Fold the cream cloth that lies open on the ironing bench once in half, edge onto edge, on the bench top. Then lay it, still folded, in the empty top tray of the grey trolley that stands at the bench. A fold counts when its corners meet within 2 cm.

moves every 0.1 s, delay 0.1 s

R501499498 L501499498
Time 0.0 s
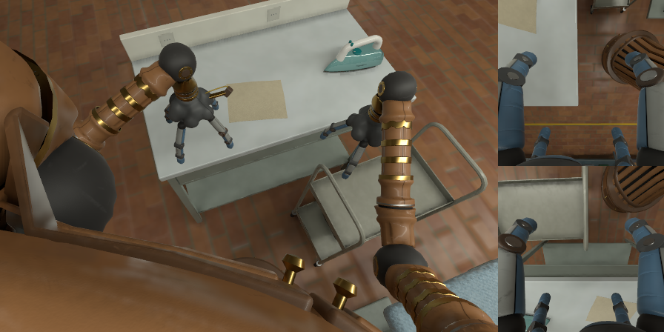C564 R585696364500600500410500543195t500390679i609500679m500609679r391500679e580660265 L457682371500600500590500457195t500610679i610500679m500390679r390500679e376639311 E525564

Li503500499r497500499
Li513500495r487500495
Li523500489r477500489
Li529500483r471500483
Li523500484r477500484
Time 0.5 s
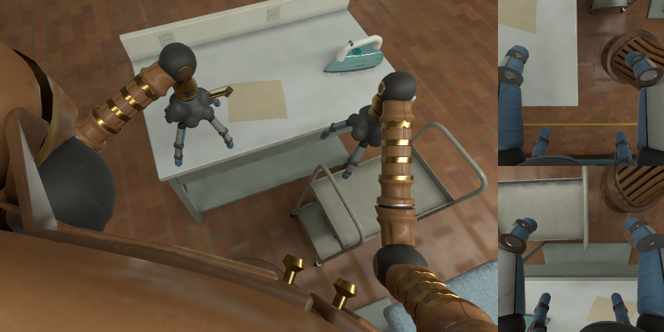C564 R585696364500600500410500543195t500390679i609500679m500609679r391500679e580660265 L457682371500600500590500457195t500610679i626500672m500390679r374500672e376639311 E525564

hold
Li507500494r493500494
hold
hold
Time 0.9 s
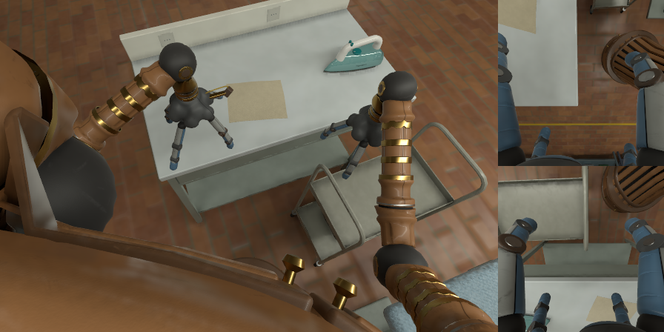C564 R585696364500600500410500543195t500390679i609500679m500609679r391500679e580660265 L457682371500600500590500457195t500610679i646500657m500390679r354500657e377639311 E525564

Ri503500499r497500499
Ri513500494r487500494
Ri523500489r477500489
Ri526500486r474500486
Ri522500486r478500486
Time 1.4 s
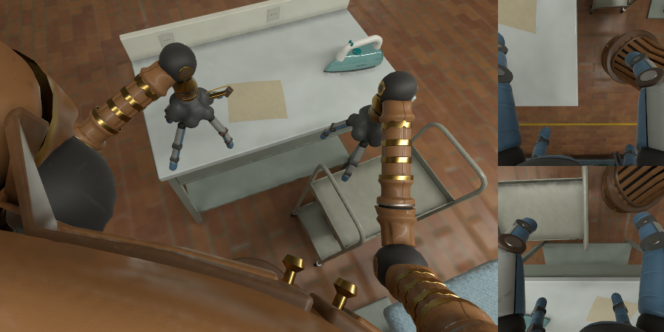C564 R585696364500600500410500543195t500390679i630500669m500609679r370500669e580660265 L457682371500600500590500457195t500610679i646500657m500390679r354500657e377639311 E525564

Ri515500488r485500488
Ri509500492r491500492
hold
hold
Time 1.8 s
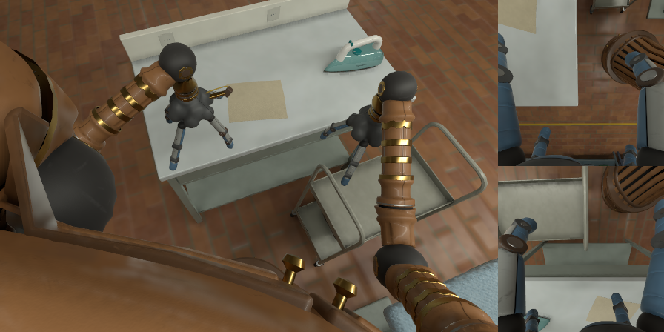C564 R585696364500600500410500543195t500390679i645500658m500609679r355500658e580660265 L457682371500600500590500457195t500610679i646500657m500390679r354500657e377639311 E525564

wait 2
L501500498
L501502498500499499500e504506495
L501502497500499498500e506509491
L502502497500499497500e507510491
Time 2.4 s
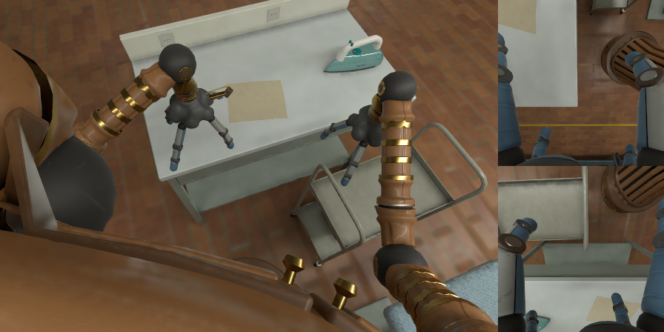C564 R585696364500600500410500543195t500390679i646500657m500609679r354500657e580660265 L457683371502600499591498458195t500610679i646500657m500390679r354500657e378642308 E525564

L503503497500498497500e508511490
L503504497501498497500e510513488
L503504497501498497500e512514487
L504504498500498496500e515515486
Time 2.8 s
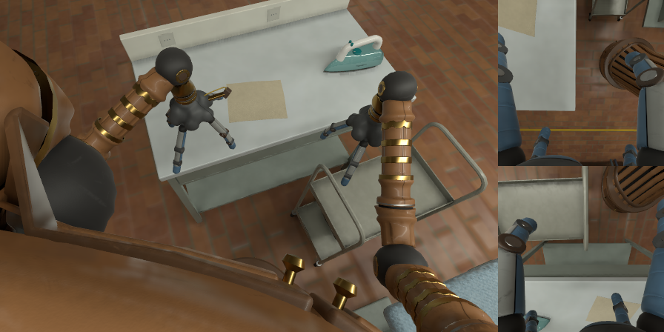C564 R585696364500600500410500543195t500390679i646500657m500609679r354500657e580660265 L458685370507600500591494460195t500610679i646500657m500390679r354500657e381647302 E525564

L505504498500497496500e517516485
R500500499 L506504498501497496500e518517484
L506504499502497495500e520518483
L506503500502497495500e523518483
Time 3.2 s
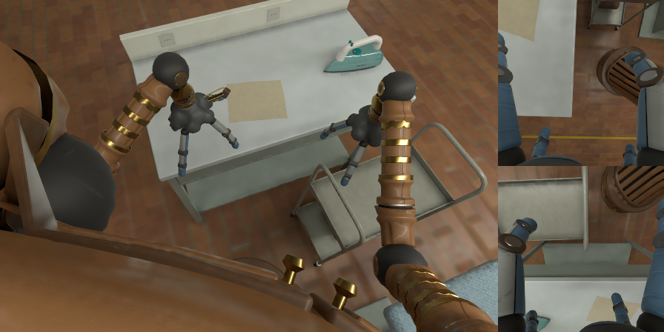C564 R585696364500600500410500543195t500390679i646500657m500609679r354500657e580660266 L461687371514599501592487464195t500610679i646500657m500390679r354500657e389654294 E525564

L507502501501496495500e526517484
L508501502502496495500e528517485
L508501504502496495500e530517486
L507500505502496494500e532516487
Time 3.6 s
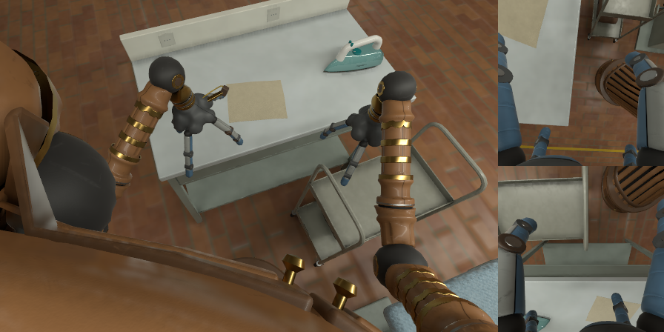C564 R585697364500600500410500543195t500390679i646500657m500609679r354500657e580660266 L464688373522597505593480469195t500610679i646500657m500390679r354500657e401662287 E525564

L507498506503495494500e534515488
L507497508504495495500e536514490
L507495509504495495500e537513493
L506494510503495495500e538511496
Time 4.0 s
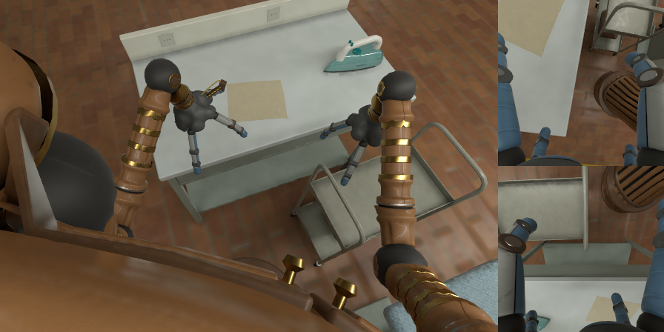C564 R585696364500600500410500543195t500390679i646500657m500609679r354500657e580660266 L467687377531595511593473475195t500610679i646500657m500390679r354500657e416668281 E525564

L505493512504495495500e539509498
L505492513504495495500e539508500
L504491513504495496500e539506502
L502490514505495496500e538505504
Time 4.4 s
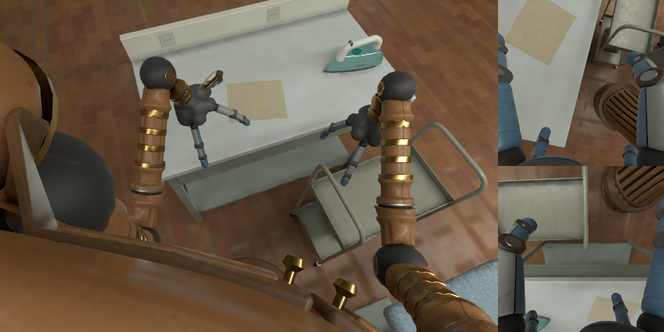C564 R585697364500600500410500543195t500390679i646500657m500609679r354500657e580660266 L469684383537591518592466480195t500610679i646500657m500390679r354500657e432671280 E525564

L501489515505495496500
L499488515505495496500
L499488515504495497500e536499510
L498487515504495497500e536498512
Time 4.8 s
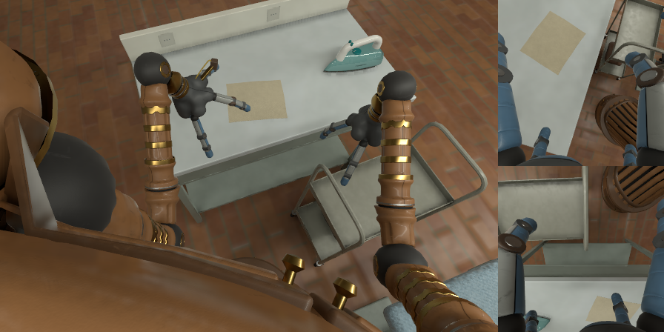C564 R585696364500600500410500543195t500390679i646500657m500609679r354500657e579660266 L469679390541587526591462484195t500610679i646500657m500390679r354500657e442672282 E525564

L497487515505495497500e532498513
L496488514504496498500e528498513
L496488513504496498500e525496513
L495488512504496498500
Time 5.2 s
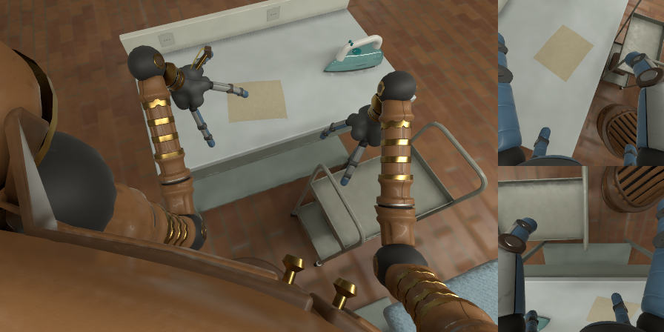C564 R585696364500600500410500543195t500390679i646500657m500609679r354500657e579660265 L467674398543583535590458488195t500610679i646500657m500390679r354500657e457671289 E525564

L496489510504496499500
L495489509503497499500
L495490508503497499500
L496492507
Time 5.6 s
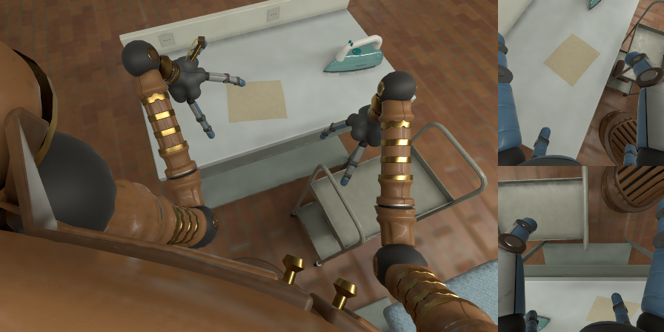C564 R585696364500600500410500543195t500390679i646500657m500609679r354500657e579660265 L465669403543581540590457490195t500610679i646500657m500390679r354500657e464669293 E525564

L497494505502498499500e513496509
L498494503e510497506
L498496501501499500500e505498504
Le504499503
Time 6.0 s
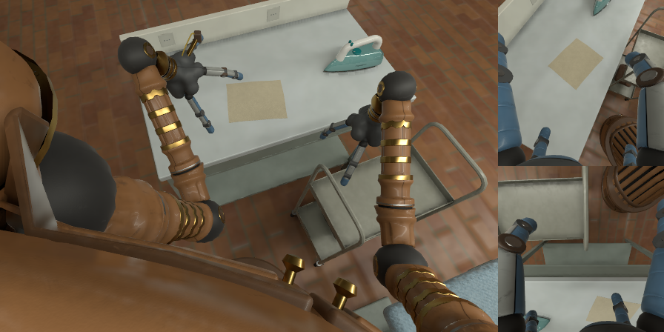C564 R585697364500600500410500543195t500390679i646500657m500609679r354500657e579660265 L464667406543579543589456491195t500610679i646500657m500390679r354500657e467668295 E525564

hold
hold
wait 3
L501498497
hold
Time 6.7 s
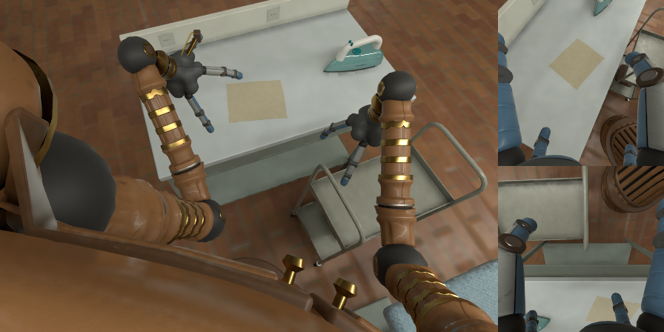C564 R585696364500600500410500543195t500390679i646500657m500609679r354500657e579660265 L464667406543579543589456491195t500610679i646500657m500390679r354500657e467668295 E525564

hold
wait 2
L501499499
L503498500501501500500
L505496501
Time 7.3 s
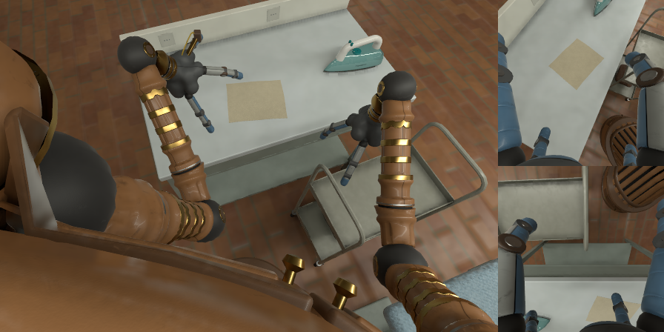C564 R585696364500600500410500543195t500390679i646500657m500609679r354500657e579660265 L464667406543579543589456491195t500610679i646500657m500390679r354500657e467668295 E525564

L507494502502502499500e503498504
L509493503502502499500e502498505
L511492504502503499500e504498507
L513490506503504499500e506497508
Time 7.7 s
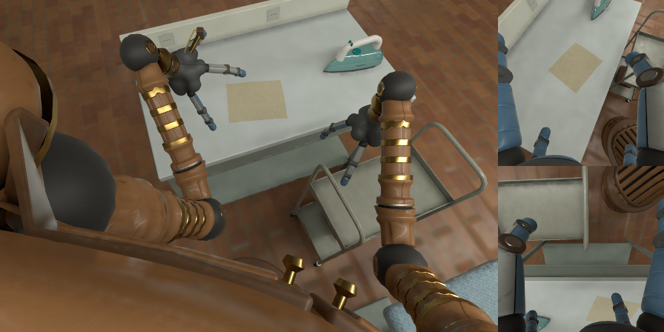C564 R585697364500600500410500543195t500390679i646500657m500609679r354500657e579660265 L467665407545578543589456488195t500610679i646500657m500390679r354500657e468668296 E525564

L514488507504504499500e506497509
L516486508505504499500e506497510
L518484509505505499500e506496511
L519482509505505499500e506495512
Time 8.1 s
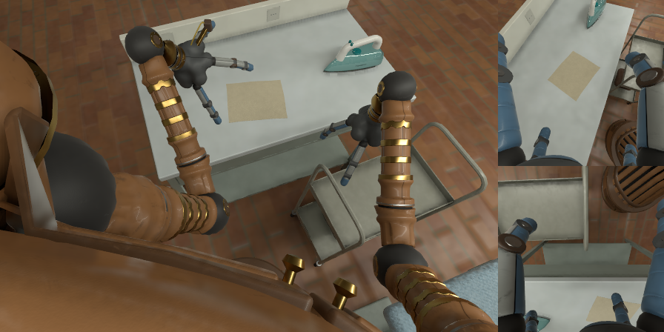C564 R585696364500600500410500543195t500390679i646500657m500609679r354500657e579660265 L474659411549575544587455479195t500610679i646500657m500390679r354500657e471666301 E525564

L519480510506506499500e506494513
L520478511507506499500e506494515
L521476512507507499500e505494516
L521474512508507500500e504493517
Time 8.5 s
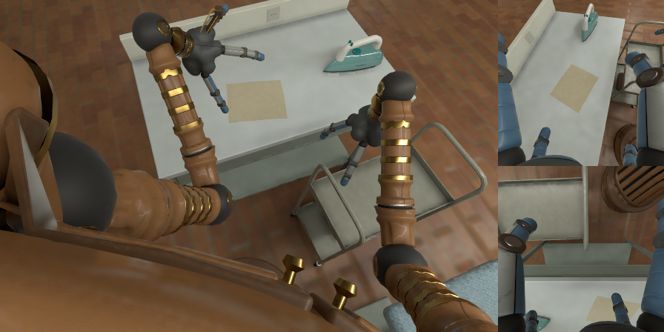C564 R585696364500600500410500543195t500390679i646500657m500609679r354500657e579660265 L482651416554571546584457469195t500610679i646500657m500390679r354500657e472665306 E525564

L521472512508507500500e503493517
L522471512508507500500e502492518
L521469512509508500500e502492520
L521467512510508501500e500492520
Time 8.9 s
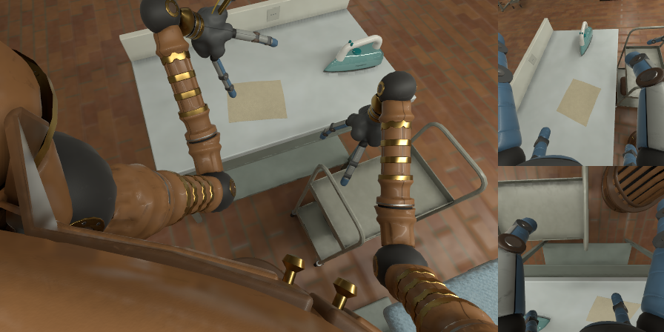C564 R585697364500600500410500543195t500390679i646500657m500609679r354500657e579661265 L493638423559565547580462453195t500610679i646500657m500390679r354500657e474660316 E525564

L521466512510508501500e499491521
L520466511510508502500e497490521
L518466510511508503500e495490522
L518466508511509503500e494490522
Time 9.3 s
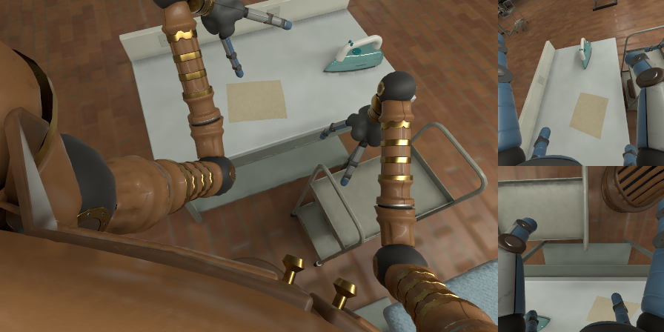C564 R585697364500600500410500543195t500390679i646500657m500609679r354500657e579661265 L502624428563561549574473438195t500610679i646500657m500390679r354500657e472656325 E525564

L517467507511509503500e493489523
L516468507511508505500e490488523
L515469506511508506500e488488523
L514471505510508506500e487487523
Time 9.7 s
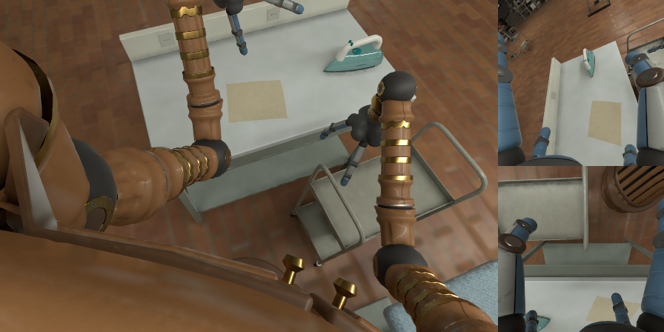C564 R585696364500600500410500543195t500390679i646500657m500609679r354500657e579660265 L510609432565558550567490426195t500610679i646500657m500390679r354500657e468651335 E525564

L513475504510509506500e485487522
L512477504510509507500e483487521
L510480503509508508500e481487520
L509484502509507509500e480487519
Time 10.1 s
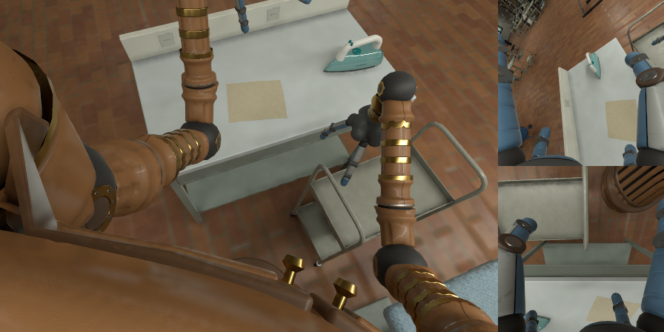C564 R585696364500600500410500543195t500390679i646500657m500609679r354500657e579660265 L515599435565557550557508418195t500610679i646500657m500390679r354500657e461645345 E525564

L508488501508507509500e479487518
L506492501508508510500e477487517
L504495501507508510500e476487515
L503499501506507511500e476487514
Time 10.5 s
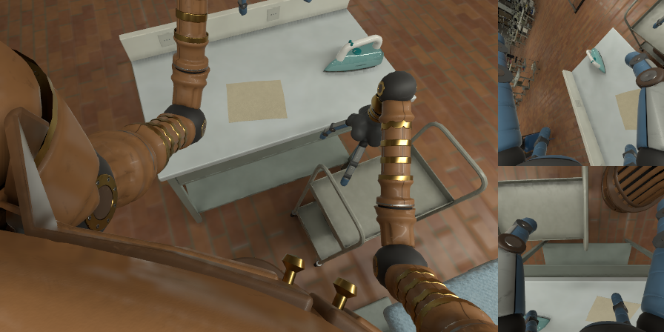C564 R585696364500600500410500543195t500390679i646500657m500609679r354500657e579660265 L518595436561561551544527414195t500610679i646500657m500390679r354500657e451640352 E525564

L501503501505506511500e475487513
L499506500504506511500e474487511
L497509500504506511500e474488509
L495512501503506511500e474488508
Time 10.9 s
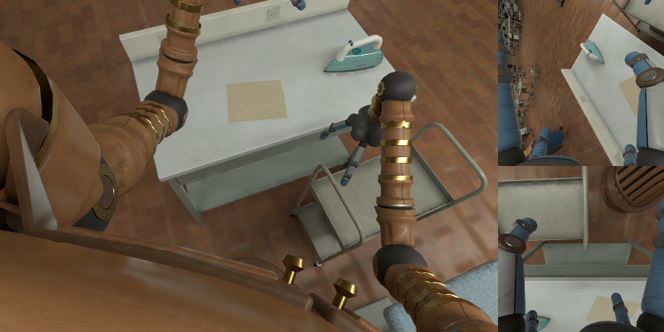C564 R585697364500600500410500543195t500390679i646500657m500609679r354500657e579661265 L518598438554567550531540414195t500610679i646500657m500390679r354500657e440635356 E525564

L493516501502505511500e475488507
L491517500502505511500e475488506
L489519500501504511500e476489505
L487520500500504511500e477489505
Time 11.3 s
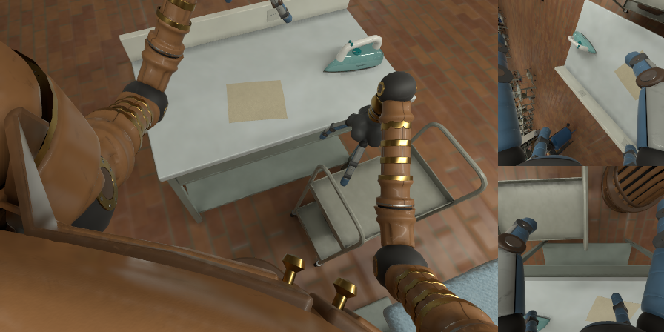C564 R585697364500600500410500543195t500390679i646500657m500609679r354500657e579661265 L514606439546574549516547413195t500610679i646500657m500390679r354500657e428630358 E525564

L487521499499504510500e478489503
L486521499499503510500e479489502
L485521499499503509500e480490501
L484521499499503509500e481491501
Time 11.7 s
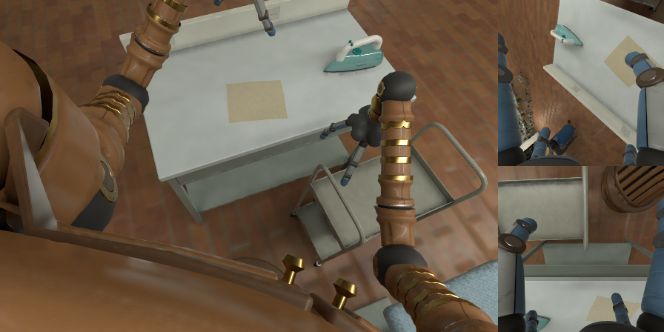C564 R585697364500600500410500543195t500390679i646500657m500609679r354500657e579661265 L508616439536581547504549413195t500610679i646500657m500390679r354500657e418627359 E525564

L484520498498502508500e483491501
L485519497498502507500e485492500
L486517497498502507500e486492500
L487516497498501506500e488493500
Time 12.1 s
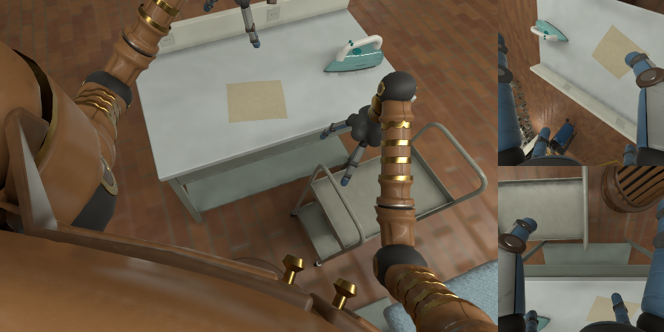C564 R585696364500600500410500543195t500390679i646500657m500609679r354500657e579660265 L501625439528585544496547412195t500610679i646500657m500390679r354500657e410624358 E525564

L487514497498501505500e490494500
L489512497499501505500e492495500
L491509498499501504500e494495501
L493507498499501503500e496496501
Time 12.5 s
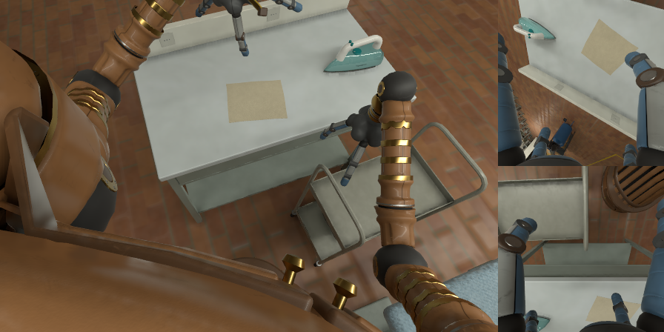C564 R585696364500600500410500543195t500390679i646500657m500609679r354500657e579660265 L495631439522588542491545411195t500610679i646500657m500390679r354500657e406622357 E525564

L495505498499500502500e497497501
L497503497
hold
hold
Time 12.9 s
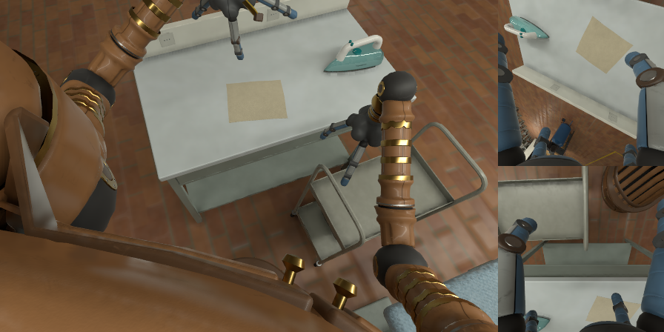C564 R585696364500600500410500543195t500390679i646500657m500609679r354500657e579660265 L493634439520589541489544411195t500610679i646500657m500390679r354500657e404622356 E525564

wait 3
L501498498
hold
hold
R501490502501504500500t500501500m500499500e520492506 L502499499498500501500t500499500m500501500
R501482505501508500500t500507500m500494500e537484510 L504498500496500502500t500493500m500507500
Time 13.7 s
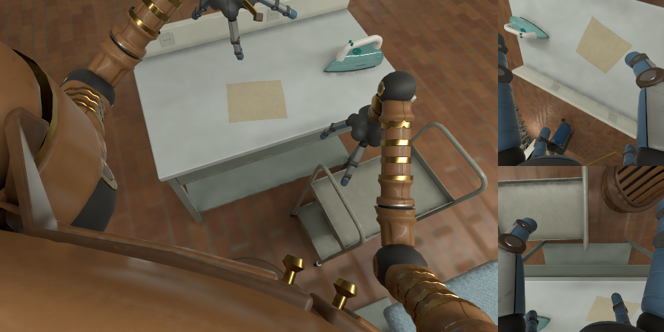C564 R585696364500600500410500544195t500390679i646500657m500609679r354500657e583660265 L493634438520589541489543410195t500610679i646500657m500390679r354500657e405621357 E525564

R504479505500510500500t500512500m500488500e542479512 L505497501495500503500t500488500m500512500
R503472508499514501500t500511500m500489500e547472518 L505498501494500503500t500489500m500512500
R503461512500519502500t500509500m500489500e552463525 L505498501494500503500t500491500m500511500
R504452514500523502500t500506500m500489500e551455529 L505496502494500504500t500494500m500511500
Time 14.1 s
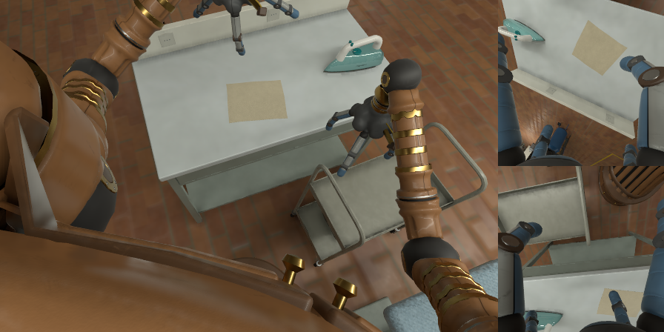C564 R585685368501600500420501560175t500403679i646500657m500597679r354500657e602648272 L494634439516593533488535407175t500597679i646500657m500403679r354500657e408616362 E525564

R504445516500526501500t500505500m500489500e545449532 L506496501492500504500t500495500m500511500e512477517
R504442517500528501500t500505500m500489500e538445534 L505496502492500504500t500495500m500511500e510474518
R504441518500528502500t500507500m500489500e531444534 L505497502492500504500t500493500m500511500e511474517
R504441519500528502500t500508500m500489500e525443532 L506497501492500504500t500492500m500511500e513476516
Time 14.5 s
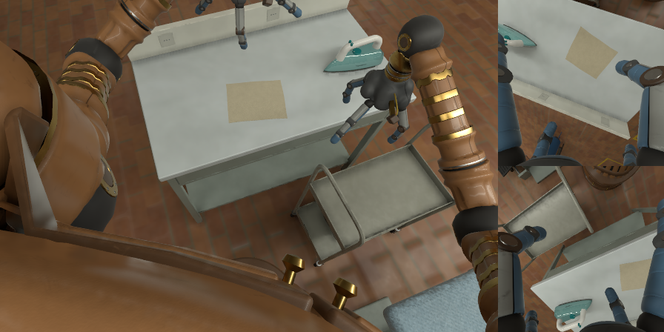C564 R587662376502600500450500587154t500410679i646500657m500584679r354500657e618627284 L496633441510597522486523404154t500590679i646500657m500416679r354500657e412606369 E525564

R503440519500528502500t500508500m500489500e523439530 L506496502492500504500t500492500m500512500e514476515
R503442518500528502500t500508500m500489500e522435527 L506496502492500503500t500492500m500512500e515476514
R504444517500527501500t500508500m500489500e518434523 L506497502493500503500t500492500m500512500e516477513
R503450514500523501500t500508500m500488500e513439519 L506497501493500504500t500492500m500512500e518477513
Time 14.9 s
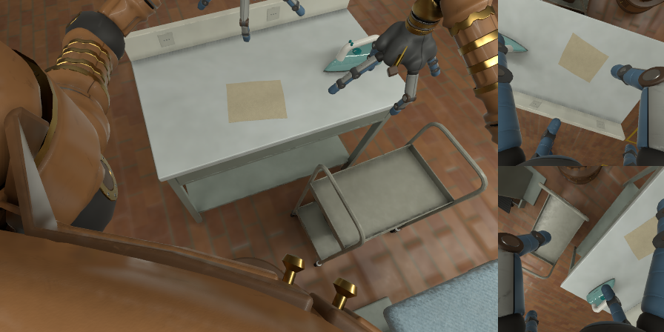C564 R588638384501600500491500600131t500420679i646500657m500571679r354500657e628600295 L498632442505599510485510402130t500580679i646500657m500430679r354500657e417596374 E525564

R502459511501518501500t500508500m500488500e509448513 L506497501492500504500t500492500m500512500e520477513
R502472507501512501500t500508500m500488500e505463508 L505496501494500503500t500492500m500512500e518481510
R501486502500506501500t500511500m500487500e501481505 Lt500489500m500512500
Rt500512500m500487500 Lt500488500m500513500
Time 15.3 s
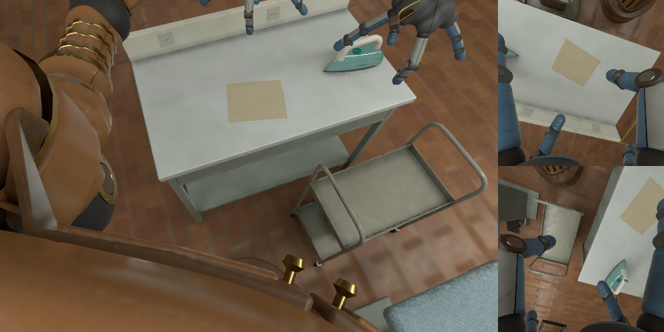C564 R589623389501600500514500599110t500429679i646500657m500559679r354500657e631585298 L500632442500600500485500401109t500571679i646500657m500442679r354500657e422589378 E525564

Rt500512500m500487500 L500499497500500500500t500488500m500513500
Rt500513500m500487500 Lt500487500m500513500
Rt500513500m500487500 Lt500487500m500513500
Rt500513499m500487499 Lt500487500m500513500
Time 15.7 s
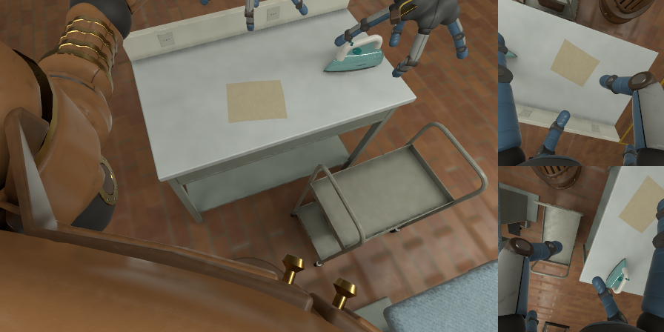C564 R589622389500600500516500599076t500446679i646500657m500542679r354500657e631584298 L500631442500600500485500401075t500554679i646500657m500459679r354500657e422589378 E525564

R501499497t500513499m500493499 Lt500487500m500506500
R501499496t500513500m500494500 Lt500487499m500505499
Rt500511500m500497500 Lt500487499
Rt500503500m500497499 L501498498t500495498i498500502m500511496r502500501
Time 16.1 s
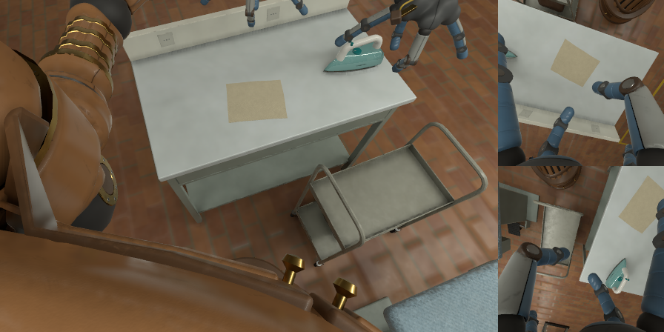C564 R589622389500600500516500599049t500463679i646500657m500532679r354500657e631584298 L500631442500600500485500401049t500537679i646500657m500468679r354500657e422589378 E525564

Rt500509496i497500503m500483493r503500503 Lt500499500i499500500m500501500r501500500
Rt500504500i501500500m500499500r499500500 Lt500497501r499500500
R501501498t500506498i498500502m500493497r502500502 L500500498t500491497i498500501m500510495r502500502
R501503498t500497502i501500499m500508503r499500499e498503502 L500503498t500500501i503500497m500498501r499500499e505503501
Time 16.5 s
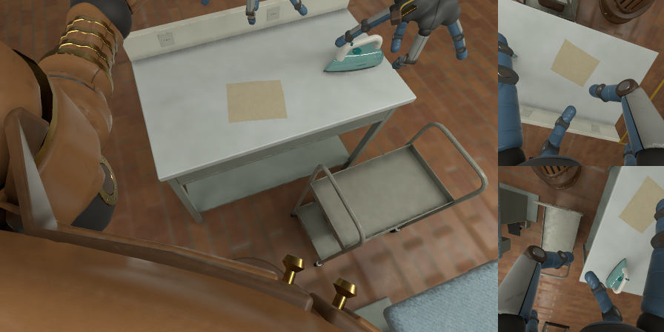C564 R589622389500600500516500599033t500470677i645500658m500523676r355500658e632584298 L500631442500600500485500401041t500532679i642500661m500471678r355500658e422589378 E525564

R500507498t500500501e498507502 L501507498t500500501e505507502
R500510498t500499502e498511502 L501510498t500502502i505500496e505510502
R501513498e498514502 L501512498i505500496e505512501
R501516499e498516502 L500515498i505500496r499500500e505515501
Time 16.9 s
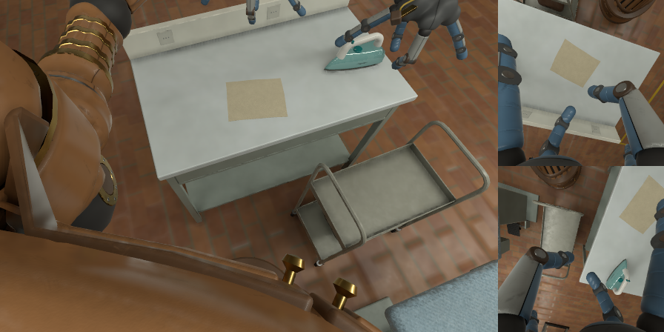C564 R589622389500600500516500599040t500470679i646500658m500529678r354500658e632584298 L500631443500600500485500401040t500530679i642500661m500471679r355500657e422589378 E525564

R500519498e498520502 L500519498e505519501
R500521498e498522502 L500522498e506522501
R500524498e498523501 L501524498i502500498e506523501
R501526498e498524501 L501525498i502500498e505523501
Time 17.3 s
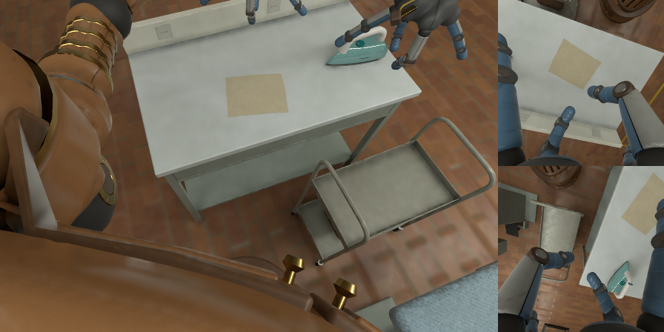C564 R589623389500600500516500599040t500470679i646500658m500530678r354500657e632585298 L500632442500600500485500401040t500530679i644500659m500470679r353500657e422591378 E525564

R501524498e498524502 L501523498e505522501
R501522498e498523502 L500521498e505521501
R500521498e498522502 L500521498i503500497e505521501
R500521498e498521502 L500521498e505521501
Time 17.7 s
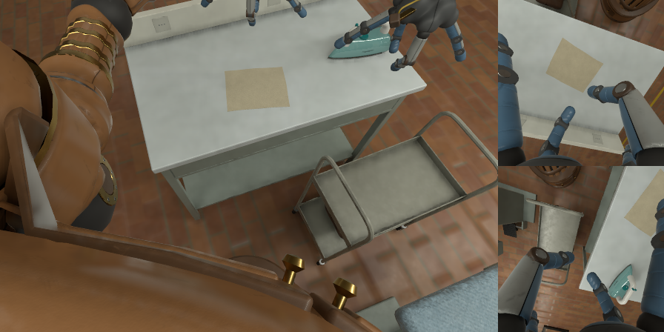C564 R589624389500600500516500599040t500470679i646500657m500530678r354500657e631586298 L500633442499600500485500401040t500530679i644500660m500470679r354500657e422591378 E525564

R500520498e498521502 L501520498e506520501
R501519498e498520502 L501518498e506519502
R501520498e498521502 L501519498e505519502
R501521498e498522502 L500520498e505521501
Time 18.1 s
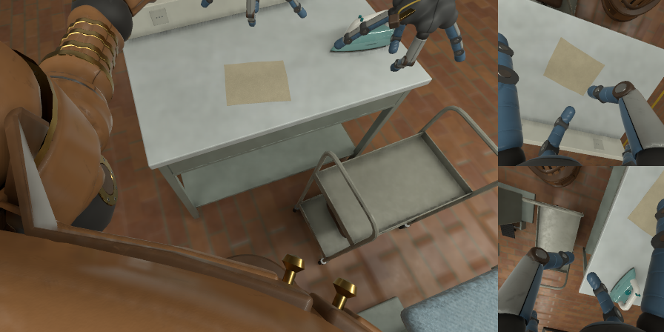C564 R589624389500600500516500599040t500470679i646500657m500530678r354500657e632586298 L500633443500600500485500401040t500530679i644500660m500470679r354500657e422591378 E525564

R500520498e498520502 L500520498e505520501
R500518498e498519502 L501518498e505518501
R500518498e498519502 L501518498e505518502
R500520498e498521502 L500520498e505520501
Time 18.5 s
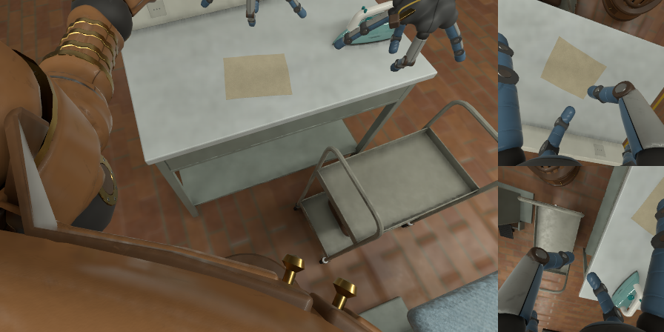C564 R589624389500600500516500599040t500470679i646500657m500530678r354500657e632586298 L500633443500600500485500401040t500530679i644500660m500470679r354500657e422591378 E525564

R501521499e498521502 L500520498e505520501
R501520499e498520502 L501519499e505519501
R500519498e498519502 L501518499e505519502
R500520498e498521502 L500520498e505520501
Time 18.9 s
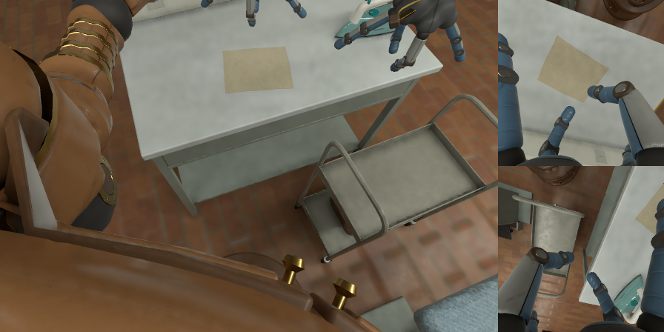C564 R589624389500600500516500599040t500470679i646500657m500530678r354500657e631585298 L500633443500600500485500401040t500530679i644500660m500470679r354500657e422590378 E525564

R500520498e498521502 L500519498e505520501
R500519498e498520502 L500518498e505519501
R501518498e498519502 L501518498e505518501
R501518498e498518502 L501518498e505518501
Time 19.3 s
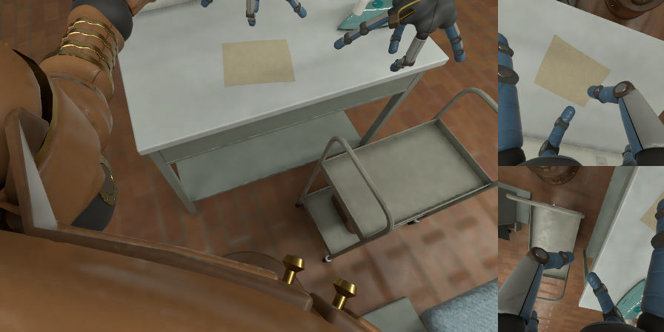C564 R589624389500600500516500599040t500470679i646500657m500530678r354500657e631586298 L500633443500600500485500401040t500530679i644500660m500470679r354500657e423591378 E525564

R500516498e499517502 L500516498e505517502
R500518499e498519502 L500518498e504519502
R500521499e498522502 L500521499e505521501
R500521498e498522502 L501520499e505520501
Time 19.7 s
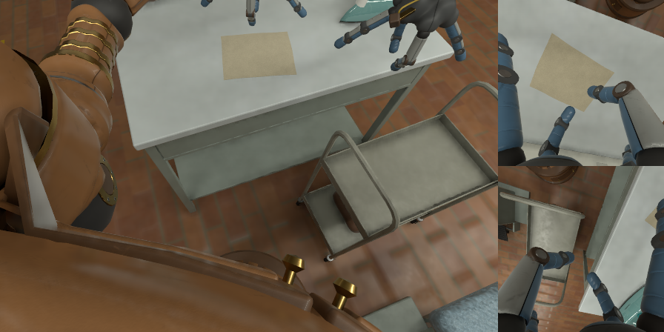C564 R589624389500600500516500599040t500470679i646500657m500530678r354500657e631586298 L500633443499600500485500401040t500530679i644500660m500470679r354500657e423591378 E525564

R501521498e498522501 L501520498e505520501
R501519498e498520501 L500518498e504519501
R500518498e498519502 L500518498e504518501
R500517499e498518502 L500517498e504518501
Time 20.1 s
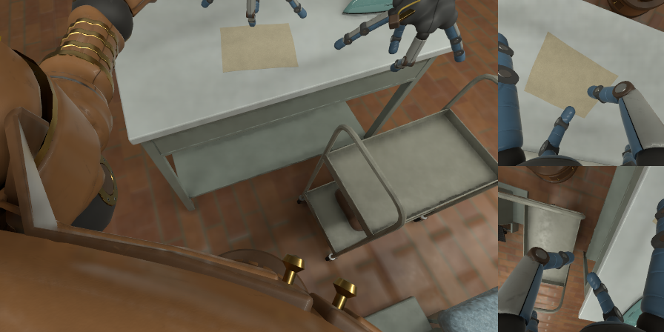C564 R589624389500600500516500599040t500470679i646500657m500530678r354500657e631586298 L500633443500600500485500401040t500530679i644500660m500470679r354500657e422591378 E525564

R500517499e498518502 L501517499e505518501
R500518499e499519502 L501518499e505518501
R500520498e499520501 L501519498e504520501
R501521498e499521501 L500520498e504521501
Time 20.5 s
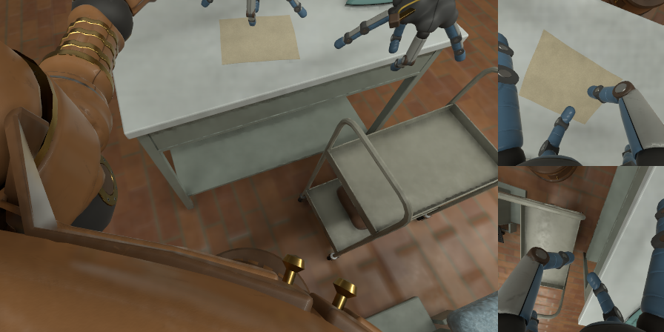C564 R589624389500600500516500599040t500470679i646500657m500530678r354500657e631586298 L500633443500600500485500401040t500530679i644500660m500470679r354500657e423591378 E525564

R501520498e498522501 L500520499e504521501
R500519498e498521502 L500519499e504520501
R500517499e498519502 L500516498e504518502
R500513499e498517503 L500513498e504516502
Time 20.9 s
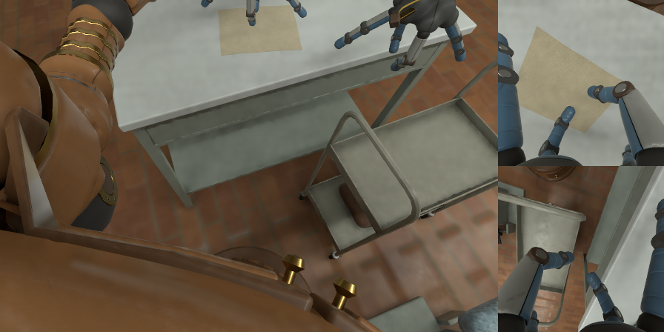C564 R589624389500600500516500599040t500470679i646500657m500530678r354500657e632585298 L500633443500600500485500401040t500530679i644500660m500470679r354500657e423590378 E525564

R500510498e498513502 L501510499e505512502
R500507498e499508501 L501506499e505508501
R501504499e499503501 L500503498
Re498503501
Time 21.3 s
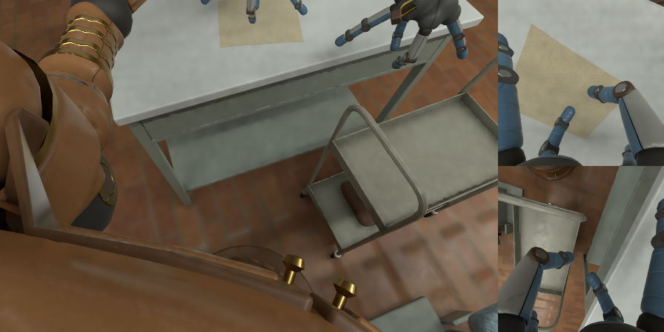C564 R589622389500600500516500599040t500470679i646500657m500530678r354500657e632583299 L500631443500600500485500401040t500530679i644500660m500470679r354500657e423589378 E525564

hold
hold
hold
E494495
E474474
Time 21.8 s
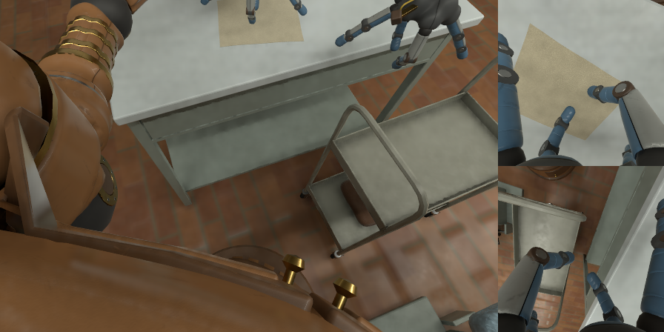C564 R589623389500600500516500599040t500470679i646500657m500530678r354500657e631584299 L500631443500600500485500401040t500530679i644500660m500470679r354500657e423589378 E525564

R500499498 E446446
E424424
E421421
E441441
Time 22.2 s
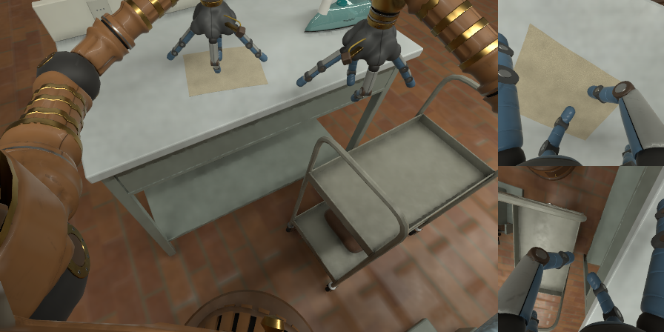C554 R560625400500600500497500600040t500470679i646500657m500530678r354500657e618586319 L463634437500600500503500400040t500530679i644500660m500470679r354500657e398591360 E515554

hold
hold
hold
hold
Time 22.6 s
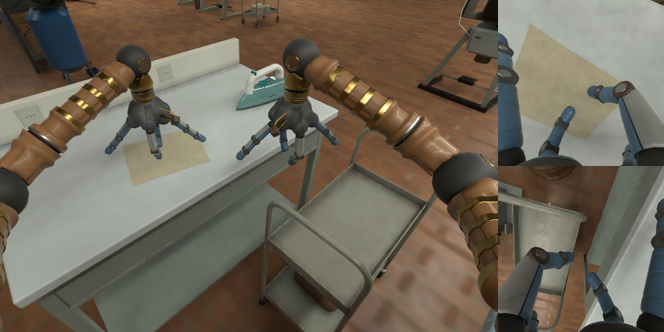C542 R525629407500600500477500597040t500470679i646500657m500530678r354500657e598590339 L422638423500600500523500403040t500530679i644500660m500470679r354500657e375595334 E503542

hold
hold
L501512499e499495501
L502524499e495491499
L501525499e495492499
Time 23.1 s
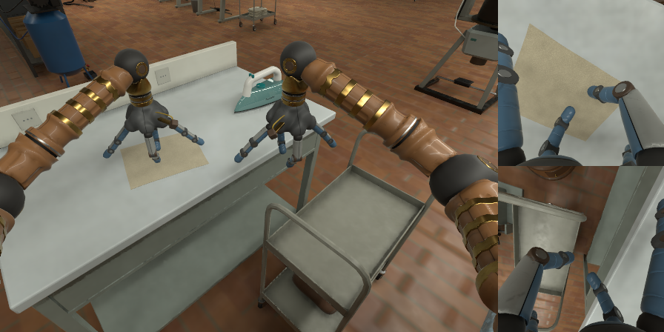C542 R524629407500600500477500597040t500470679i646500657m500530678r354500657e598590340 L422640423500600500523500403040t500530679i644500660m500470679r354500657e374594334 E503542

L500520499e499499500
L500510499
L501503498
hold
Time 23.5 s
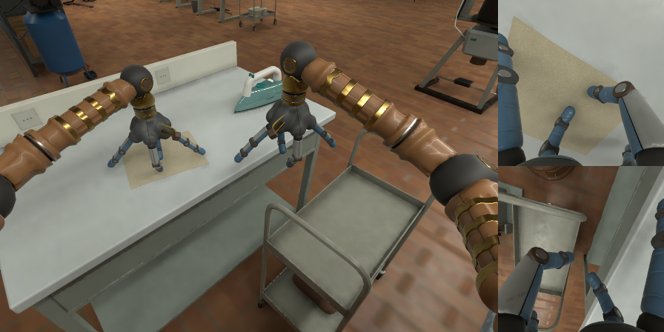C542 R524629407500600500477500597040t500470679i646500657m500530678r354500657e598590340 L422649423499600500523500403039t500529679i644500660m500470679r354500657e372593333 E503542

hold
hold
L501501499
hold
L501502499
Lt500501500
Lt500502501
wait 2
L501502497
L502502495
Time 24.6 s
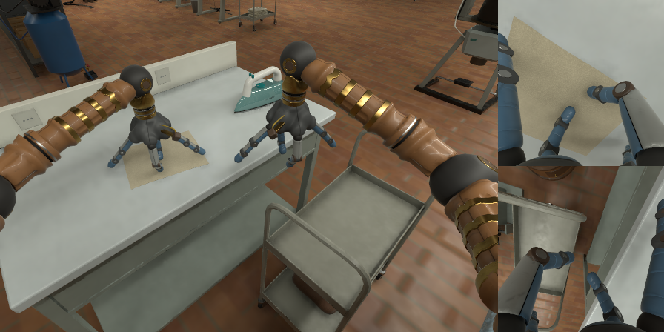C542 R524629407500600500477500597040t500470679i646500657m500530678r354500657e598590340 L422649423500600500523500403039t500529678i644500660m500471679r354500657e371593333 E503542

L502502490
L503502486
L504502482t500503502
L504503478
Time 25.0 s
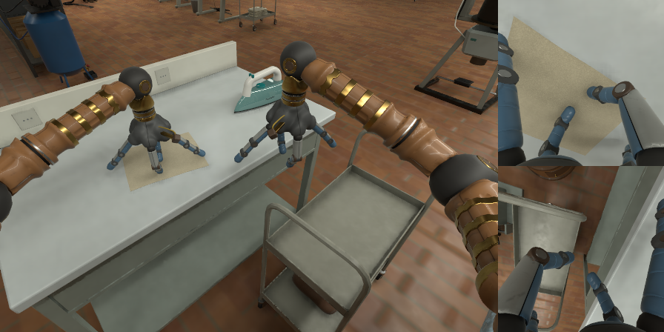C542 R524629407500600500477500597040t500470679i646500657m500530678r354500657e598590340 L423649419500600500523500403038t500528678i644500660m500470679r354500657e369595330 E503542

L504503475t500504502
L505503473t500505502m500499501
L505503473t500506502
L505503473
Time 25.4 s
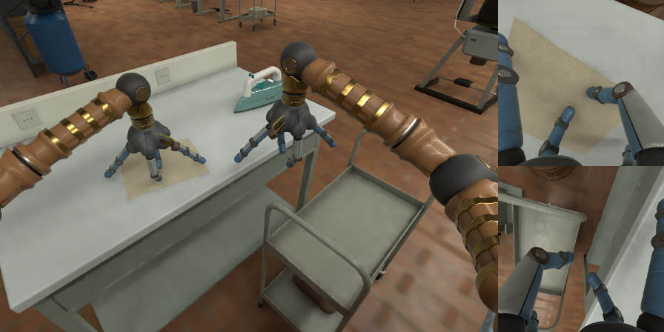C542 R524629407500600500477500597040t500470679i646500657m500530678r354500657e598590340 L424649409500600501523501403038t500528678i644500660m500470679r354500657e364599325 E503542

L505503473
L505503474t500505502
L504503477
L504503480
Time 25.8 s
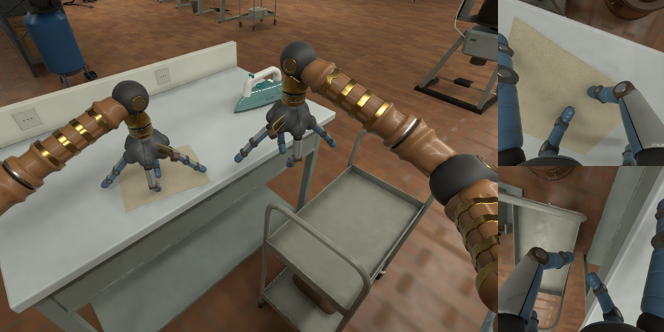C542 R524629407500600500477500597040t500470679i646500657m500530678r354500657e598590340 L425648400500600501523501403040t500529678i644500660m500470679r354500657e361602321 E503542

L503504484m499500500
L503503489
L502503493
hold
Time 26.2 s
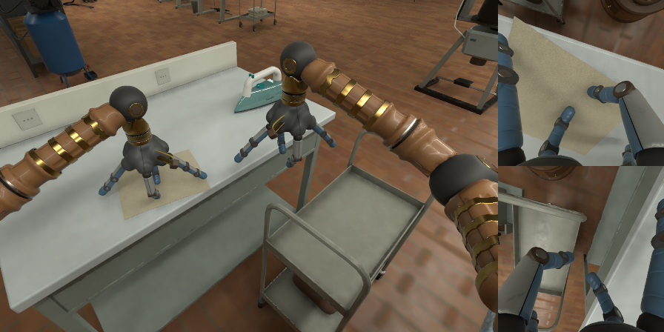C542 R524629407500600500477500597040t500470679i646500657m500530678r354500657e598590340 L427649394500600500523500403040t500530678i644500660m500470679r354500657e360605318 E503542

L501503497t500505503
hold
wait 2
R488501504e493486506 L499499498m500501500e498494501
R475502509e485471511 L497494498t500506502e495486501
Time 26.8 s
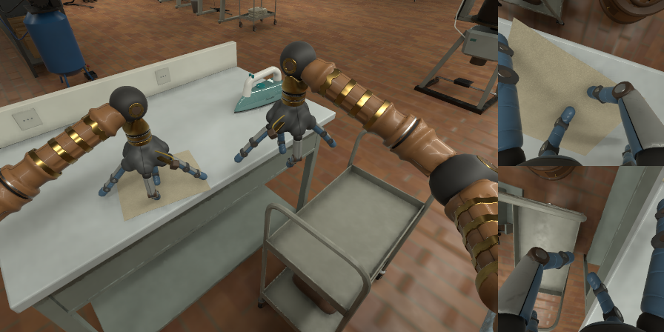C542 R524629408500600500477500597040t500470679i646500657m500530678r354500657e597588341 L427648393500600500523500403040t500529679i644500660m500470679r354500657e359604318 E503542

R465501514e473471514 L493489499e492479501
R459501517e461482515 L492486499t500498499e490474500
R454502518501499501500e452491514 L489485499t500496498e488469499
R452502519e447493512 L487486499t500496498m500499500e488469497
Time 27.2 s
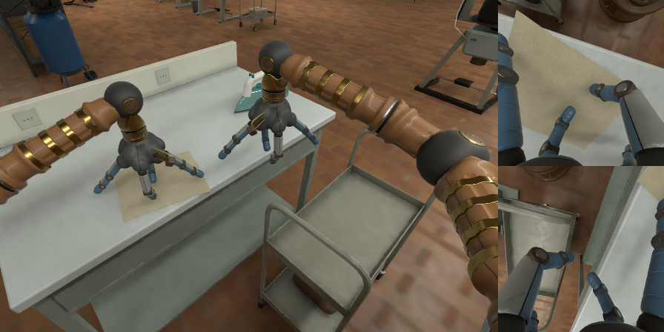C542 R510630413500600499477501597040t500470679i646500657m500530678r354500657e587579345 L424645393499600500523500403044t500534681i644500660m500471679r354500657e356596317 E503542

R452504518e444494509 L483487499e487471494
R451504516e441494506 L480491499e489483492
R450505511e441494503 L478494499t500499500e492494492
R449505506e442495500 L479497499e493499491
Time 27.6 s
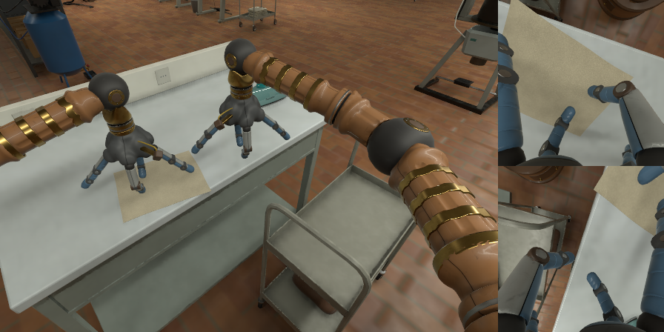C542 R486632422500600499476501597040t500470679i646500657m500530678r354500657e557575350 L415640393500600500523500403041t500530679i644500660m500470679r354500657e349584313 E503542

R450507498e446498497 L480498499e494501492
R451508491e451500494 L482499499e496500495
R453509488e455501492 L485499499500500500500
R457508488 L487498499
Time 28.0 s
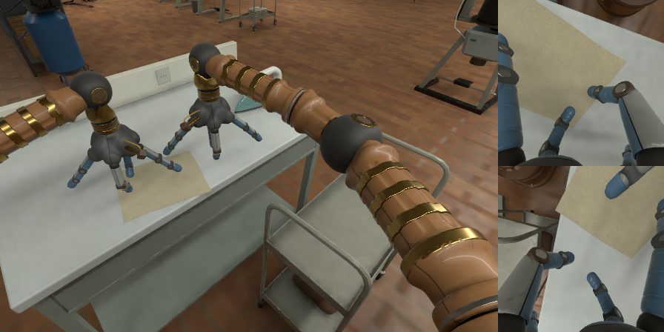C542 R464636422500600499476501597040t500470679i646500657m500530678r354500657e537574348 L407640393500600500523500403040t500530679i644500660m500470679r354500657e346584309 E503542

R465506489 L489498499
R474505491 L492499499
R487502495 L496499499
R497500497
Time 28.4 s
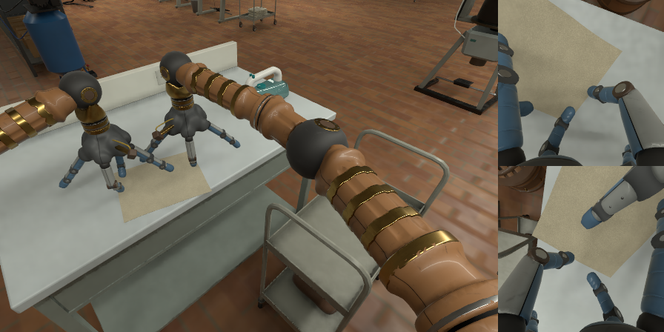C542 R451638418500600500476500597040t500470679i646500657m500530678r354500657e527575346 L403640393500600500523500403040t500530679i644500660m500470679r354500657e346584307 E503542

hold
hold
R504510494500501500500 L501509498500501500500
R505520491500502500500 L502519497
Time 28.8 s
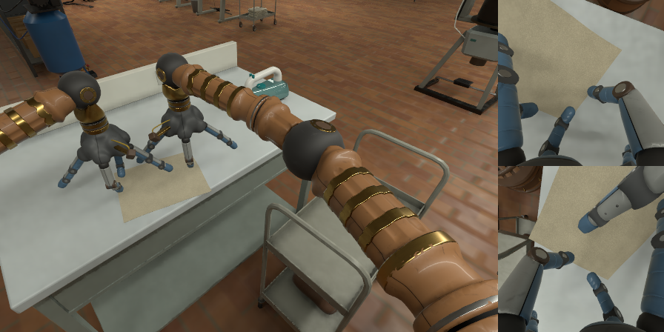C542 R449639418500600500476500597040t500470679i646500657m500530678r354500657e527576346 L402640393500600500523500403040t500530679i644500660m500470679r354500657e345585307 E503542

R504523494 L503521497500501500500
R502518497 L503516497
R501510498 L501508497
R501502498 L501502498
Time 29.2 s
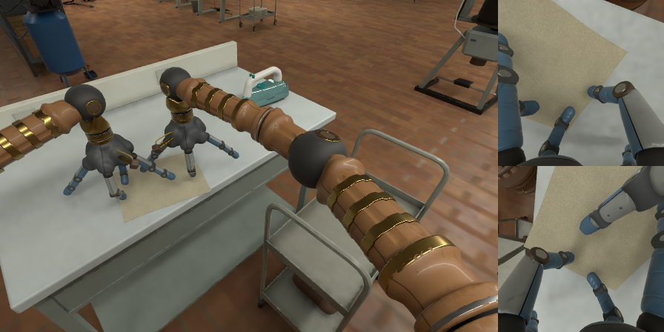C542 R450648416500600500478500598040t500470679i646500657m500530678r354500657e529581346 L403648392500600499522499402040t500530679i644500660m500470679r354500657e346589306 E503542

hold
hold
Lt500501500
R501501499 L501501499
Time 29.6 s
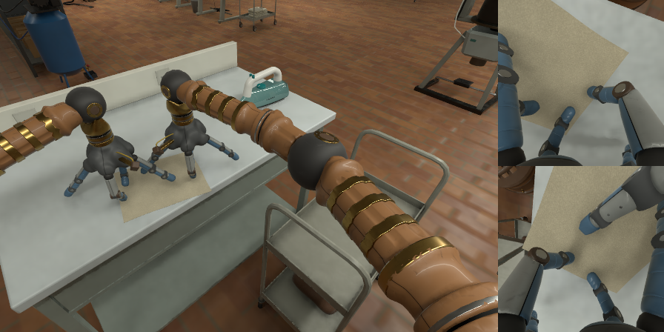C542 R450649416500600500478500598040t500470679i646500657m500530678r354500657e529581346 L403649393500600499522499402039t500529679i644500660m500470679r354500657e346590306 E503542

R501502499 Lm501500500
L501502499
Lt500501501
R501503498
Rm500500501
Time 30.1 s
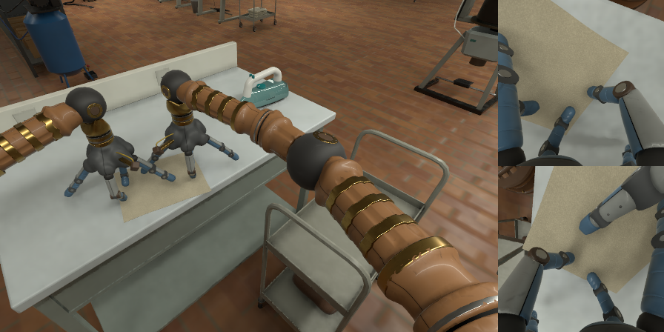C542 R450649416500600500478500597039t500471678i646500657m500529678r354500657e528581346 L402649393500600499522499402039t500529678i644500660m500470679r354500657e346590306 E503542

Lt500502501
hold
Rt500498501m500501501
Rm500502501 Lm501500501
Rt500501501m500498501 L502503499t500499501i502500498m500502501
Rt500504500m500496500 Lt500496500m500504500
Rt500504500m500496500 L501502499m500505500
R502503499t500505500m500495500 Lt500496500m500505500
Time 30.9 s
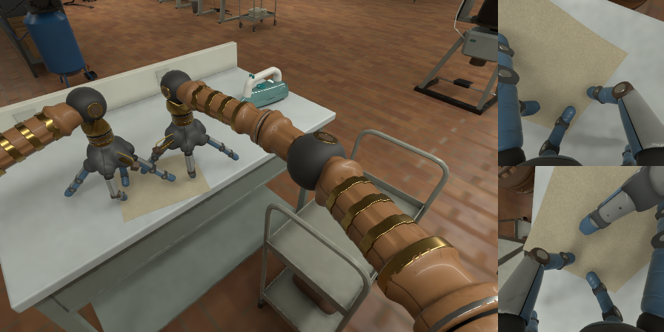C542 R450649417500600500478500597032t500474678i646500657m500525678r354500657e528581346 L403649393500600500522500402033t500526678i643500660m500473679r354500657e346590307 E503542

Lt500497501m500504501
Rt500503501m500497501 L501502498t500497501m500504501
Rt500503501m500497501 Lt500497501m500504500
Rt500503501m500497501 Lt500496501m500505500
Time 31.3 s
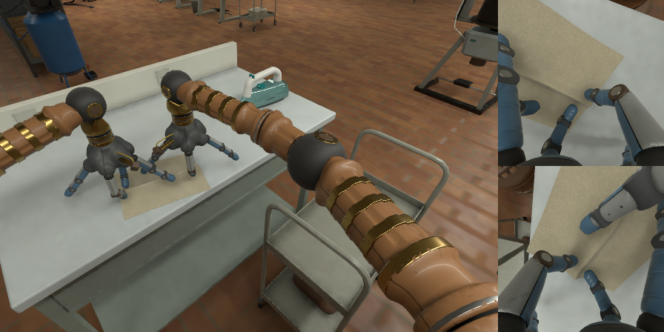C542 R450649417500600500478500597021t500480678i646500657m500520678r354500657e528581346 L403649393500600500522500402023t500521678i643500661m500478679r354500657e345590306 E503542

Rt500504501m500496501 L501503499t500496500m500505500
Rt500504501m500496501 Lt500496500m500505500
Rt500504500m500496500 Lt500496501m500505500
Rt500504500m500496500 L501502499m500504500
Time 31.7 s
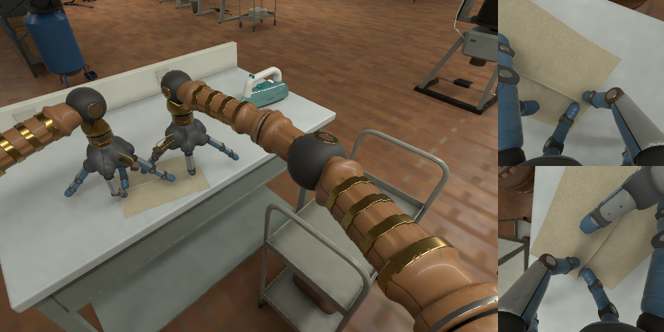C542 R450649417500600500478500598010t500485678i646500657m500515678r354500657e528581346 L402649393500600500522500402012t500515678i643500661m500484678r354500657e346590306 E503542

Rt500504500m500496500 Lt500497501m500504501
Rt500503501m500497501 Lt500497501m500504501
Rt500503501m500497501 Lt500497501m500504500
Rt500504500m500496500 Lt500496500m500505500
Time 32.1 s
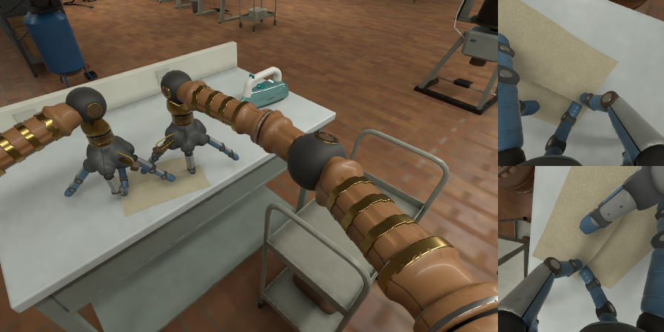C542 R450649417500600500478500597000t500490678i646500657m500510678r354500657e528581346 L403649393500600500522500402001t500510678i643500661m500489679r354500657e346590306 E503542

Rt500506497i499500501m500492496r501500501 Lt500495497m500509495
Rt500518489i494500505m500474483r506500505 Lt500483489i499500500m500527483r504500503
Rt500529479i492500506m500460468r508500506 Lt500471479i496500503m500541467r507500506
Rt500532476i492500506m500457463r508500506 Lt500468476i493500505m500544462r508500507
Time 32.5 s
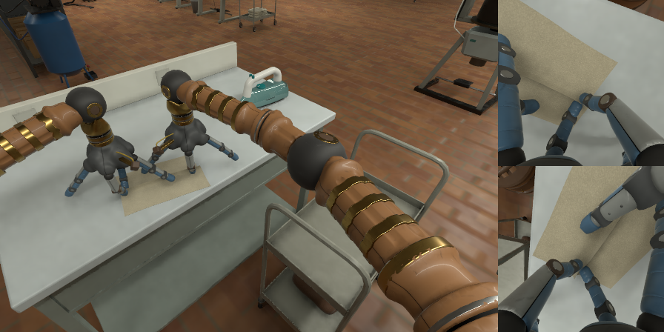C542 R450648417500600500478500597000t500491679i641500661m500509679r359500661e528581346 L403649393500600500522500402000t500509679i638500664m500490679r357500660e346590307 E503542

Ri492500506r508500506 Li494500504r508500506
Ri492500506r508500506 Lt500469477i496500503m500544463r508500506
R500501499i492500505r508500505 L500500500r508500506
R498494501i492500505r508500505 L498493501i501500499r508500505
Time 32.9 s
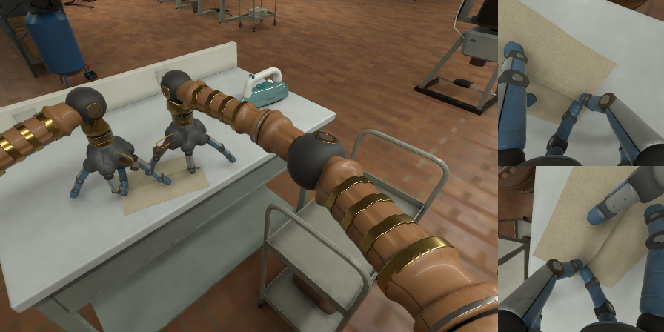C542 R450648417500600500478500598000t500491679i632500668m500509679r368500668e528581346 L402649393500600500522500402000t500509679i629500671m500490679r366500668e345590307 E503542

R496485504i492500505r508500505 L496484504r508500505
R493475506i492500505r508500505 L493475506r504500503
R491471507502501501500i492500504r508500504 L491472507502501501500r505500503
R490473508505501502500i491500504r509500504 L489473508505501503500r504500502
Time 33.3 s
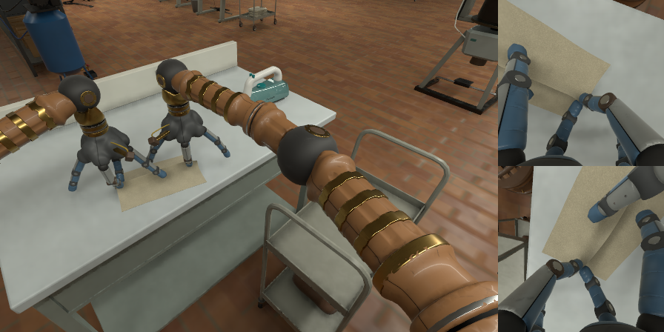C542 R447640419499600501478499598000t500491679i622500674m500509679r378500674e521575344 L399640395500600501521501402000t500509679i624500674m500490679r372500672e345585307 E503542

R489475509507500504500i493500503r507500503 L488475510507500505500r499500499e497483500
R487477511508500505500 L487476512508500505500i505500497e497482500
R487477512508500505500 L487477513508500505500
R486478512508500505500 L486477513508500505500
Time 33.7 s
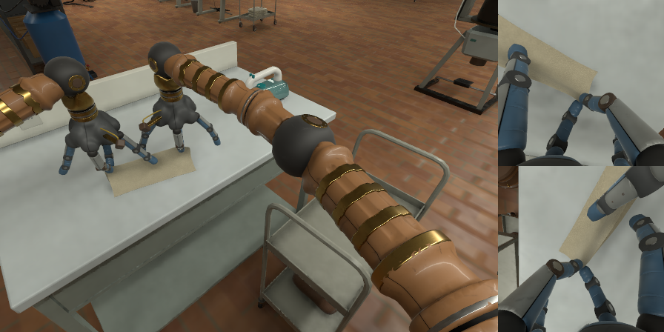C542 R441629426493599511479488597000t500491679i616500677m500509679r384500676e520570344 L393629401493599512521513403000t500509679i627500673m500490679r377500675e343577306 E503542

R487479511507500504500 L486479512507500504500
R489481510506500504500 L488481510506500504500
R492486507505500503500 L492486507505500503500
R498494502503500502500 L497493503
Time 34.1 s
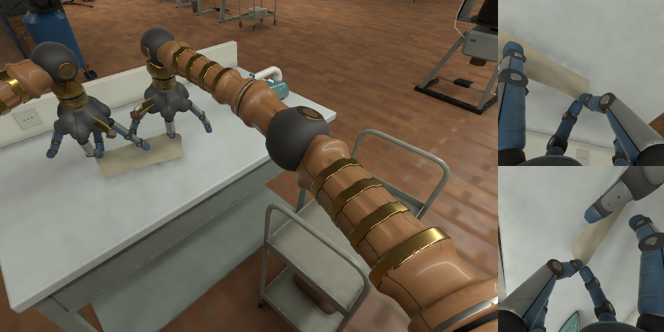C542 R435622431488597519480479596000t500491679i616500677m500509679r384500677e517566343 L388622407488597520520522404000t500509679i629500671m500490679r376500674e343573305 E503542

hold
R502499498 L501499499
hold
hold
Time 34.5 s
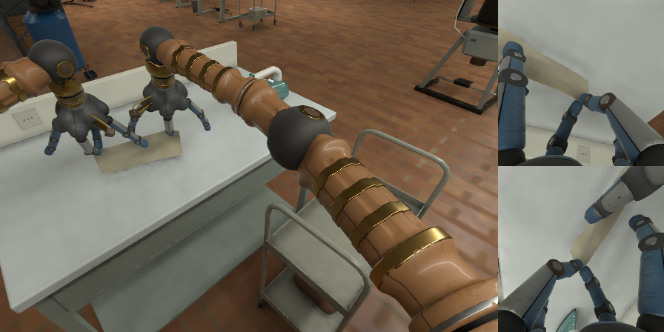C542 R435621431487597520480477595000t500491679i616500677m500509679r384500677e518567343 L387621407487597521519523405000t500509679i629500671m500490679r376500674e343573305 E503542

hold
R502499497
L500499499
hold
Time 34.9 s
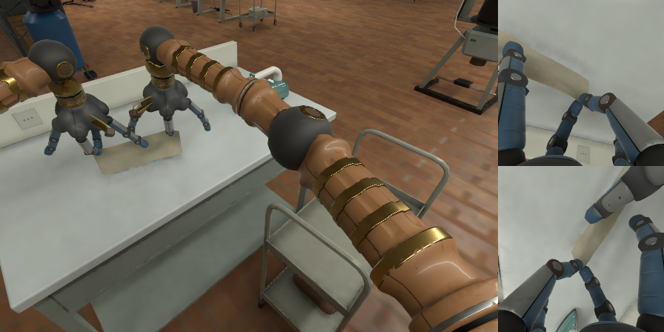C542 R435621431487597520480477595000t500491679i616500677m500509679r384500677e519567343 L387621407487597521519523405000t500509679i629500671m500490679r376500674e343573305 E503542

hold
hold
hold
hold
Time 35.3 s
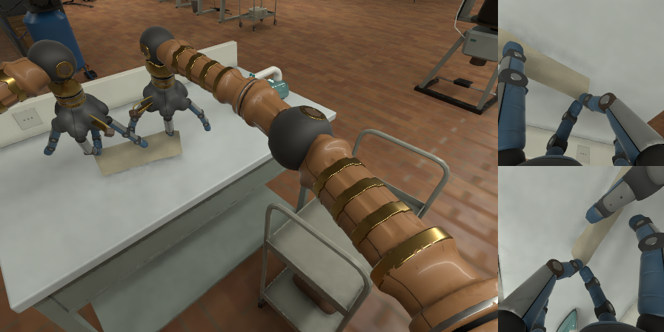C542 R435621431487597520480477595000t500491679i616500677m500509679r384500677e519567343 L387621407487597521519523405000t500509679i629500671m500490679r376500674e343573305 E503542

hold
hold
hold
hold
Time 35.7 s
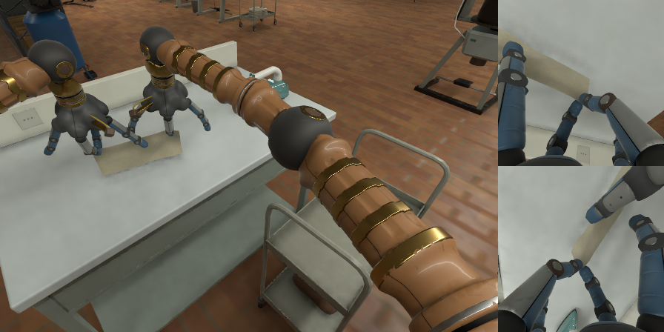C542 R435621431487597520480477595000t500491679i616500677m500509679r384500677e519567343 L387621407487597521519523405000t500509679i629500671m500490679r376500674e343573305 E503542

hold
hold
hold
hold
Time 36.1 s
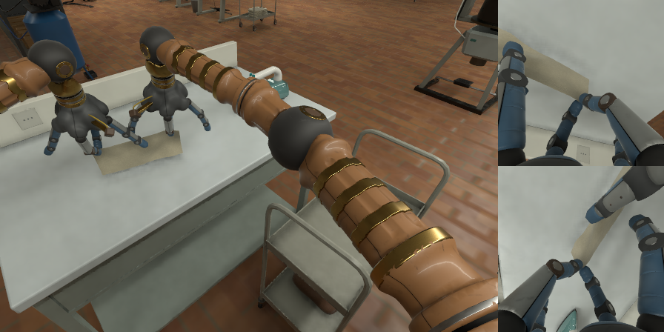C542 R435621431487597520480477595000t500491679i616500677m500509679r384500677e519567343 L387621407487597521519523405000t500509679i629500671m500490679r376500674e342573305 E503542

hold
hold
hold
hold
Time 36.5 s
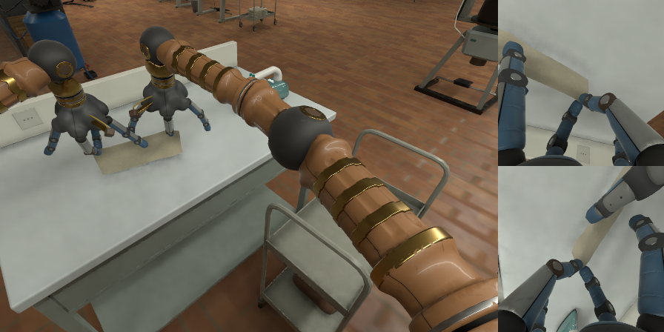C542 R435621431487597520480477595000t500491679i616500677m500509679r384500677e519567343 L387621407487597521519523405000t500509679i629500671m500490679r376500674e342573305 E503542

hold
hold
hold
hold
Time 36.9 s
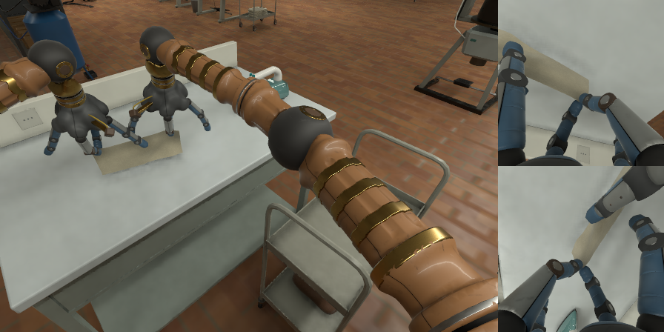C542 R435621431487597520480477595000t500491679i616500677m500509679r384500677e519567343 L387621407487597521519523405000t500509679i629500671m500490679r376500674e342573305 E503542

hold
hold
hold
hold
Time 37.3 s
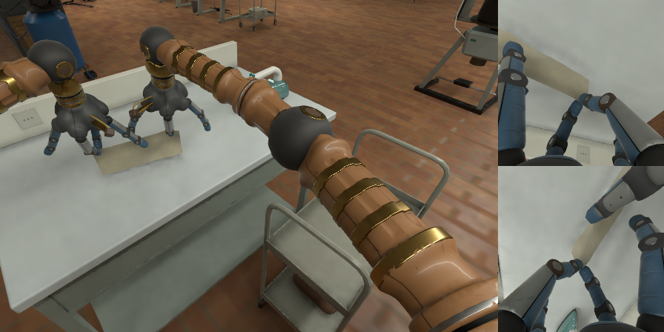C542 R435621431487597520480477595000t500491679i616500677m500509679r384500677e519567343 L387621407487597521519523405000t500509679i629500671m500490679r376500674e342573305 E503542

hold
hold
R505504492498500498500 L505504492497499499500
R508510485495500497500 L508510486494499497500
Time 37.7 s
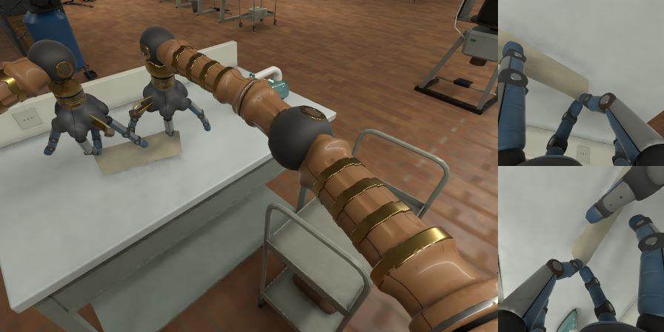C542 R436622430488597519480479596000t500491679i616500677m500509679r384500677e519567344 L388622406488597519520521404000t500508679i629500671m500490679r376500674e343574305 E503542

R510515481494500496500e496504498 L510514483494500497500e501507501
R511516480494500496500 L510516481494500497500
R511516480495500497500 L510516480495500497500
R511517480495500497500 L510517480495500497500
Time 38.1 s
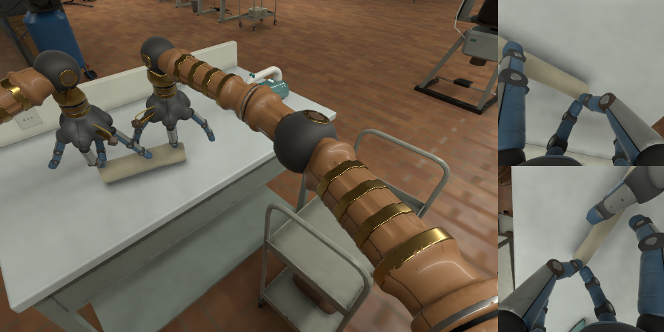C542 R439629422493599511479488597000t500491679i616500677m500509679r384500677e523571345 L392629398493599511521512403000t500509679i629500671m500490679r376500674e342578303 E503542

R511518480495500497500 L510517481496500497500
R510518480495500498500 L510518481496500497500
R511518481496500498500 L510518481496500497500
R510517481496500498500 L510518481496499498500e500511496
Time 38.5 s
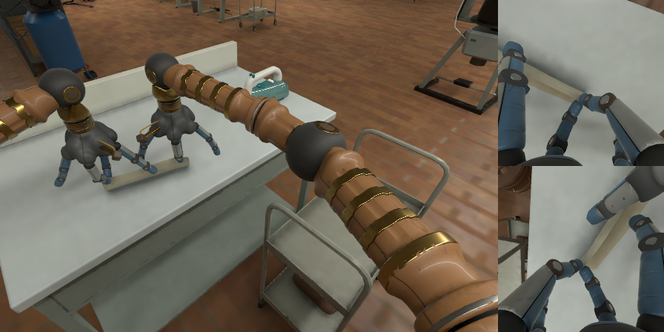C542 R443637415497600506479494598000t500491679i616500677m500509679r384500677e527576346 L395637391496600506522506403000t500509679i629500671m499490679r376500674e341583301 E503542

R511517481496500497500 L510517481496500498500
R510517480496500497500 L510516481496500498500
R509516482 L509515483
R508512485e509509501 L507512486
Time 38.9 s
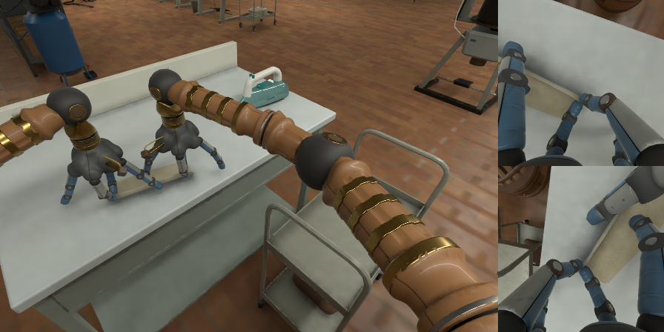C542 R448646406500600501479499598000t500491679i616500677m500509679r384500677e534584347 L400646382499600500522500403000t500509679i629500671m500490679r376500674e341590298 E503542

R505506491 L505506491
L503501496
hold
hold
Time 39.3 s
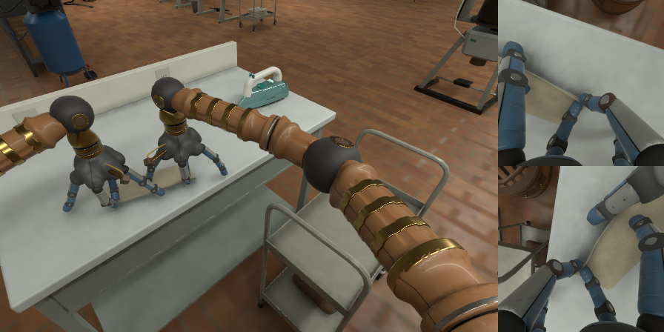C542 R448648404500600501479500598000t500491679i616500677m500509679r384500677e537585347 L401647380499600500522500403000t500509679i629500671m499490679r376500674e340591297 E503542

hold
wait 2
R501499500
hold
hold
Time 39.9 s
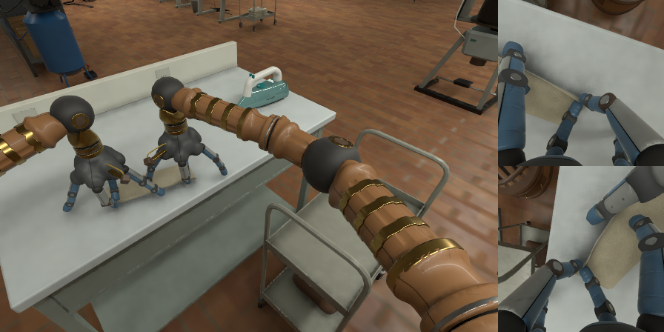C542 R448648404500600500479500598000t500491679i616500677m500509679r384500677e536585347 L401647380499600500522500403000t500509679i629500671m499490679r376500674e340591297 E503542

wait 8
Rt500530478i501500500m500459466r499500500 Lt500470478m501542465
Rt500518486i510500495m500473479r490500495 Lt500482486i505500496m501528478
Rt500498496i520500489m500498494r480500489 Lt500502496i510500493m501503494r487500491
Rt500487500i523500486m500513500r477500486 Lt500513500i517500486m501488500r479500484
Rt500485501i519500487m500516501r481500487 Lt500515501i517500486m501485501
Rt500487502i513500490r487500490 Lt500514503i512500490m500484503r487500489
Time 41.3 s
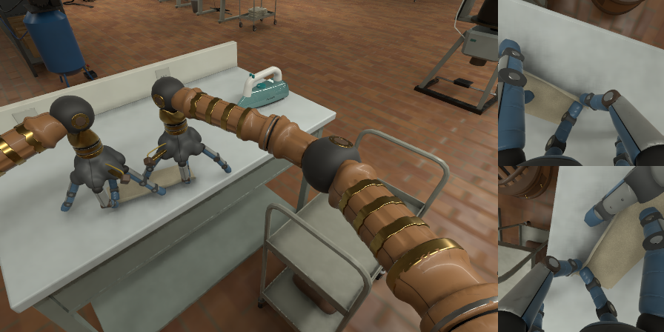C542 R448648404500600500479500598009t500484678i636500665m500513676r364500665e536585347 L401648380499600500522500403009t500515677i638500665m500487677r366500667e340591297 E503542

Rt500496501m500507502 Lt500505501m500493501
Rm500501501 Lt500500501m500499500r493500494
Lt500498500i501500499m500501500r493500494
hold
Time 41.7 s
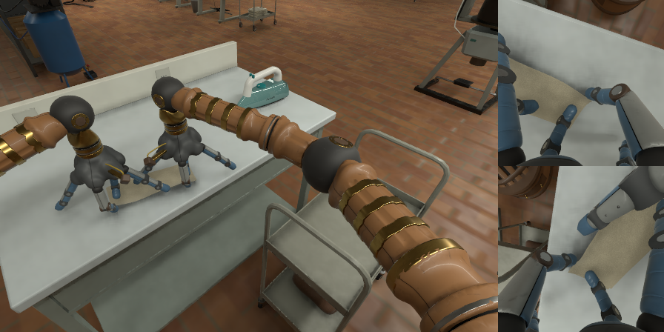C542 R448648404500600500479500598028t500476679i645500658m500524679r355500658e536585347 L401648380499600500522500403028t500524679i646500657m500476679r361500663e340591297 E503542

Lr496500496
hold
Lr497500497
Lr497500497
hold
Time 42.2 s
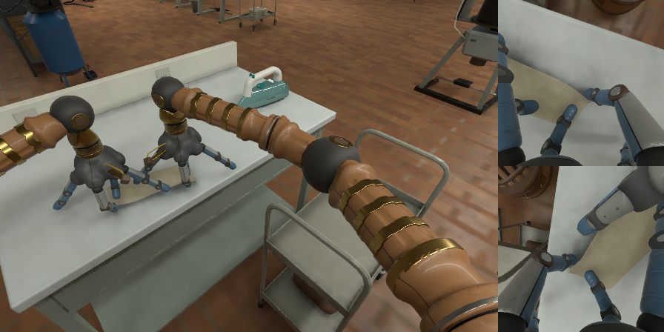C542 R448648404500600500479500598026t500477679i646500658m500523679r354500658e536585347 L401648380499600500522500403026t500523679i646500658m500477679r359500662e340591297 E503542

hold
hold
Lr497500497
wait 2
Rt500505500m500496500 Lt500496500m500503500r495500496
Rt500506500m500495500 Lt500494500m500505500
Rt500506500m500494500
Rt500506499m500494499 Lt500494500m500505500
Rt500506499m500494499 Lt500494500m500505500
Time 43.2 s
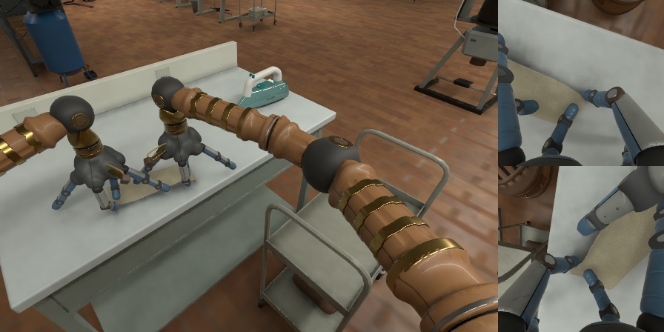C542 R448648404500600500479500598016t500483679i646500658m500518679r354500658e536585347 L401648380499600500522500403017t500517679i646500658m500481679r354500658e340591297 E503542

Rt500506500m500494500 Lt500494500m500505500
Rt500505500m500495500 Lt500494500m500505500
Rt500505500m500495500 Lt500494500m500505500
Rt500505500m500494500 Lt500494500m500506500
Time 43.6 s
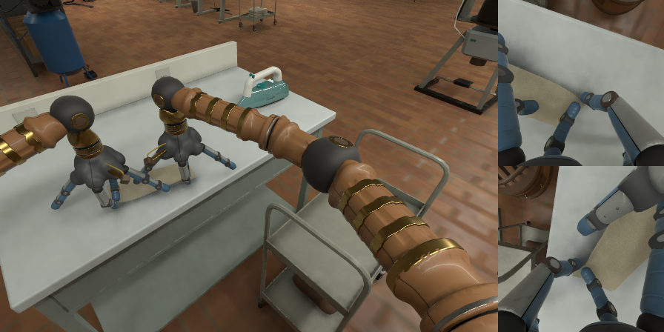C542 R448648404500600500479500598002t500490679i646500658m500512679r354500658e536585347 L401648380499600500522500403004t500510679i646500658m500486679r354500658e340591297 E503542

Rt500505500m500494500 Lt500493500m500506499
Rt500507500m500492501 Lt500494500m500507500
Rm500490499 Lm500509500
Rt500518489i497500503m500475486r503500503 Lt500487494i499500501m500516491r501500501
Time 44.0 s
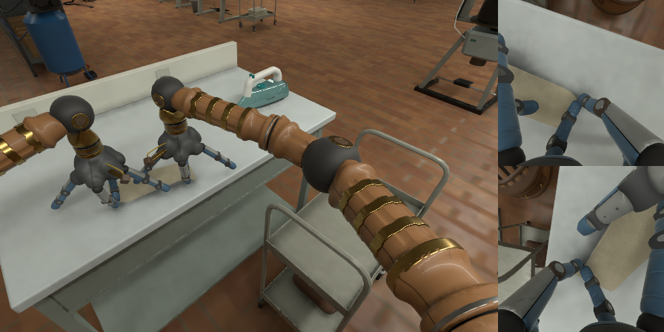C542 R448647404500600500479500598000t500492682i646500658m500509683r354500658e536585347 L401647380499600500522500403000t500507682i646500658m500488682r354500658e340591297 E503542

Rt500529480i493500506m500458470r507500506 Lt500473485i495500504m500532476r504500504
Rt500536474i493500506m500449459r507500506 Lt500465476i493500506m500544460r507500506
Rt500535475i492500506r508500506 Lt500464475i492500506m500546459r508500507
Ri492500506r508500506 Li492500506r508500506
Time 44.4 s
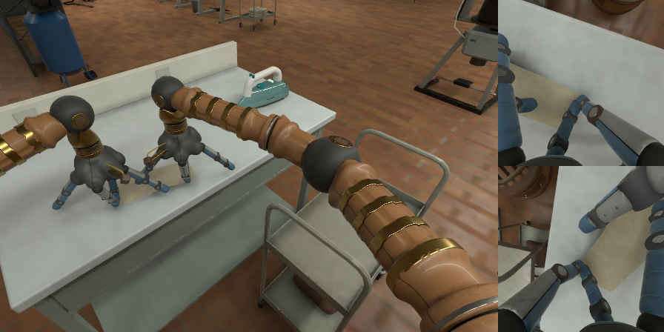C542 R448647404500600500479500598000t500495680i640500663m500507682r360500663e536584347 L401648380499600500522500403000t500502680i642500661m500490681r357500661e340591297 E503542

Ri492500506r508500506 Li492500506r508500506
Ri492500505r508500505 Li492500505r508500506
Ri492500505r508500505 Li492500505r508500505
Ri493500504r507500504 Li492500505
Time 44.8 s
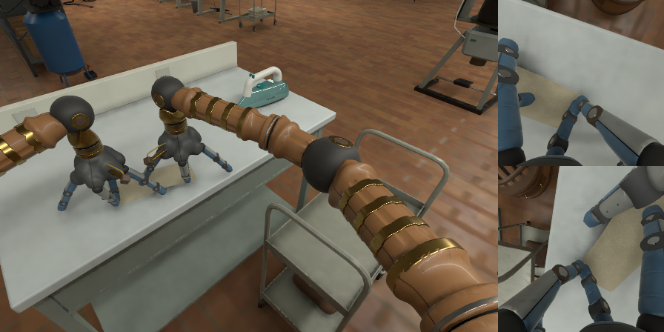C542 R448647404500600500479500598000t500495680i630500670m500507683r370500670e536585347 L401648380499600500522500403000t500501680i631500669m500489681r368500669e340591297 E503542

Ri493500504r507500504 Li492500505r503500502
Ri494500503r506500503 Li491500505r505500503
Ri495500503r505500503 Lr505500503
R500494500i496500502r504500502 L500493501i495500502r503500501
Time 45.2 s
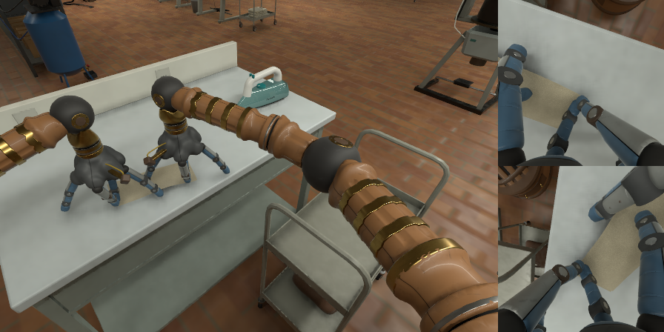C542 R448647404500600500479500598000t500495680i622500674m500507683r378500674e536585347 L401648380499600500522500403000t500501680i621500675m500489681r374500673e340591297 E503542

R499486502i496500502r504500502 L499485503i496500502r502500501e498483504
R498477505i498500501r502500501 L497477505i496500501r502500501e497467507
R497471508i498500500r502500501 L496471508r504500502e498468507
R495469510 L495469511r503500501e501478508
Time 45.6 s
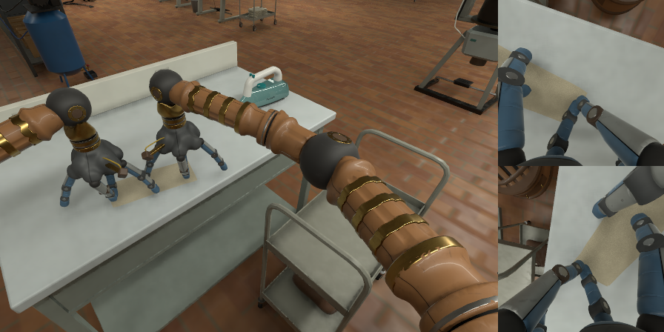C542 R448641406500600500479500598000t500495680i618500676m500507683r382500676e533579347 L399640382499600500522500403000t500501680i616500677m500489681r378500675e339580299 E503542

R493470513501500501500t500499499i505500497m500498497r495500497 L494470513501500500500t500503500i511500495m500504498r495500497e503484509
R493472514i516500491m500499496r485500491 L493472514t500504499i520500490r485500491e504484510
R493472514502500501500t500500498i520500488r480500488 L493472515501500501500i522500487r481500488
R493474513i519500488r481500488 L494474514i517500488r484500489
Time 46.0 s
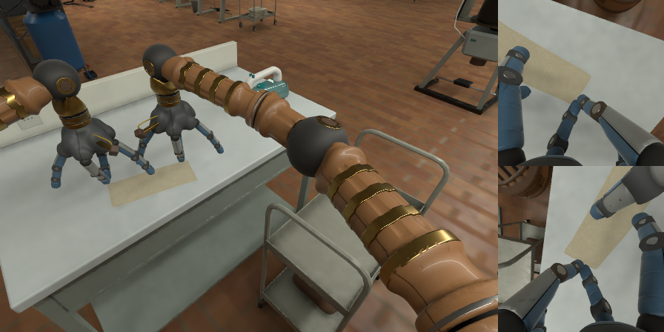C542 R445630412499600500479500598000t500493680i623500674m500509682r377500674e526572346 L397629388499600501522501403000t500505681i625500673m500489681r374500672e340574301 E503542

R495477512t500509494i511500492m500484490 L494477512501500501500t500495496i511500491m500511494r489500492
R497484507t500519487i501500500m500469478r497500497 L496485508t500486491i502500498m500522486r498500498
Rt500523484i495500504m500462472r502500502 Lt500483489i495500504m500526482r502500501
R501499499t500525482i492500506m499460468r504500503 L502498500t500478485m500533475r504500503
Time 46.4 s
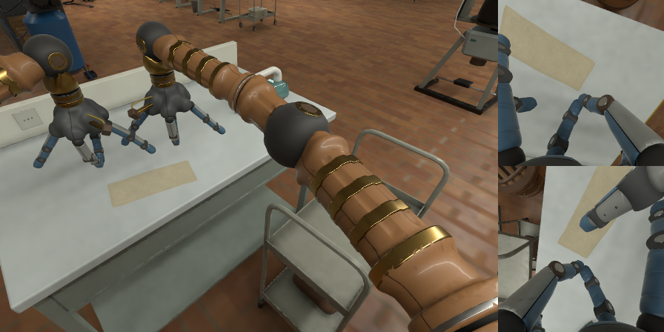C542 R442620417499600501479499598000t500495678i640500663m501509680r362500664e516564343 L394620393498600501522502403000t500506679i641500662m500492680r360500663e342569305 E503542

Rt500525482i494500504m499460468r504500503 Lt500476483i493500505m500535472r502500501
Rt500523484i494500504m499462471r504500503 Lt500475482i492500505m500536471r501500500
Ri494500504r505500503 L501499498501500500500i492500505m500537470r501500500
R502499497t500522484i494500504m499463471r503500502 Lt500474481i492500505m500538469r499500499
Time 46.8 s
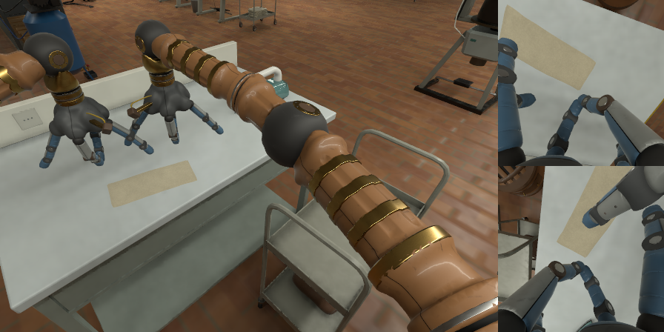C542 R442620418499600502479498598000t500496678i632500669m501508680r366500668e516564342 L394620393498600502522502403000t500505678i632500668m500493679r370500670e342569304 E503542

Rt500520486m499466475 Li493500504r497500498
Ri498500501r503500502 L501499499i493500504
Rt500521486m500465474r502500501 Li494500503r496500497
Rt500520486m500466474 Lt500475482
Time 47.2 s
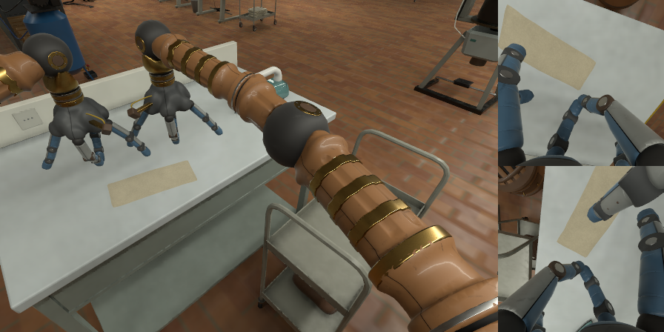C542 R442620418499600502479498598000t500496678i626500672m500508680r370500670e516564343 L394620393498600502522503403000t500505678i623500673m500493679r371500671e342569304 E503542

Ri499500500m499466475r501500501
Rm499467476r502500501 Li499500501
Ri498500501m499466475r502500501 Li499500501
Rr499500499
Rr501500500
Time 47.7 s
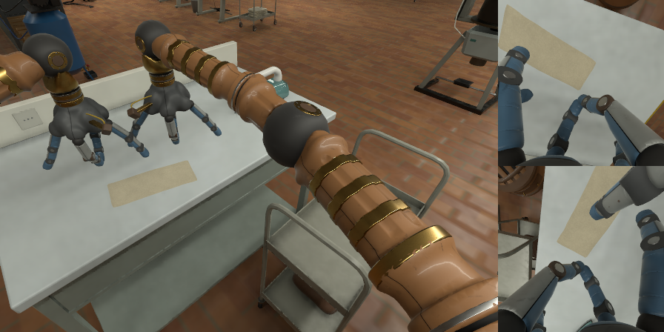C542 R442620418499600502479498598000t500496678i624500673m501508680r372500671e516564343 L394620393498600502522503403000t500505678i620500675m500493679r374500673e342569304 E503542

Rr502500501
hold
Rr503500501
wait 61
R506509491 L505508492r497500498
R511519483t500515489i503500498m499473480r496500498 L510519485499500500500t500481486i504500498m500531476r492500495
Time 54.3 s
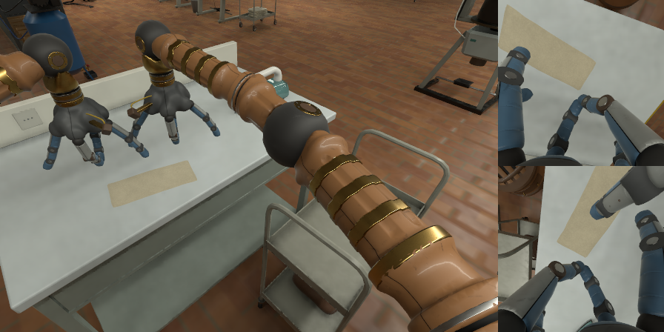C542 R442621417499600502479498598000t500496678i624500673m501508680r377500673e519566344 L394621393498600502522503403000t500505678i620500675m500493679r374500673e342570304 E503542

R516527479499500500500t500498497i512500492m499492491r489500493 L514527481t500499496i515500491m500510490e498517495
R516531478498500500500t500485502i516500489m500511498r484500490e527524507 L515531479499501499500t500512500i520500487m500488499r485500489e497519492
R513534480498500499500t500482502i516500489m500516500r485500490 L511533481t500516502i519500487m500483500e499522494
R509533484i512500491r489500492 L508532486499500499500t500516502i513500490e500522495
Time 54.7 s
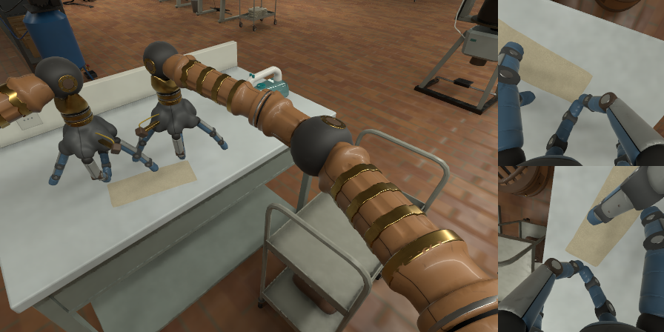C542 R447633409500600501478499598004t500487678i636500665m500511676r364500665e533577347 L399633385499600501521501402002t500511677i635500666m500490676r365500667e340578300 E503542

R506529490t500492500i507500494r492500494 L505528491i508500493r495500496e501519497
R504522496 L502521496r495500496e501514498
R502511499 L502511498r495500496
Lr495500496
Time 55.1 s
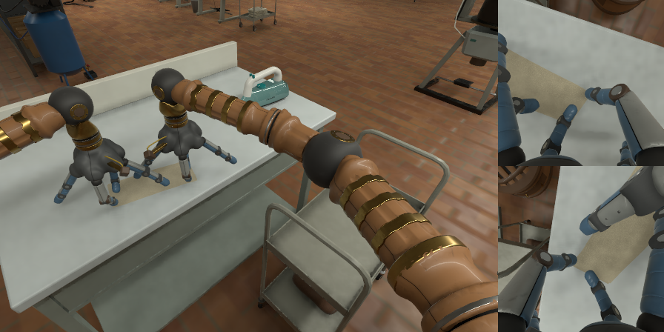C542 R449645406500600500478500598028t500476679i645500658m500524679r355500658e536583347 L401645382500600500522500402028t500524679i645500658m500476679r358500662e340584298 E503542

hold
Rr498500498 L500498499r498500498
Lr498500498
hold
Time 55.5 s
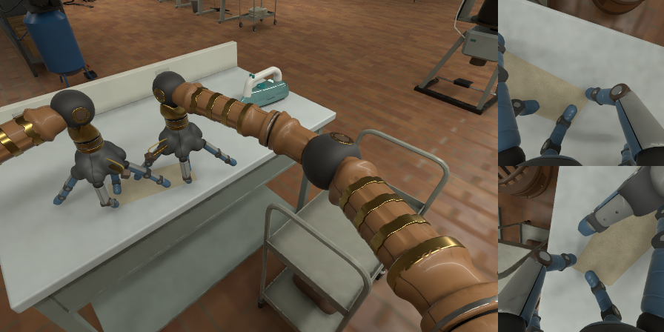C542 R449645406500600500478500598029t500476679i646500657m500524679r356500659e536583347 L401645382500600500522500402029t500524679i646500657m500476679r356500660e340584298 E503542

Lr497500497
R501499498r497500497 L501499500
hold
hold
Lr496500496
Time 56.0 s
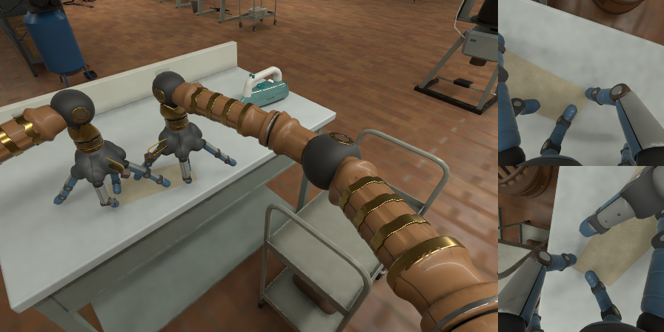C542 R449645406500600500478500598029t500475679i646500657m500524679r356500660e536583347 L401645383500600500522500402029t500524679i646500657m500476679r357500660e340584299 E503542

hold
R501502499 L501501498
R501507499 L501507498
R501508498 L501508499
R501504498
L501499499
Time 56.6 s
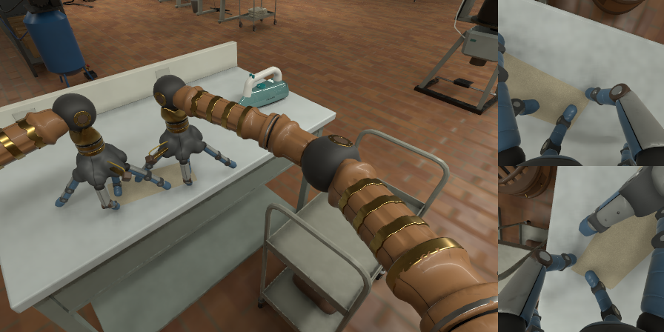C542 R449648406500600500478500598029t500475679i646500657m500524679r356500660e536584347 L401648382500600500522500402029t500524679i646500657m500476679r357500660e340585298 E503542

hold
L501499499
R501499499
R501500499 L501500499
R501500499 L501501499
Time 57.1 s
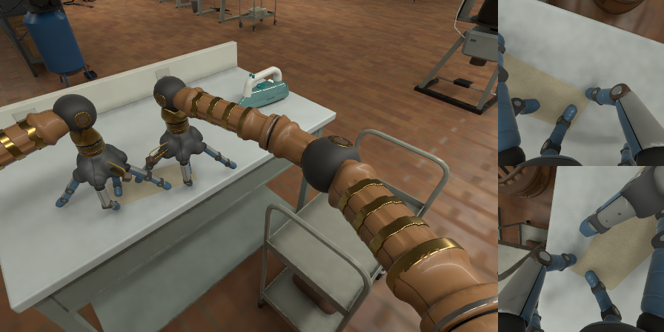C542 R449648406500600500478500598029t500475679i646500657m500524679r356500660e536585347 L401648382500600500522500402029t500524679i646500657m500476679r357500660e340586298 E503542

hold
R501500499 L501500499
hold
L501500499m500499501
R501500498m499501500
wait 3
R501500499
R501501499 Lm500498501
Rm500502501
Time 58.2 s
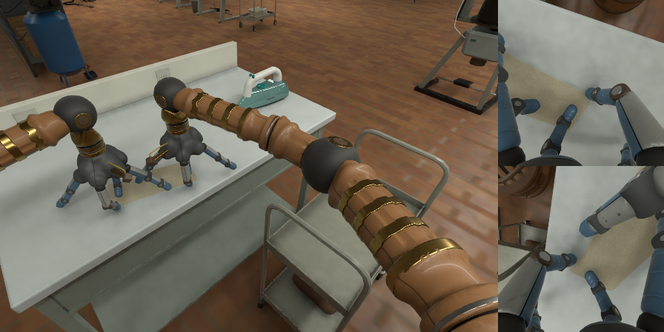C542 R449649406500600500478500598028t500476679i646500657m500523678r356500660e536585347 L401649383499600500522500402028t500524679i646500657m500476679r357500660e340586298 E503542

R502502499
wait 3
Rm499503502
Rt500500501 Lm500498502
hold
Lm500497502
R501502499m499503502 L500501500
R500502501 L500502501m500497501
R499502503 L499502503
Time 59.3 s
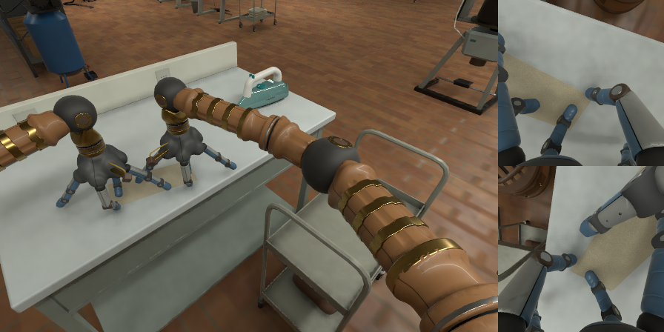C542 R449649406500600500478500598027t500476679i646500657m500523678r356500660e535585347 L401649383499600500522500402027t500524679i646500657m500477679r357500660e340586299 E503542

R499502504m499504502 L498501504
R498502505 L498501505m500495502
R498502505m500505502 L498502505m500494502
R498501505 L498502505
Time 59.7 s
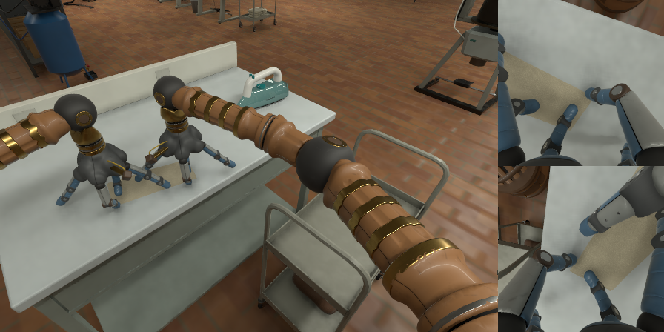C542 R448649409500600500478500598027t500476679i646500657m499523678r356500660e532584347 L400649385500600500521500402027t500524679i646500657m500478678r357500660e341586300 E503542

R498501505t500499500m501506503 L498502505m500494503
R499501504 L498501505m500494503
R499501503 L499502504
L500502502m500493503
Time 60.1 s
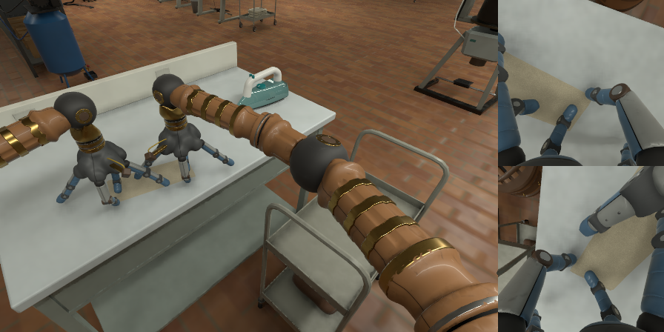C542 R447649411500600500479500598028t500475679i646500657m500523679r356500660e529583346 L399649388500600500522500402028t500524679i646500657m500477678r357500660e341586301 E503542

hold
Rm501506503
Rt500501500 Lm500493504
hold
R503502499 L502502498m500493504
R505502498499499500500 L505502496500499500500m500492504
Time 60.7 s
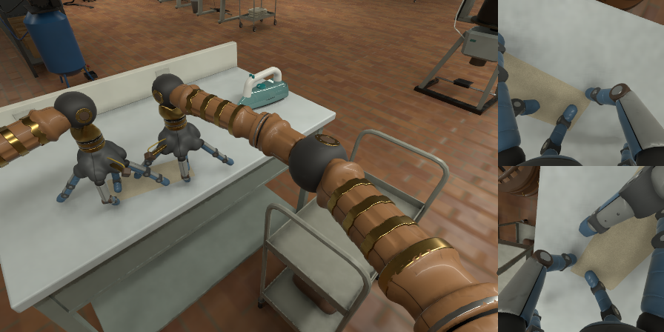C542 R447648411500600501479499598028t500476679i646500657m500524679r356500660e530583346 L399649388499600500522501402028t500524679i646500657m500477678r357500660e341586301 E503542

R508502496499498500500m500507503 L510503493499498500500
R512502494500497500500m499506502 L515503490499497500500
R515502494500496500500m498505502 L518503487499496500500
R516502494499496500500 L519503486499496500500
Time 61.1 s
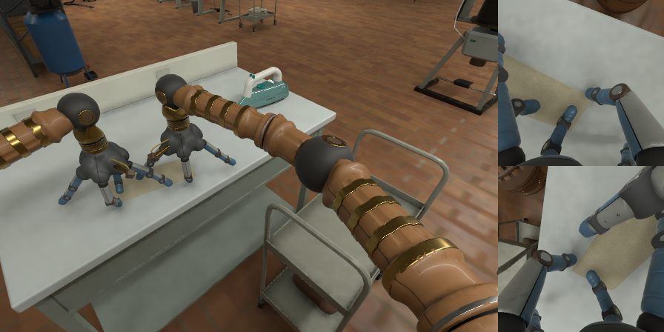C542 R450648410500600501475499597030t500476679i646500657m502526680r356500660e536585347 L403648385499600501525501403031t500524679i646500657m498474680r357500660e342587301 E503542

R514502494499496499500m497503501 L518503487499497499500m503496502
R512502494499497499500m497502501 L515503489499497499500m503497502
R508502496m497502501 L510503492
R504502497499499500500m497501501 Lm503498501
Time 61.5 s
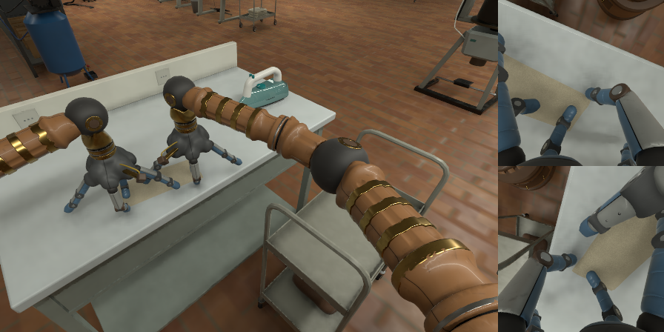C542 R455648408500600501470499595031t500476679i646500657m501527679r356500660e542586348 L409648380499600502530502405031t500524679i646500657m499473680r357500660e342589301 E503542

hold
R502502499m498501501 Lm503498501
Rm498501501 Lm502498501
R504502498499500499500m499501501 L504502496498499499500
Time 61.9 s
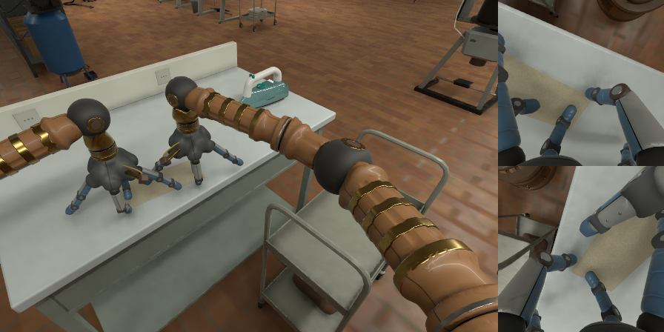C542 R455648408499600501469499595029t500476679i646500657m499525679r356500660e542586348 L409649380499600501530501405030t500524679i646500657m500475679r357500660e342589301 E503542

R507501496498499499500m499501501 L509502493498498499500m502498501
R511501494499497499500t500499499 L515502490498497499500
R516501493499496500500 L520502486499496500500m501498502
R519501492499495500500 L524501483499495500500m501498502
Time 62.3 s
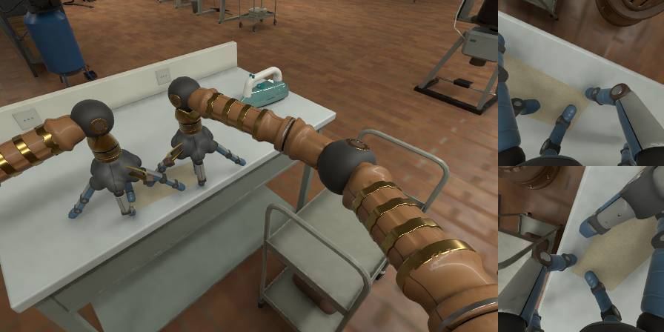C542 R458648406500600500467500594029t500476679i646500657m499524679r356500660e544587348 L414649377500600500534500406029t500524679i646500657m501475679r357500660e343590302 E503542

R520501491499494500500m500502501 L526501482499495500500
R519501491499494499500 L526502482499495499500
R518502491499495499500 L525502483499495499500m500498501
R516502492499496500500 L522502485499495500500
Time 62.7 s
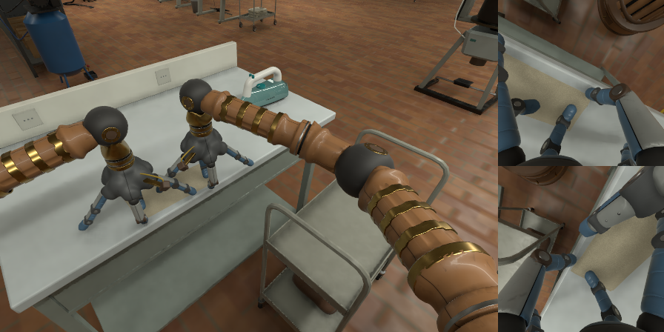C542 R467649402500600500458500591029t500475678i646500657m500524679r356500660e555590348 L425648369500600500542500409029t500524679i646500657m501476679r357500660e345593304 E503542

R514501494499496500500t500500501 L518502487499496500500
R511501495499497499500 L514502490499497499500
R507502496499498499500 L511502493
R505502497m500502502 L507502495499499500500
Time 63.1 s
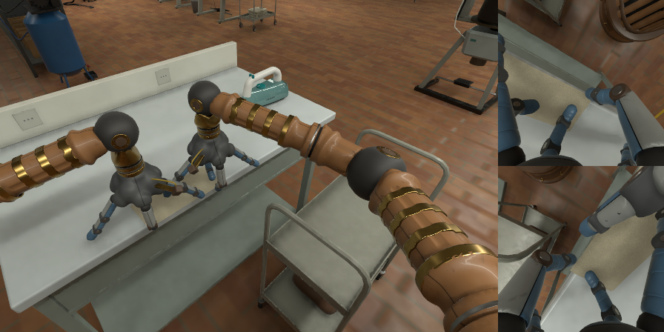C542 R471649401500600500454500589029t500475679i646500657m500524678r356500660e560592348 L431649365500600500547500412029t500524679i646500657m500476679r357500660e347595306 E503542

Lm500497502
hold
Rm499503502
hold
R502501496501499500500t500495500m499509502 L502500497500500500500t500505500m500491502e499498500
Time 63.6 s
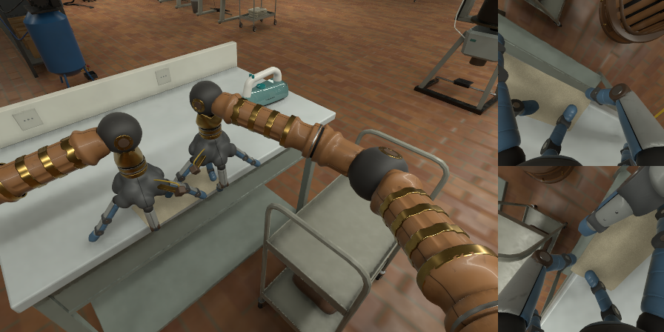C542 R471649400500600500454500589028t500475679i646500657m500523679r356500660e560592348 L431649365500600500547500412029t500524679i646500657m500476679r357500660e347595307 E503542

R504499493503499501500t500494500m499513502 L503498494502501500500t500507500m500488501e497491499
R505498492506500503500m499513501 L504498492506501502500m500488501e495483499
R504499494510500506500t500497500m499510501 L503499494510500505500m500491500e496480501
R503502495513500508500m500503500 L503501495513500508500m500500499e497487502
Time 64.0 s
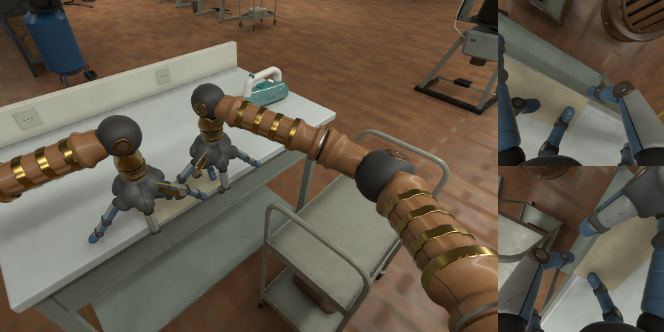C542 R472648398497600507453492588045t500470679i646500657m499535680r356500660e569594346 L432648363497600506546507412046t500531679i646500657m500465680r357500660e345588306 E503542

R503504496515500509500m501497499 L503503496515500508500m500504499e500494502
R503506496515500508500m501495499 L503505496516500508500
R502505496515500508500 L502506496515500508500
R501506497514499508500t500503500m500494499r498500498 L501506498514500507500t500497500m500505500r497500497
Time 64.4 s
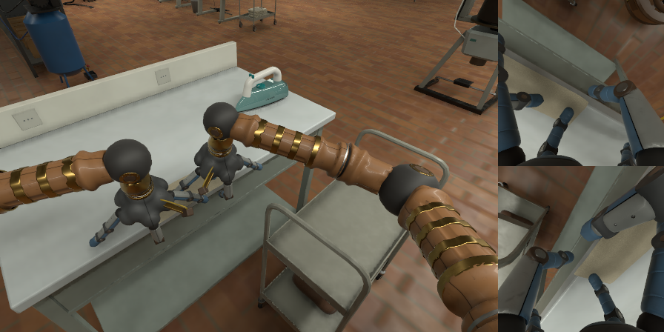C542 R473650398485595529456468584045t500469679i646500657m500533679r356500660e581603342 L432650363485595528544532416044t500531679i646500657m500468679r357500660e345587308 E503542

R501505499513499507500t500506497i498500502m500491496r499500499 L501504500513500507500t500494498i499500501m500508497r498500498
R500503501511500506500t500502500i501500500m500497500r498500498 L500503500511500507500t500498500i500500501m500502500r497500497
R499502502510500506500t500504500m500496500r497500497e512511492 L500502501510501506500t500496500m500504500r497500497
R499501502508500505500 L499501502508501504500
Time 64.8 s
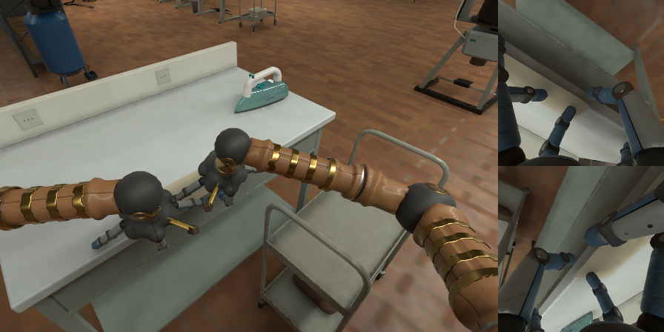C542 R472652399477587544459451577034t500473678i646500658m500527677r357500661e587609338 L432652363477587543541549423034t500527678i646500657m500473677r358500661e347587310 E503542

R500499501505500503500t500504500m500496500 L499499502505500502500t500496501m500504501
R500499501t500505500m500496500 Lt500496500m500504500
R500499500501500501500i501500499m500496500 L501499500501500501500t500496500m500505500
Rt500502499m500497499 Lt500493497i499500501m500510496r497500497
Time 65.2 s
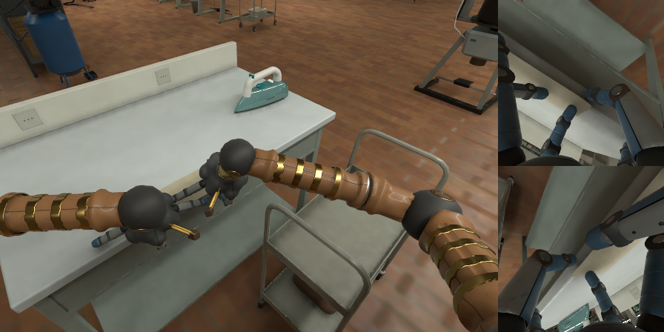C542 R471652400473582551462443572026t500477679i645500658m500524679r358500661e589611336 L431652365474582550538557427027t500523679i646500658m500476679r358500661e348587311 E503542

Rt500509495i498500502m500485493r499500499 L501499499t500498500i500500499m500502500r496500496
Rt500502499i501500499m500498499r496500497 Lt500495498i499500500m500507497r497500497
Rt500507497i499500501m500490495r499500499 Lt500494497i495500504m500510495r501500501
Rt500509495i495500504m500487492r503500502 Li493500506r505500504
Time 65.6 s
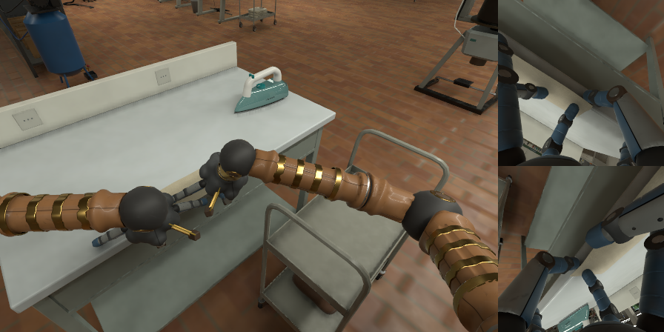C542 R471652400473582551462442572013t500483676i644500660m500516675r357500661e589611336 L431652365474582551538557427015t500518677i641500662m500482677r359500662e348587311 E503542

Ri491500507m500487492r508500506 Lt500498499i493500505m500505497r507500505
Rt500505498i491500507m500492496r508500506 Lt500501501i495500504m500501500r507500505
Rt500502500i492500506m500496499r508500506 Lt500502502m500498502r506500504
Rt500501500i492500505m500497499r508500505 Lt500502502i497500502r506500504
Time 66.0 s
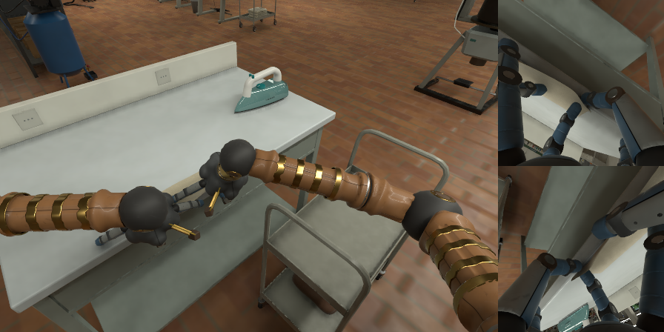C542 R471652400473581551462442572001t500489674i635500666m500509672r364500666e589611336 L431652365474582551538557427007t500514676i633500668m500488674r367500668e348587311 E503542

Rt500501500i492500505m500499500r508500505 Lt500502501i501500499m500497502r503500502
Rt500499501i492500505m500502501r508500505 Lt500501501i503500497r501500500
Rt500497502i492500505m500504503r508500505 Lt500501501i504500497m500498502r498500498
Rt500496502m500505503r507500504 Lt500501501i502500499r497500497
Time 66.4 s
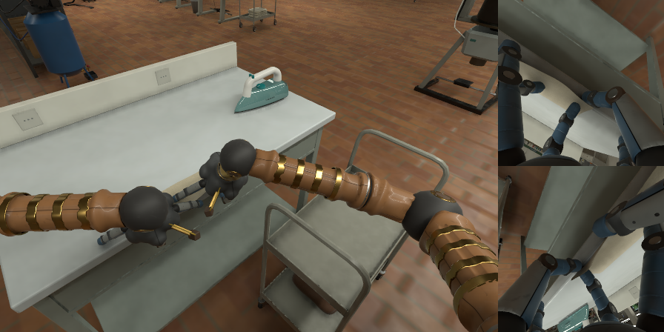C542 R471651400472581551462442572002t500488675i630501670m500510673r374500672e590611336 L431652365473582551538557427012t500517677i633500668m501485676r369500669e348587311 E503542

Rt500497502i497499502m500505503r502500501 Li502500498m499499501r495500496
Rt500498502i499499500m500504503r496500497 Li502500498r494500496
Rt500498501i502499499m500504502r491500495 Li506500495r494500496
Ri504499497r490500494 Lr495500497
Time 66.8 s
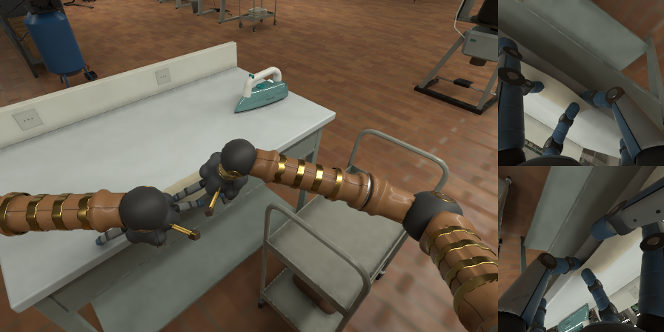C542 R471652400472581551462442572011t500484677i630501670m500515677r376500673e590611336 L431652365474582551538557427014t500517678i633500668m500483678r364500665e348587311 E503542

Rt500499501i505499496m500502501r490500494 Li510500492r497500498
R501500499i506499495r492500494 Lm500499500r497500498
Ri506499495r493500495
Rt500497501i511499492m500504502r489500491 Li503500497
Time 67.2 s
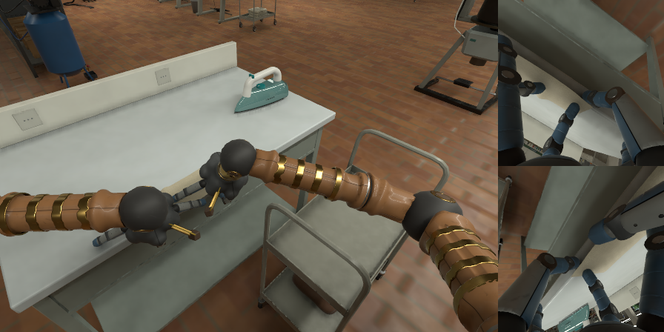C542 R471652400472582551462442572015t500483678i635500666m500517677r364500666e590611336 L431652365474582551538557427015t500517678i641500662m500483678r359500662e348587311 E503542

Li503500497m500500501r498500498
Rt500497500i507500495m500504502
Rm500503501
Lr500500499
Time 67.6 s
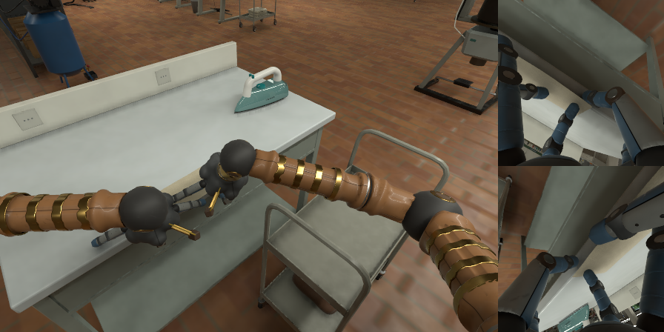C542 R471652400473582551462442572021t500480679i645500658m500521679r355500659e590611336 L431652365474582551538557427015t500517678i640500663m500482678r357500661e348587311 E503542

hold
Ri502500498m500499499
R501499500498500498500 L501499500497500499500r499500500e499498500
R501498500493500496500 L500498500493500496500e497495496
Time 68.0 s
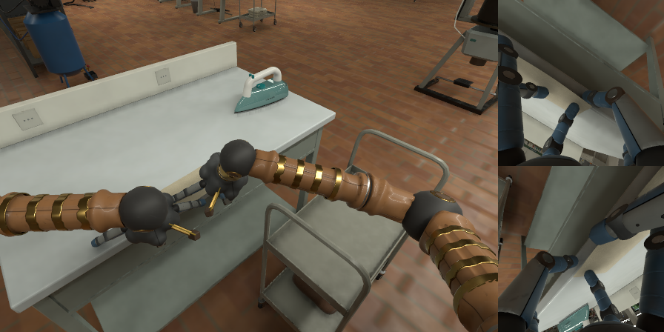C542 R471652400473582551462442572023t500480679i644500659m500522679r355500658e589611336 L431652365474582551538557427015t500517678i640500663m500482679r358500660e348587311 E503542

R500496501488500494500t500501500i502500498m500498499 L499498501489500494500i503500497
R499495501486500492500t500507497i499500500m500489495r503500503 L499496501485500492500t500501500r500500499
R498495503484500491500t500504500i502500498m500495500r499500500 L499496503483500491500t500499500i507500494m499503499r498500498
R498495503483500491500t500504498i502500498m500493497r501500501 L498496504483500491500t500494497i505500496m499511494r501500501
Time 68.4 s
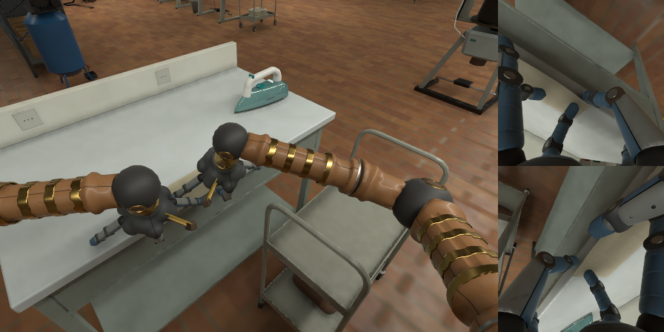C542 R471651401482592535457460581014t500483677i642500661m500517677r355500659e580602343 L431650365482592535542539418016t500518678i638500664m501482679r357500660e345585308 E503542

R498496503484500491500t500513492i501500499m500480488r503500502 L498497504483500491500t500486493i502500499m499521488r507500505
R499497503484500491500t500524484i497500502m500467475r507500506 L499497503484500491500t500480487i495500504m500530479r508500506
R499496504485500492500t500523484i494500505m500468475r508500506e465480509 L499496503485500492500t500479485i492500506m500530476r508500506e501501501
R498496503488500494500i494500505m500471477r507500505 L499496503488500493500t500479485i492500506m500530476r508500506e502500503
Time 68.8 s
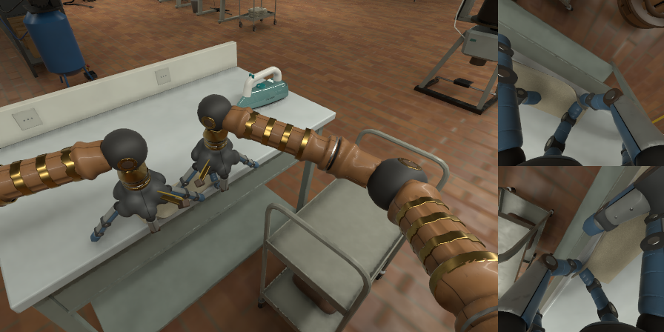C542 R471650401494599511453487587000t500490674i637500665m500508673r362500665e566594347 L430649366494599511546512412000t500511675i639500663m500492673r363500664e345586307 E503542

R499497502492500495500i496500503r506500504 L500497503492500495500t500479484i492500506r508500505
R500498501495500497500i496500503 L500499502495500497500i492500505r508500505
Rr499500499 L500499501i493500505r508500505
R501499500r497500498 Li495500503r508500505
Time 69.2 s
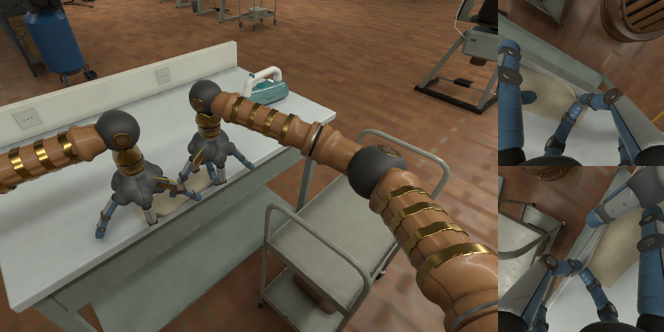C542 R470649402500600499453501588000t500490674i631500670m500508673r374500673e559590348 L430649367501600499546499411000t500511675i629500671m500492673r371500670e345586307 E503542

Ri498500501 Li495500503r509500505
Li499500500r508500504
R501500499 Li499500501
Ri497500501r497500498 Li498500501r504500502
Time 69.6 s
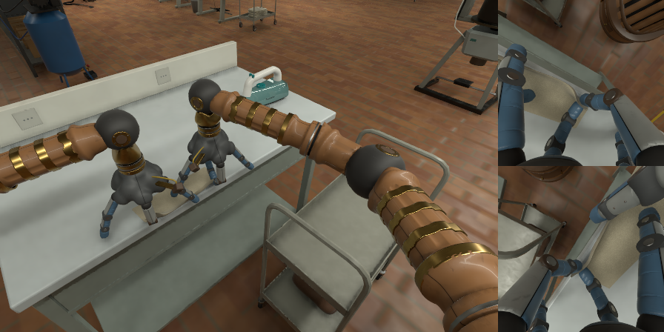C542 R470649402500600500453500588000t500490674i628500671m500508673r374500673e559590348 L430649367501600499546499411000t500511675i625500673m500492673r381500676e345586307 E503542

Ri496500502
Ri495500503 Li501500499
Ri494500503 Li500500499
R501495499 L501495499i498500500
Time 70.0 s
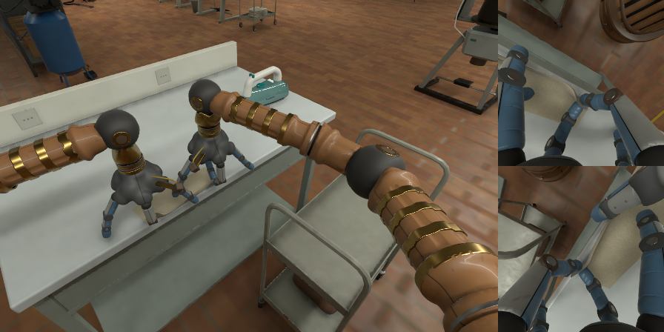C542 R470649402500600500453500588000t500490674i624500673m500508673r374500673e559590348 L430649367501600499546499411000t500511675i624500674m500492673r384500677e345586307 E503542

R500487500 L500487500i496500502
R499479501i497500501 L499479500i494500503
R498474501i496500501 L499474501i494500503
R498471501i496500501e492482503 L498471502i496500502
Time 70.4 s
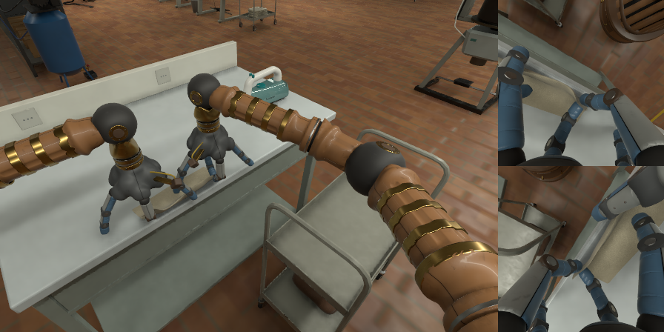C542 R470642403500600500453500588000t500490674i618500676m500508673r374500673e558587349 L430642367501600500546499411000t500511675i619500676m500492673r384500677e345583308 E503542

R497469503i498500501e490479503 L498470503i498500501
R497469503e488480502 L497469503i499500500e499471506
R496469503 L497469504e499460503
R497471503 L496471504e499466502
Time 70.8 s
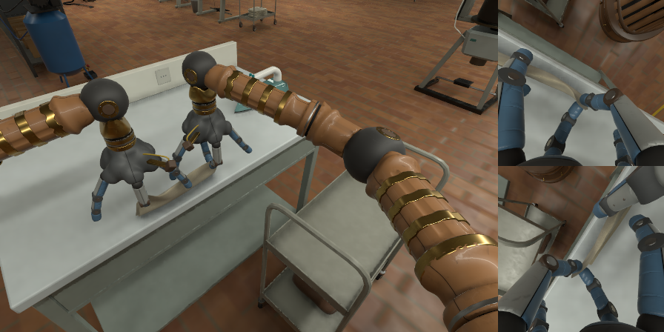C542 R468631404500600500453500588000t500490674i616500677m500508673r374500673e556580350 L428631369501600500546499411000t500511675i616500677m500492673r384500677e345575309 E503542

R497474503 L497475503
R498483502 L498483502
L500491501
R501498499 L501498499
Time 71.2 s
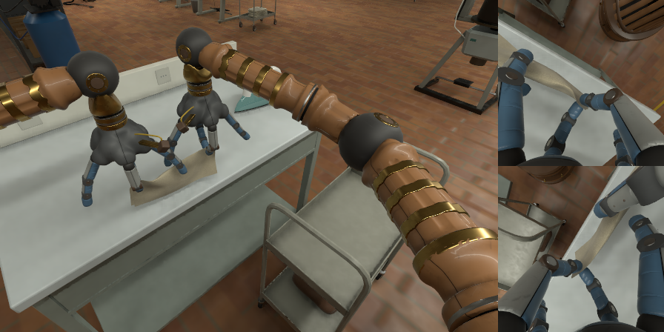C542 R467620406500600500453500588000t500490674i616500677m500508673r374500673e552573350 L427620371501600500546499411000t500511675i615500677m500492673r384500677e344564309 E503542

L501499499
hold
hold
Rt500521485
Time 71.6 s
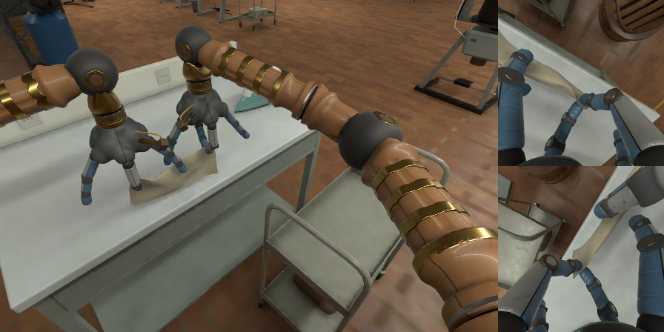C542 R467620406500600500453500588000t500490675i616500677m501507673r374500673e552573350 L427620371501600499546499411000t500511675i615500677m500492673r384500677e344564309 E503542

hold
hold
hold
hold
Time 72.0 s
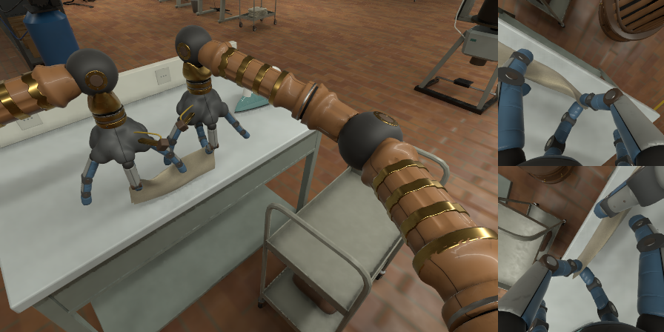C542 R467620406500600500453500588000t500490675i616500677m502507672r374500673e552573350 L427620371501600499546499411000t500511675i615500677m500492673r384500677e344564309 E503542

hold
hold
hold
hold
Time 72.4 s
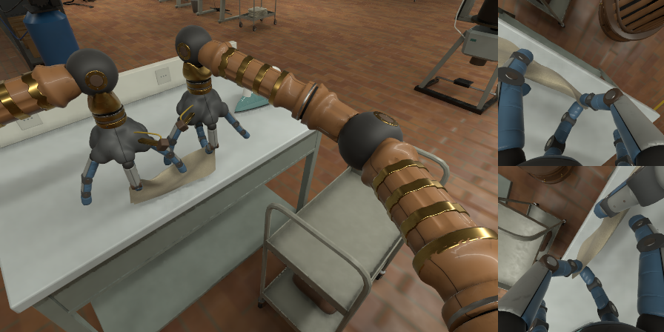C542 R467620406500600500453500588000t500490675i616500677m503507672r374500673e552573350 L427620371501600499546499411000t500511675i615500677m500492673r384500677e344564309 E503542

hold
hold
hold
Rt500522484
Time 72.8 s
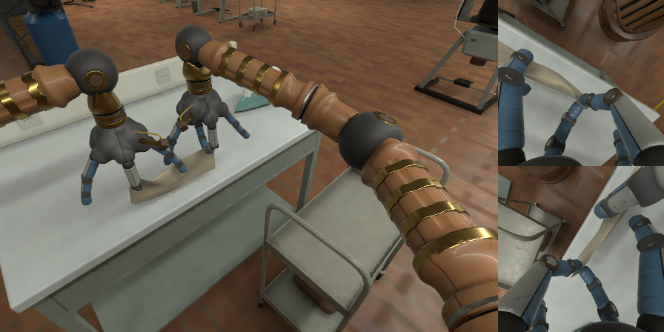C542 R467620406500600500453500588000t500489675i616500677m503506672r374500673e552573350 L427620371501600499546499411000t500511675i615500677m500492673r384500677e344564309 E503542

hold
hold
hold
hold
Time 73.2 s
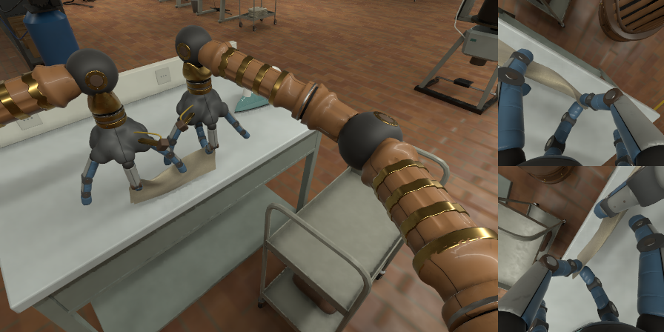C542 R467620406500600500453500588000t500490675i616500677m503506672r374500673e552573350 L427620371501600499546499411000t500511675i615500677m500492673r384500677e344564309 E503542

hold
hold
hold
hold
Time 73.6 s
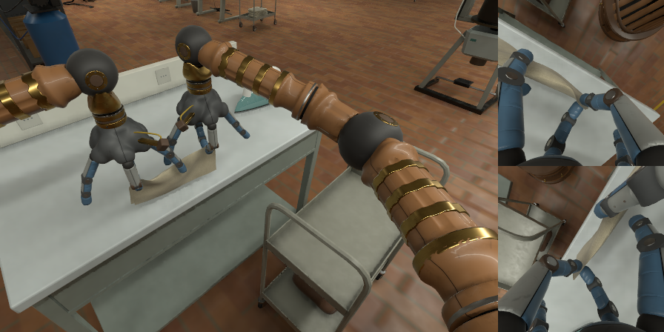C542 R467620406500600500453500588000t500490675i616500677m503506672r374500673e552573350 L427620371501600499546499411000t500511675i615500677m500492673r384500677e344564309 E503542

hold
hold
hold
hold
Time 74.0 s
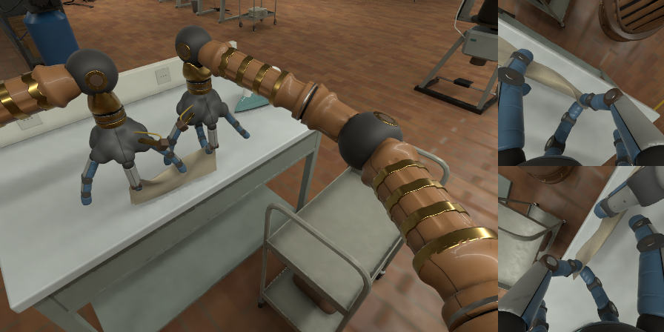C542 R467620406500600500453500588000t500490675i616500677m503506672r374500673e552573350 L427620371501600499546499411000t500511675i615500677m500492673r384500677e344564309 E503542

hold
hold
hold
R511499500500502500500e506494501 L508499500500501500500
R523499500500503500500e518490502 L516499502500503500500
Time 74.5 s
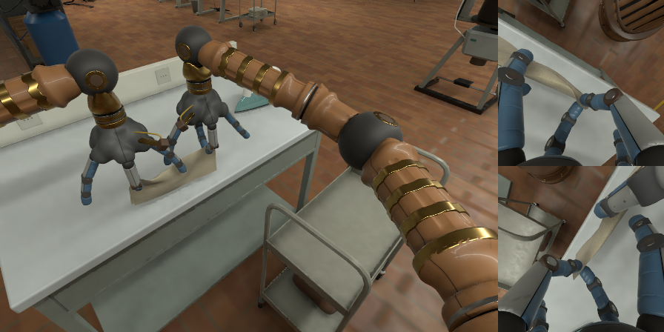C542 R467620406500600500453500588000t500490675i616500677m503506672r374500673e554572350 L427620371501600499546499411000t500511675i615500677m500492673r384500677e345564310 E503542

R533498501500505500500e527496500 L524498505500505500500
R538498500500506500500e530500499 L529498508500506500500
R542499498500508500500e537491498 L533499511500508500500
R547499497500510500500e542490496 L536499512500509500500
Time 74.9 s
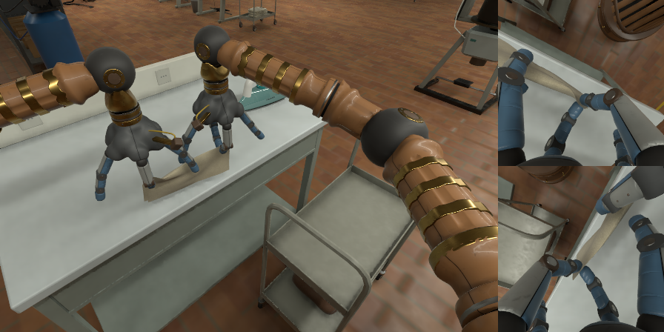C542 R481621407500600500460500592000t500490675i616500677m503506672r374500673e569570350 L437620374501600499539499408000t500511675i615500677m500492673r384500677e352564319 E503542

R550498497499511500500e540500494 L538498513500511500500
R550498496499512500500e539503492 L539498515501512500500
R550499495499513500500e542491490 L539499516501513500500
R550498494499513500500e542488488 L539499517501513500500
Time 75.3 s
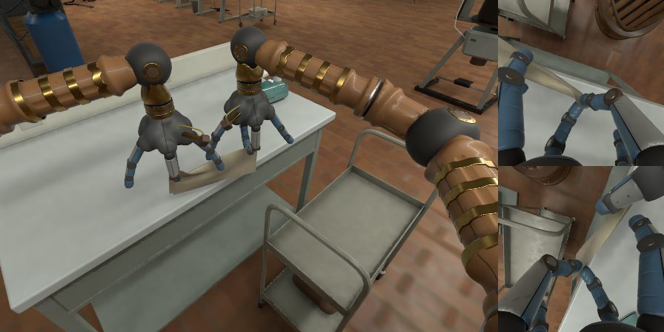C542 R502621405500600500477500597000t500490675i616500677m503506672r374500673e589568346 L454621381500600499522498403000t500511675i615500677m499492673r384500677e365563332 E503542

R550498493499514500500e540496486 L539498517501514500500m501530476
R550498492499515500500 L540498518501515499500
R549499492499515500500 L541499519501515499500
R547498492500515500500 L541499520501515500500e541500523
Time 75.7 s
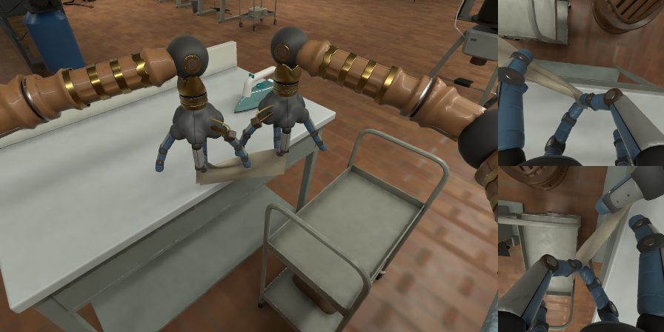C542 R521620403500600500496500600000t500490675i616500677m503506672r374500673e603567340 L468620388500600498503498400000t500511675i615500677m499492673r384500677e377562340 E503542

R546499491500516500500e533499482 L542498520501516500500e542498521
R546499490499516500500e533485480 L542498520501516499500e543497519
R545498490499516499500e531485479 L543499520501516499500
R543497490500516499500e527493480 L544499520501516500500
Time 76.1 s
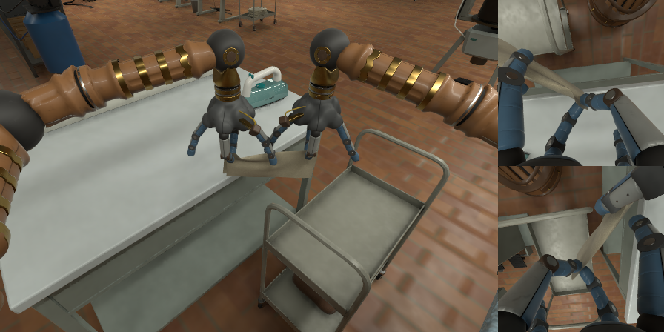C542 R544620399500600500523500597000t500490675i616500677m502506672r374500673e623563328 L489619399500600498476498403000t500511675i615500677m499493673r384500677e400561351 E503542

R542499490499516500500e525501481 L545499520501516500500
R541498491499516500500e524503480 L545499521501516499500
R540498491500516500500e523502479 L546498521502516499500
R538500491500516499500e520504481 L546500519502516499500e557501507
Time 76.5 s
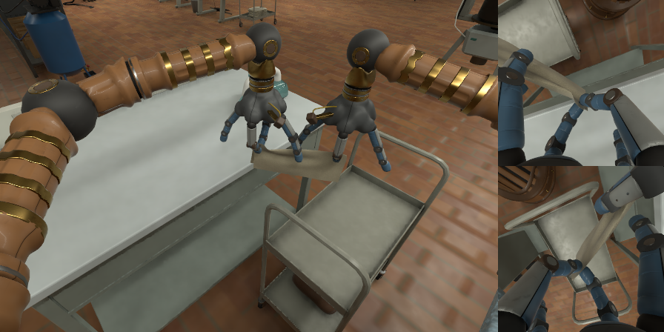C542 R562620395500600500546500589000t500490675i616500677m502506672r374500673e634564318 L509620408500600497453498412000t500511675i615500677m498493673r384500677e422561356 E503542

R538497492499515499500e517502483 L548497519502515499500
R537498492499515500500 L548497519502514499500
R536500493500514500500e516502482 L548501517502514500500e537501499
R535499495500513499500e514500482 L547500516502513500500e570502490
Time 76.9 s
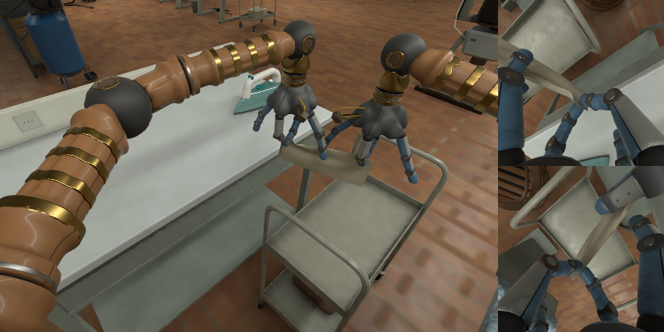C542 R579621392499600499566501575000t500490675i616500677m502506672r374500673e643566309 L530621416501600498434499425000t500511675i615500677m498493673r384500677e447560356 E503542

R533497497500511499500 L543497516501512500500
R529498498500510500500 L540499512502510500500
R527502497500509500500 L536502511505509498500
R529505498500509499500e509503487 L539506510509509495500
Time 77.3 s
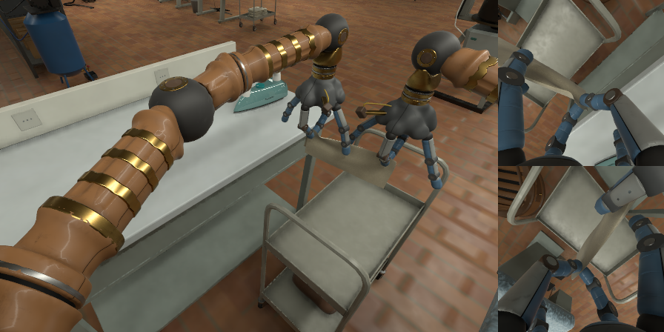C542 R591619391500600500576500565000t500490675i616500677m501506672r374500673e646565304 L547619422501600498423499436000t500511675i615500677m498493673r384500677e470558351 E503542

R532511498500509499500e509505487 L541512510513508493500
R530519499500508499500 L538520509513507493500
R526527499500506500500 L532528507511506493500
R519534500500504500500 L524535505509504495500
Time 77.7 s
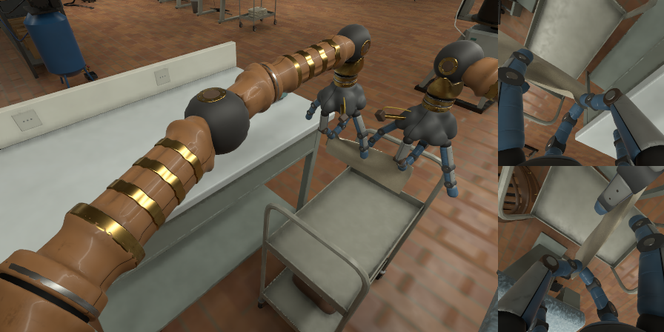C542 R606626390500600499585500553000t500490675i616500677m501506672r374500673e651569297 L567626428511599513416516448000t500511675i615500677m498493673r384500677e484563347 E503542

R513539500501503499500e502520495 L515540503506502496500
R506541499e500521497 L507543500504501497500e504522498
R501542499e498524499 L501543499503500497500e498524499
R499542499e496525500 L498543498502500498500e500526497
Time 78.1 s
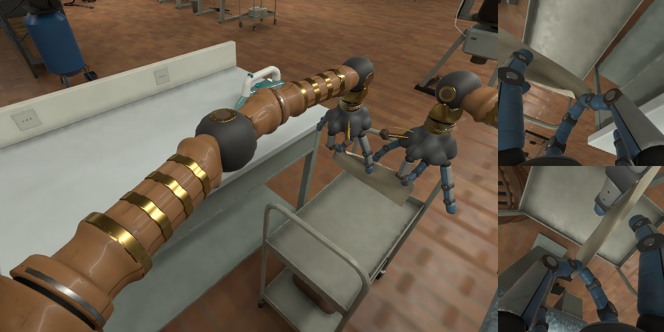C542 R611644391500600500586500550000t500490675i616500677m501506672r374500673e651578294 L574644429515597519415523453000t500511675i615500677m498493673r384500677e483573346 E503542

R499543499e497525500 L497544498502500498500e504526496
R499543498500500500500e494533500 L498544498502500498500e505525494
R499542498e492535500 L498544498502500498500
R499543499e493528499 L498543497503500498500
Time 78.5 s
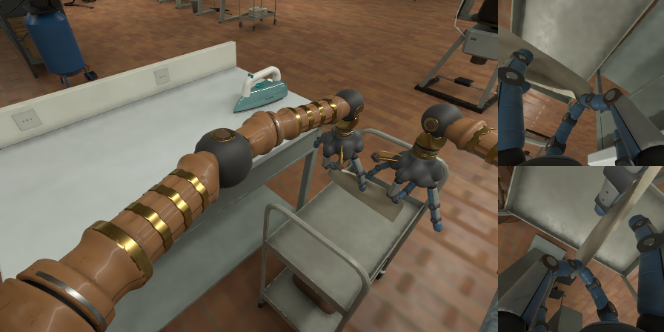C542 R612664390500600499586501550000t500490675i616500677m501506672r374500673e650591294 L574664429518596521416526453000t500511675i615500677m498493673r384500677e483583345 E503542

R499542499e493523500 L498541497504500498500
R499538499e493520501 L497539498504500497500
R499534499e492519502 L498535498504500497500
R499529499e493516501 L498529497503500497500
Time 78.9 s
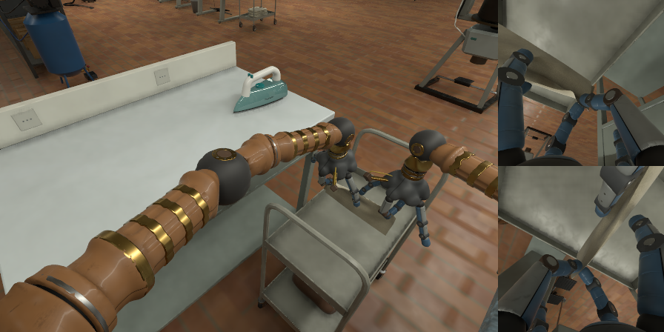C542 R612682391500600499586500550000t500490675i616500677m501506672r374500673e647600294 L574682429521594526416531455000t500511675i615500677m498493673r384500677e482593344 E503542

R499521498e495512500 L498521497503500497500
R499510498 L497510498
hold
L499497498
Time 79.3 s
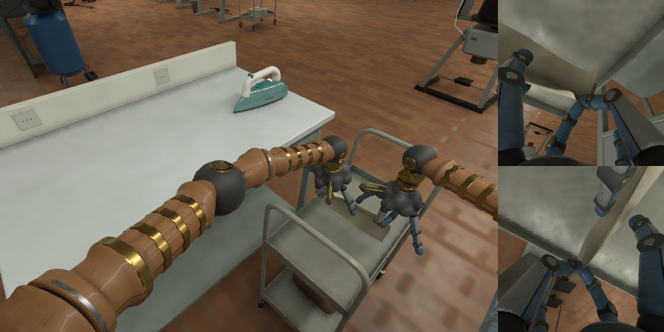C542 R612690390500600499586500550000t500490675i616500677m501506672r374500673e646603293 L574690429523593529417535456000t500511675i615500677m498493673r384500677e480597343 E503542

hold
hold
hold
R498498500 L497498497
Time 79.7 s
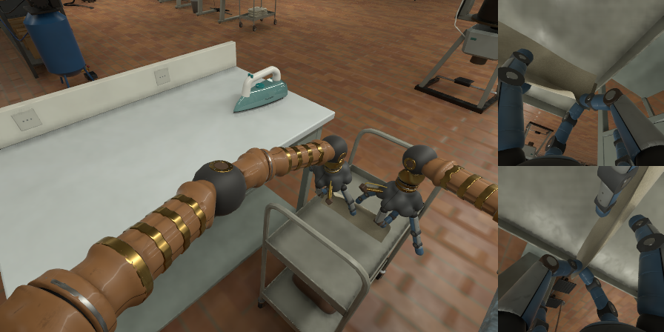C542 R612690390500600499586500550000t500490675i616500677m501506672r374500673e646603293 L574690429523593529417535456000t500511675i615500677m498493673r384500677e480597343 E503542

R497498500 L496498497
hold
hold
hold
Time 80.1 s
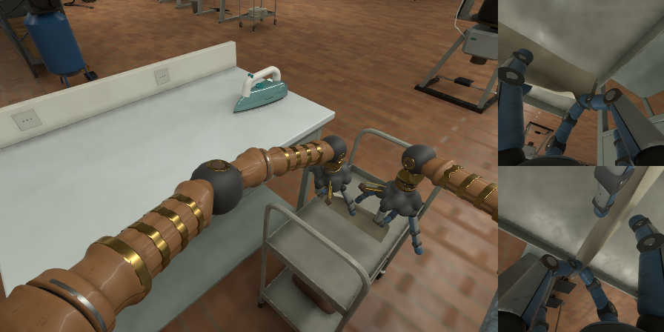C542 R611690391500600499586500550000t500490675i616500677m501506672r374500673e646603294 L574690429523593529417535456000t500511675i615500677m498493673r384500677e479597344 E503542

hold
hold
hold
hold
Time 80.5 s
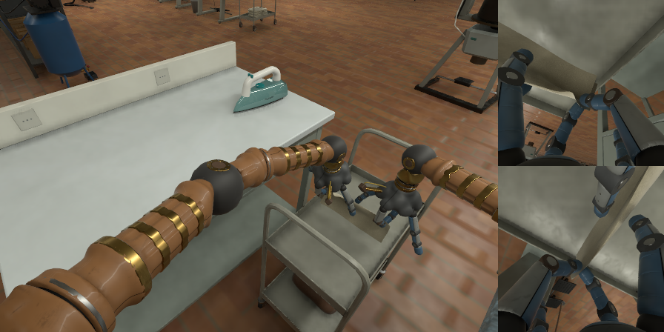C542 R611690391500600499586500550000t500490675i616500677m501506672r374500673e646603293 L574690429523593529417535456000t500511675i615500677m498493673r384500677e479597344 E503542

hold
hold
R495506495 L493505495499500502500
R491514490 L488513491498499503500
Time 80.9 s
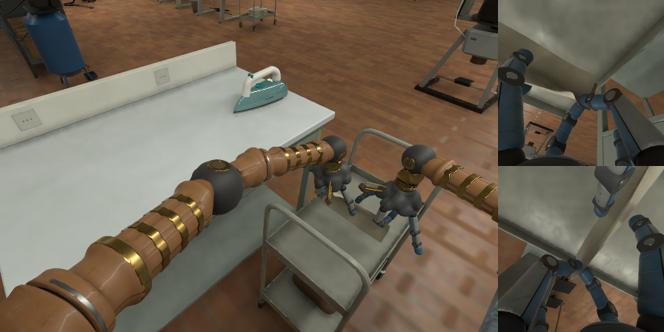C542 R611691390500600499586500550000t500490675i616500677m501506672r374500673e646604293 L573691428522593528417533455000t500511675i615500677m498493673r384500677e479597344 E503542

R488519487 L486518488497499503500
R486519486 L484519487497500503500
R485520485e497512495 L484518486496500504500
R485519485e497511495 L484517485494500504500
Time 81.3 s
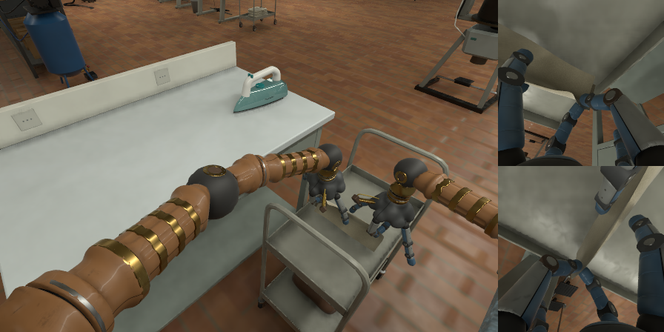C542 R605700384500600500586500550000t500490675i616500677m501506672r374500673e645609290 L567700423517596524416527453000t500511675i615500677m498493673r384500677e476601344 E503542

R485518484e497512495 L484517484494500504500
R484518484e497512495 L483518484495500504500
R484518484 L484517485495500504500
R484518484 L484517485494500504500
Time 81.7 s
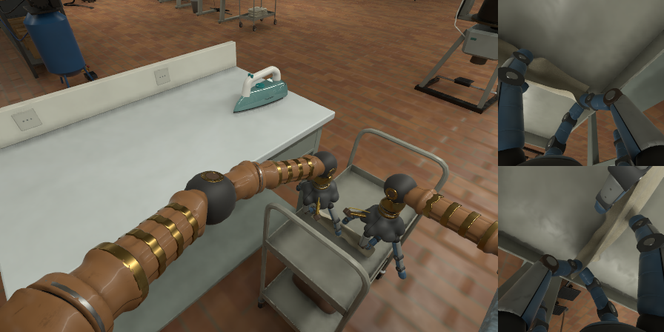C542 R599708378500600500586500550000t500490675i616500677m501506672r374500673e644614287 L560708417511598516414518451000t500511675i615500677m498493673r384500677e475605343 E503542

R484518483 L484517484494500505500
R484516484 L483517484494500505500
R485513485 L484513485495500504500
R487510487 L486509487496500503500
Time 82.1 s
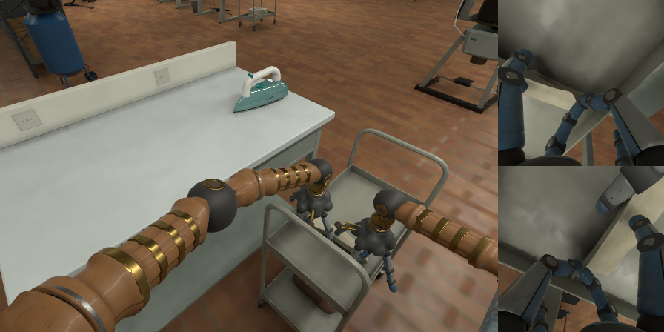C542 R592715372500600500586500550000t500490675i616500677m501506672r374500673e643619285 L554715411506600508414509450000t500511675i615500677m498493673r384500677e476608342 E503542

R491505492 L491504492
hold
hold
hold
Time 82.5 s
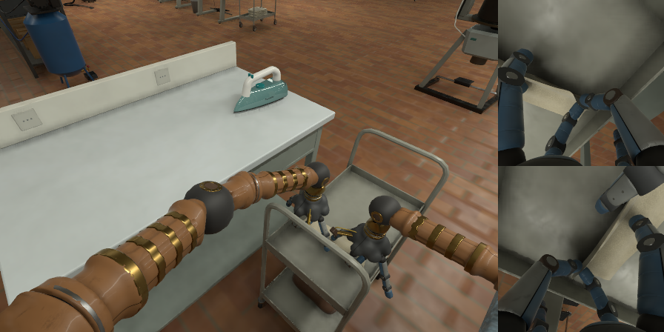C542 R590718370500600500586500550000t500490675i616500677m501506672r374500673e642622283 L552717409504600505413506450000t500511675i615500677m498493673r384500677e474609342 E503542

hold
R503492503501500499500 L502491502
R508484507502500497500e503489506 L507483506502500499500
R512479511503500495500e504485508 L511479510504500497500
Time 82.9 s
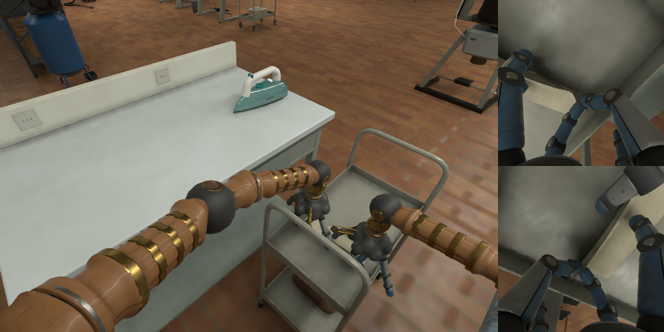C542 R592715371502600501586498550000t500490675i616500677m501506672r374500673e643619284 L553714411504600506414507450000t500511675i615500677m498493673r384500677e475608342 E503542

R514478513503500495500e503486509 L513478512505500496500
R516479515503500495500e503486509 L515478515506500496500
R516480516503500496500e502487510 L516479516507500496500
R517480517503500496500 L516480515507500495500
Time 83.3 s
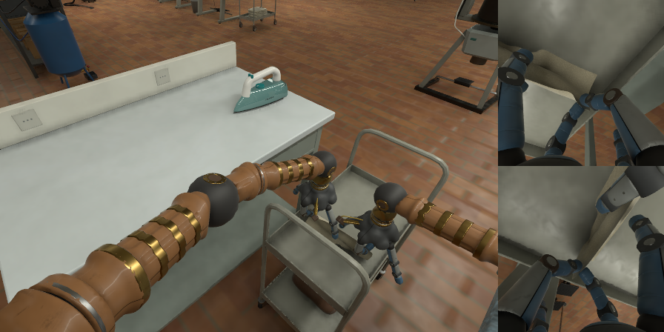C542 R599706378509599505586489550000t500490675i616500677m501506672r374500673e645613287 L561705418510598514414516451000t500511675i615500677m498493673r384500677e477603343 E503542

R517480517503500495500 L516480515508500494500
R518481517503500495500 L517481516508500494500e508492498
R517483517503500495500 L516483516508500494500e512493498
R515486514503501495500 L514486514507500494500
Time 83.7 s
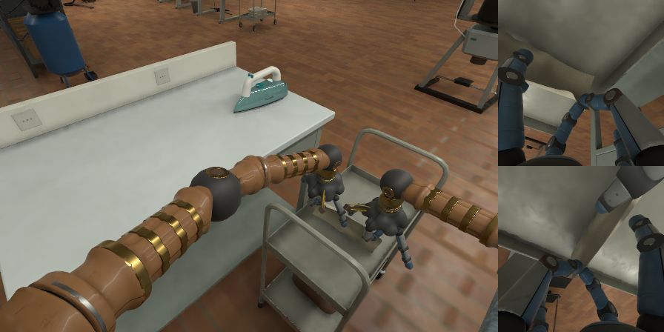C542 R607698386516598509585481550000t500490675i616500677m501506672r374500673e646607291 L569697425518595525416528453000t500511675i615500677m498493673r384500677e479600343 E503542

R511489511502501496500 L511489510506500495500
R506494506 L505493505
R502497501501500499500 L500497501502500499500
hold
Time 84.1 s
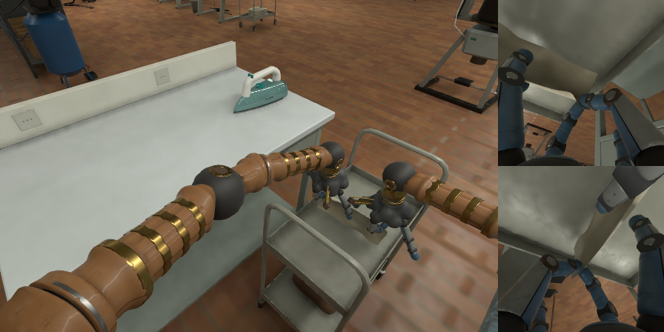C542 R611695390519597511585478549000t500490675i616500677m501506672r374500673e646605292 L572695429522593530417534455000t500511675i615500677m498493673r384500677e479599343 E503542

hold
L498498498
R499499499
hold
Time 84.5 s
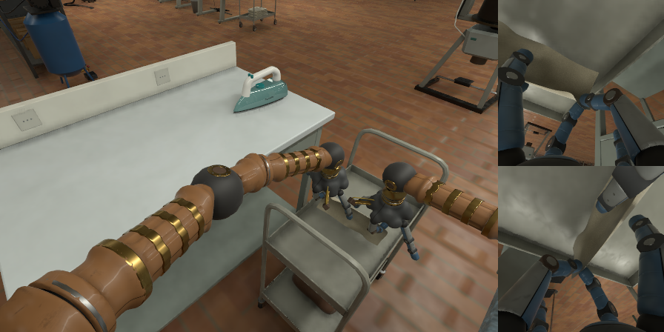C542 R611695390520597511584477548000t500490675i616500677m501506672r374500673e646605292 L572695429522593530417534455000t500511675i615500677m498493673r384500677e479599343 E503542

hold
hold
hold
hold
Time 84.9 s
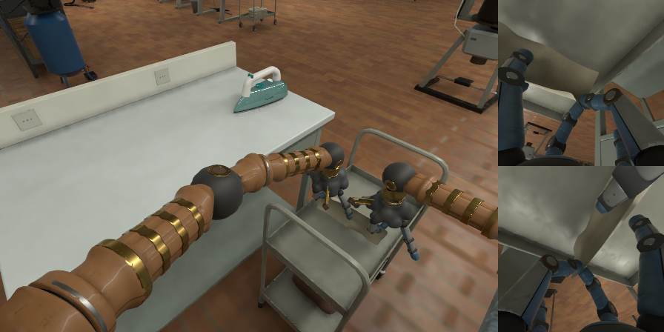C542 R611696390520597511584477548000t500490675i616500677m501506672r374500673e646605292 L572695429522593530417534455000t500511675i615500677m498493673r384500677e479599343 E503542

hold
hold
hold
hold
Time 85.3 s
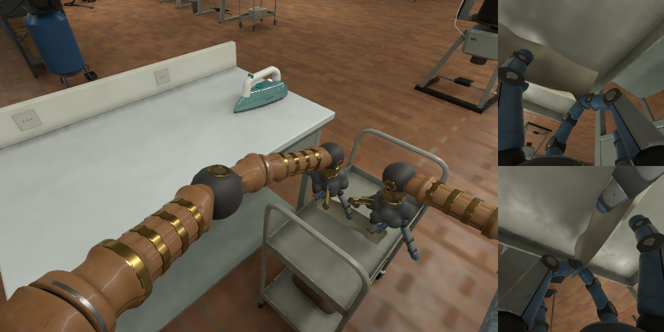C542 R611696390520597511584477549000t500490675i616500677m501506672r374500673e646606292 L572695429522593530417534455000t500511675i615500677m498493673r384500677e479599343 E503542

hold
hold
hold
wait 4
R497506496 L496506496
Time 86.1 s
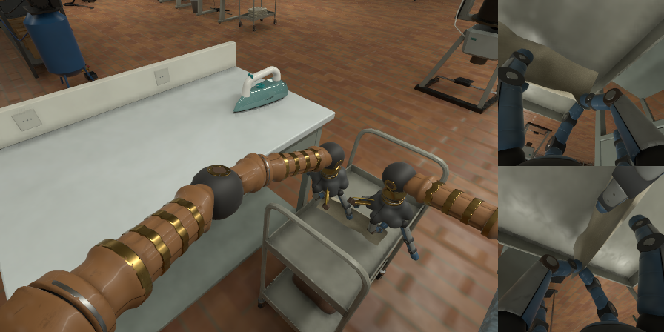C542 R611696390520597511584477549000t500490675i616500677m501506672r374500673e646605292 L572695429522593530417534455000t500511675i615500677m498493673r384500677e479599343 E503542

R494513493e497507500 L494514494
R490515490e497508499 L491516491499500501500
R488512488499500502500 L488513489497500503500
R487510486498500504500 L486510487495500504500
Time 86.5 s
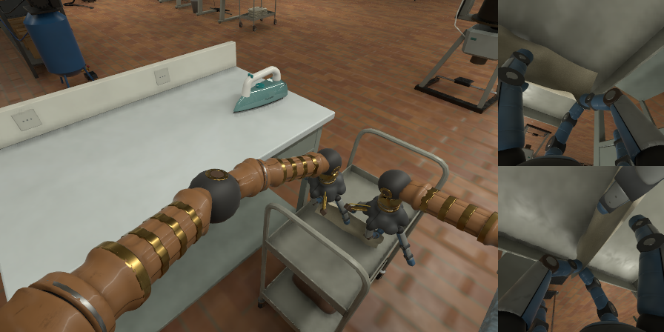C542 R607702386518598510585479549000t500490675i616500677m501506672r374500673e645609291 L569702426520594528417531455000t500511675i615500677m498493673r384500677e477603343 E503542

R487509486498500504500 L486508486493500504500
R487509486498500504500 L485508486493500504500
R487509486498500504500 L485509486494500505500
R487510487498500503500 L486509486495500505500
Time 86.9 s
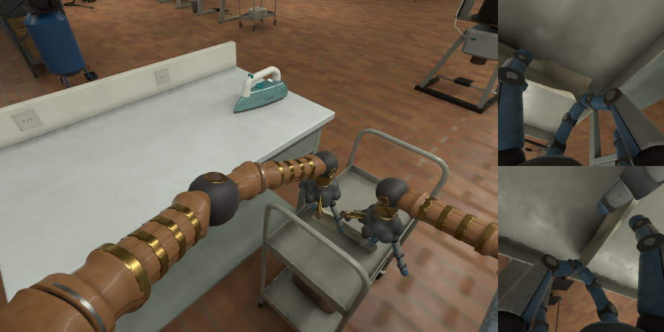C542 R601706380512599508586485549000t500490675i616500677m501506672r374500673e645613287 L563706420514597519415522452000t500511675i615500677m498493673r384500677e477604342 E503542

R487511486498500503500e497507499 L486510486495500504500
R487512486498500503500 L486511487495500503500
R488511488498500503500 L486511487496500503500
R488512488498500503500 L486511487496500503500
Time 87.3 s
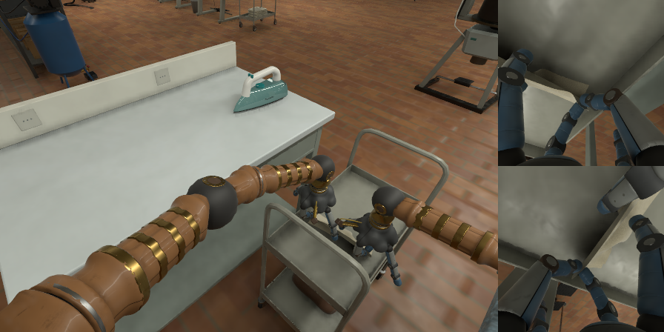C542 R595712375508600505586491550000t500490675i616500677m501506672r374500673e644616286 L558712415509599513414514451000t500511675i615500677m498493673r384500677e475607342 E503542

R488512487499500502500 L487511487496500503500
R487511486499500503500 L486511486495500504500
R487509487498500503500 L485509486495500504500
R487507487498500503500 L486507487495500504500e506500496
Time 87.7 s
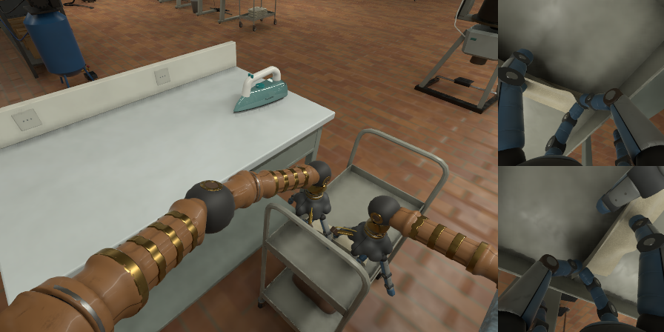C542 R590717370504600502587496550000t500490675i616500677m501506672r374500673e643621283 L552717409504600506413506450000t500511675i615500677m498493673r384500677e474609342 E503542

R488505489499500503500 L488504489496500503500e508500498
R493502493499500502500 L493500493497500502500
Lt500478484
hold
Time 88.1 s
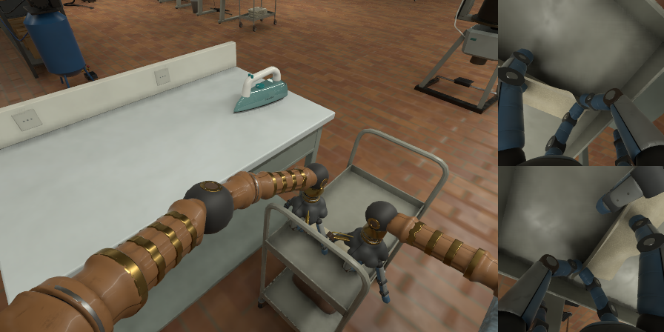C542 R587719367501600501587499550000t500490675i616500677m501506672r374500673e642623282 L549719406501600501413501450000t500511675i615500677m498493673r384500677e474609342 E503542

L499499499
hold
Rm499473479r496500498 L498498499t500479484m502529476
R498499498t500513490i508500496m499483487r495500496 L497498498t500487490i508500496m502519485r492500496
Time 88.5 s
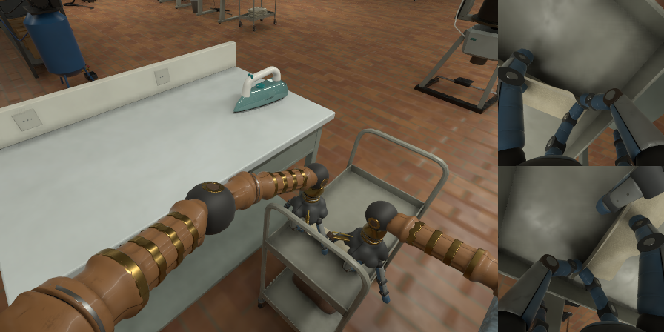C542 R587719367501600501587499550000t500490675i616500677m501506672r373500672e642623282 L549719406501600501413501450000t500511675i615500677m498493673r384500677e474609341 E503542

R497499497t500501499i519500489m499499500r491500494 L496498497t500499498i520500489m502502498r483500491
R497499497t500486503i523500486m499518506r485500489 L496499496t500514503i520500489m502483505r472500482
R497499497t500490504i519500487m499516507r485500488 L497499496t500510504i520500486m502485506r478500484
Rt500485504i513500490m499521507r491500492 Lt500515505i514500489m501479507r488500491
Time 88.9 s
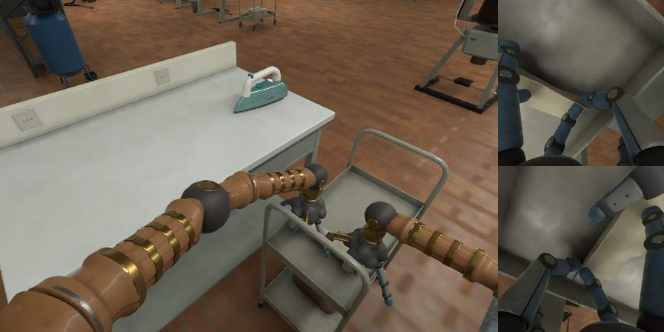C542 R586719366501600501587499550018t500480677i637500664m500517676r359500662e642623281 L548719405501600501413501450018t500520677i636500666m499483676r359500662e472609342 E503542

Rt500487502i509500493m500516503r495500495 L498498498t500513502m501484503r495500495
Rt500485500m500515500 Lt500515501m500484501
Lt500510500m500490500
Lr495500496
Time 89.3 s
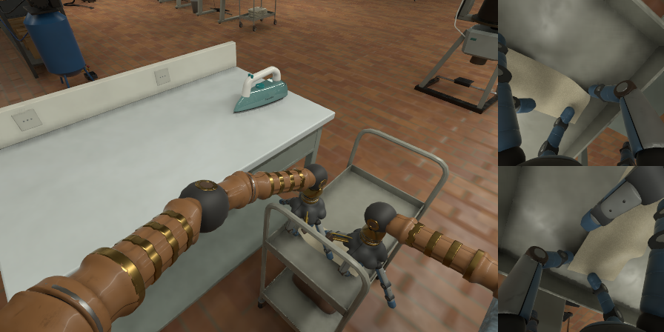C542 R586719366501600501587499550051t500464679i646500657m500535679r355500658e642623281 L548719405501600501413501450051t500536679i645500658m500465679r358500662e471609343 E503542

hold
hold
R500498499t500497500m500503500 L499497499t500501500m500498500r499500499
R499490499t500493500m500508500e502494503 L499490499t500507500m500493500
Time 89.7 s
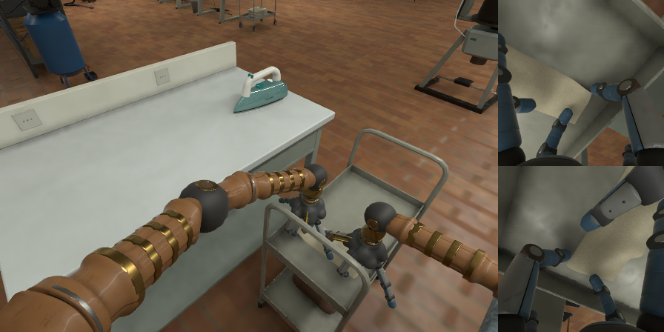C542 R586719365501600501587499550056t500462679i646500657m500537679r354500657e642623281 L548718405501600501413501450055t500537679i645500658m500463679r354500657e471609343 E503542

R499481499e504490504 L499481499m500492500
R500472500e506488504 L499472499
R501466501e507486504 L501466500
R503462503e507484505 L503461503
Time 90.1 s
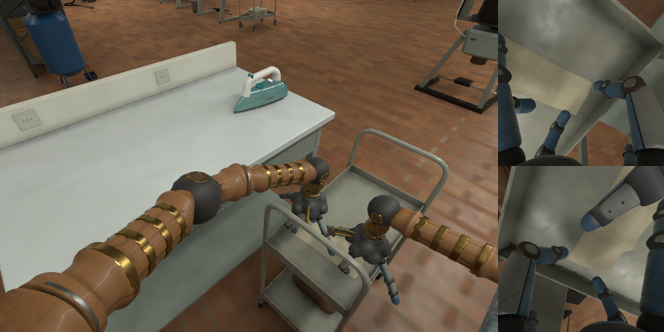C542 R586707366501600501587499550069t500456679i646500657m500545679r354500657e646617282 L548707405501600502413502450069t500544679i645500658m500455679r354500658e466604347 E503542

R505461505e506482506 L505460504
R506460506e506482506 L505460505
R506460506e506481507 L506460505499500501500
R505461505e505481508 L506461505
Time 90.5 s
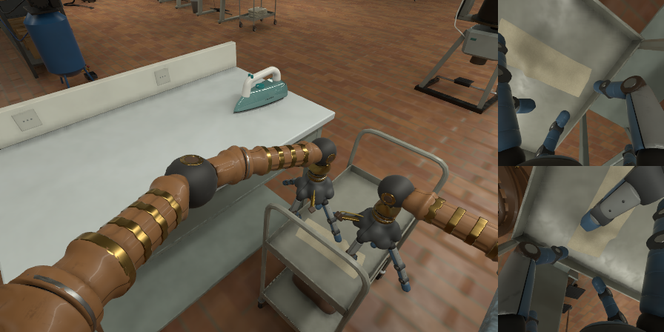C542 R589690368501600501587499550070t500456679i646500657m500545679r354500657e649609283 L551690408500600501413501450070t500544679i645500658m500455679r354500658e466595349 E503542

R505463505499500501500e504482507 L506462505
R505468504e503485506 L504468504499500500500
R503475503e502489505 L503474503
R501486502 L501485501
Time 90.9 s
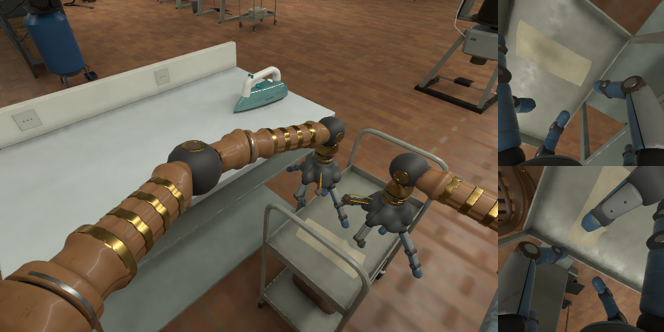C542 R591678370500600500587500550070t500455679i646500657m500545679r354500657e651604285 L553678410500600500413500450070t500544679i645500658m500455679r354500658e468589350 E503542

hold
R499499499
R500499499
hold
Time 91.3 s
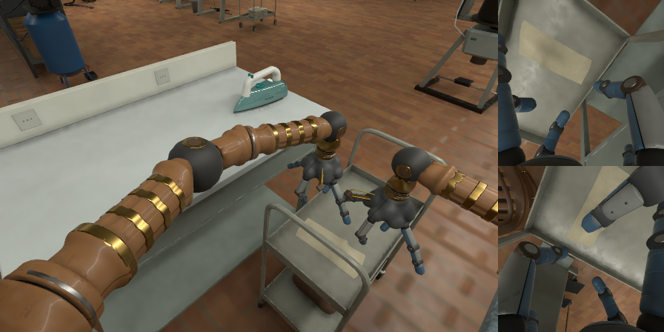C542 R591676371500600500587500550070t500456679i646500657m500545679r354500657e651602285 L553675410500600500413500450070t500544679i645500658m500455679r354500658e469587350 E503542

hold
hold
L499499499
hold
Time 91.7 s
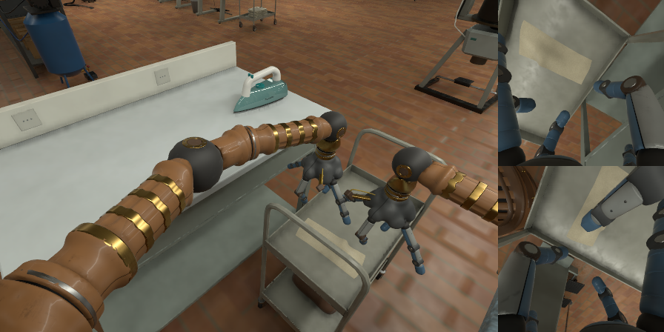C542 R591676371500600500587500550070t500456679i646500657m500545679r354500657e651602285 L553676410500600500413500450070t500544679i645500658m500455679r354500658e469587350 E503542

hold
hold
hold
hold
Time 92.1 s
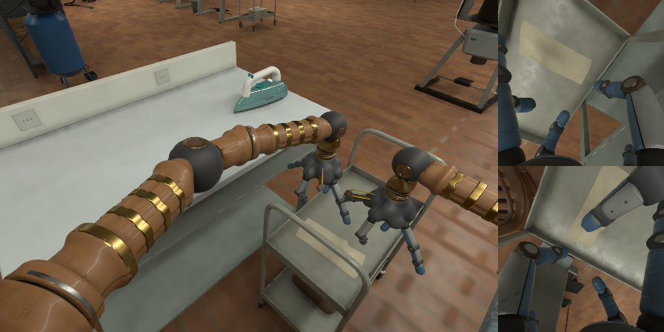C542 R591676371500600500587500550070t500456679i646500657m500545679r354500657e651602285 L553676410500600500413500450070t500544679i645500658m500455679r354500658e469587350 E503542

done
